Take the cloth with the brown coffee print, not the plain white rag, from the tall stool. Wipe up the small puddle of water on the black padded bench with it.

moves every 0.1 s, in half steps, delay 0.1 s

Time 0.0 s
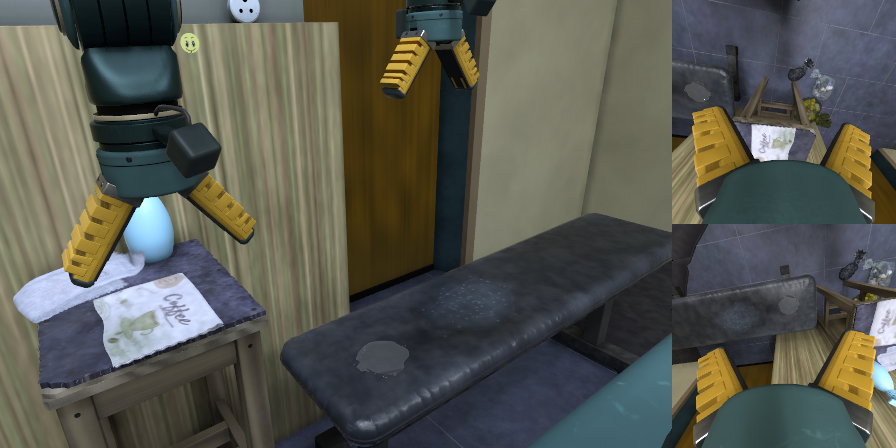C521 R532514403499600499417498444087e584421354 L464538336503600500416502446087e487419294

hold
R497500499
R491502500500498500500
R481504497501494502500
R473504494502492504500
R463506490502490504500
R454510490502488504497
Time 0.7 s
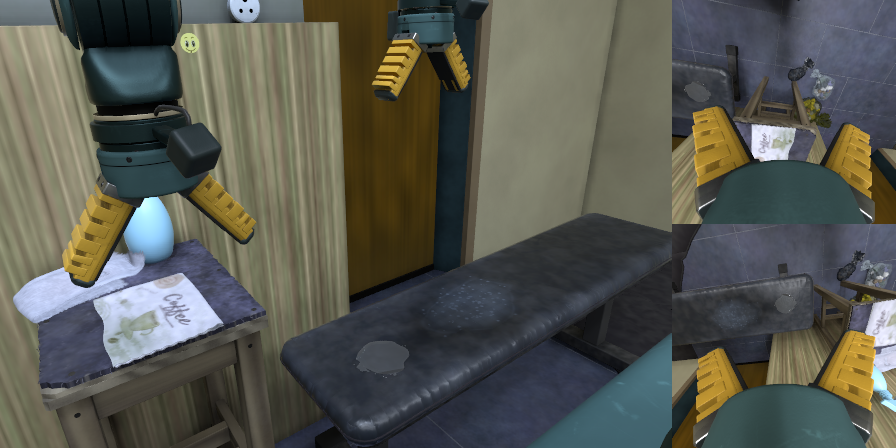C521 R528514403497600500419498441087e583422355 L464538336503600500416502446087e487419294

R444514487502484504500
R439514485502482505497
R433518481503480507500
R428522481503480507500
R425526483503478507500
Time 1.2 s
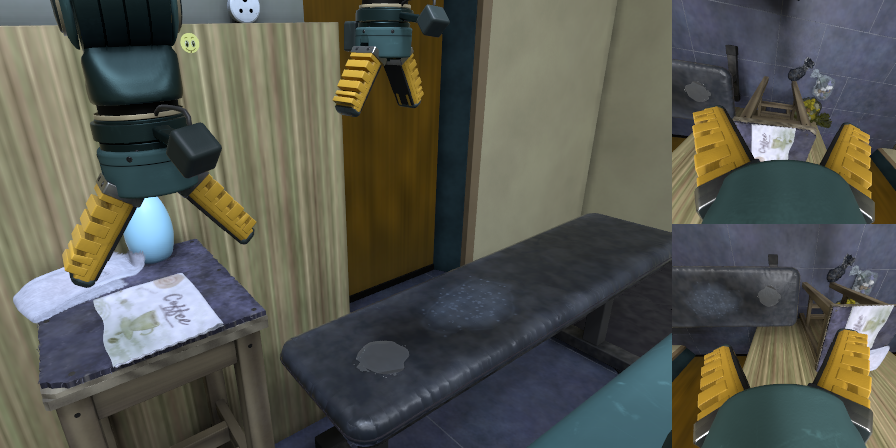C521 R512518399493600501430496429082e574426357 L464538336503600500416502446087e487419294

R421528480503476507496
R420530478503476507500
R420534478504474509497
R418538477504472509500
R419540479504474509500
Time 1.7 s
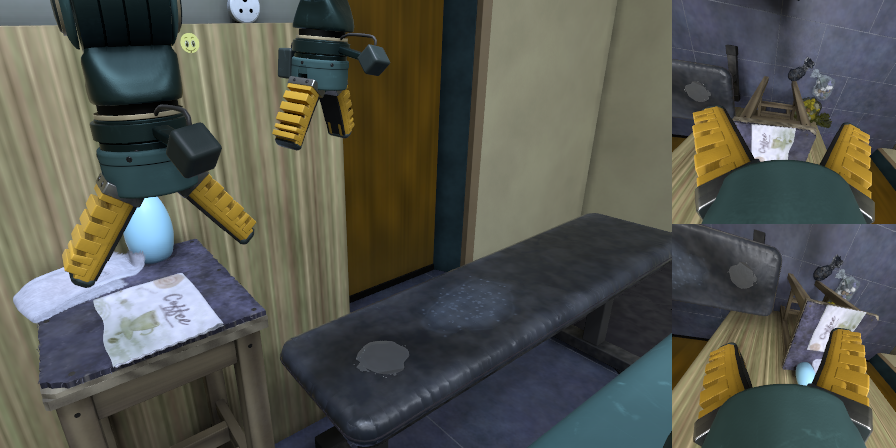C521 R490526395486599502448494415077e561434360 L464538336503600500416502446087e487419294

R417540480504474509500
R419540481504474509495
R420544478502472510500
R423546479504472509500
R428546479504474509500
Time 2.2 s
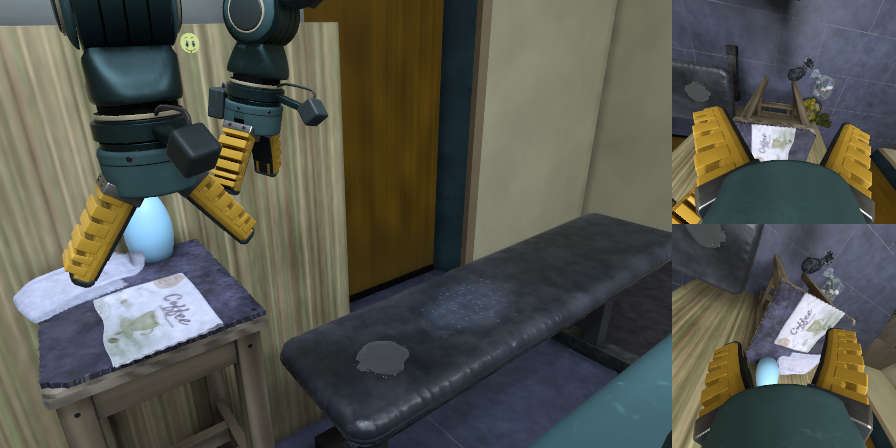C521 R468538389478598500472494404073e547449362 L464538336503600500416502446087e487419294

R432546480503476507496
R435548483503476507500
R438550484504476509497
R445550485504480509500
R452548486503482507500
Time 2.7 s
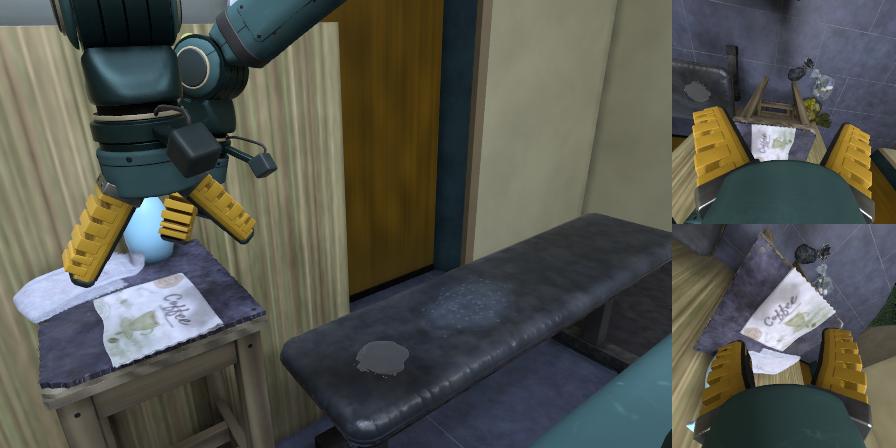C521 R449551385472596497496496400069e535467361 L464538336503600500416502446087e487419294

R458544488502482505500
R463540490502484505497
R468534492502488505500
R474530492502490504500
R482522493502492504500
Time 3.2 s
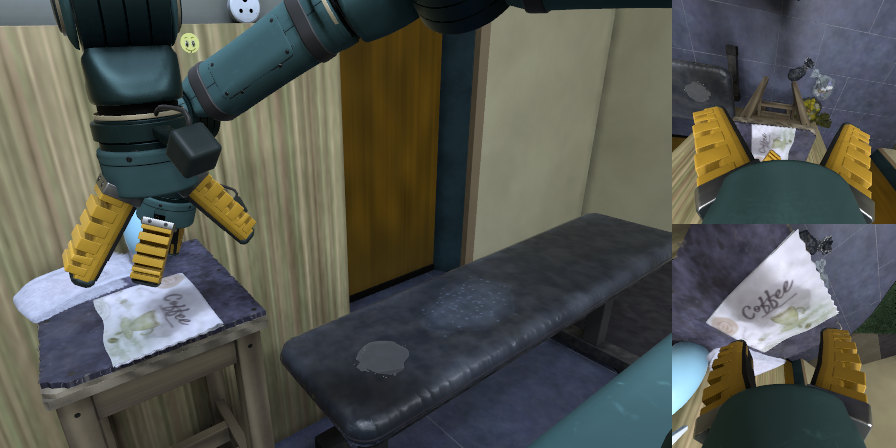C521 R438562382467594495512498401067e527483358 L464538336503600500416502446087e487419294

R487514495501494502500
R493506499
hold
hold
R502502499
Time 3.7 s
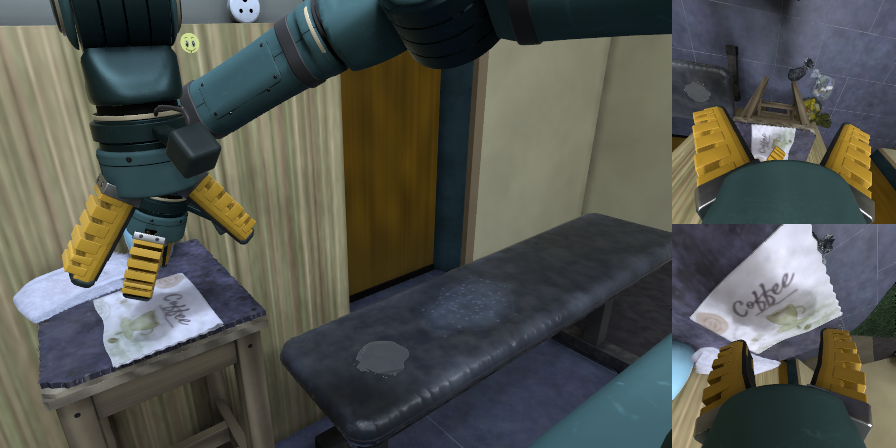C521 R435566381467594494516499401067e524489356 L464538336503600500416502446087e487419294

R500504500
R500506500
R498510501
R498516501
R497520499
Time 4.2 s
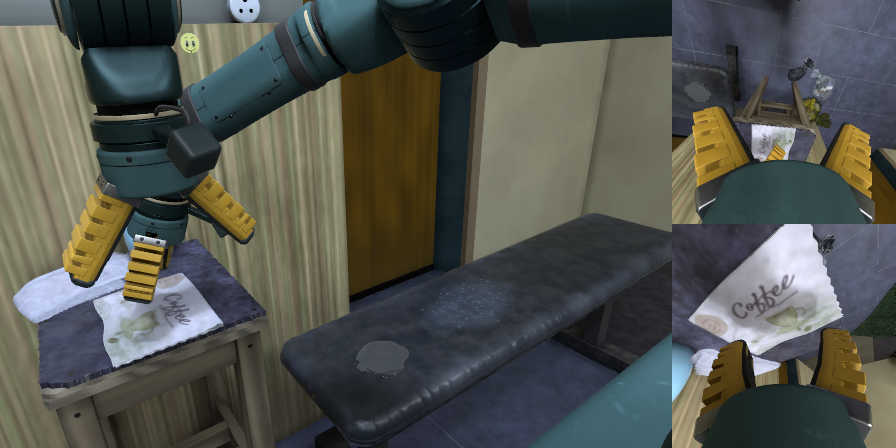C521 R435567381467594494516499401067e524490355 L464538336503600500416502446087e487419294

R498520501
R498524501
R496526502
R496526502
R496524502
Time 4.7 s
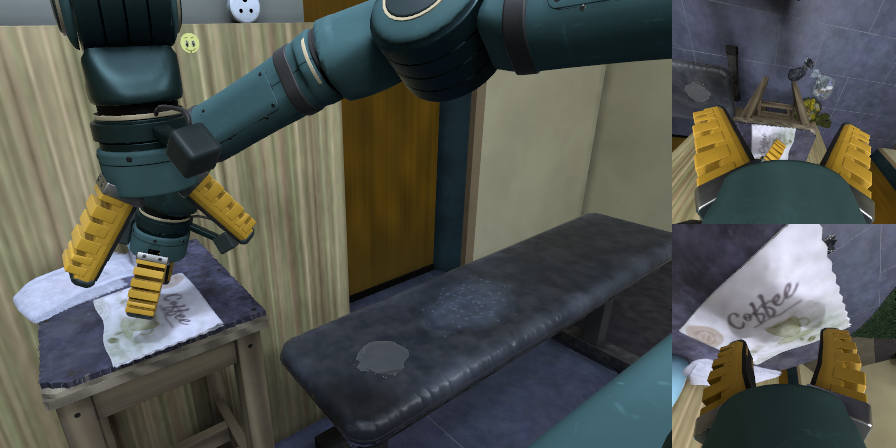C521 R434574381467594494516499401067e523497353 L464538336503600500416502446087e487419294

R496524500
R496524500
R498520501
R498516501
R498512501
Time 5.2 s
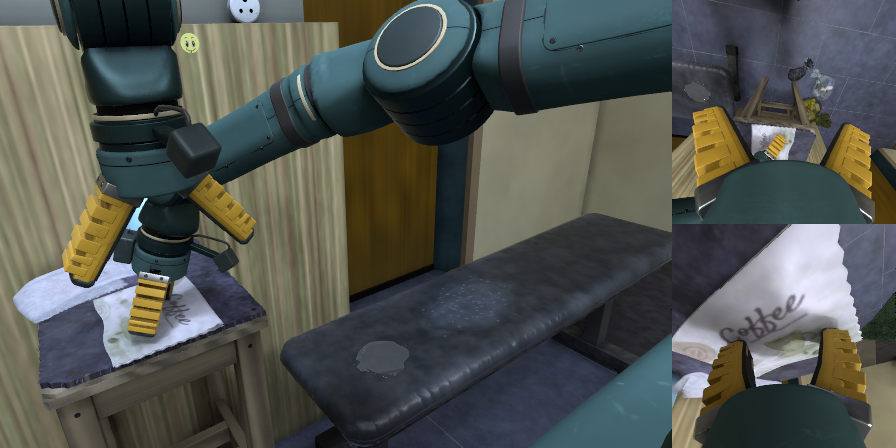C521 R433580382467594494516499401067e521505349 L464538336503600500416502446087e487419294

R498508501
hold
R502506499
hold
hold
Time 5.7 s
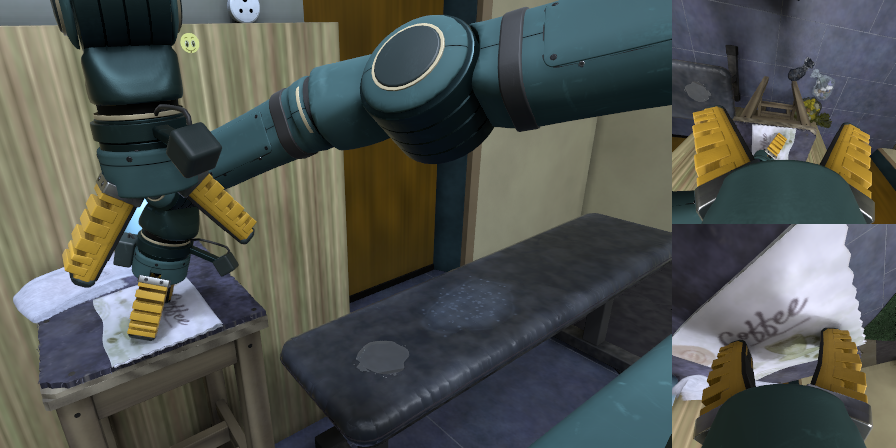C521 R433581382467594494516499401067e520508348 L464538336503600500416502446087e487419294

R500506500500500500490
R500506500500500500490
R500506500500500500490
hold
R502508499500500500493
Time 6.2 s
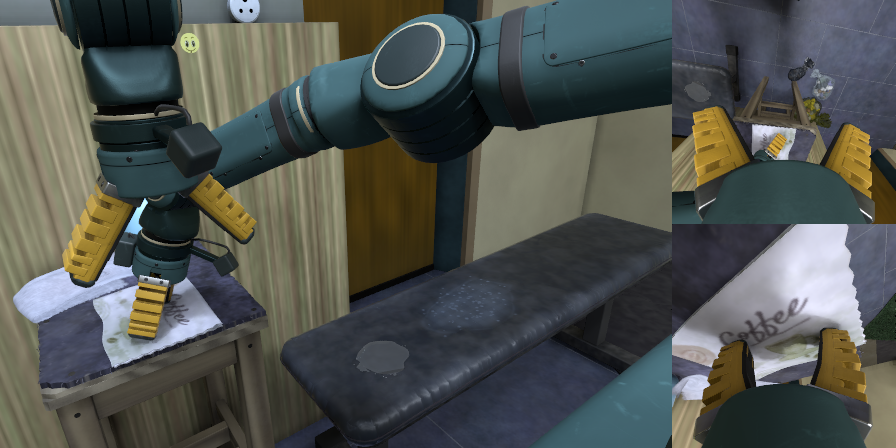C521 R433581382466594494516499401062e520508348 L464538336503600500416502446087e487419294

hold
hold
hold
R502508499500498500492
hold
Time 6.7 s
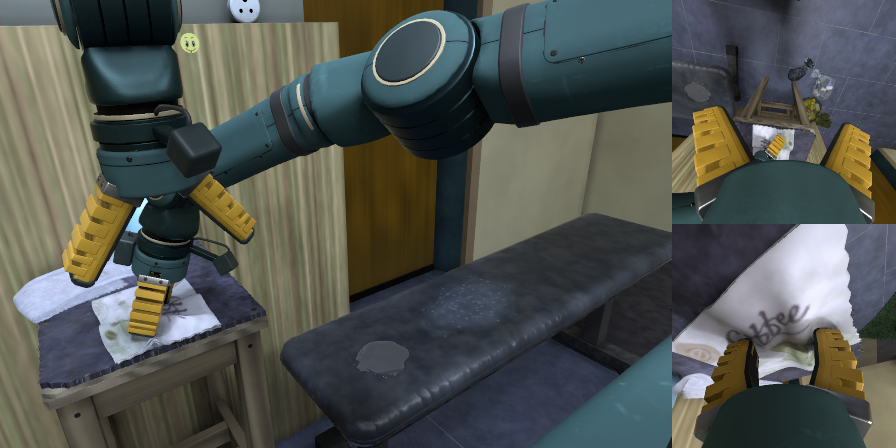C521 R433580382466594494516499401058e520508348 L464538336503600500416502446087e487419294

R502510499499500498493
hold
R501510497500500500492
hold
R504510498500500500493
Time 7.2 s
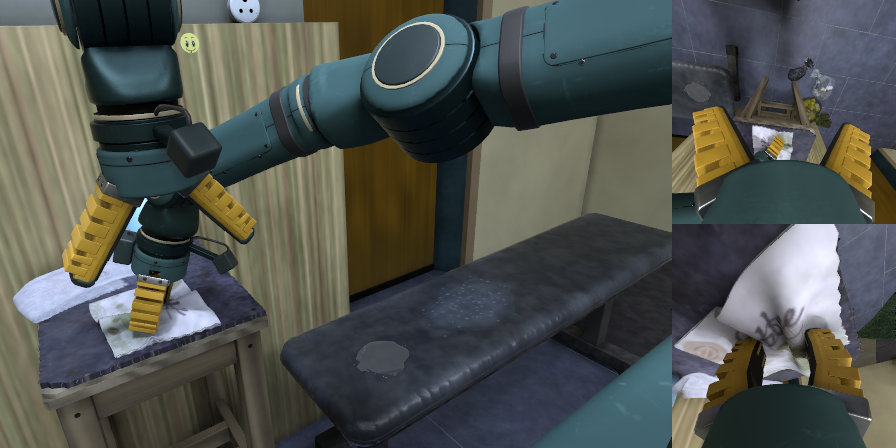C521 R432580382466594494516499401043e520508348 L464538336503600500416502446087e487419294

R504508498
R503508501499500498492
hold
R501508497500500500490
R503508497500500500490
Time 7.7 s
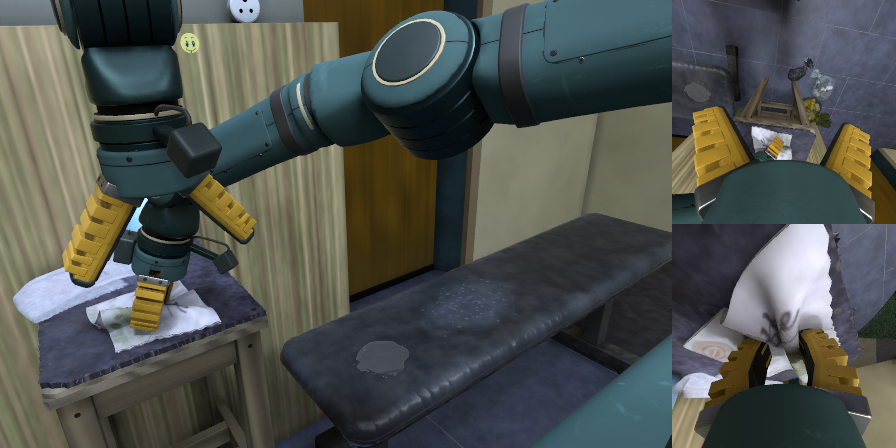C521 R433580382466594494516499401033e520508348 L464538336503600500416502446087e487419294

R504508498500500500505
hold
hold
hold
R502506499499498498490
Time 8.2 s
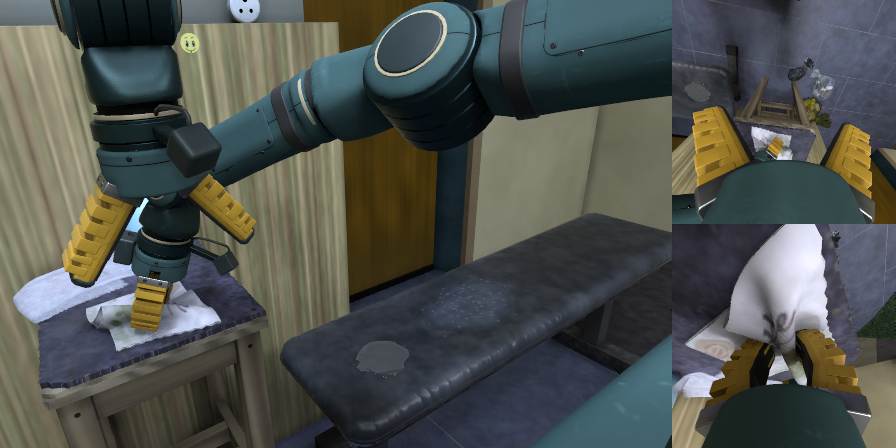C521 R433580382465594494516499401030e521506349 L464538336503600500416502446087e487419294

R502506499499498498490
hold
hold
hold
hold
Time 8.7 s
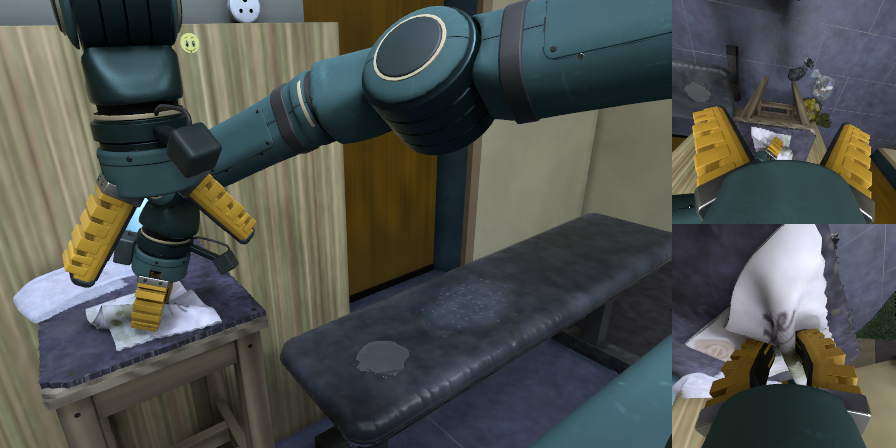C521 R433580382466594493516499401025e521507349 L464538336503600500416502446087e487419294

R501506502500500500490
R501506502500500500490
R502506499500500500490
hold
hold
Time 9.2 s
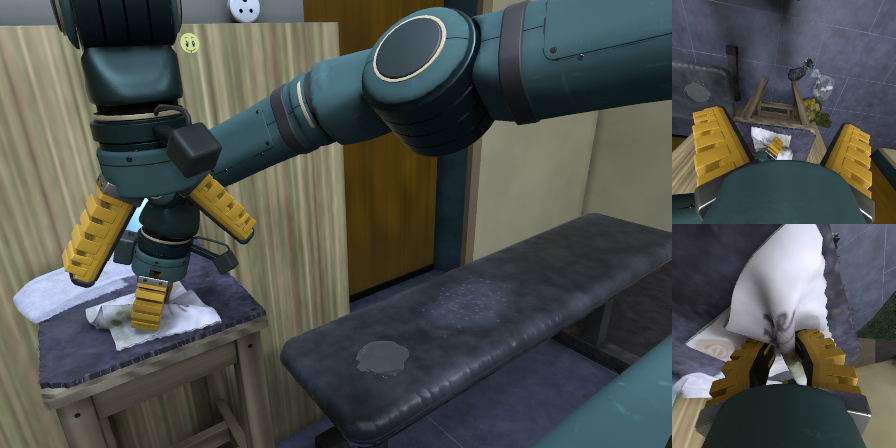C521 R433580382466594493516499401025e521507349 L464538336503600500416502446087e487419294

hold
R502506499499500498495
hold
R500506500500500500493
hold
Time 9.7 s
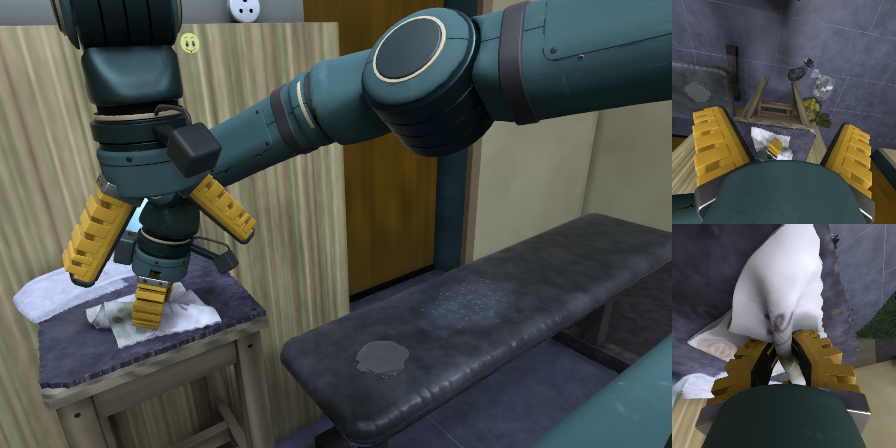C521 R433580382466594493516499401016e521507348 L464538336503600500416502446087e487419294

R502506499
hold
R502506499500500500496
hold
hold
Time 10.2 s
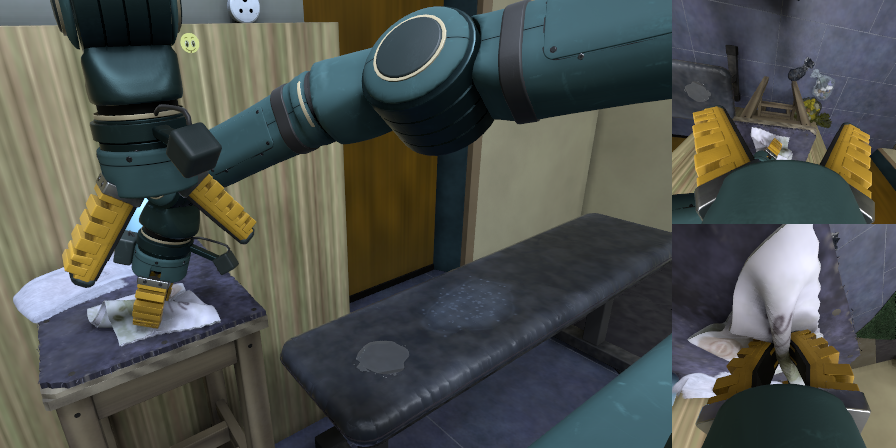C521 R433580382466594493516499401008e521507349 L464538336503600500416502446087e487419294

hold
hold
hold
hold
hold
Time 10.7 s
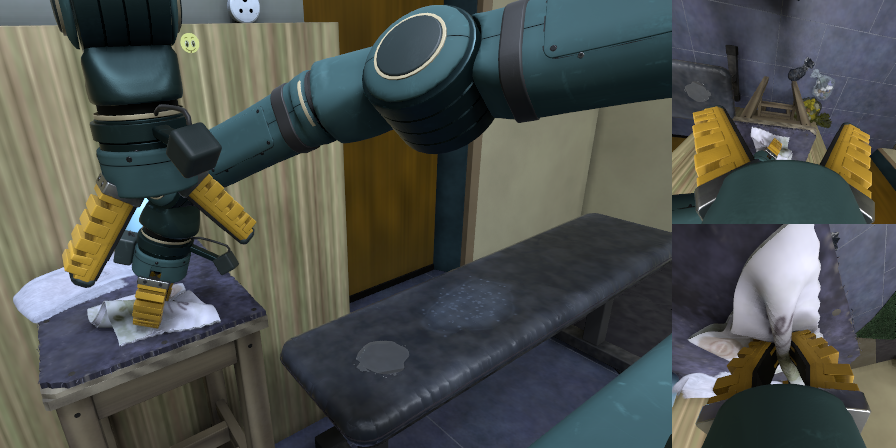C521 R433580382466594493516499401008e521507349 L464538336503600500416502446087e487419294

hold
hold
hold
hold
hold
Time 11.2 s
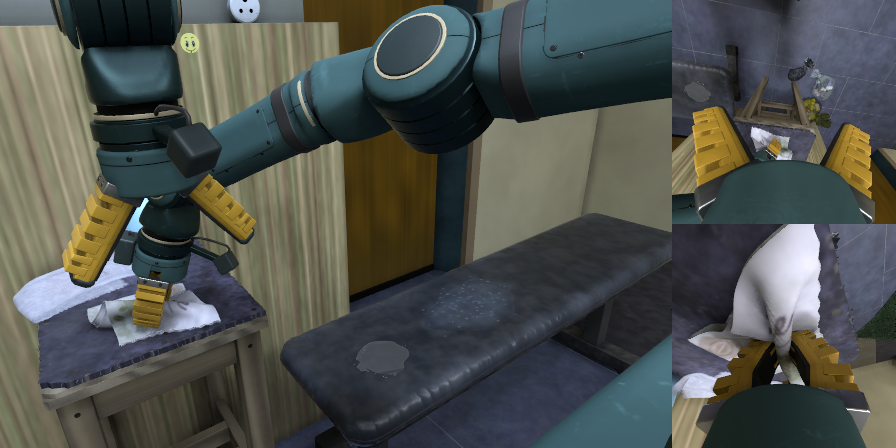C521 R433580382466594493516499401008e521507349 L464538336503600500416502446087e487419294

hold
hold
hold
hold
hold
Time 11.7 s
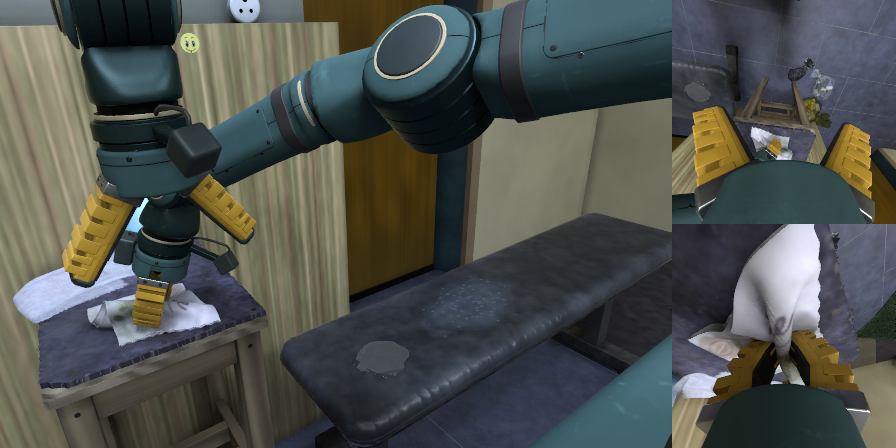C521 R433580382466594493516499401008e521507349 L464538336503600500416502446087e487419294

hold
hold
hold
hold
hold
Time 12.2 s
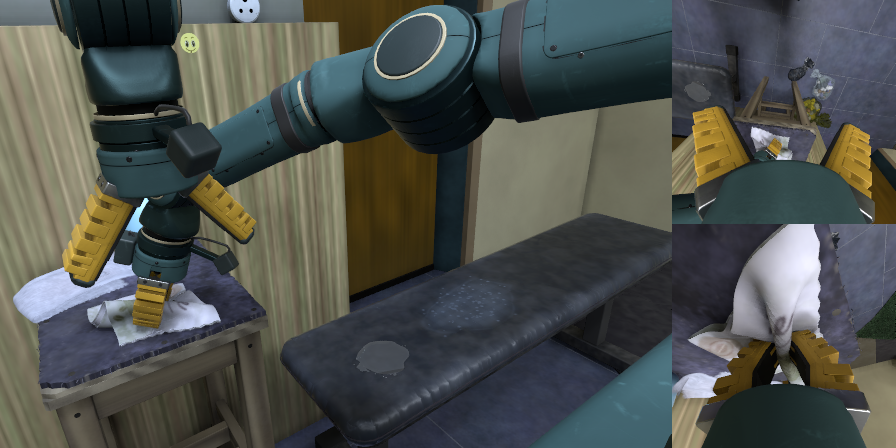C521 R433580382466594493516499401008e521507349 L464538336503600500416502446087e487419294

hold
hold
hold
hold
hold
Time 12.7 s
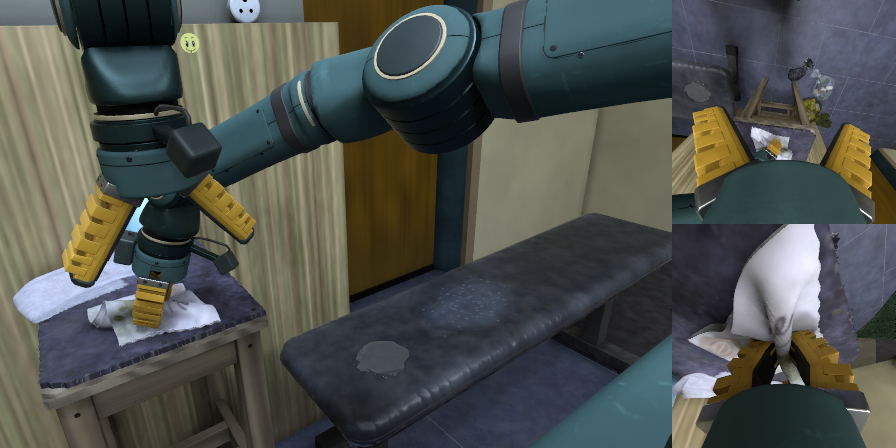C521 R433580382466594493516499401008e521507349 L464538336503600500416502446087e487419294

hold
hold
hold
hold
hold
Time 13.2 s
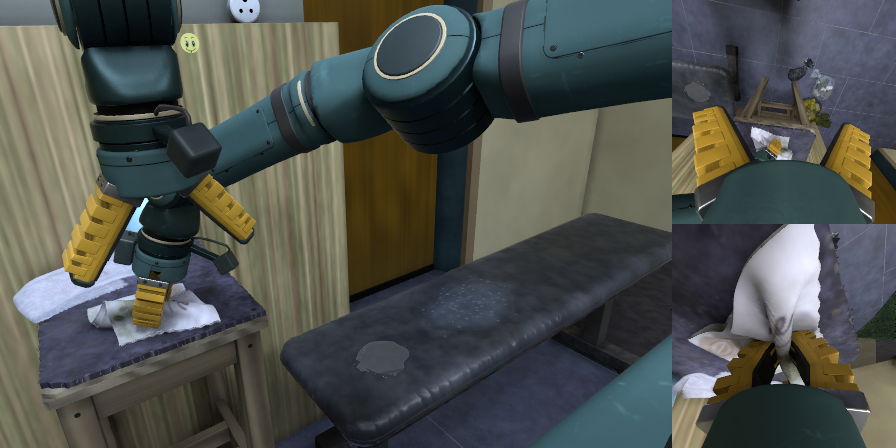C521 R433580382466594493516499401008e521507349 L464538336503600500416502446087e487419294

hold
hold
hold
hold
hold
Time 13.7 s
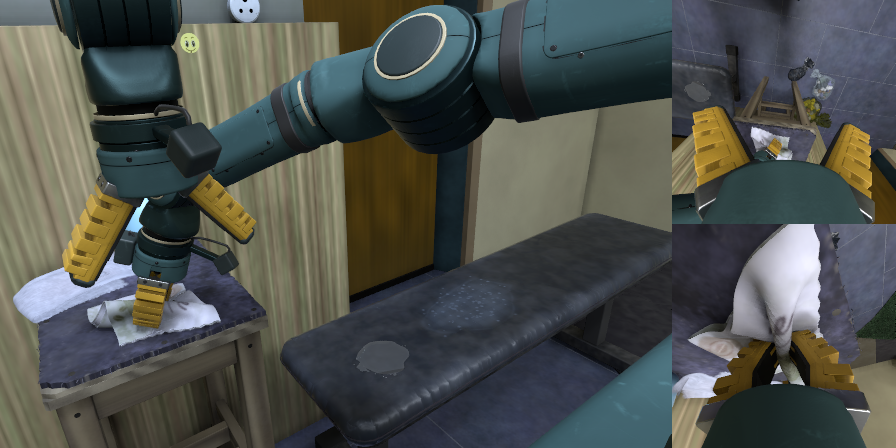C521 R433580382466594493516499401008e521507349 L464538336503600500416502446087e487419294

hold
hold
hold
hold
hold
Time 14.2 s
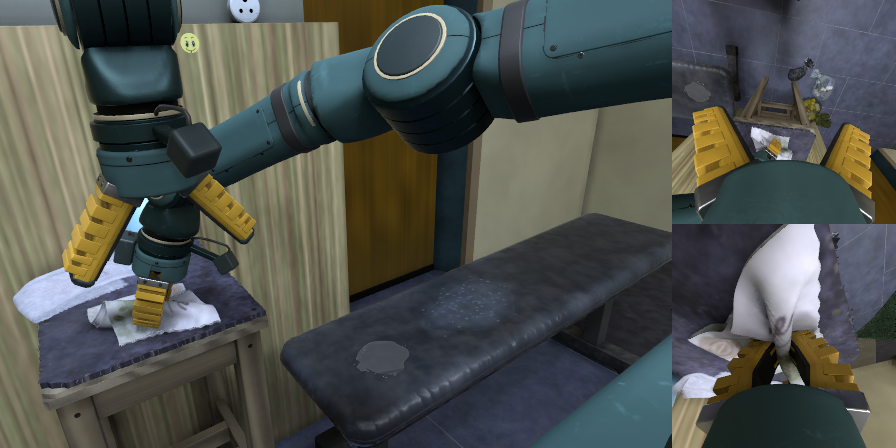C521 R433580382466594493516499401008e521507349 L464538336503600500416502446087e487419294

hold
hold
hold
hold
hold
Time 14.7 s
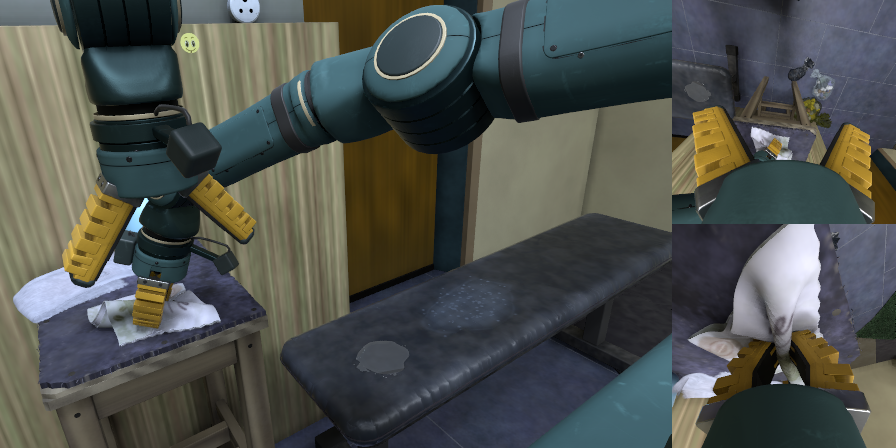C521 R433580382466594493516499401008e521507349 L464538336503600500416502446087e487419294

hold
hold
hold
hold
hold
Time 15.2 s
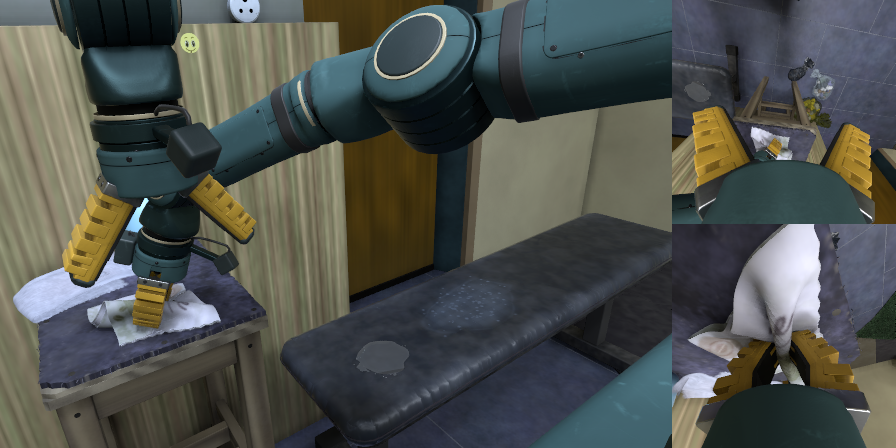C521 R433580382466594493516499401008e521507349 L464538336503600500416502446087e487419294

hold
hold
hold
hold
hold
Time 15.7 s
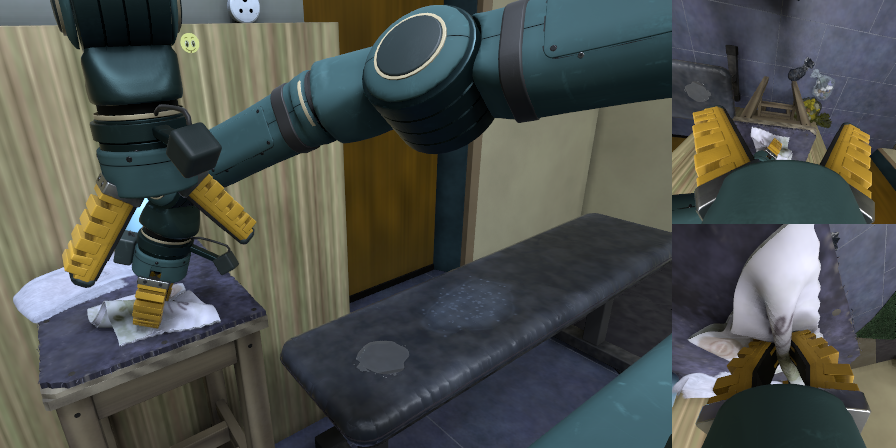C521 R433580382466594493516499401008e521507349 L464538336503600500416502446087e487419294

hold
hold
hold
hold
hold
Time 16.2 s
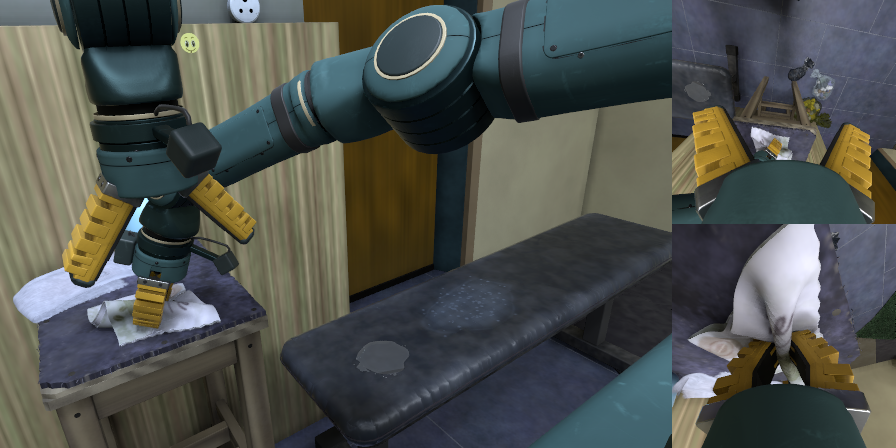C521 R433580382466594493516499401008e521507349 L464538336503600500416502446087e487419294

hold
hold
hold
hold
hold
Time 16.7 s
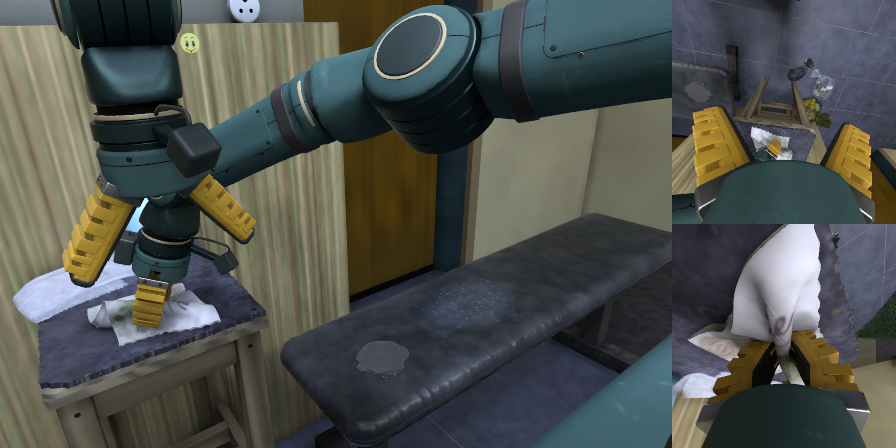C521 R433580382466594493516499401008e521507349 L464538336503600500416502446087e487419294

hold
hold
hold
hold
hold
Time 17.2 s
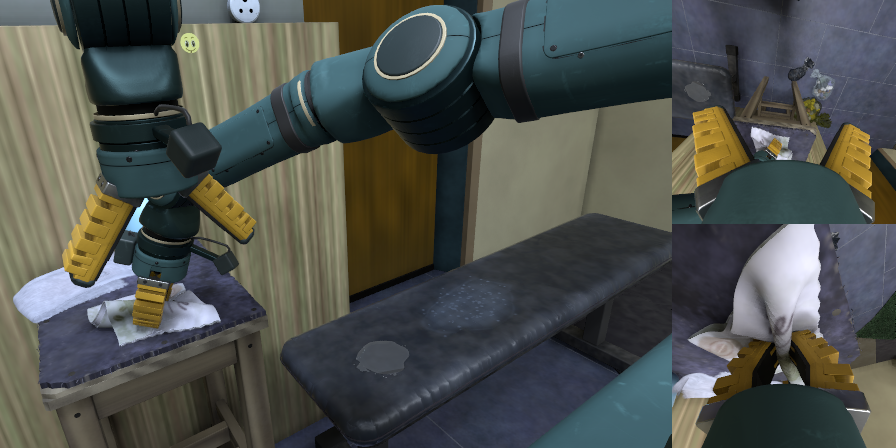C521 R433580382466594493516499401008e521507349 L464538336503600500416502446087e487419294

hold
hold
hold
hold
hold
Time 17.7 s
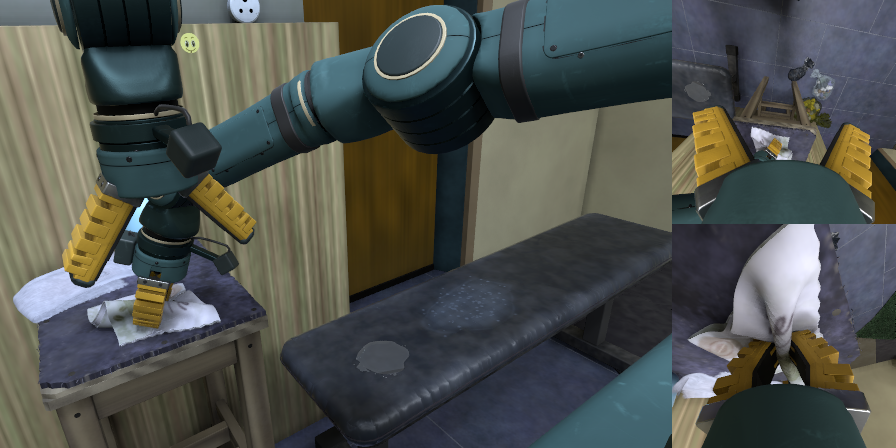C521 R433580382466594493516499401008e521507349 L464538336503600500416502446087e487419294

hold
hold
hold
hold
hold
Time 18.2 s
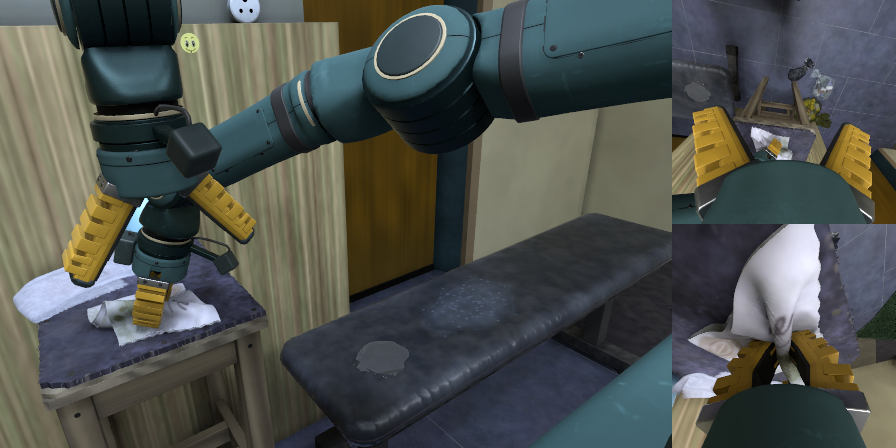C521 R433580382466594493516499401008e521507349 L464538336503600500416502446087e487419294

hold
hold
hold
hold
hold
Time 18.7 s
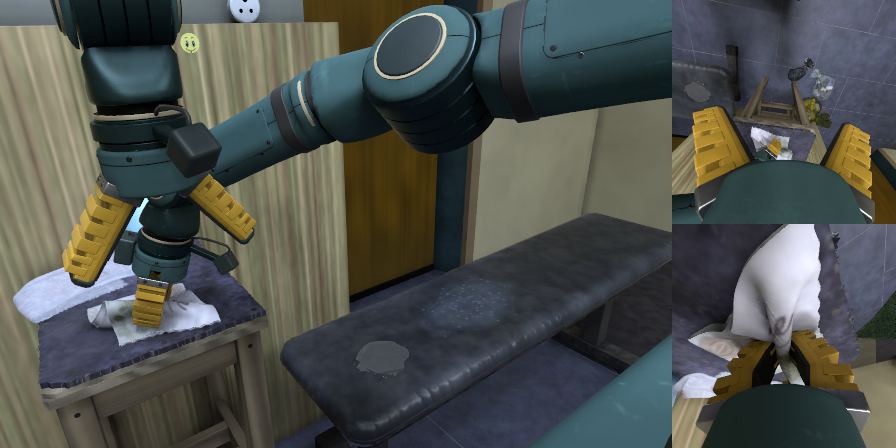C521 R433580382466594493516499401008e521507349 L464538336503600500416502446087e487419294

hold
hold
hold
hold
hold
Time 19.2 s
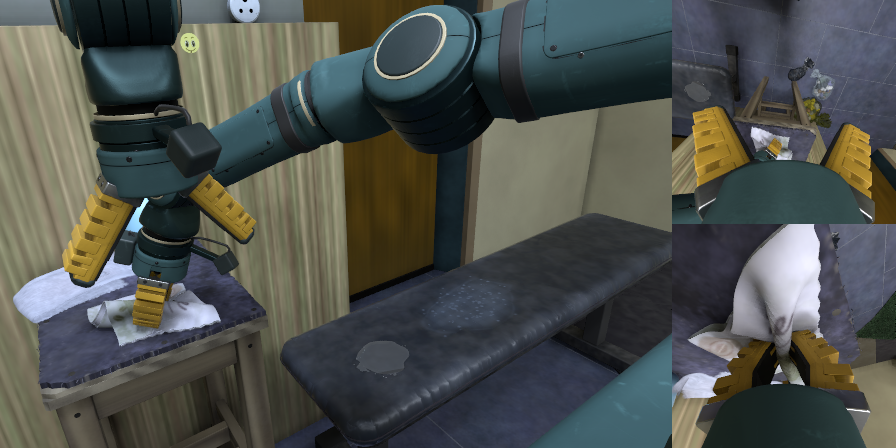C521 R433580382466594493516499401008e521507349 L464538336503600500416502446087e487419294

hold
hold
hold
hold
hold
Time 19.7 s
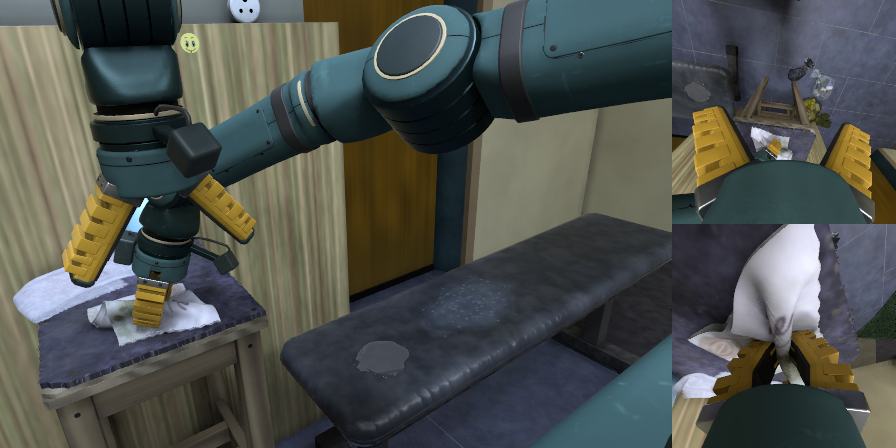C521 R433580382466594493516499401008e521507349 L464538336503600500416502446087e487419294

hold
hold
hold
hold
hold
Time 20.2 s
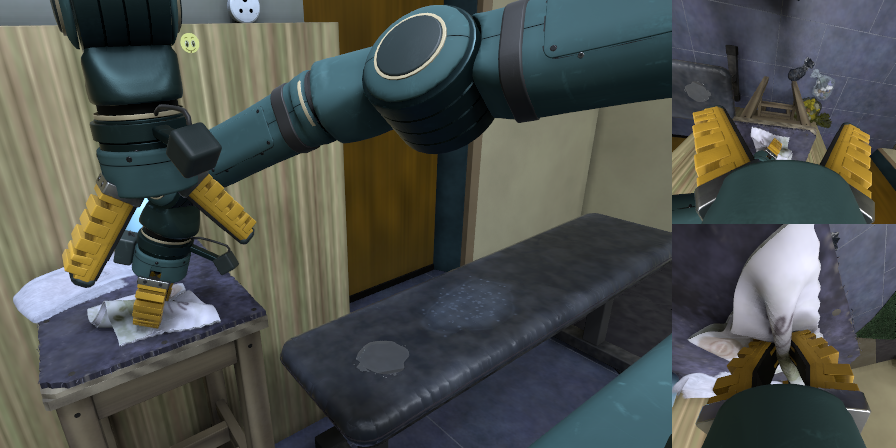C521 R433580382466594493516499401008e521507349 L464538336503600500416502446087e487419294

R502504499
R502500499
R502492499
R502484499
R502476499
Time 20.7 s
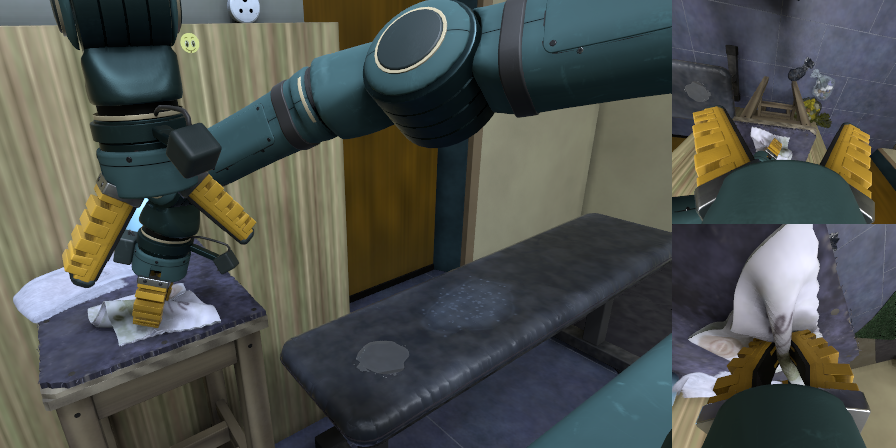C521 R433580382466594493516499401007e521505350 L464538336503600500416502446087e487419294

R503470501
R504466500
R504462498
R506460499
R508458499
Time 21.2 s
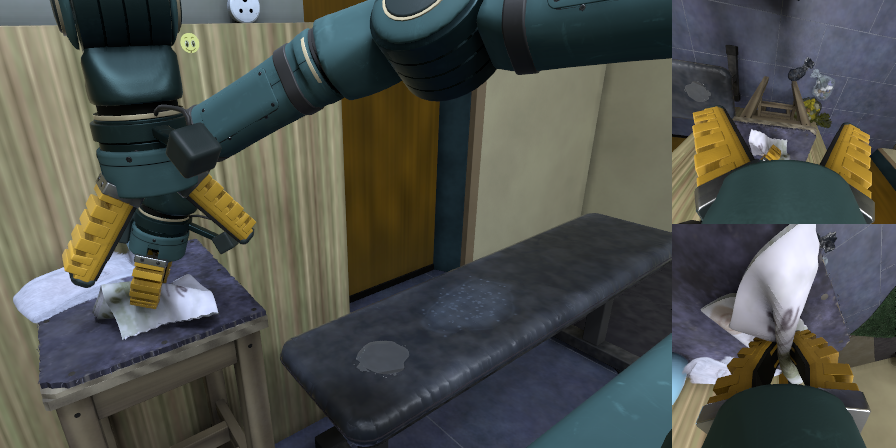C521 R434571381466594494516499401007e523495354 L464538336503600500416502446087e487419294

R511456500
R511458500499502498500
R513462501499504498500
R515464500499504498500e520462515
R525464507499506498500
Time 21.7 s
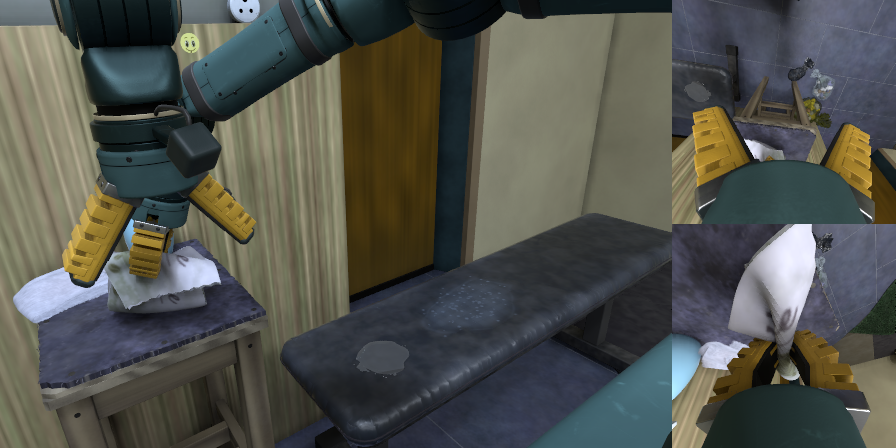C521 R437560381466594494515499401007e527482357 L464538336503600500416502446087e487419294

R535466511499508498500
R548468516499510498500
R556470519499512498500
R563474525499514498500
R565480528498516496500
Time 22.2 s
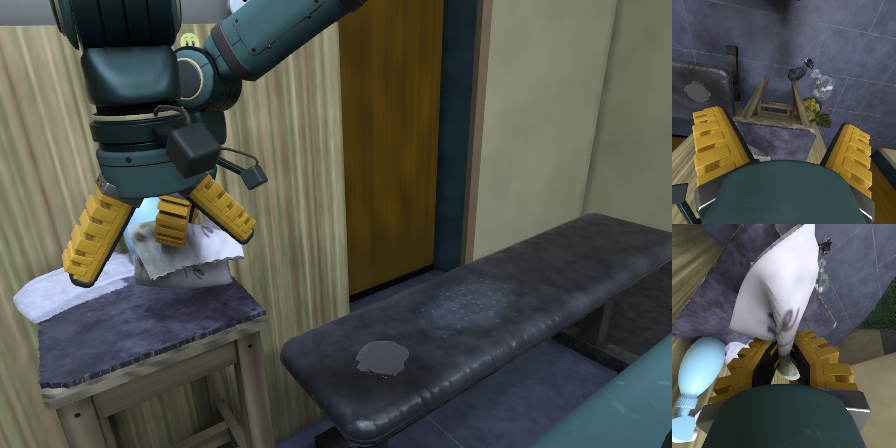C521 R448551384467594497506498400007e536467363 L464538336503600500416502446087e487419294

R566488530498516496500
R564496531498518496500
R562504532498518496500
R563510534498520496500
R565516535498520496500
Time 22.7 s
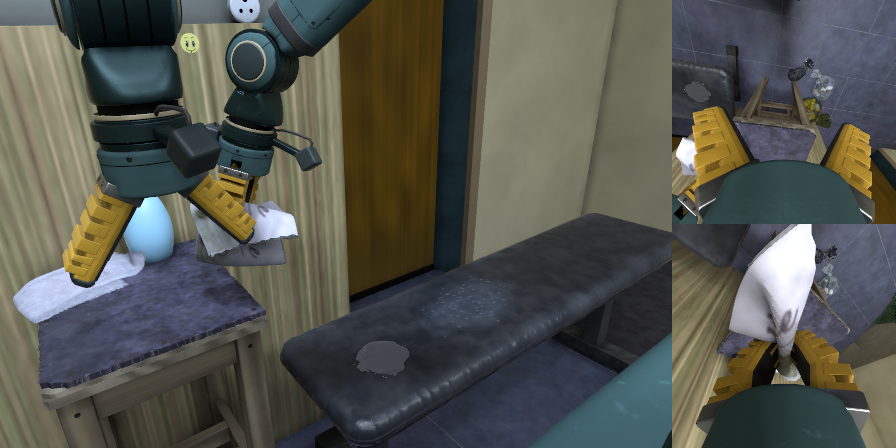C521 R466548392469595501490497401007e547456367 L464538336503600500416502446087e487419294

R564520535498520496500
R562524536498522496500
R561526534498522496500
R555526530498522496500
R550528530498522496500
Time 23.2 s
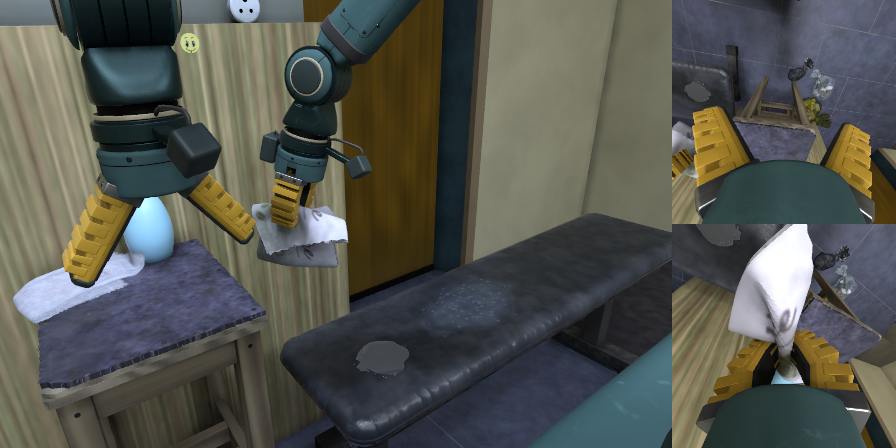C521 R483554401473596505470496405007e555453370 L464538336503600500416502446087e487419294

R544532525498522496500
R541540524498524496500
R536548521500522496500
R535556520500522496500
R531562517498522496500
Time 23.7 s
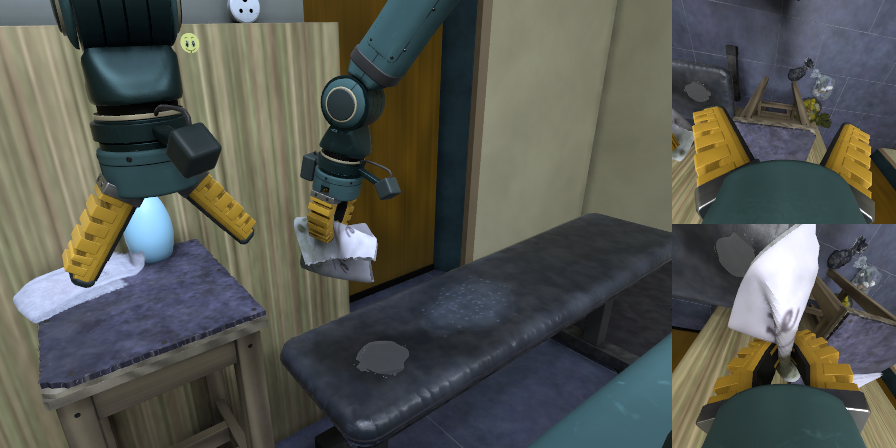C521 R496564407477597509450496414007e555456371 L464538336503600500416502446087e487419294

R526562515498522496500
R518560512499520498500
R515558509499520498500
R512556508500518496500
R507550506500516496500
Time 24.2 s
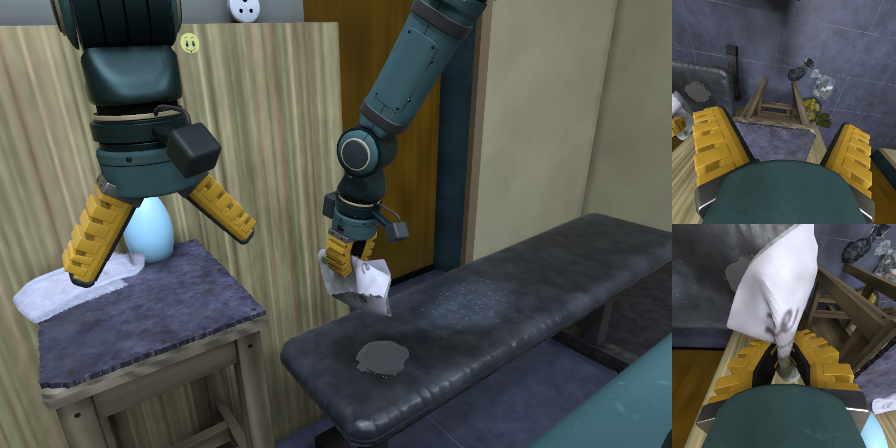C521 R502581411482598512433497426007e551466373 L464538336503600500416502446087e487419294

R506548504499516498500
R505546502499516498500
R503544503499514498500
R501540502499512498500
R505538502501512497500
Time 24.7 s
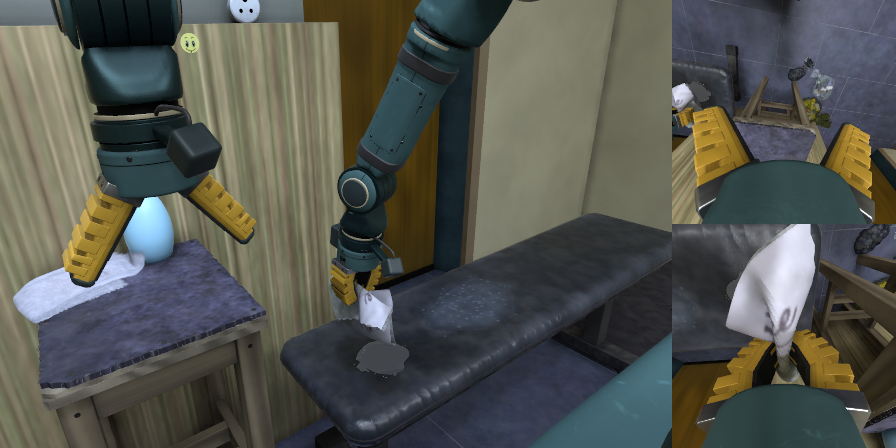C521 R504595412487598513423498436007e546477373 L464538336503600500416502446087e487419294

R504534500502510499500
R500530500500506500500
R501524502500506500500
R500522500
R500518500500502500500
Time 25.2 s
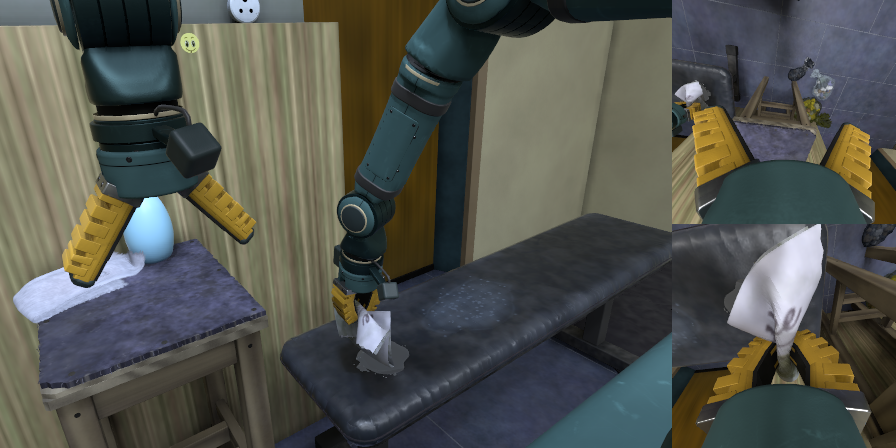C521 R505604412489598514418499443007e543486372 L464538336503600500416502446087e487419294

R500512500
R500506500
hold
hold
hold
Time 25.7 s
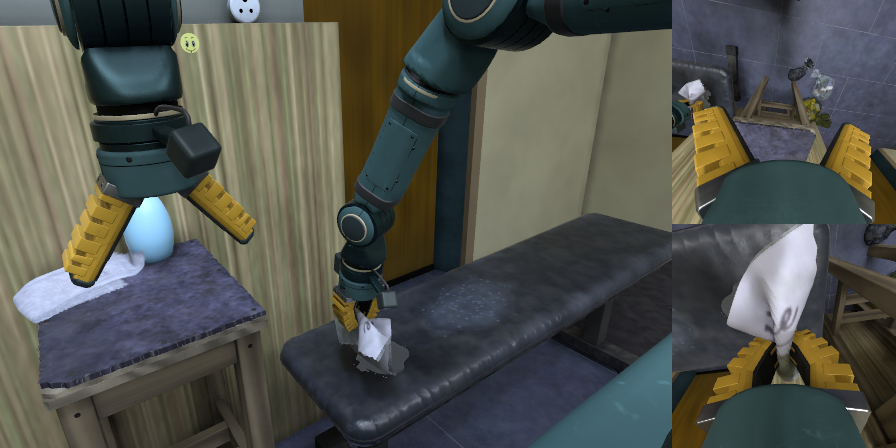C521 R504607412489598514417499444007e543488372 L464538336503600500416502446087e487419294

hold
hold
hold
hold
hold
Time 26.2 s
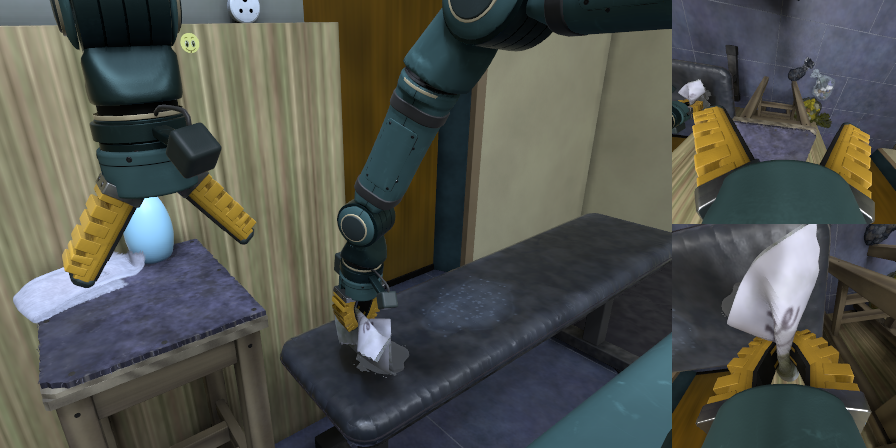C521 R504607412489598514417499444007e543488372 L464538336503600500416502446087e487419294

hold
hold
hold
hold
R498502501
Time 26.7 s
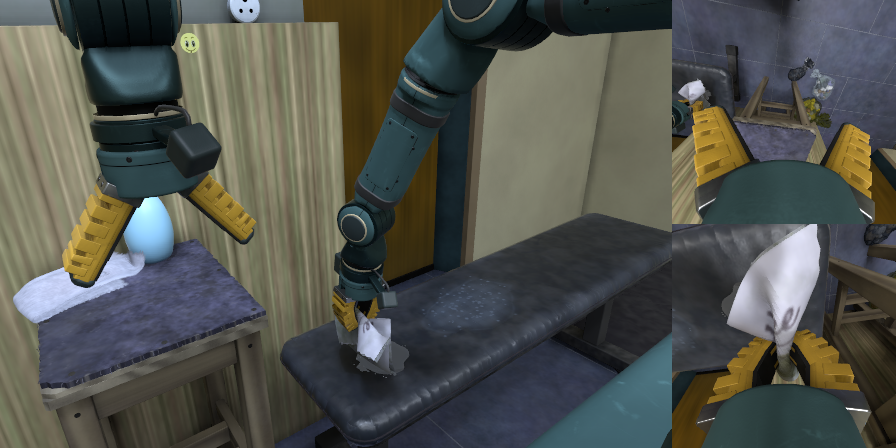C521 R504606412489598514417499444007e543488372 L464538336503600500416502446087e487419294

R498506501
R498510501
R497514503
R495518504
R495522502
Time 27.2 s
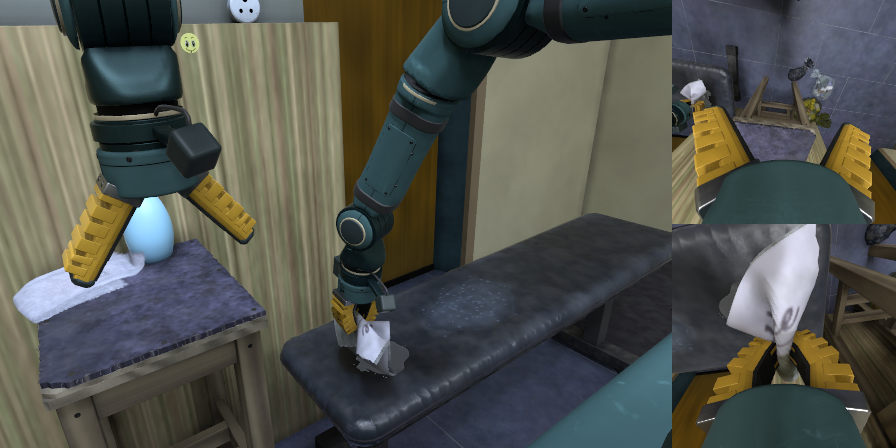C521 R504609413489598514417499444007e543491372 L464538336503600500416502446087e487419294

R493524503
R492526501
R492530501
R493532499
R494532496
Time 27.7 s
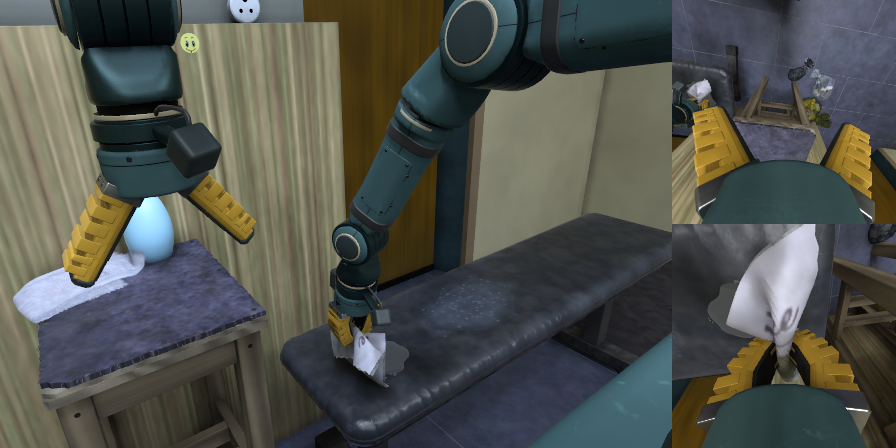C521 R502616414489598514417499444007e542499371 L464538336503600500416502446087e487419294

R494532496
R494532496
R494530496
R494530496
R492528497
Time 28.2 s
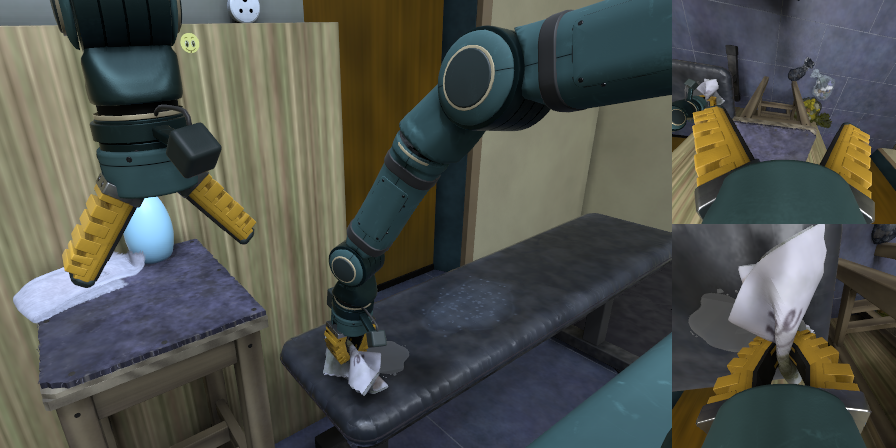C521 R500624413489598514417499444007e542510369 L464538336503600500416502446087e487419294

R494526496
R497524497
R497520497
R497516497
R497512497
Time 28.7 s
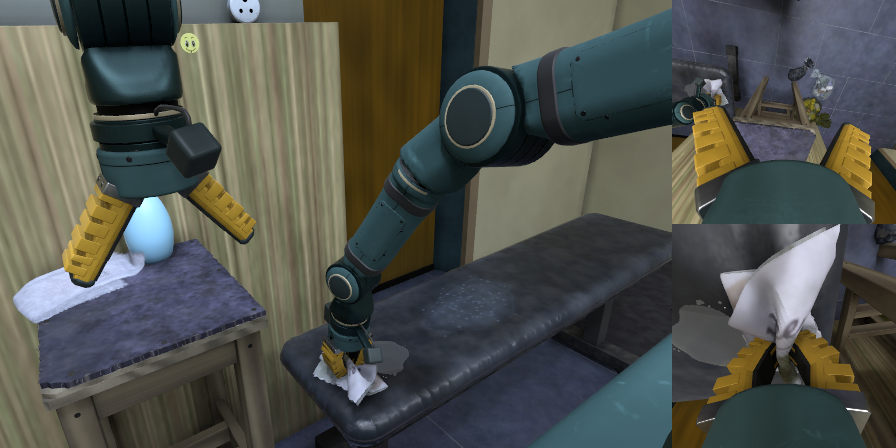C521 R499631412489598514417499444007e542518367 L464538336503600500416502446087e487419294

R500512496
R501512497
hold
hold
hold
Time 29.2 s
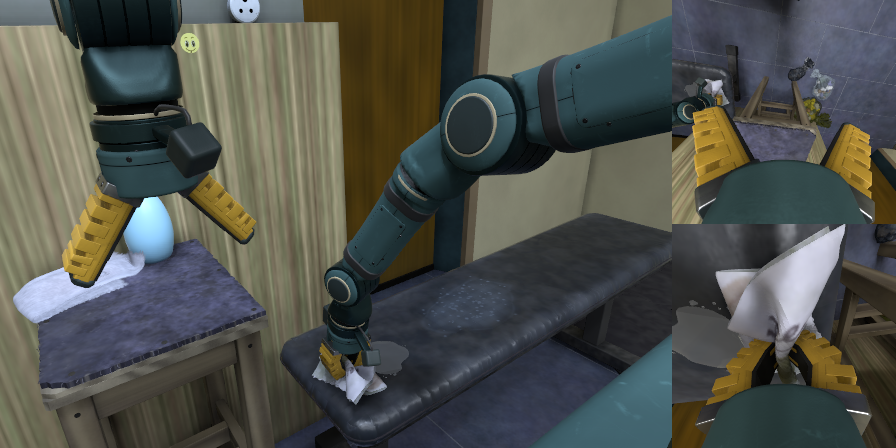C521 R498632412489598514417499444007e542520366 L464538335503600500416502446087e487419294

R504510500
R508508503
R509508505
R511508506
R512508508
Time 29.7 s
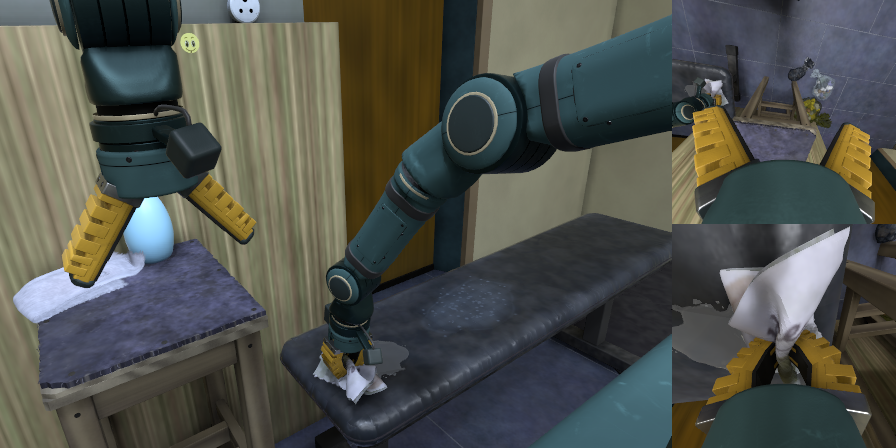C521 R499631413489598514417498444007e543519367 L464538336503600500416502446087e487419294

R512508508
R513508510
R515508509
R515508509
R514508507
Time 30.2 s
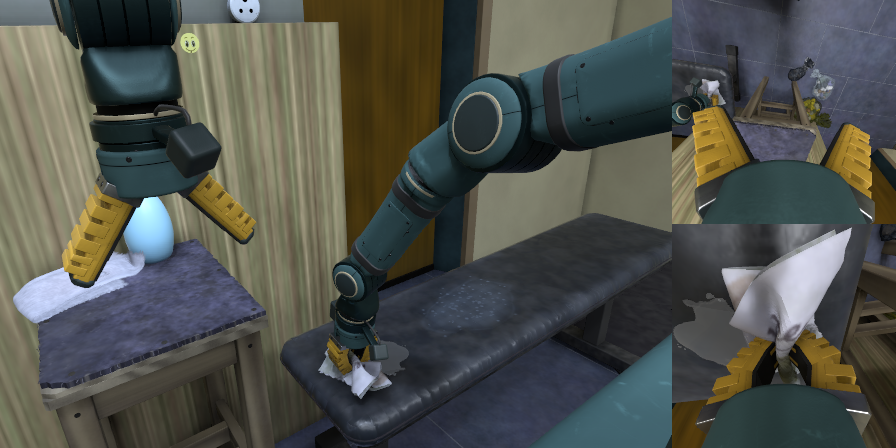C521 R502631415489598514417498444007e545520368 L464538336503600500416502446087e487419294

R515508509
R515508509
R517508508
R517508508
R517508508
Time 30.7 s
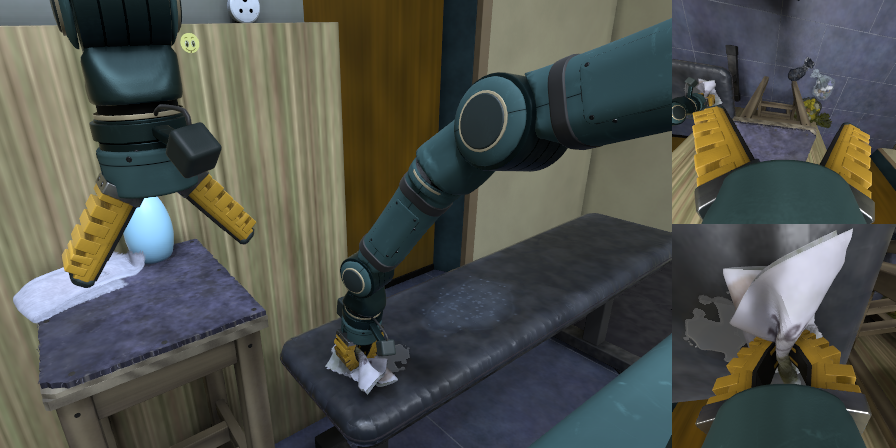C521 R505631417489598514417498444007e547520369 L464538336503600500416502446087e487419294

R517508510
R517508510
R517506510
R519508509
R519508509
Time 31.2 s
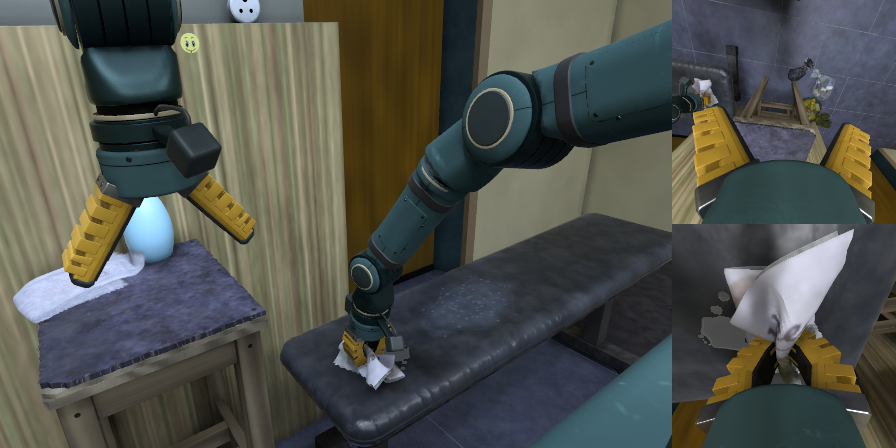C521 R509631420489598514417498444007e549519371 L464538336503600500416502446087e487419294

R517508510
R518508512
R520508511
R520508511
R517508510
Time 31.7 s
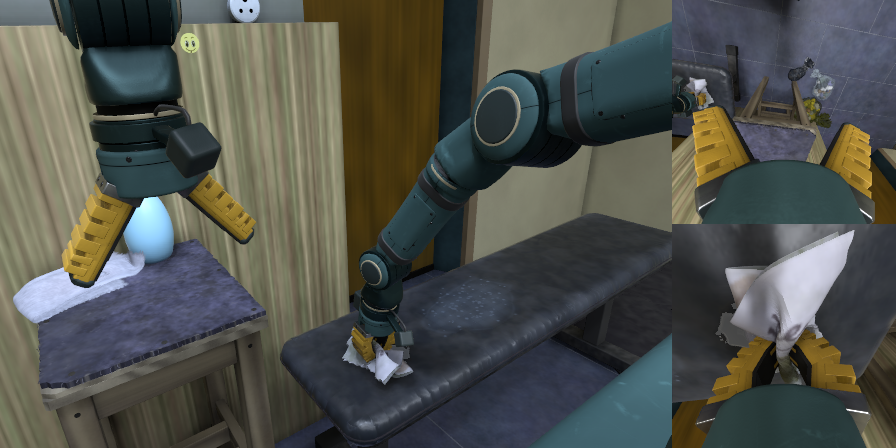C521 R513631423489598514417498444007e552519373 L464538336503600500416502446087e487419294

R519508509
R519508509
R519508509
R517508510
R517508510
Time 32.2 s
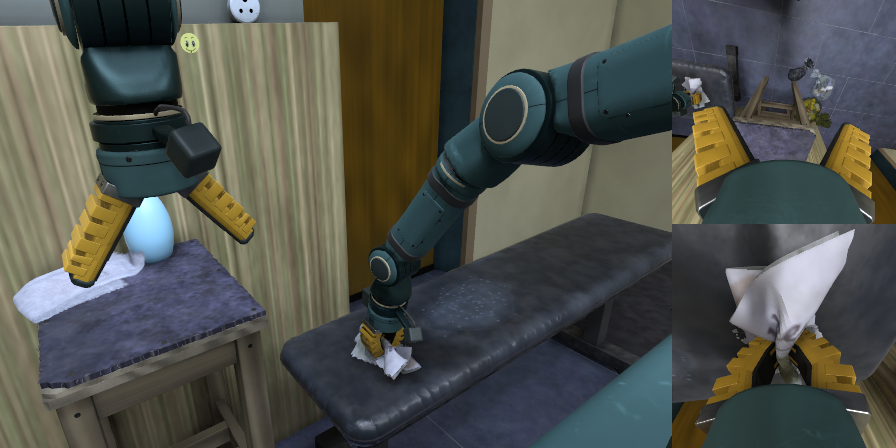C521 R517631425488598514417498444007e555520374 L464538336503600500416502446087e487419294

R519508509
R520508511
R519508509
R519510509
R519510509
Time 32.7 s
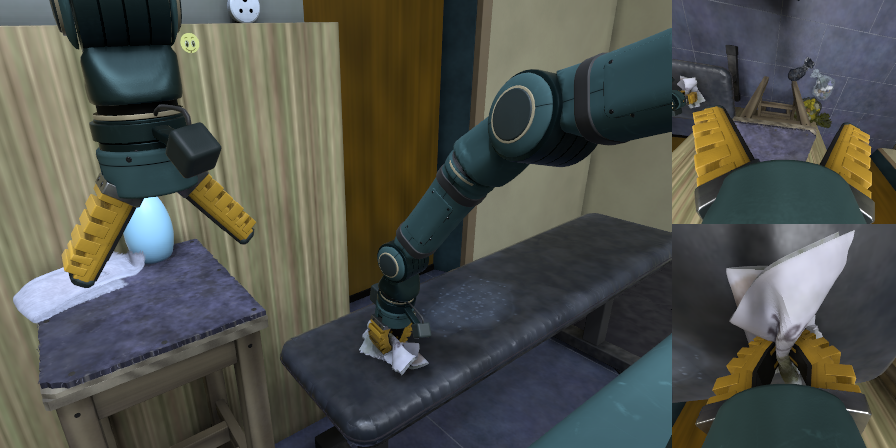C521 R521631428488598514417498444007e558520375 L464538336503600500416502446087e487419294

R517510510
R517508510
R517508508
R517508508
R517508508
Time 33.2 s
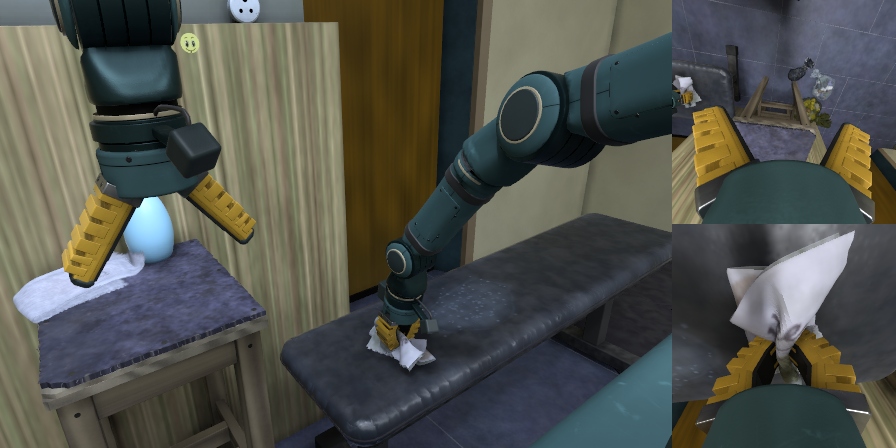C521 R525631431489598514417498444007e561521376 L464538336503600500416502446087e487419294

R517508508
R514508507
R514508507
R514510507
R516510506
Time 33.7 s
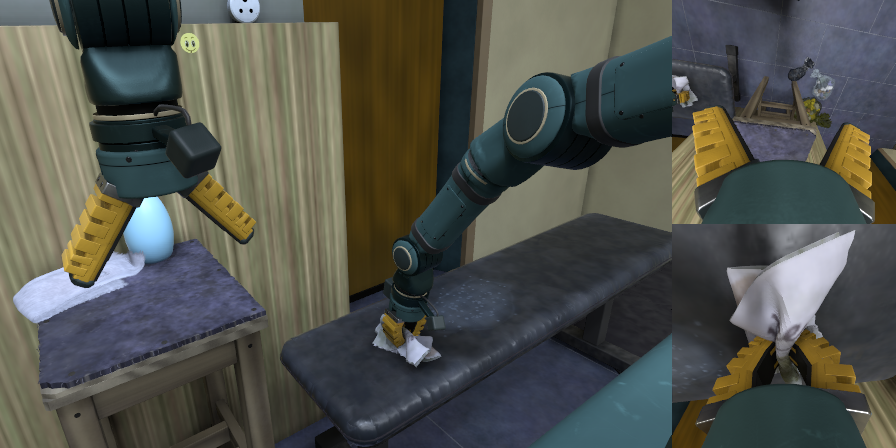C521 R528631433489598514417498444007e563521377 L464538336503600500416502446087e487419294

R515510504
R513510505
R511510504
R510510502
hold
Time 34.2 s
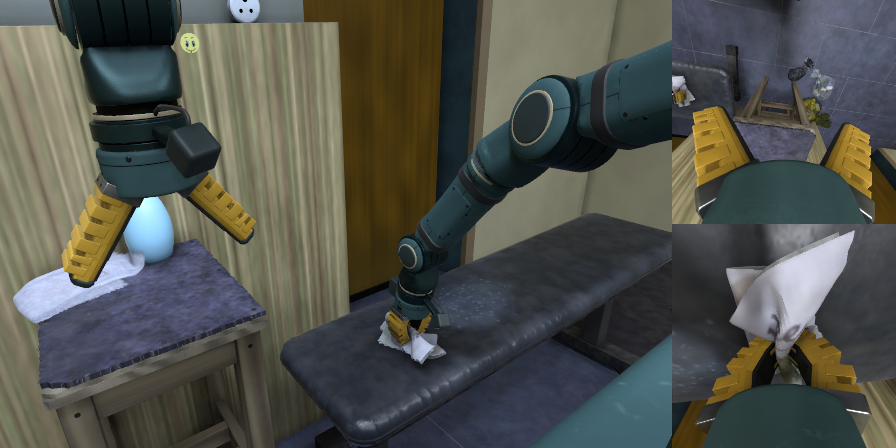C521 R530631434489598514417498444007e565522377 L464538335503600500416502446087e487419294

hold
hold
hold
R500510496
R494510492
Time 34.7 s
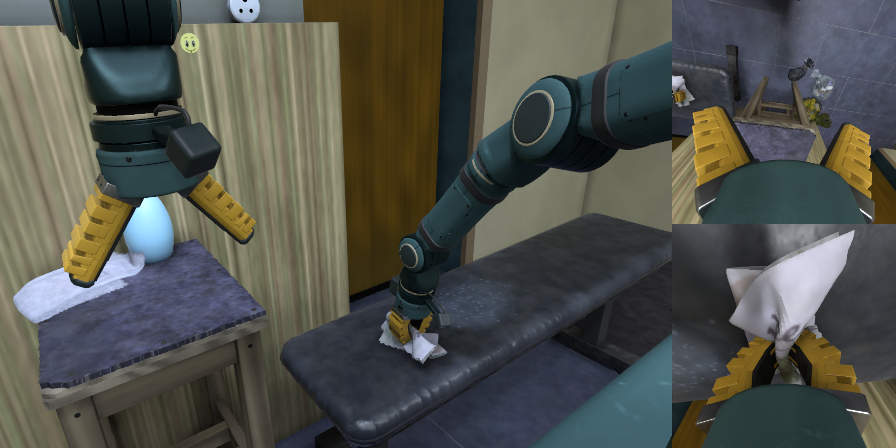C521 R531631435489598514417498444007e565522378 L464538335503600500416502446087e487419294

R491508489
R487508486
R484508483
R482508484
R482508484
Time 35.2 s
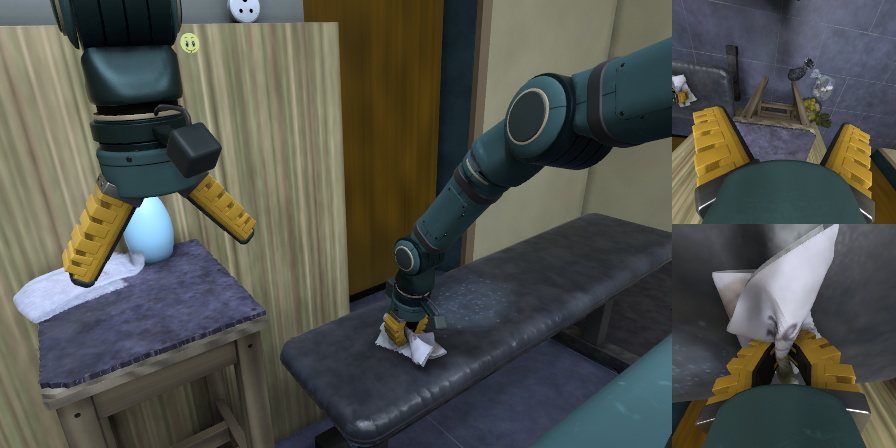C521 R528631433489598514417499444007e563521377 L464538336503600500416502446087e487419294

R479506483
R476506480
R476506480
R479506481
R479506481
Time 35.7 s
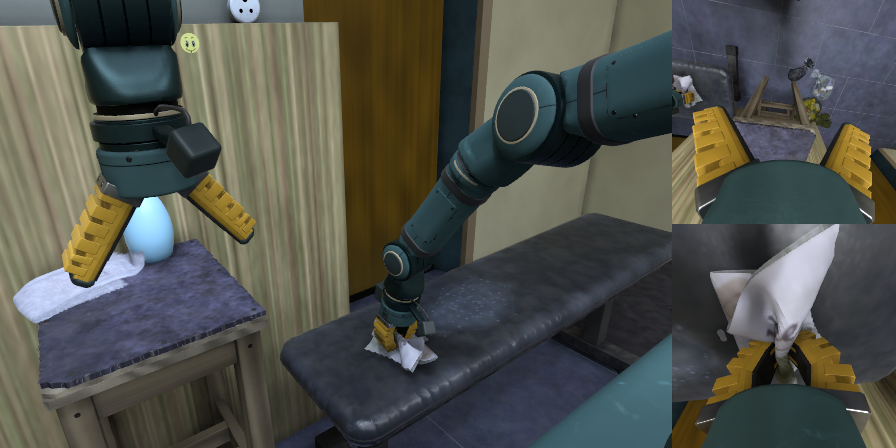C521 R522631429489598514417499444007e559520376 L464538336503600500416502446087e487419294

R476506480
R476506480
R476506480
R476506480
R476506480
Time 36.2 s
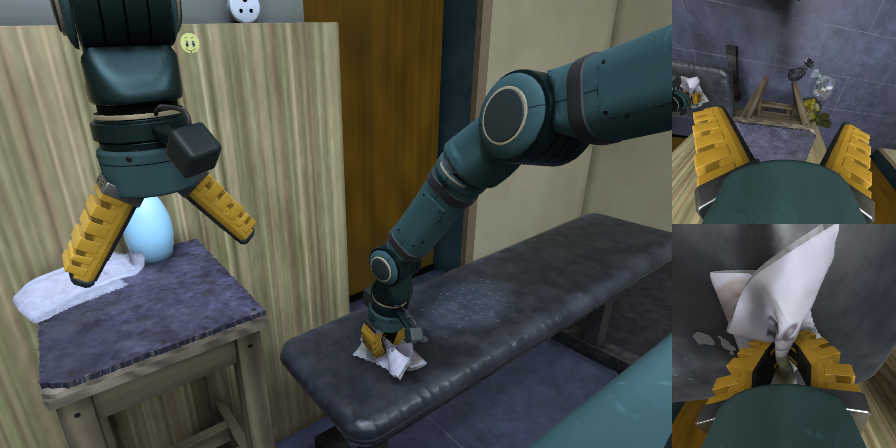C521 R516631425489598514417499444007e554520374 L464538336503600500416502446087e487419294

R478506479
R478506479
R479506481
R479506481
R477504482
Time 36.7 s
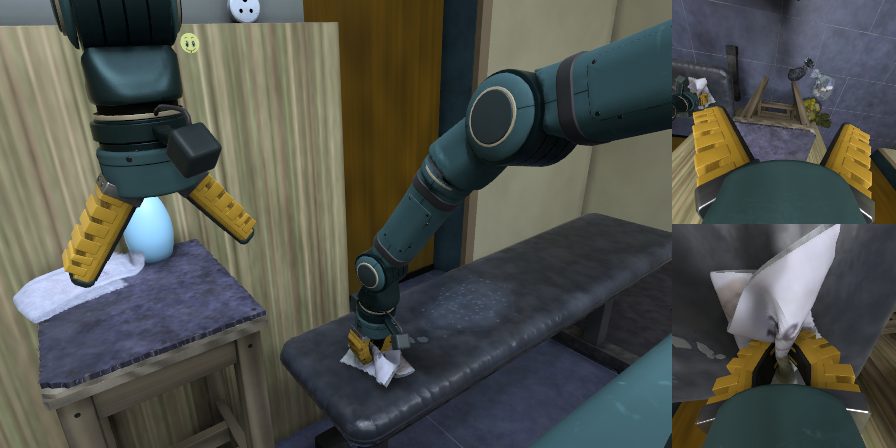C521 R510631421489598514417499444007e550519371 L464538336503600500416502446087e487419294

R477504482
R479504483
R482504484
R482504484
R483504486
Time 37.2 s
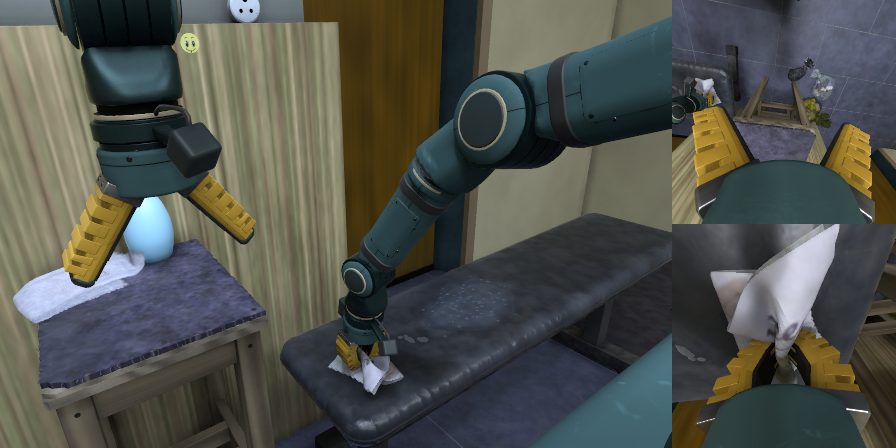C521 R505631417489598514417499444007e546519369 L464538336503600500416502446087e487419294

R484504488
R486504489
R489504490
hold
hold
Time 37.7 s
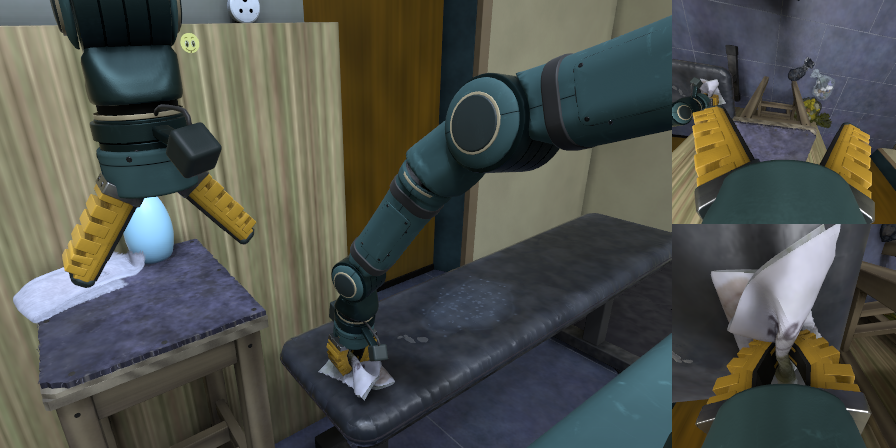C521 R501631414489598514417499444007e543519367 L464538336503600500416502446087e487419294

hold
hold
R498498496
R498490495e501484508
R498476495
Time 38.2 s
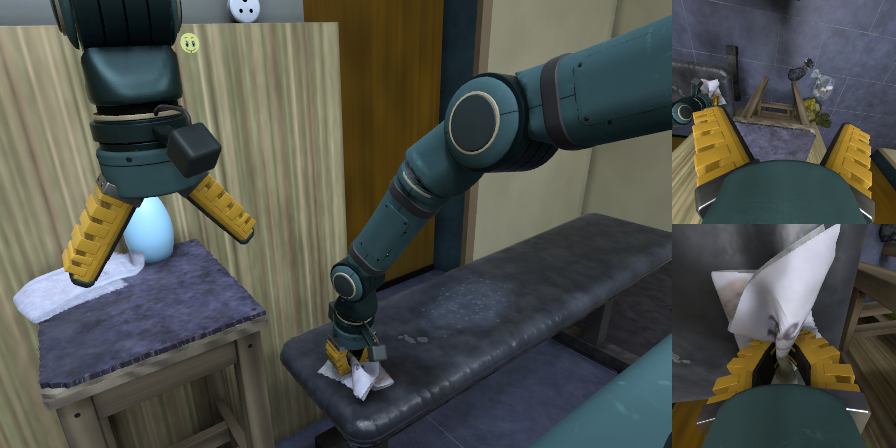C521 R501631414489598514417499444007e543519367 L464538336503600500416502446087e487419294

R497464497
R495452498
R496444495
R494436496
R493432494
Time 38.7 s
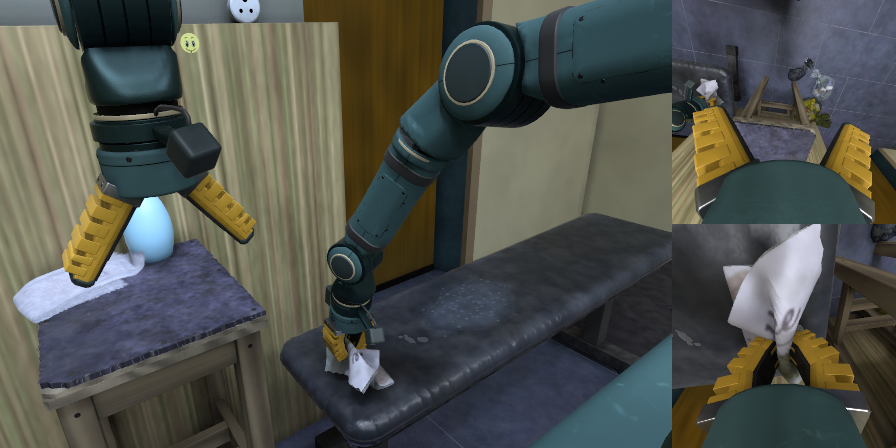C521 R500621413489598514417499444007e542506370 L464538336503600500416502446087e487419294

R493430494
R492430492
R492428492
R493432494
R494438496
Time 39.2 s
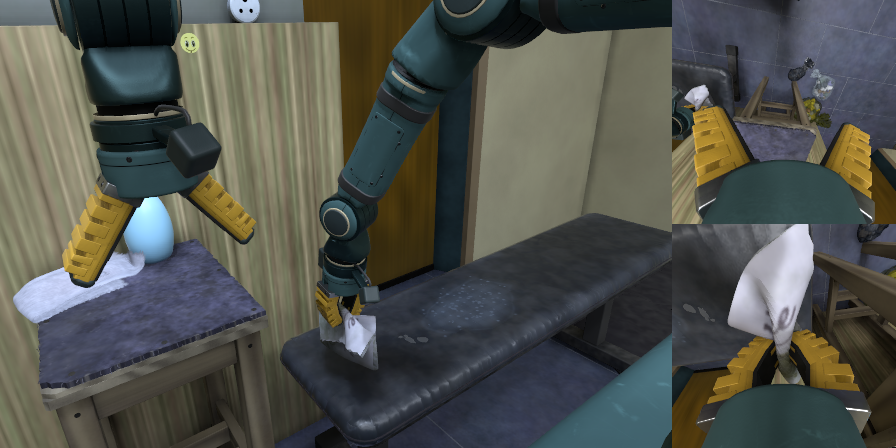C521 R498601411489598514417499444007e540486370 L464538336503600500416502446087e487419294

R494444496
R494450496
R494460496
R497472499
R497482499
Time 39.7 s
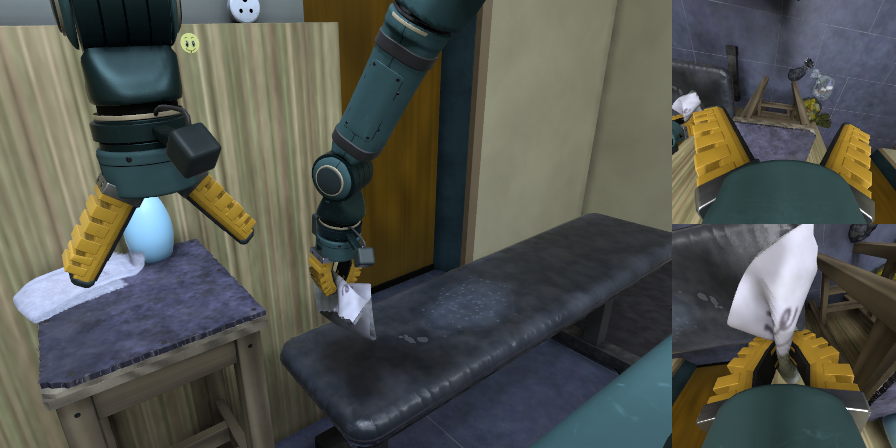C521 R496587410489598514417499444007e541473368 L464538336503600500416502446087e487419294

R497490499
hold
hold
hold
hold
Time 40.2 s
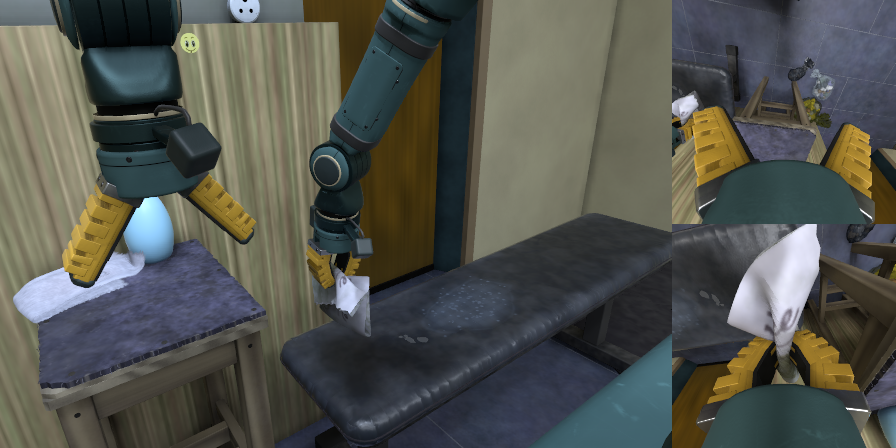C521 R496584410489598514417499444007e541471368 L464538336503600500416502446087e487419294

hold
hold
hold
hold
hold
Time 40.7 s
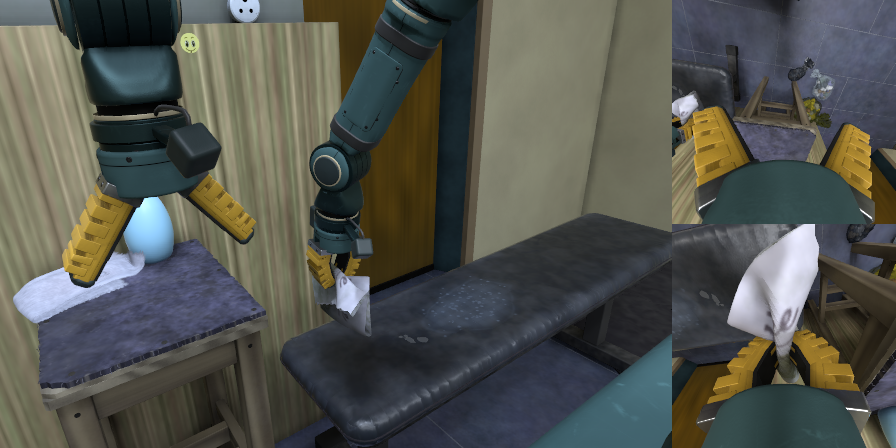C521 R496584410489598514417499444007e541471368 L464538336503600500416502446087e487419294

hold
hold
hold
hold
hold
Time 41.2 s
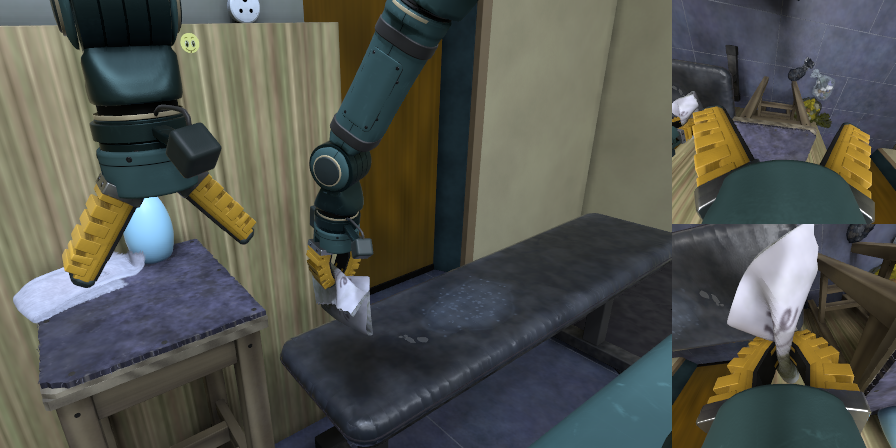C521 R496584410489598514417499444007e541471368 L464538336503600500416502446087e487419294

hold
hold
hold
hold
hold
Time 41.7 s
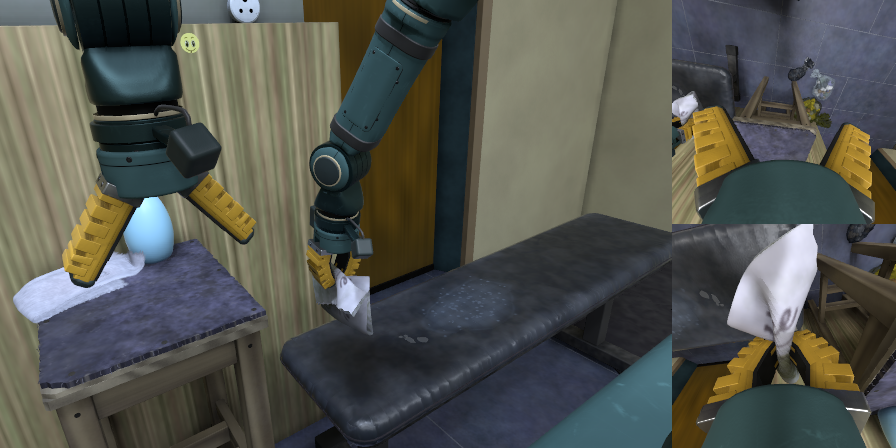C521 R496584410489598514417499444007e541471368 L464538336503600500416502446087e487419294

hold
hold
hold
hold
hold
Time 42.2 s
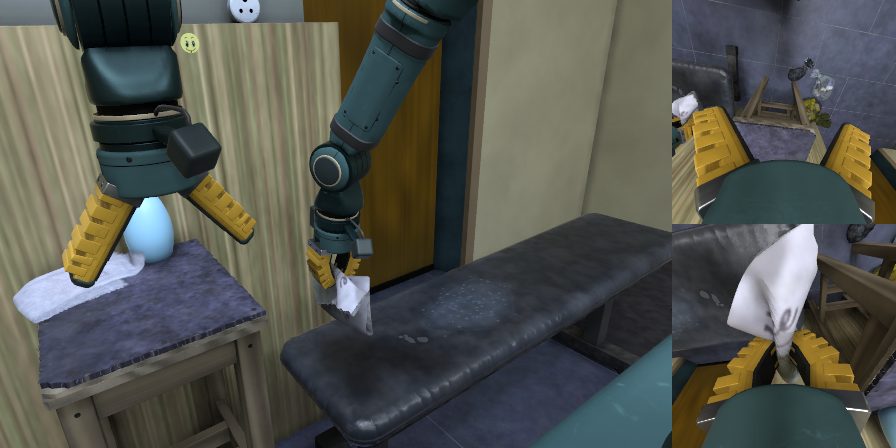C521 R496584410489598514417499444007e541471368 L464538336503600500416502446087e487419294

hold
R503500503
R506500504
R512500508
R516500512
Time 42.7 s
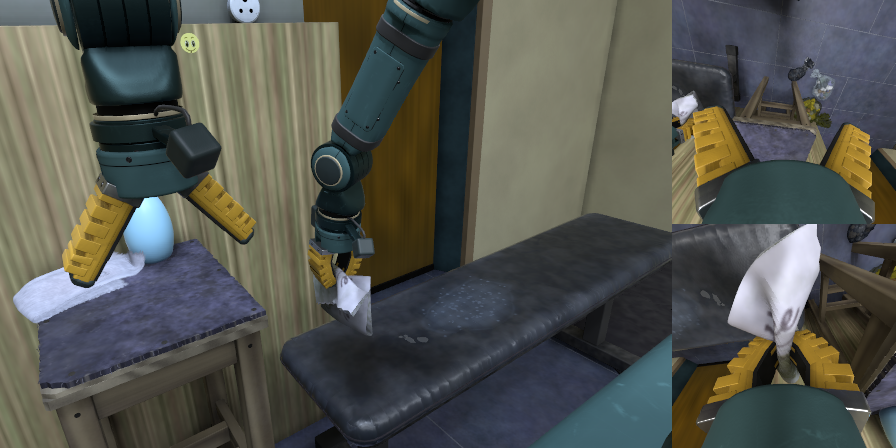C521 R496584410489598514417499444007e541471368 L464538336503600500416502446087e487419294

R522502516
R526504519
R529504522
R533504525
R536508528
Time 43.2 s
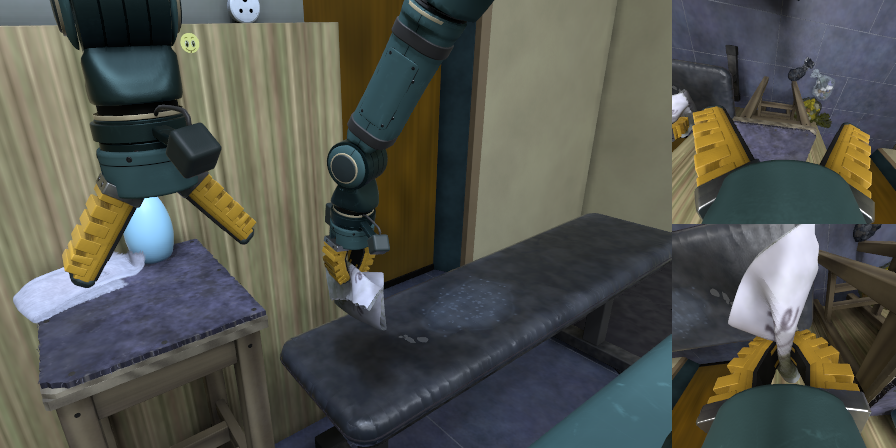C521 R503585415489598514417499444007e546471371 L464538336503600500416502446087e487419294

R539510529
R542512530
R544514531
R542518530
R540522532
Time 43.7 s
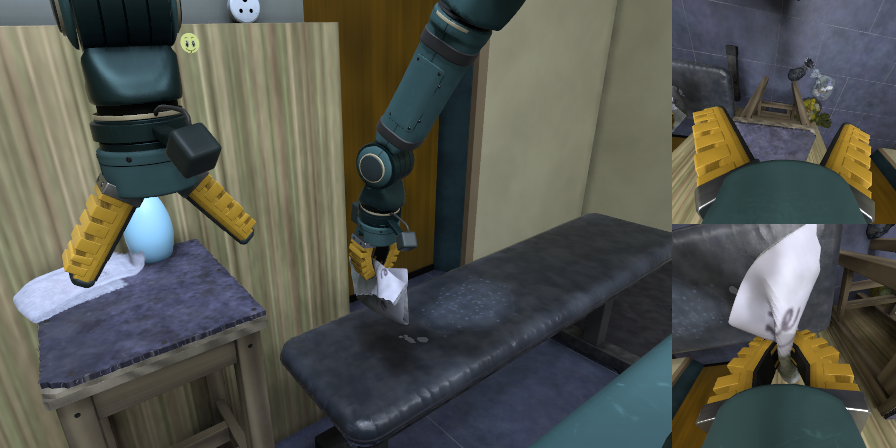C521 R514588422489598514417499444007e554473377 L464538336503600500416502446087e487419294

R540524532
R542524532
R542524532
R542526532
R540532532
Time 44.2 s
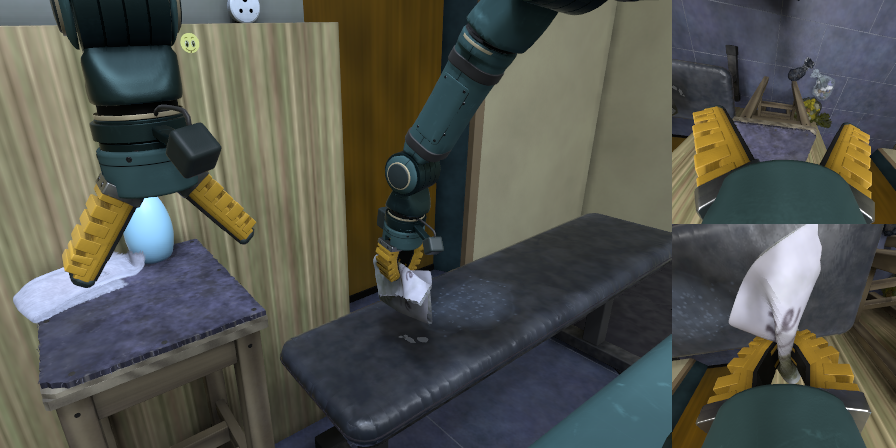C521 R526594431489598514417499444007e562480382 L464538336503600500416502446087e487419294

R543538533
R542544530
R539546529
R530548524
R522548516
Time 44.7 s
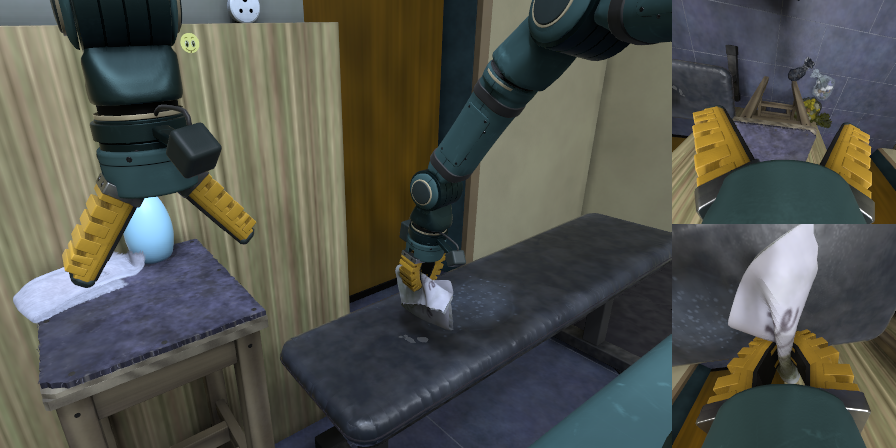C521 R537605439489598514417499444007e571493385 L464538336503600500416502446087e487419294

R511548510
R502546505
R496544500
R492542497
R489540496
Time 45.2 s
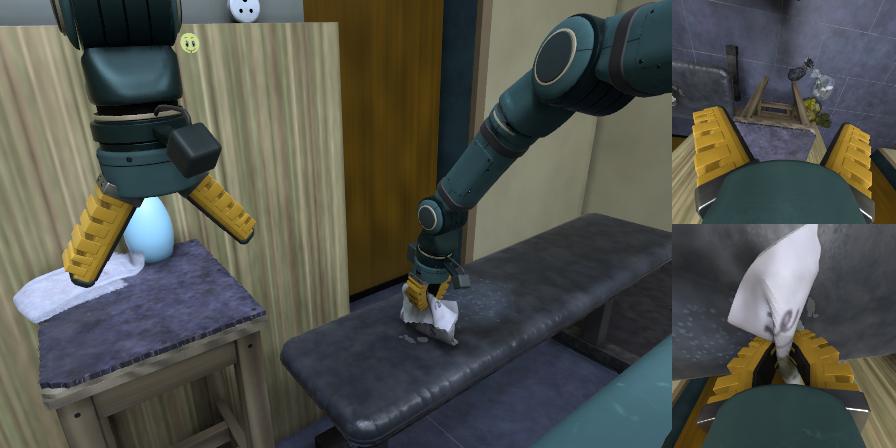C521 R540618441489598514417499444007e572508384 L464538336503600500416502446087e487419294

R487538495
R486534493
R487530490
R488524492
R489520494
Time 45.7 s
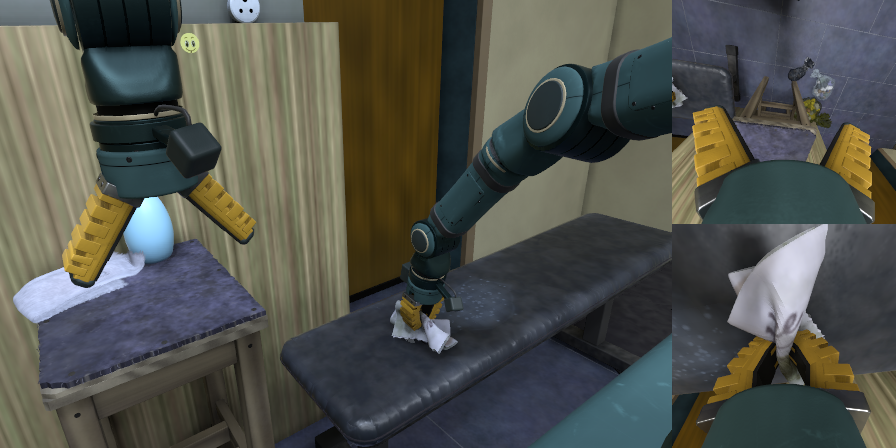C521 R536628440489598514417499444007e569520380 L464538336503600500416502446087e487419294

R491514495
R494510496
hold
hold
hold
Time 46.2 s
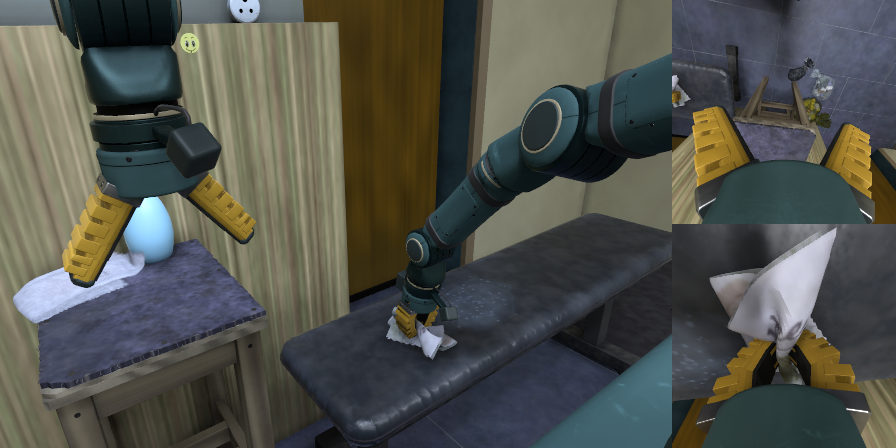C521 R534631439489598514417499444007e568525377 L464538336503600500416502446087e487419294

R496504500
R492504501
R489504500
R489504500
R489504500
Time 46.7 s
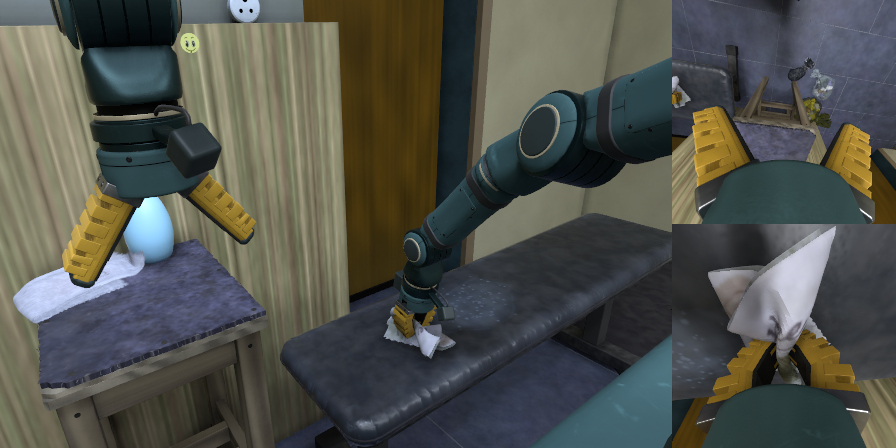C521 R533631439489598514417499444007e567526376 L464538336503600500416502446087e487419294

R489504500
R489504500
R488504499
R488504499
R488504499
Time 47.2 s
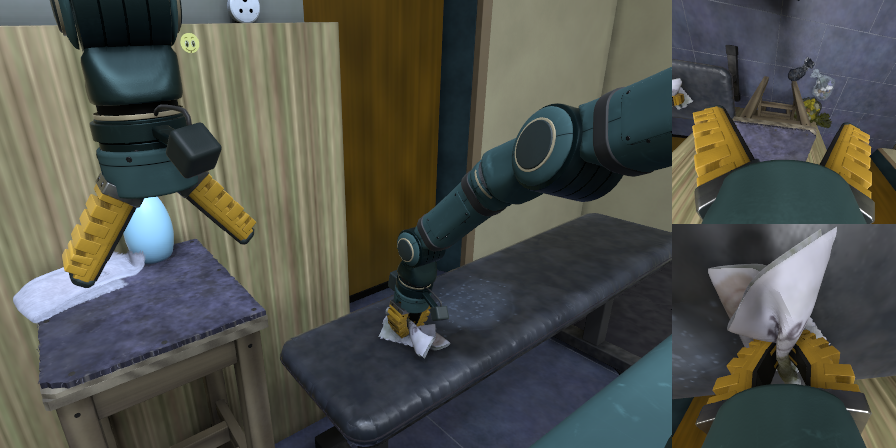C521 R530631440489598514417499444007e565530374 L464538336503600500416502446087e487419294

R489504496
R491504495
R491504495
R492504492
R493504490
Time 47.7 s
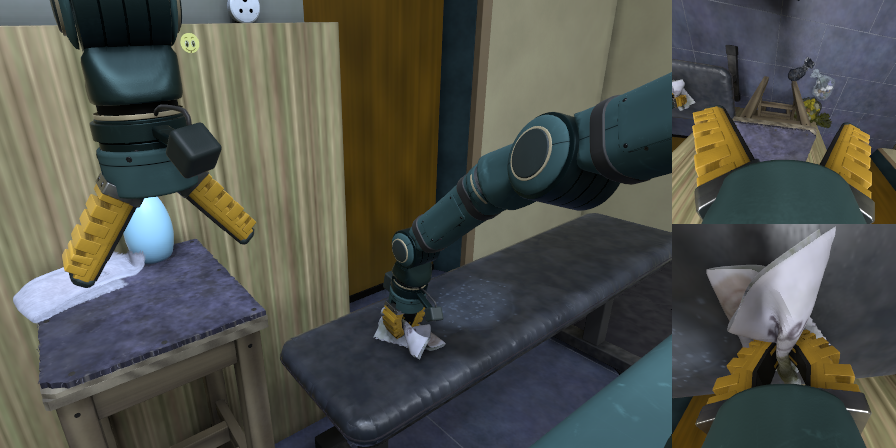C521 R528631439489598514417499444007e563532373 L464538336503600500416502446087e487419294

R494504492
R495502489
R496504486
R499504487
R499502487
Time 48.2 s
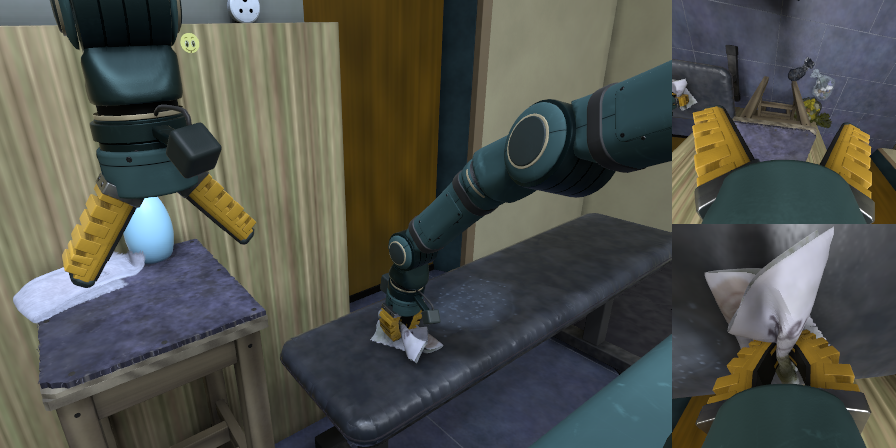C521 R526631437489598514417499444007e563528374 L464538336503600500416502446087e487419294

R498504486
R497504484
R497502484
R497502484
R500504485
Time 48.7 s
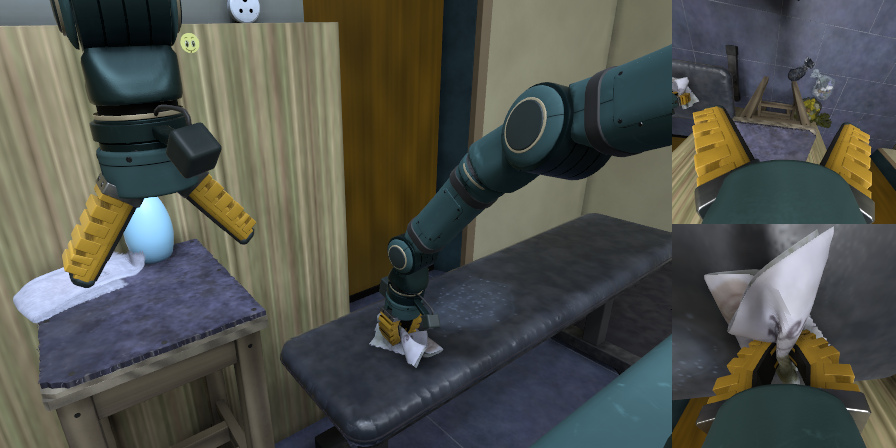C521 R526631434489598514417499444007e562523376 L464538336503600500416502446087e487419294

R499502487
R498502486
R498504486
R498504486
R500504485
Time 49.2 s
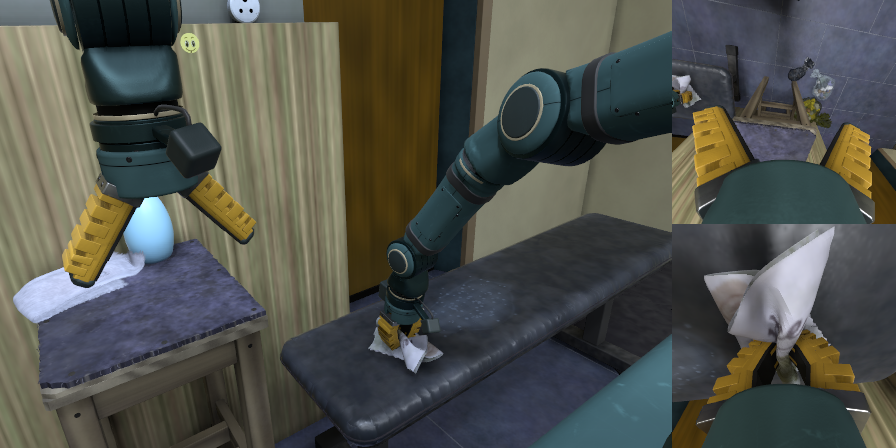C521 R525631430489598514417499444007e561520377 L464538336503600500416502446087e487419294

R500504485
R500504485
R500504485
R498502486
R498504486
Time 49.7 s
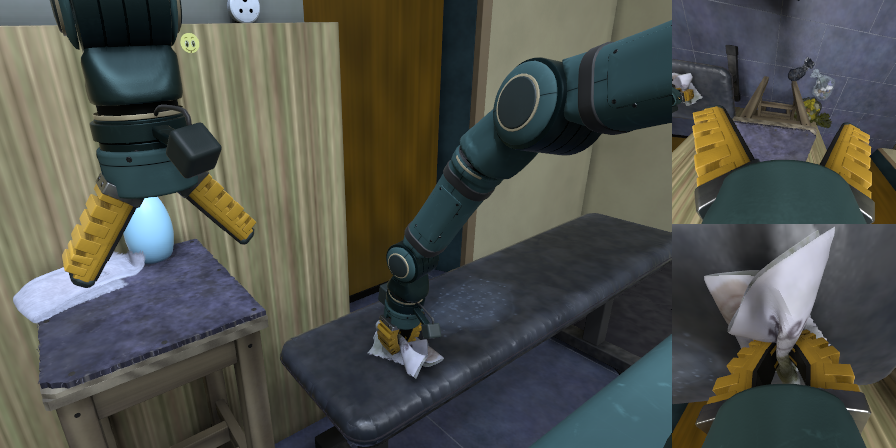C521 R524631427489598514417499444007e560517377 L464538336503600500416502446087e487419294

R499504487
R499504487
R495502489
R493502490
R493504490
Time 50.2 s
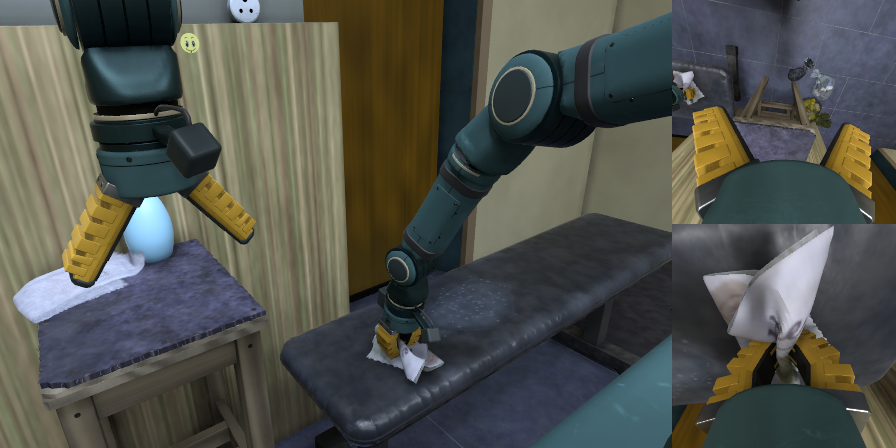C521 R523631424489598514417499444007e558515377 L464538336503600500416502446087e487419294

R494504492
R492504492
R491502495
R491502495
R490502493
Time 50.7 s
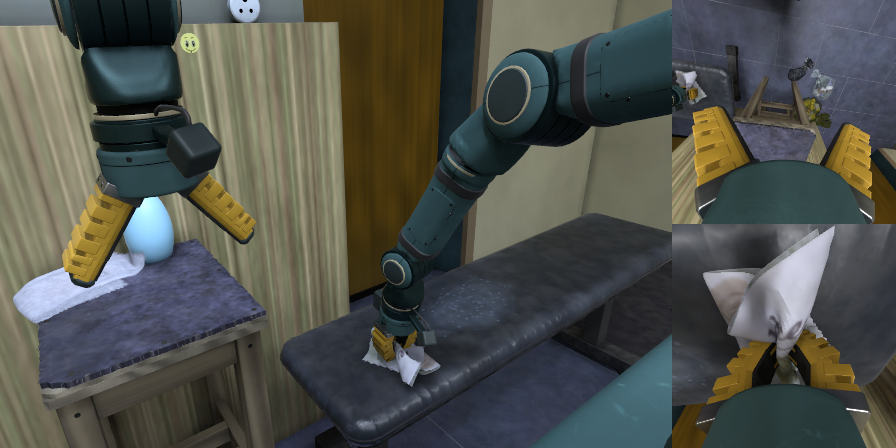C521 R521631422489598514417499444007e556514376 L464538336503600500416502446087e487419294

R490502493
R491502495
R491502495
R489502496
R489502496
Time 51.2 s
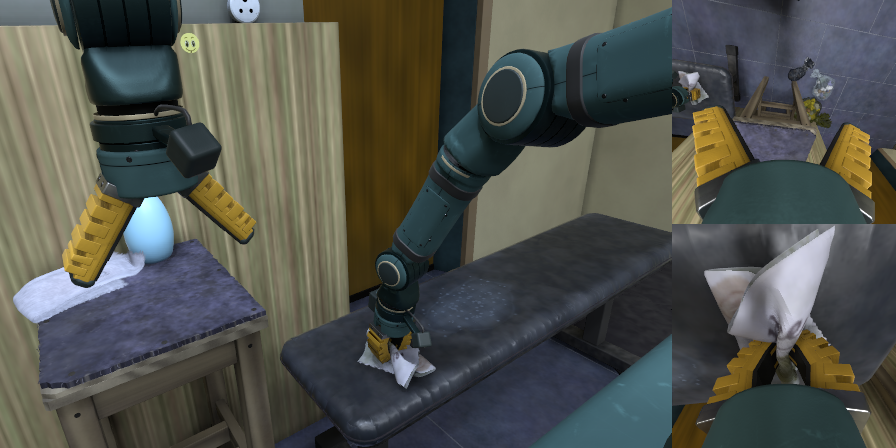C521 R519631421489598514417499444007e554514376 L464538336503600500416502446087e487419294

R489502496
R489502496
R488502497
R488502499
R488502499
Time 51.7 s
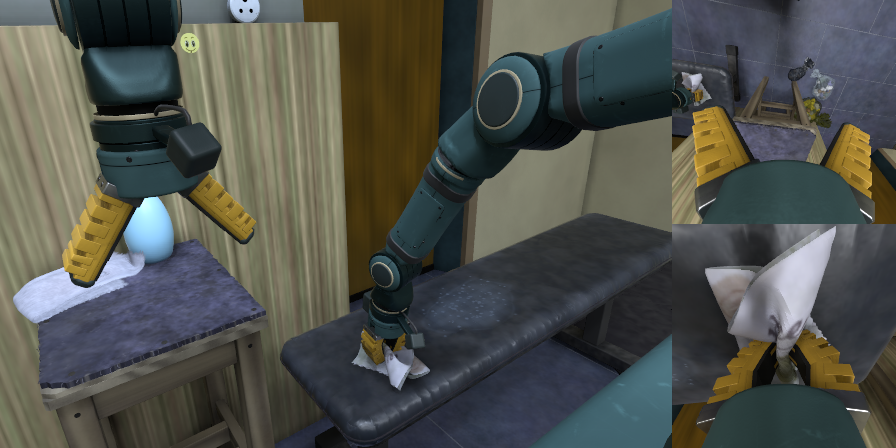C521 R516631421489598514417499444007e553515374 L464538336503600500416502446087e487419294

R488500499
hold
hold
hold
hold
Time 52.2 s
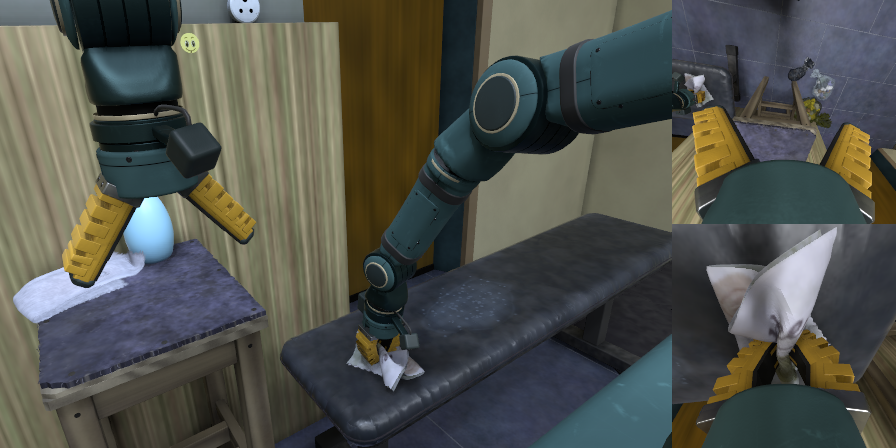C521 R514631420489598514417499444007e552516374 L464538336503600500416502446087e487419294

R498498501
R497492499
R495480498
R495472498
R492464497
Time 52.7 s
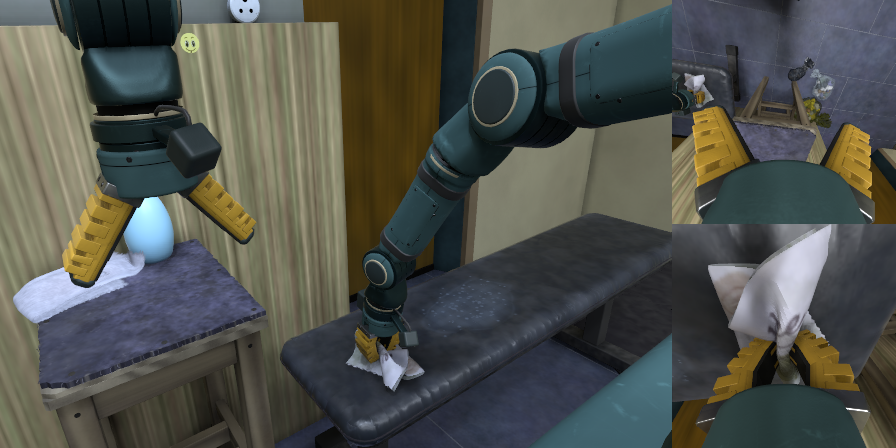C521 R514629420489598514417499444007e551513374 L464538336503600500416502446087e487419294

R489456496
R489450494
R487448490
R484444489e493446503
R482442488
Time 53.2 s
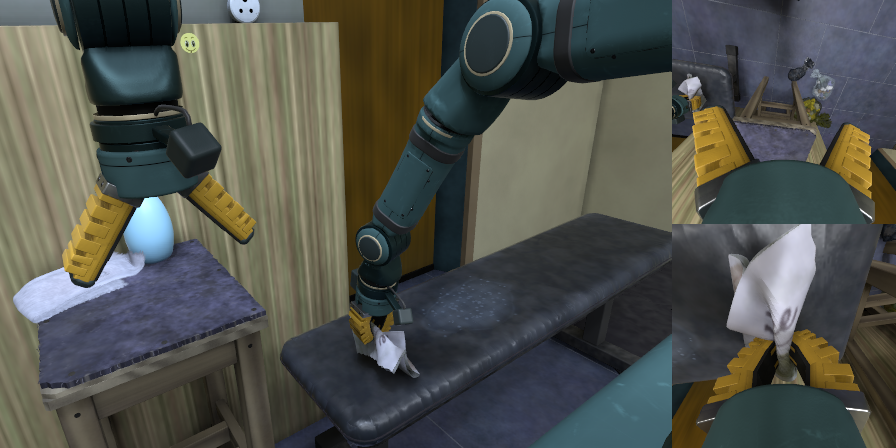C521 R511617419489598514417499444007e548500375 L464538336503600500416502446087e487419294

R482440488
R481438487
R481440487
R478442486
R476446486
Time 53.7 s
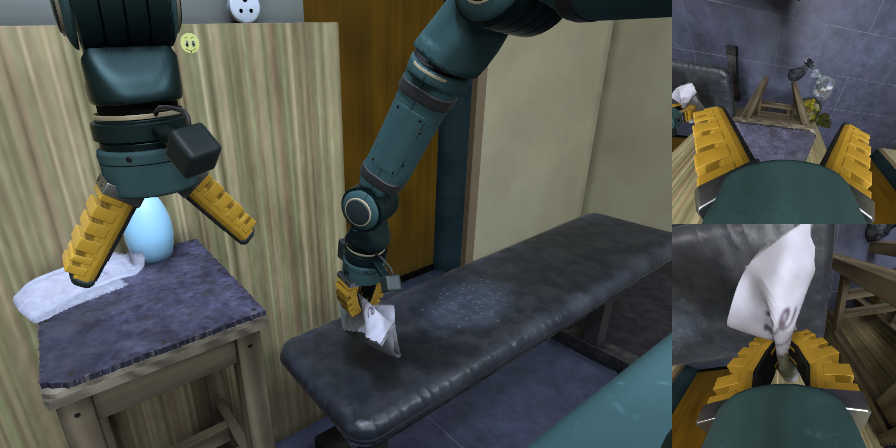C521 R506600415489598514417499444007e546483374 L464538336503600500416502446087e487419294

R477448488
R477452488
R479458487
R482466488
R485472491
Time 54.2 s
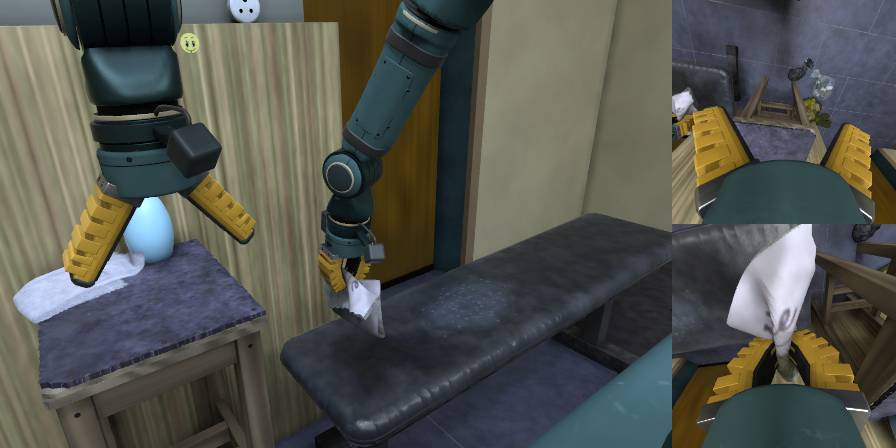C521 R499586412489598514417499444007e543472370 L464538336503600500416502446087e487419294

R490482493
R494488496
hold
hold
hold
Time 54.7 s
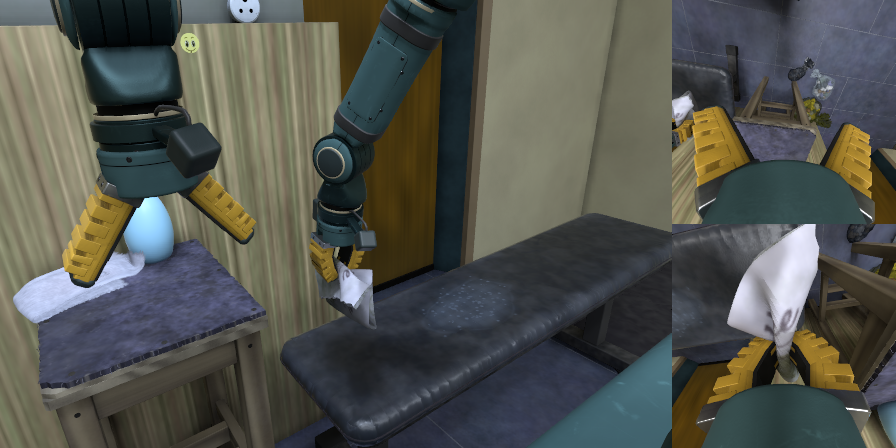C521 R497581410489598514417499444007e542468368 L464538336503600500416502446087e487419294

hold
hold
hold
hold
hold
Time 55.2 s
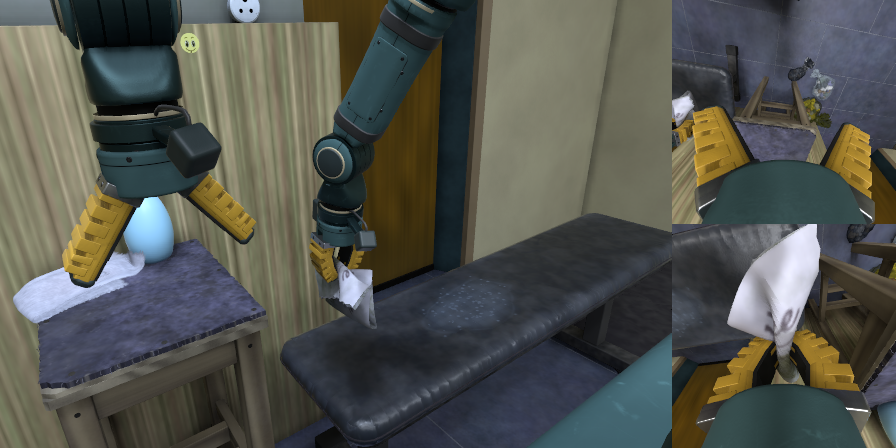C521 R497582410489598514417499444007e542468368 L464538336503600500416502446087e487419294

hold
hold
hold
hold
hold
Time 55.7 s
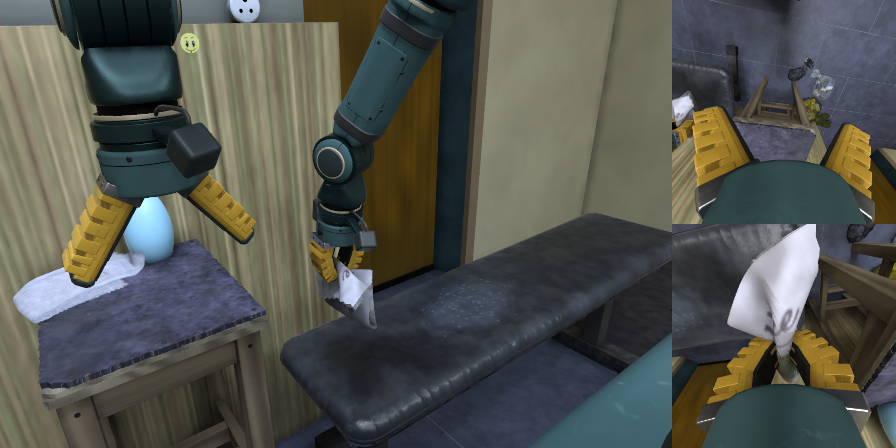C521 R497582410489598514417499444007e542468368 L464538336503600500416502446087e487419294

hold
hold
hold
hold
hold
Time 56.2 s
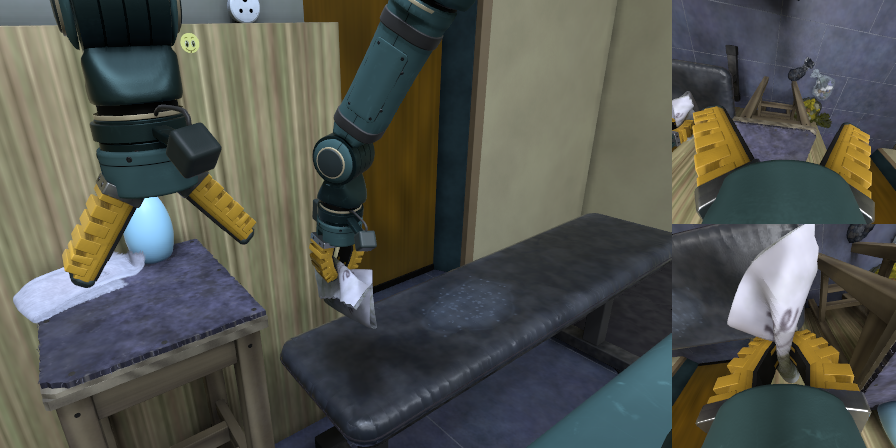C521 R497582410489598514417499444007e542468368 L464538336503600500416502446087e487419294

hold
hold
hold
hold
hold
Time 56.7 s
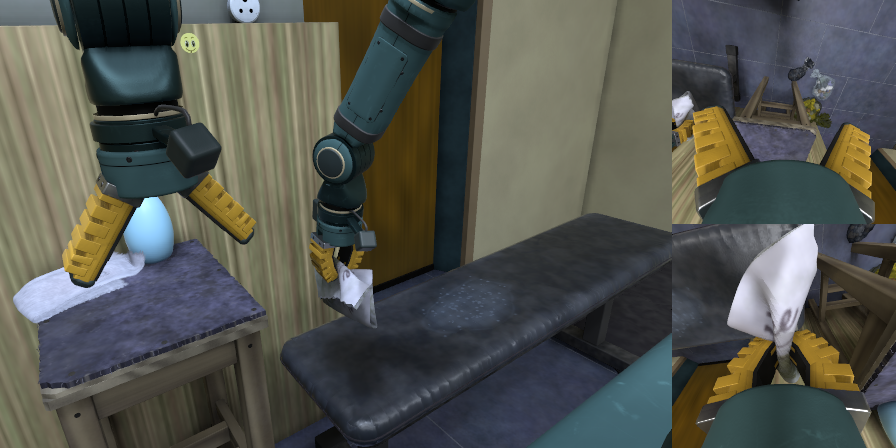C521 R497582410489598514417499444007e542468368 L464538336503600500416502446087e487419294

hold
hold
hold
hold
R500496500
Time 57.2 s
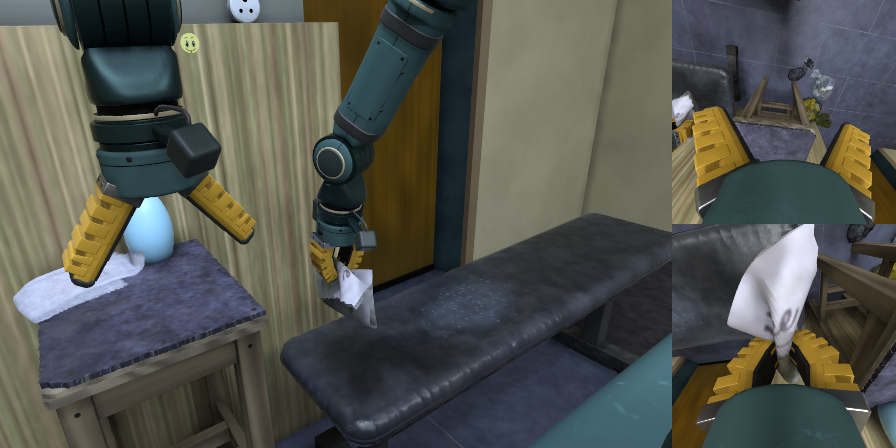C521 R497582410489598514417499444007e542468368 L464538336503600500416502446087e487419294

R500494500
R500492500
R500488500500498500500
R498482501500496500500
R497478499500494500500
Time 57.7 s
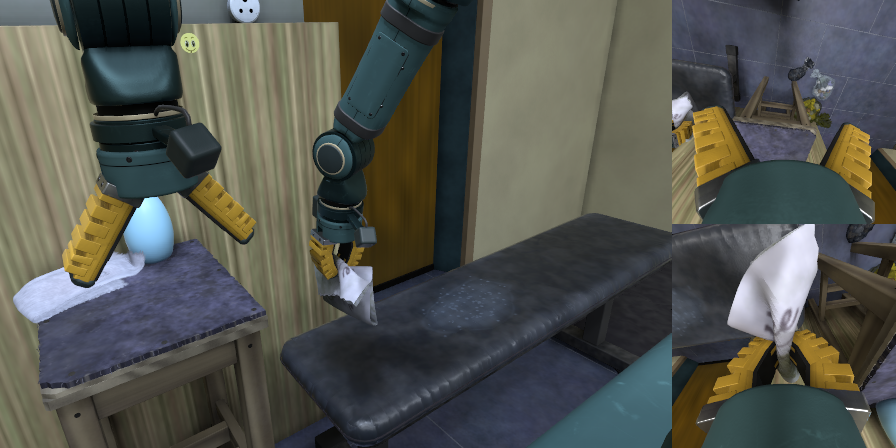C521 R497580410489598514418499443007e543467368 L464538336503600500416502446087e487419294

R497474499501492502500
R497472497501488502500
R495468498501486502500
R492466497501484502500
R492464497501482502500
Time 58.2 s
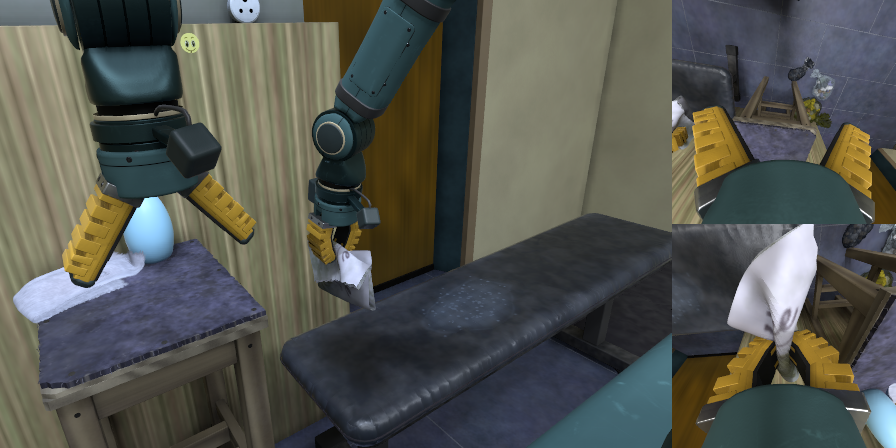C521 R496572410486598514423498436007e546461368 L464538336503600500416502446087e487419294

R489464496501482502500
R487464495500480504500
R486466493500478504500
R486466493502478504500
R481468491502476504500
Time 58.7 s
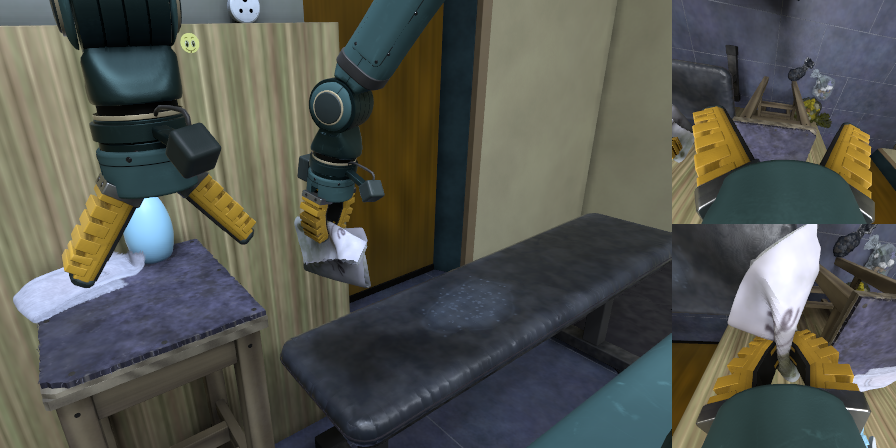C521 R493563409481598511436497423007e551455369 L464538336503600500416502446087e487419294

R476468491502474504500
R474470490502474504500
R466468487502474504500
R459468485502474504500
R453472483502474504500
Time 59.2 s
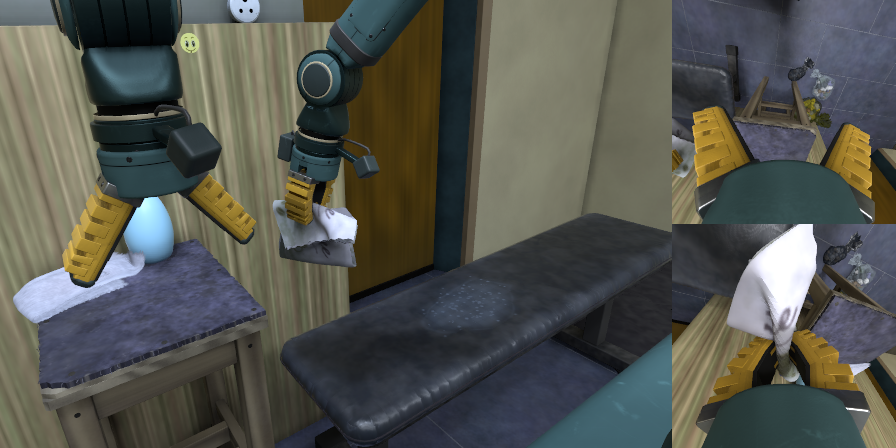C521 R486554406475597508457497410007e554453369 L464538336503600500416502446087e487419294

R450476481502476504500
R446478478500474504500
R445482478500474504500
R445488480502476504500
R447494480502476504500
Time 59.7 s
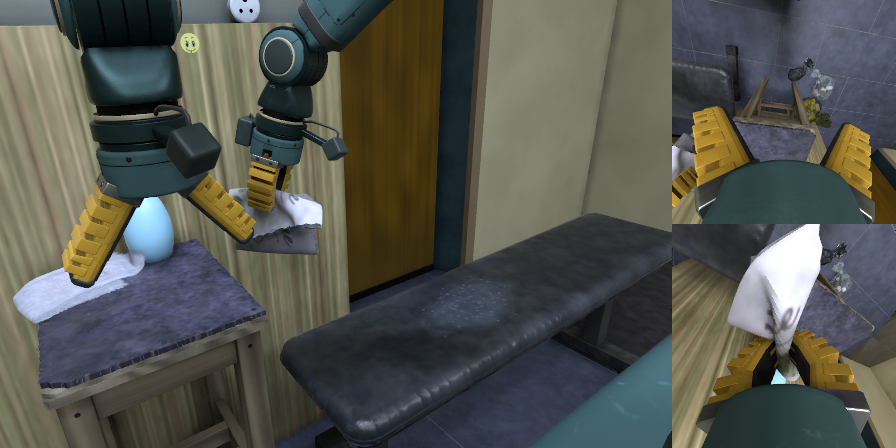C521 R472547401471596502480496402007e551456369 L464538336503600500416502446087e487419294

R445500480502478504500
R446506482502480504490
R444510481502480504500
R441512480502482504500
R443514479502484504500
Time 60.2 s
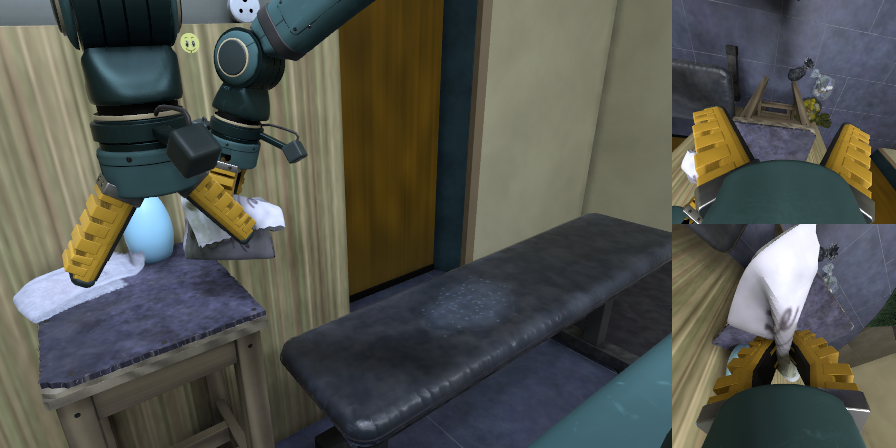C521 R457548396468595497501497400007e542465367 L464538336503600500416502446087e487419294

R445514480502486504500
R453516483501488502500
R458518484501490502500
R466522487501492502500
R473526488
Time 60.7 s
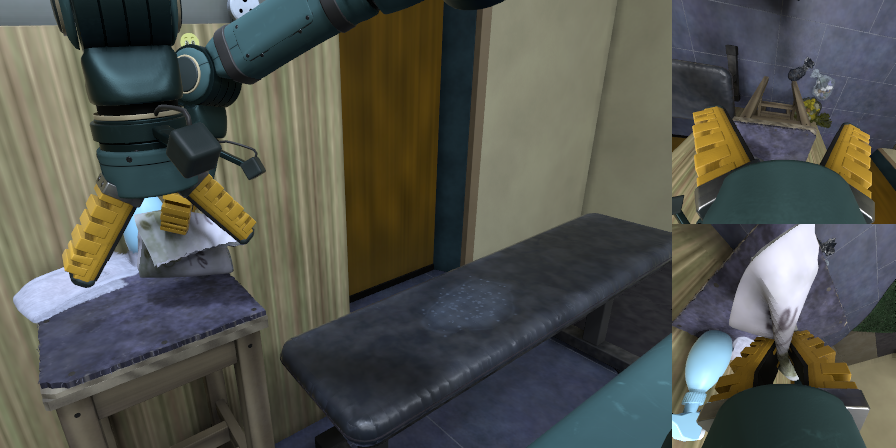C521 R443552392467594494514498401004e532478362 L464538336503600500416502446087e487419294

R480534489501498502500
R485542491
R488546492
R490544491
R494538492
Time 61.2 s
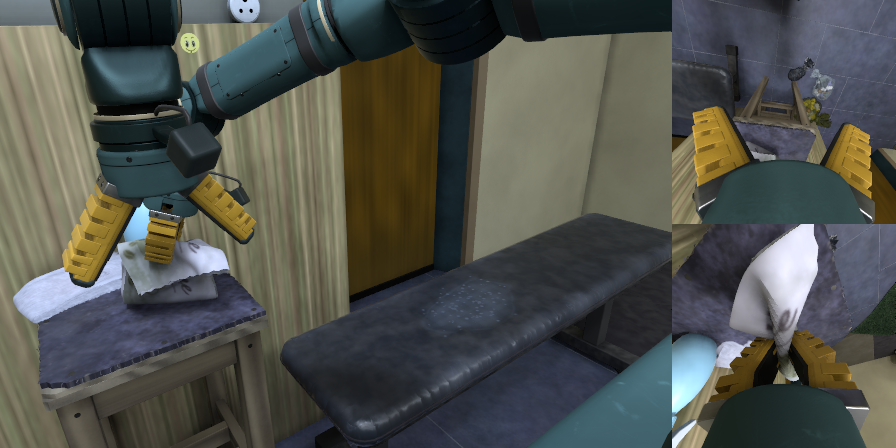C521 R437562389466594493516499401004e526490358 L464538336503600500416502446087e487419294

R496536491
R498534490
R500532489
R502528490
R502526490
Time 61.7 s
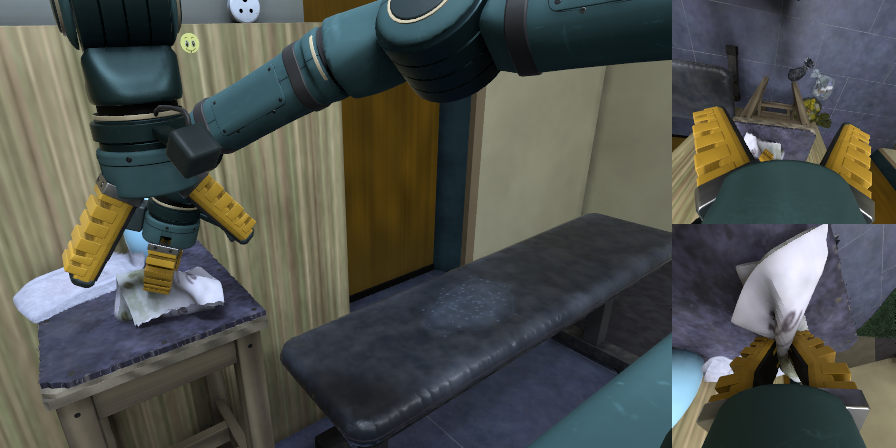C521 R436572387466594493516499401004e524497355 L464538336503600500416502446087e487419294

R503522492
R504518494
R504516494
R504512494
R503508497
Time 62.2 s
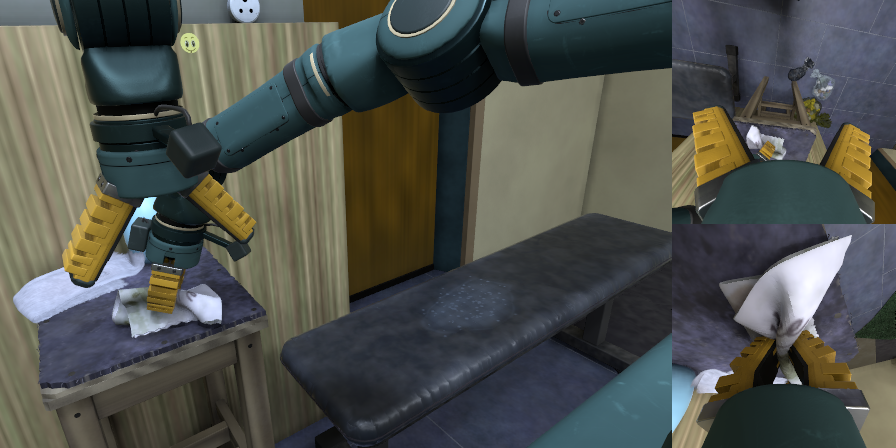C521 R437577385466594493516499401004e524499355 L464538336503600500416502446087e487419294

R502506499
hold
hold
hold
R500500500500500500514
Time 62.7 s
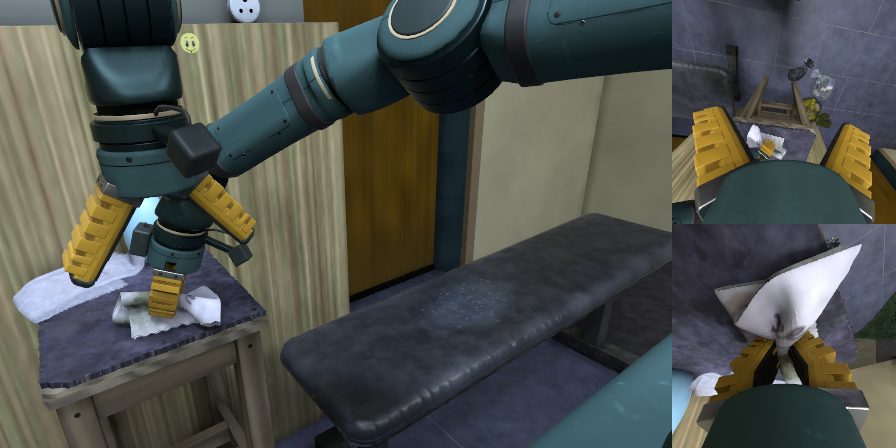C521 R437579384466594494516499401004e525499355 L464538336503600500416502446087e487419294

R500500500500500500526
R499500503
R498500505500500500539
R498498505
R499494507500498500536
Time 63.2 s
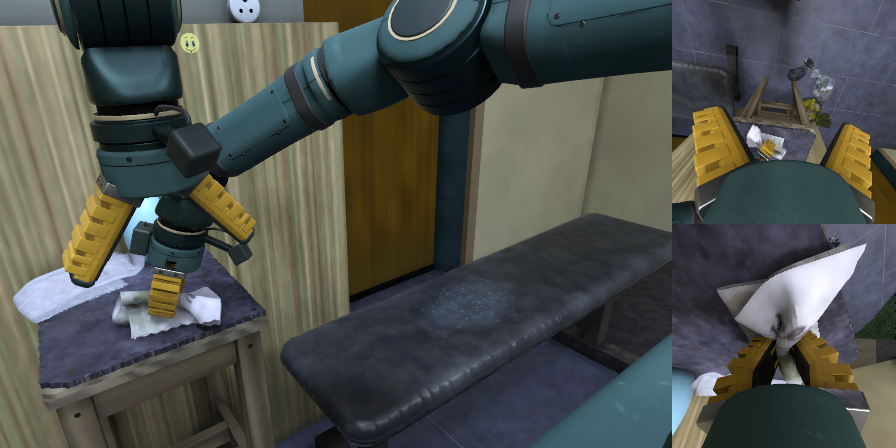C521 R437578385466594494516499401018e524500355 L464538336503600500416502446087e487419294

R499492507
R498494505500500500512
R498492505
R500488504500500500512
R503484503
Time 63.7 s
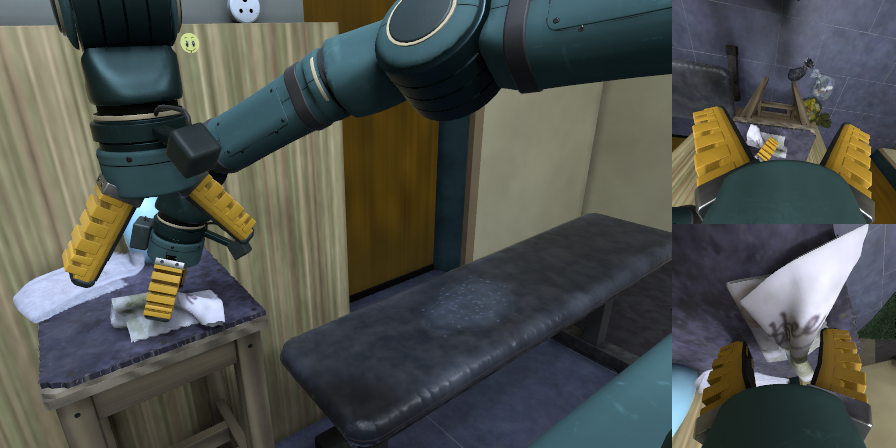C521 R437577386466594493516499401067e524500355 L464538336503600500416502446087e487419294

R505482502500500500508
R505478502
R508472503
R512466503
R514460502
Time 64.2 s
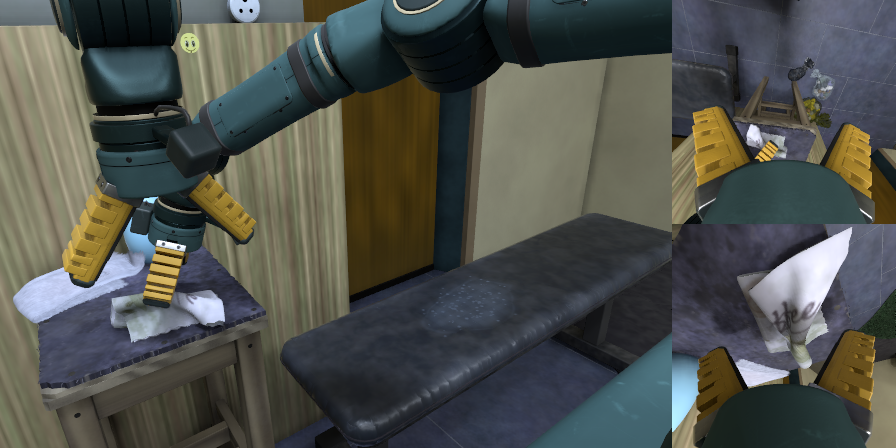C521 R438571387466594493516499401087e526493358 L464538336503600500416502446087e487419294

R516458502
R516462502e519460518
R512468503e515470513
R510476502e513478510
R504486500
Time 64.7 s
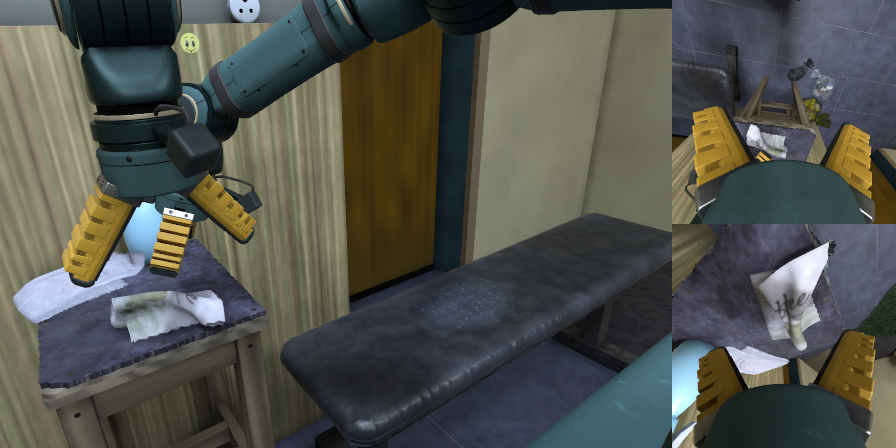C521 R442561387466594493516499401087e531482362 L464538336503600500416502446087e487419294

hold
hold
hold
R505494502500504500500
R512488501499506498500
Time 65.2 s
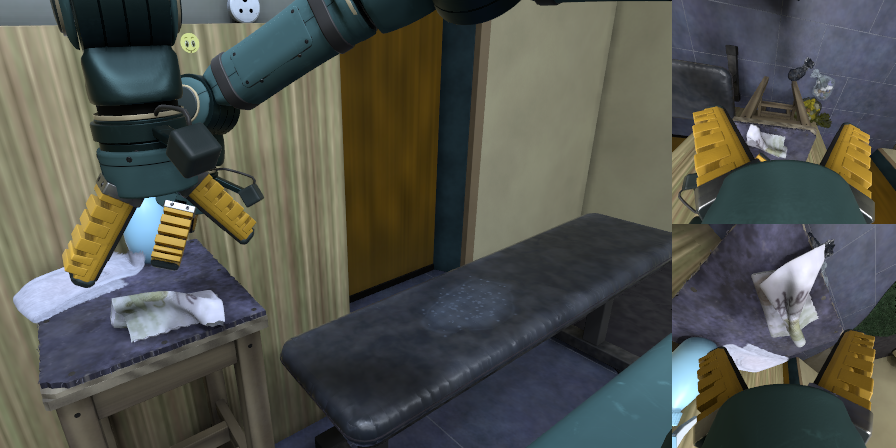C521 R443559387466594493517499401087e532480363 L464538336503600500416502446087e487419294

R519478505500510496500
R526470504499514494500
R534460507499518494500
R543456507499522492500
R550454509497524493500
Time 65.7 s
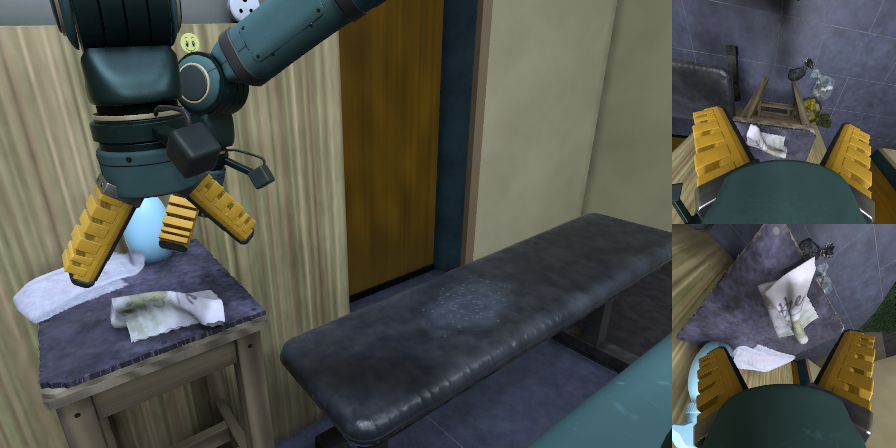C521 R449552388469595497505498400087e536470363 L464538336503600500416502446087e487419294

R556456508496526491500
R566460510497530488500
R569462509497530488500
R572466510498528490500
R575468513498530490500
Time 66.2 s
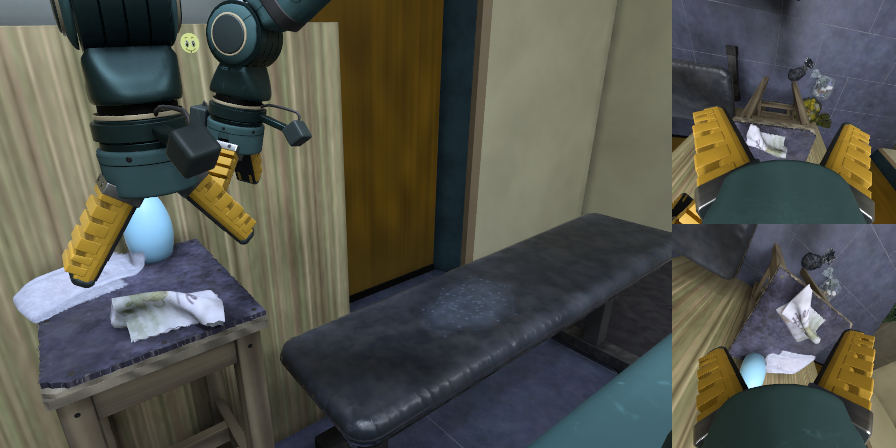C521 R465541390477597501479496402087e545452362 L464538336503600500416502446087e487419294

R574472513497530488500
R573474512497528488500
R568480510498524490500
R566486510499522492500
R556492508499520492500
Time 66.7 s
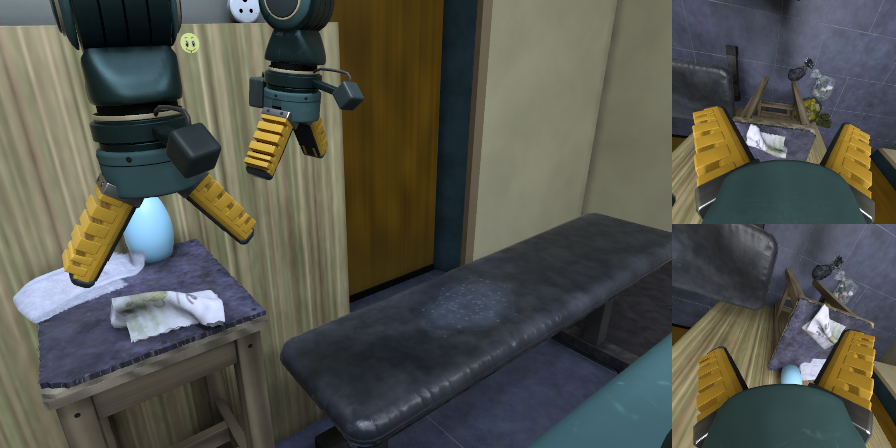C521 R485533393486599504453497412087e555438360 L464538336503600500416502446087e487419294

R546494506497516493500
R533496505498510495500
R521498504499506498500
R510500502
hold
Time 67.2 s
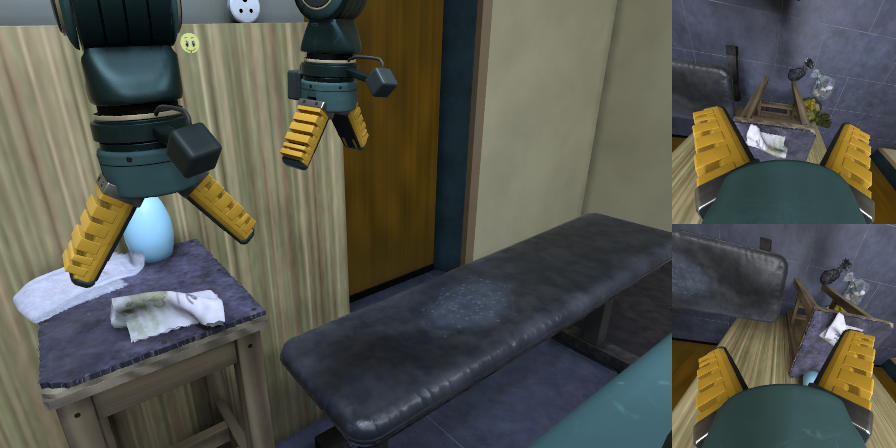C521 R497532394491600504442498419087e560433358 L464538336503600500416502446087e487419294

hold
R500500500
hold
hold
hold
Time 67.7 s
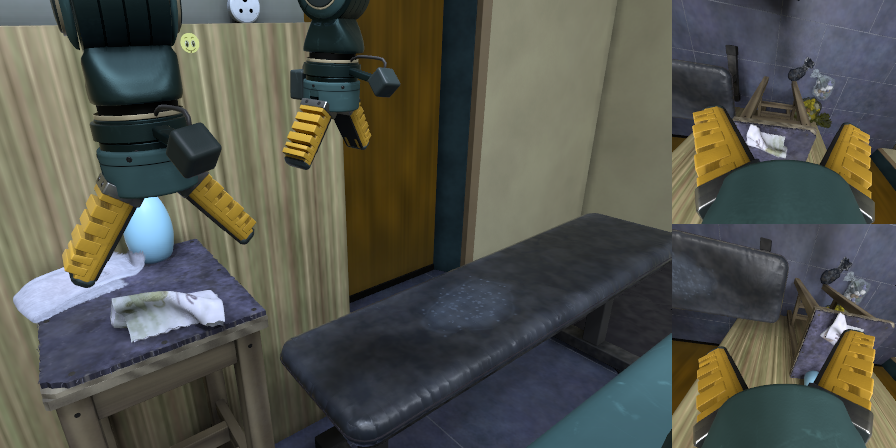C521 R497532394491600504442498419087e560433359 L464538336503600500416502446087e487419294

hold
hold
hold
hold
hold
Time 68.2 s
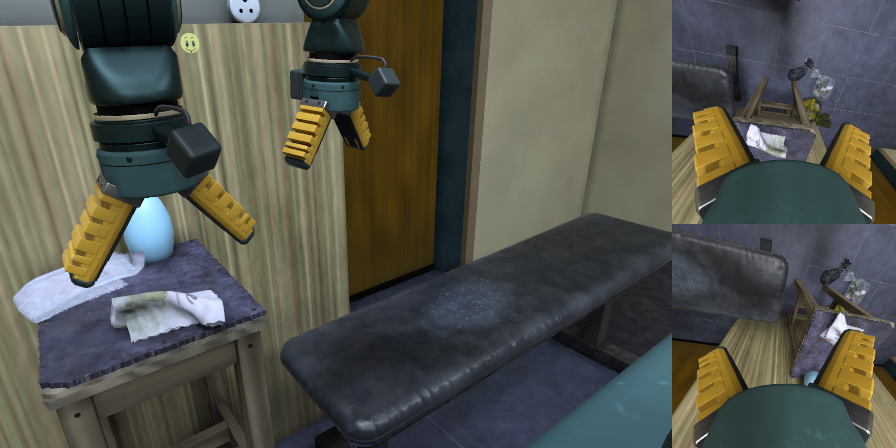C521 R497532394491600504442498419087e560433359 L464538336503600500416502446087e487419294

hold
hold
hold
hold
hold
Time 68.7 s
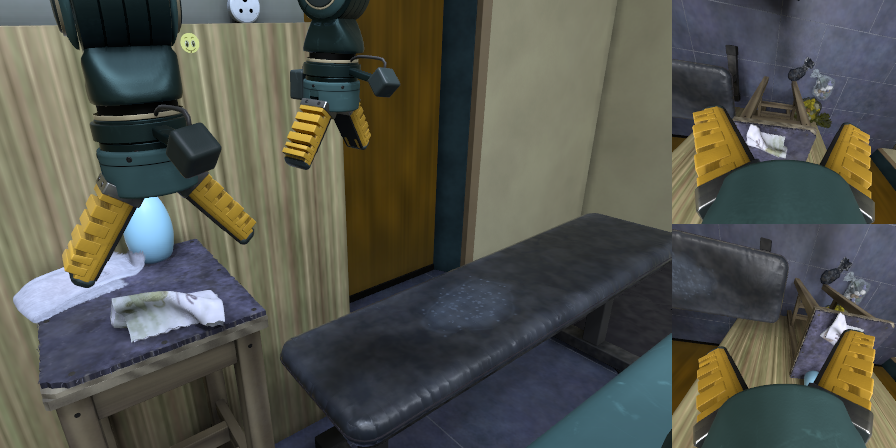C521 R497532394491600504442498419087e560433359 L464538336503600500416502446087e487419294

done
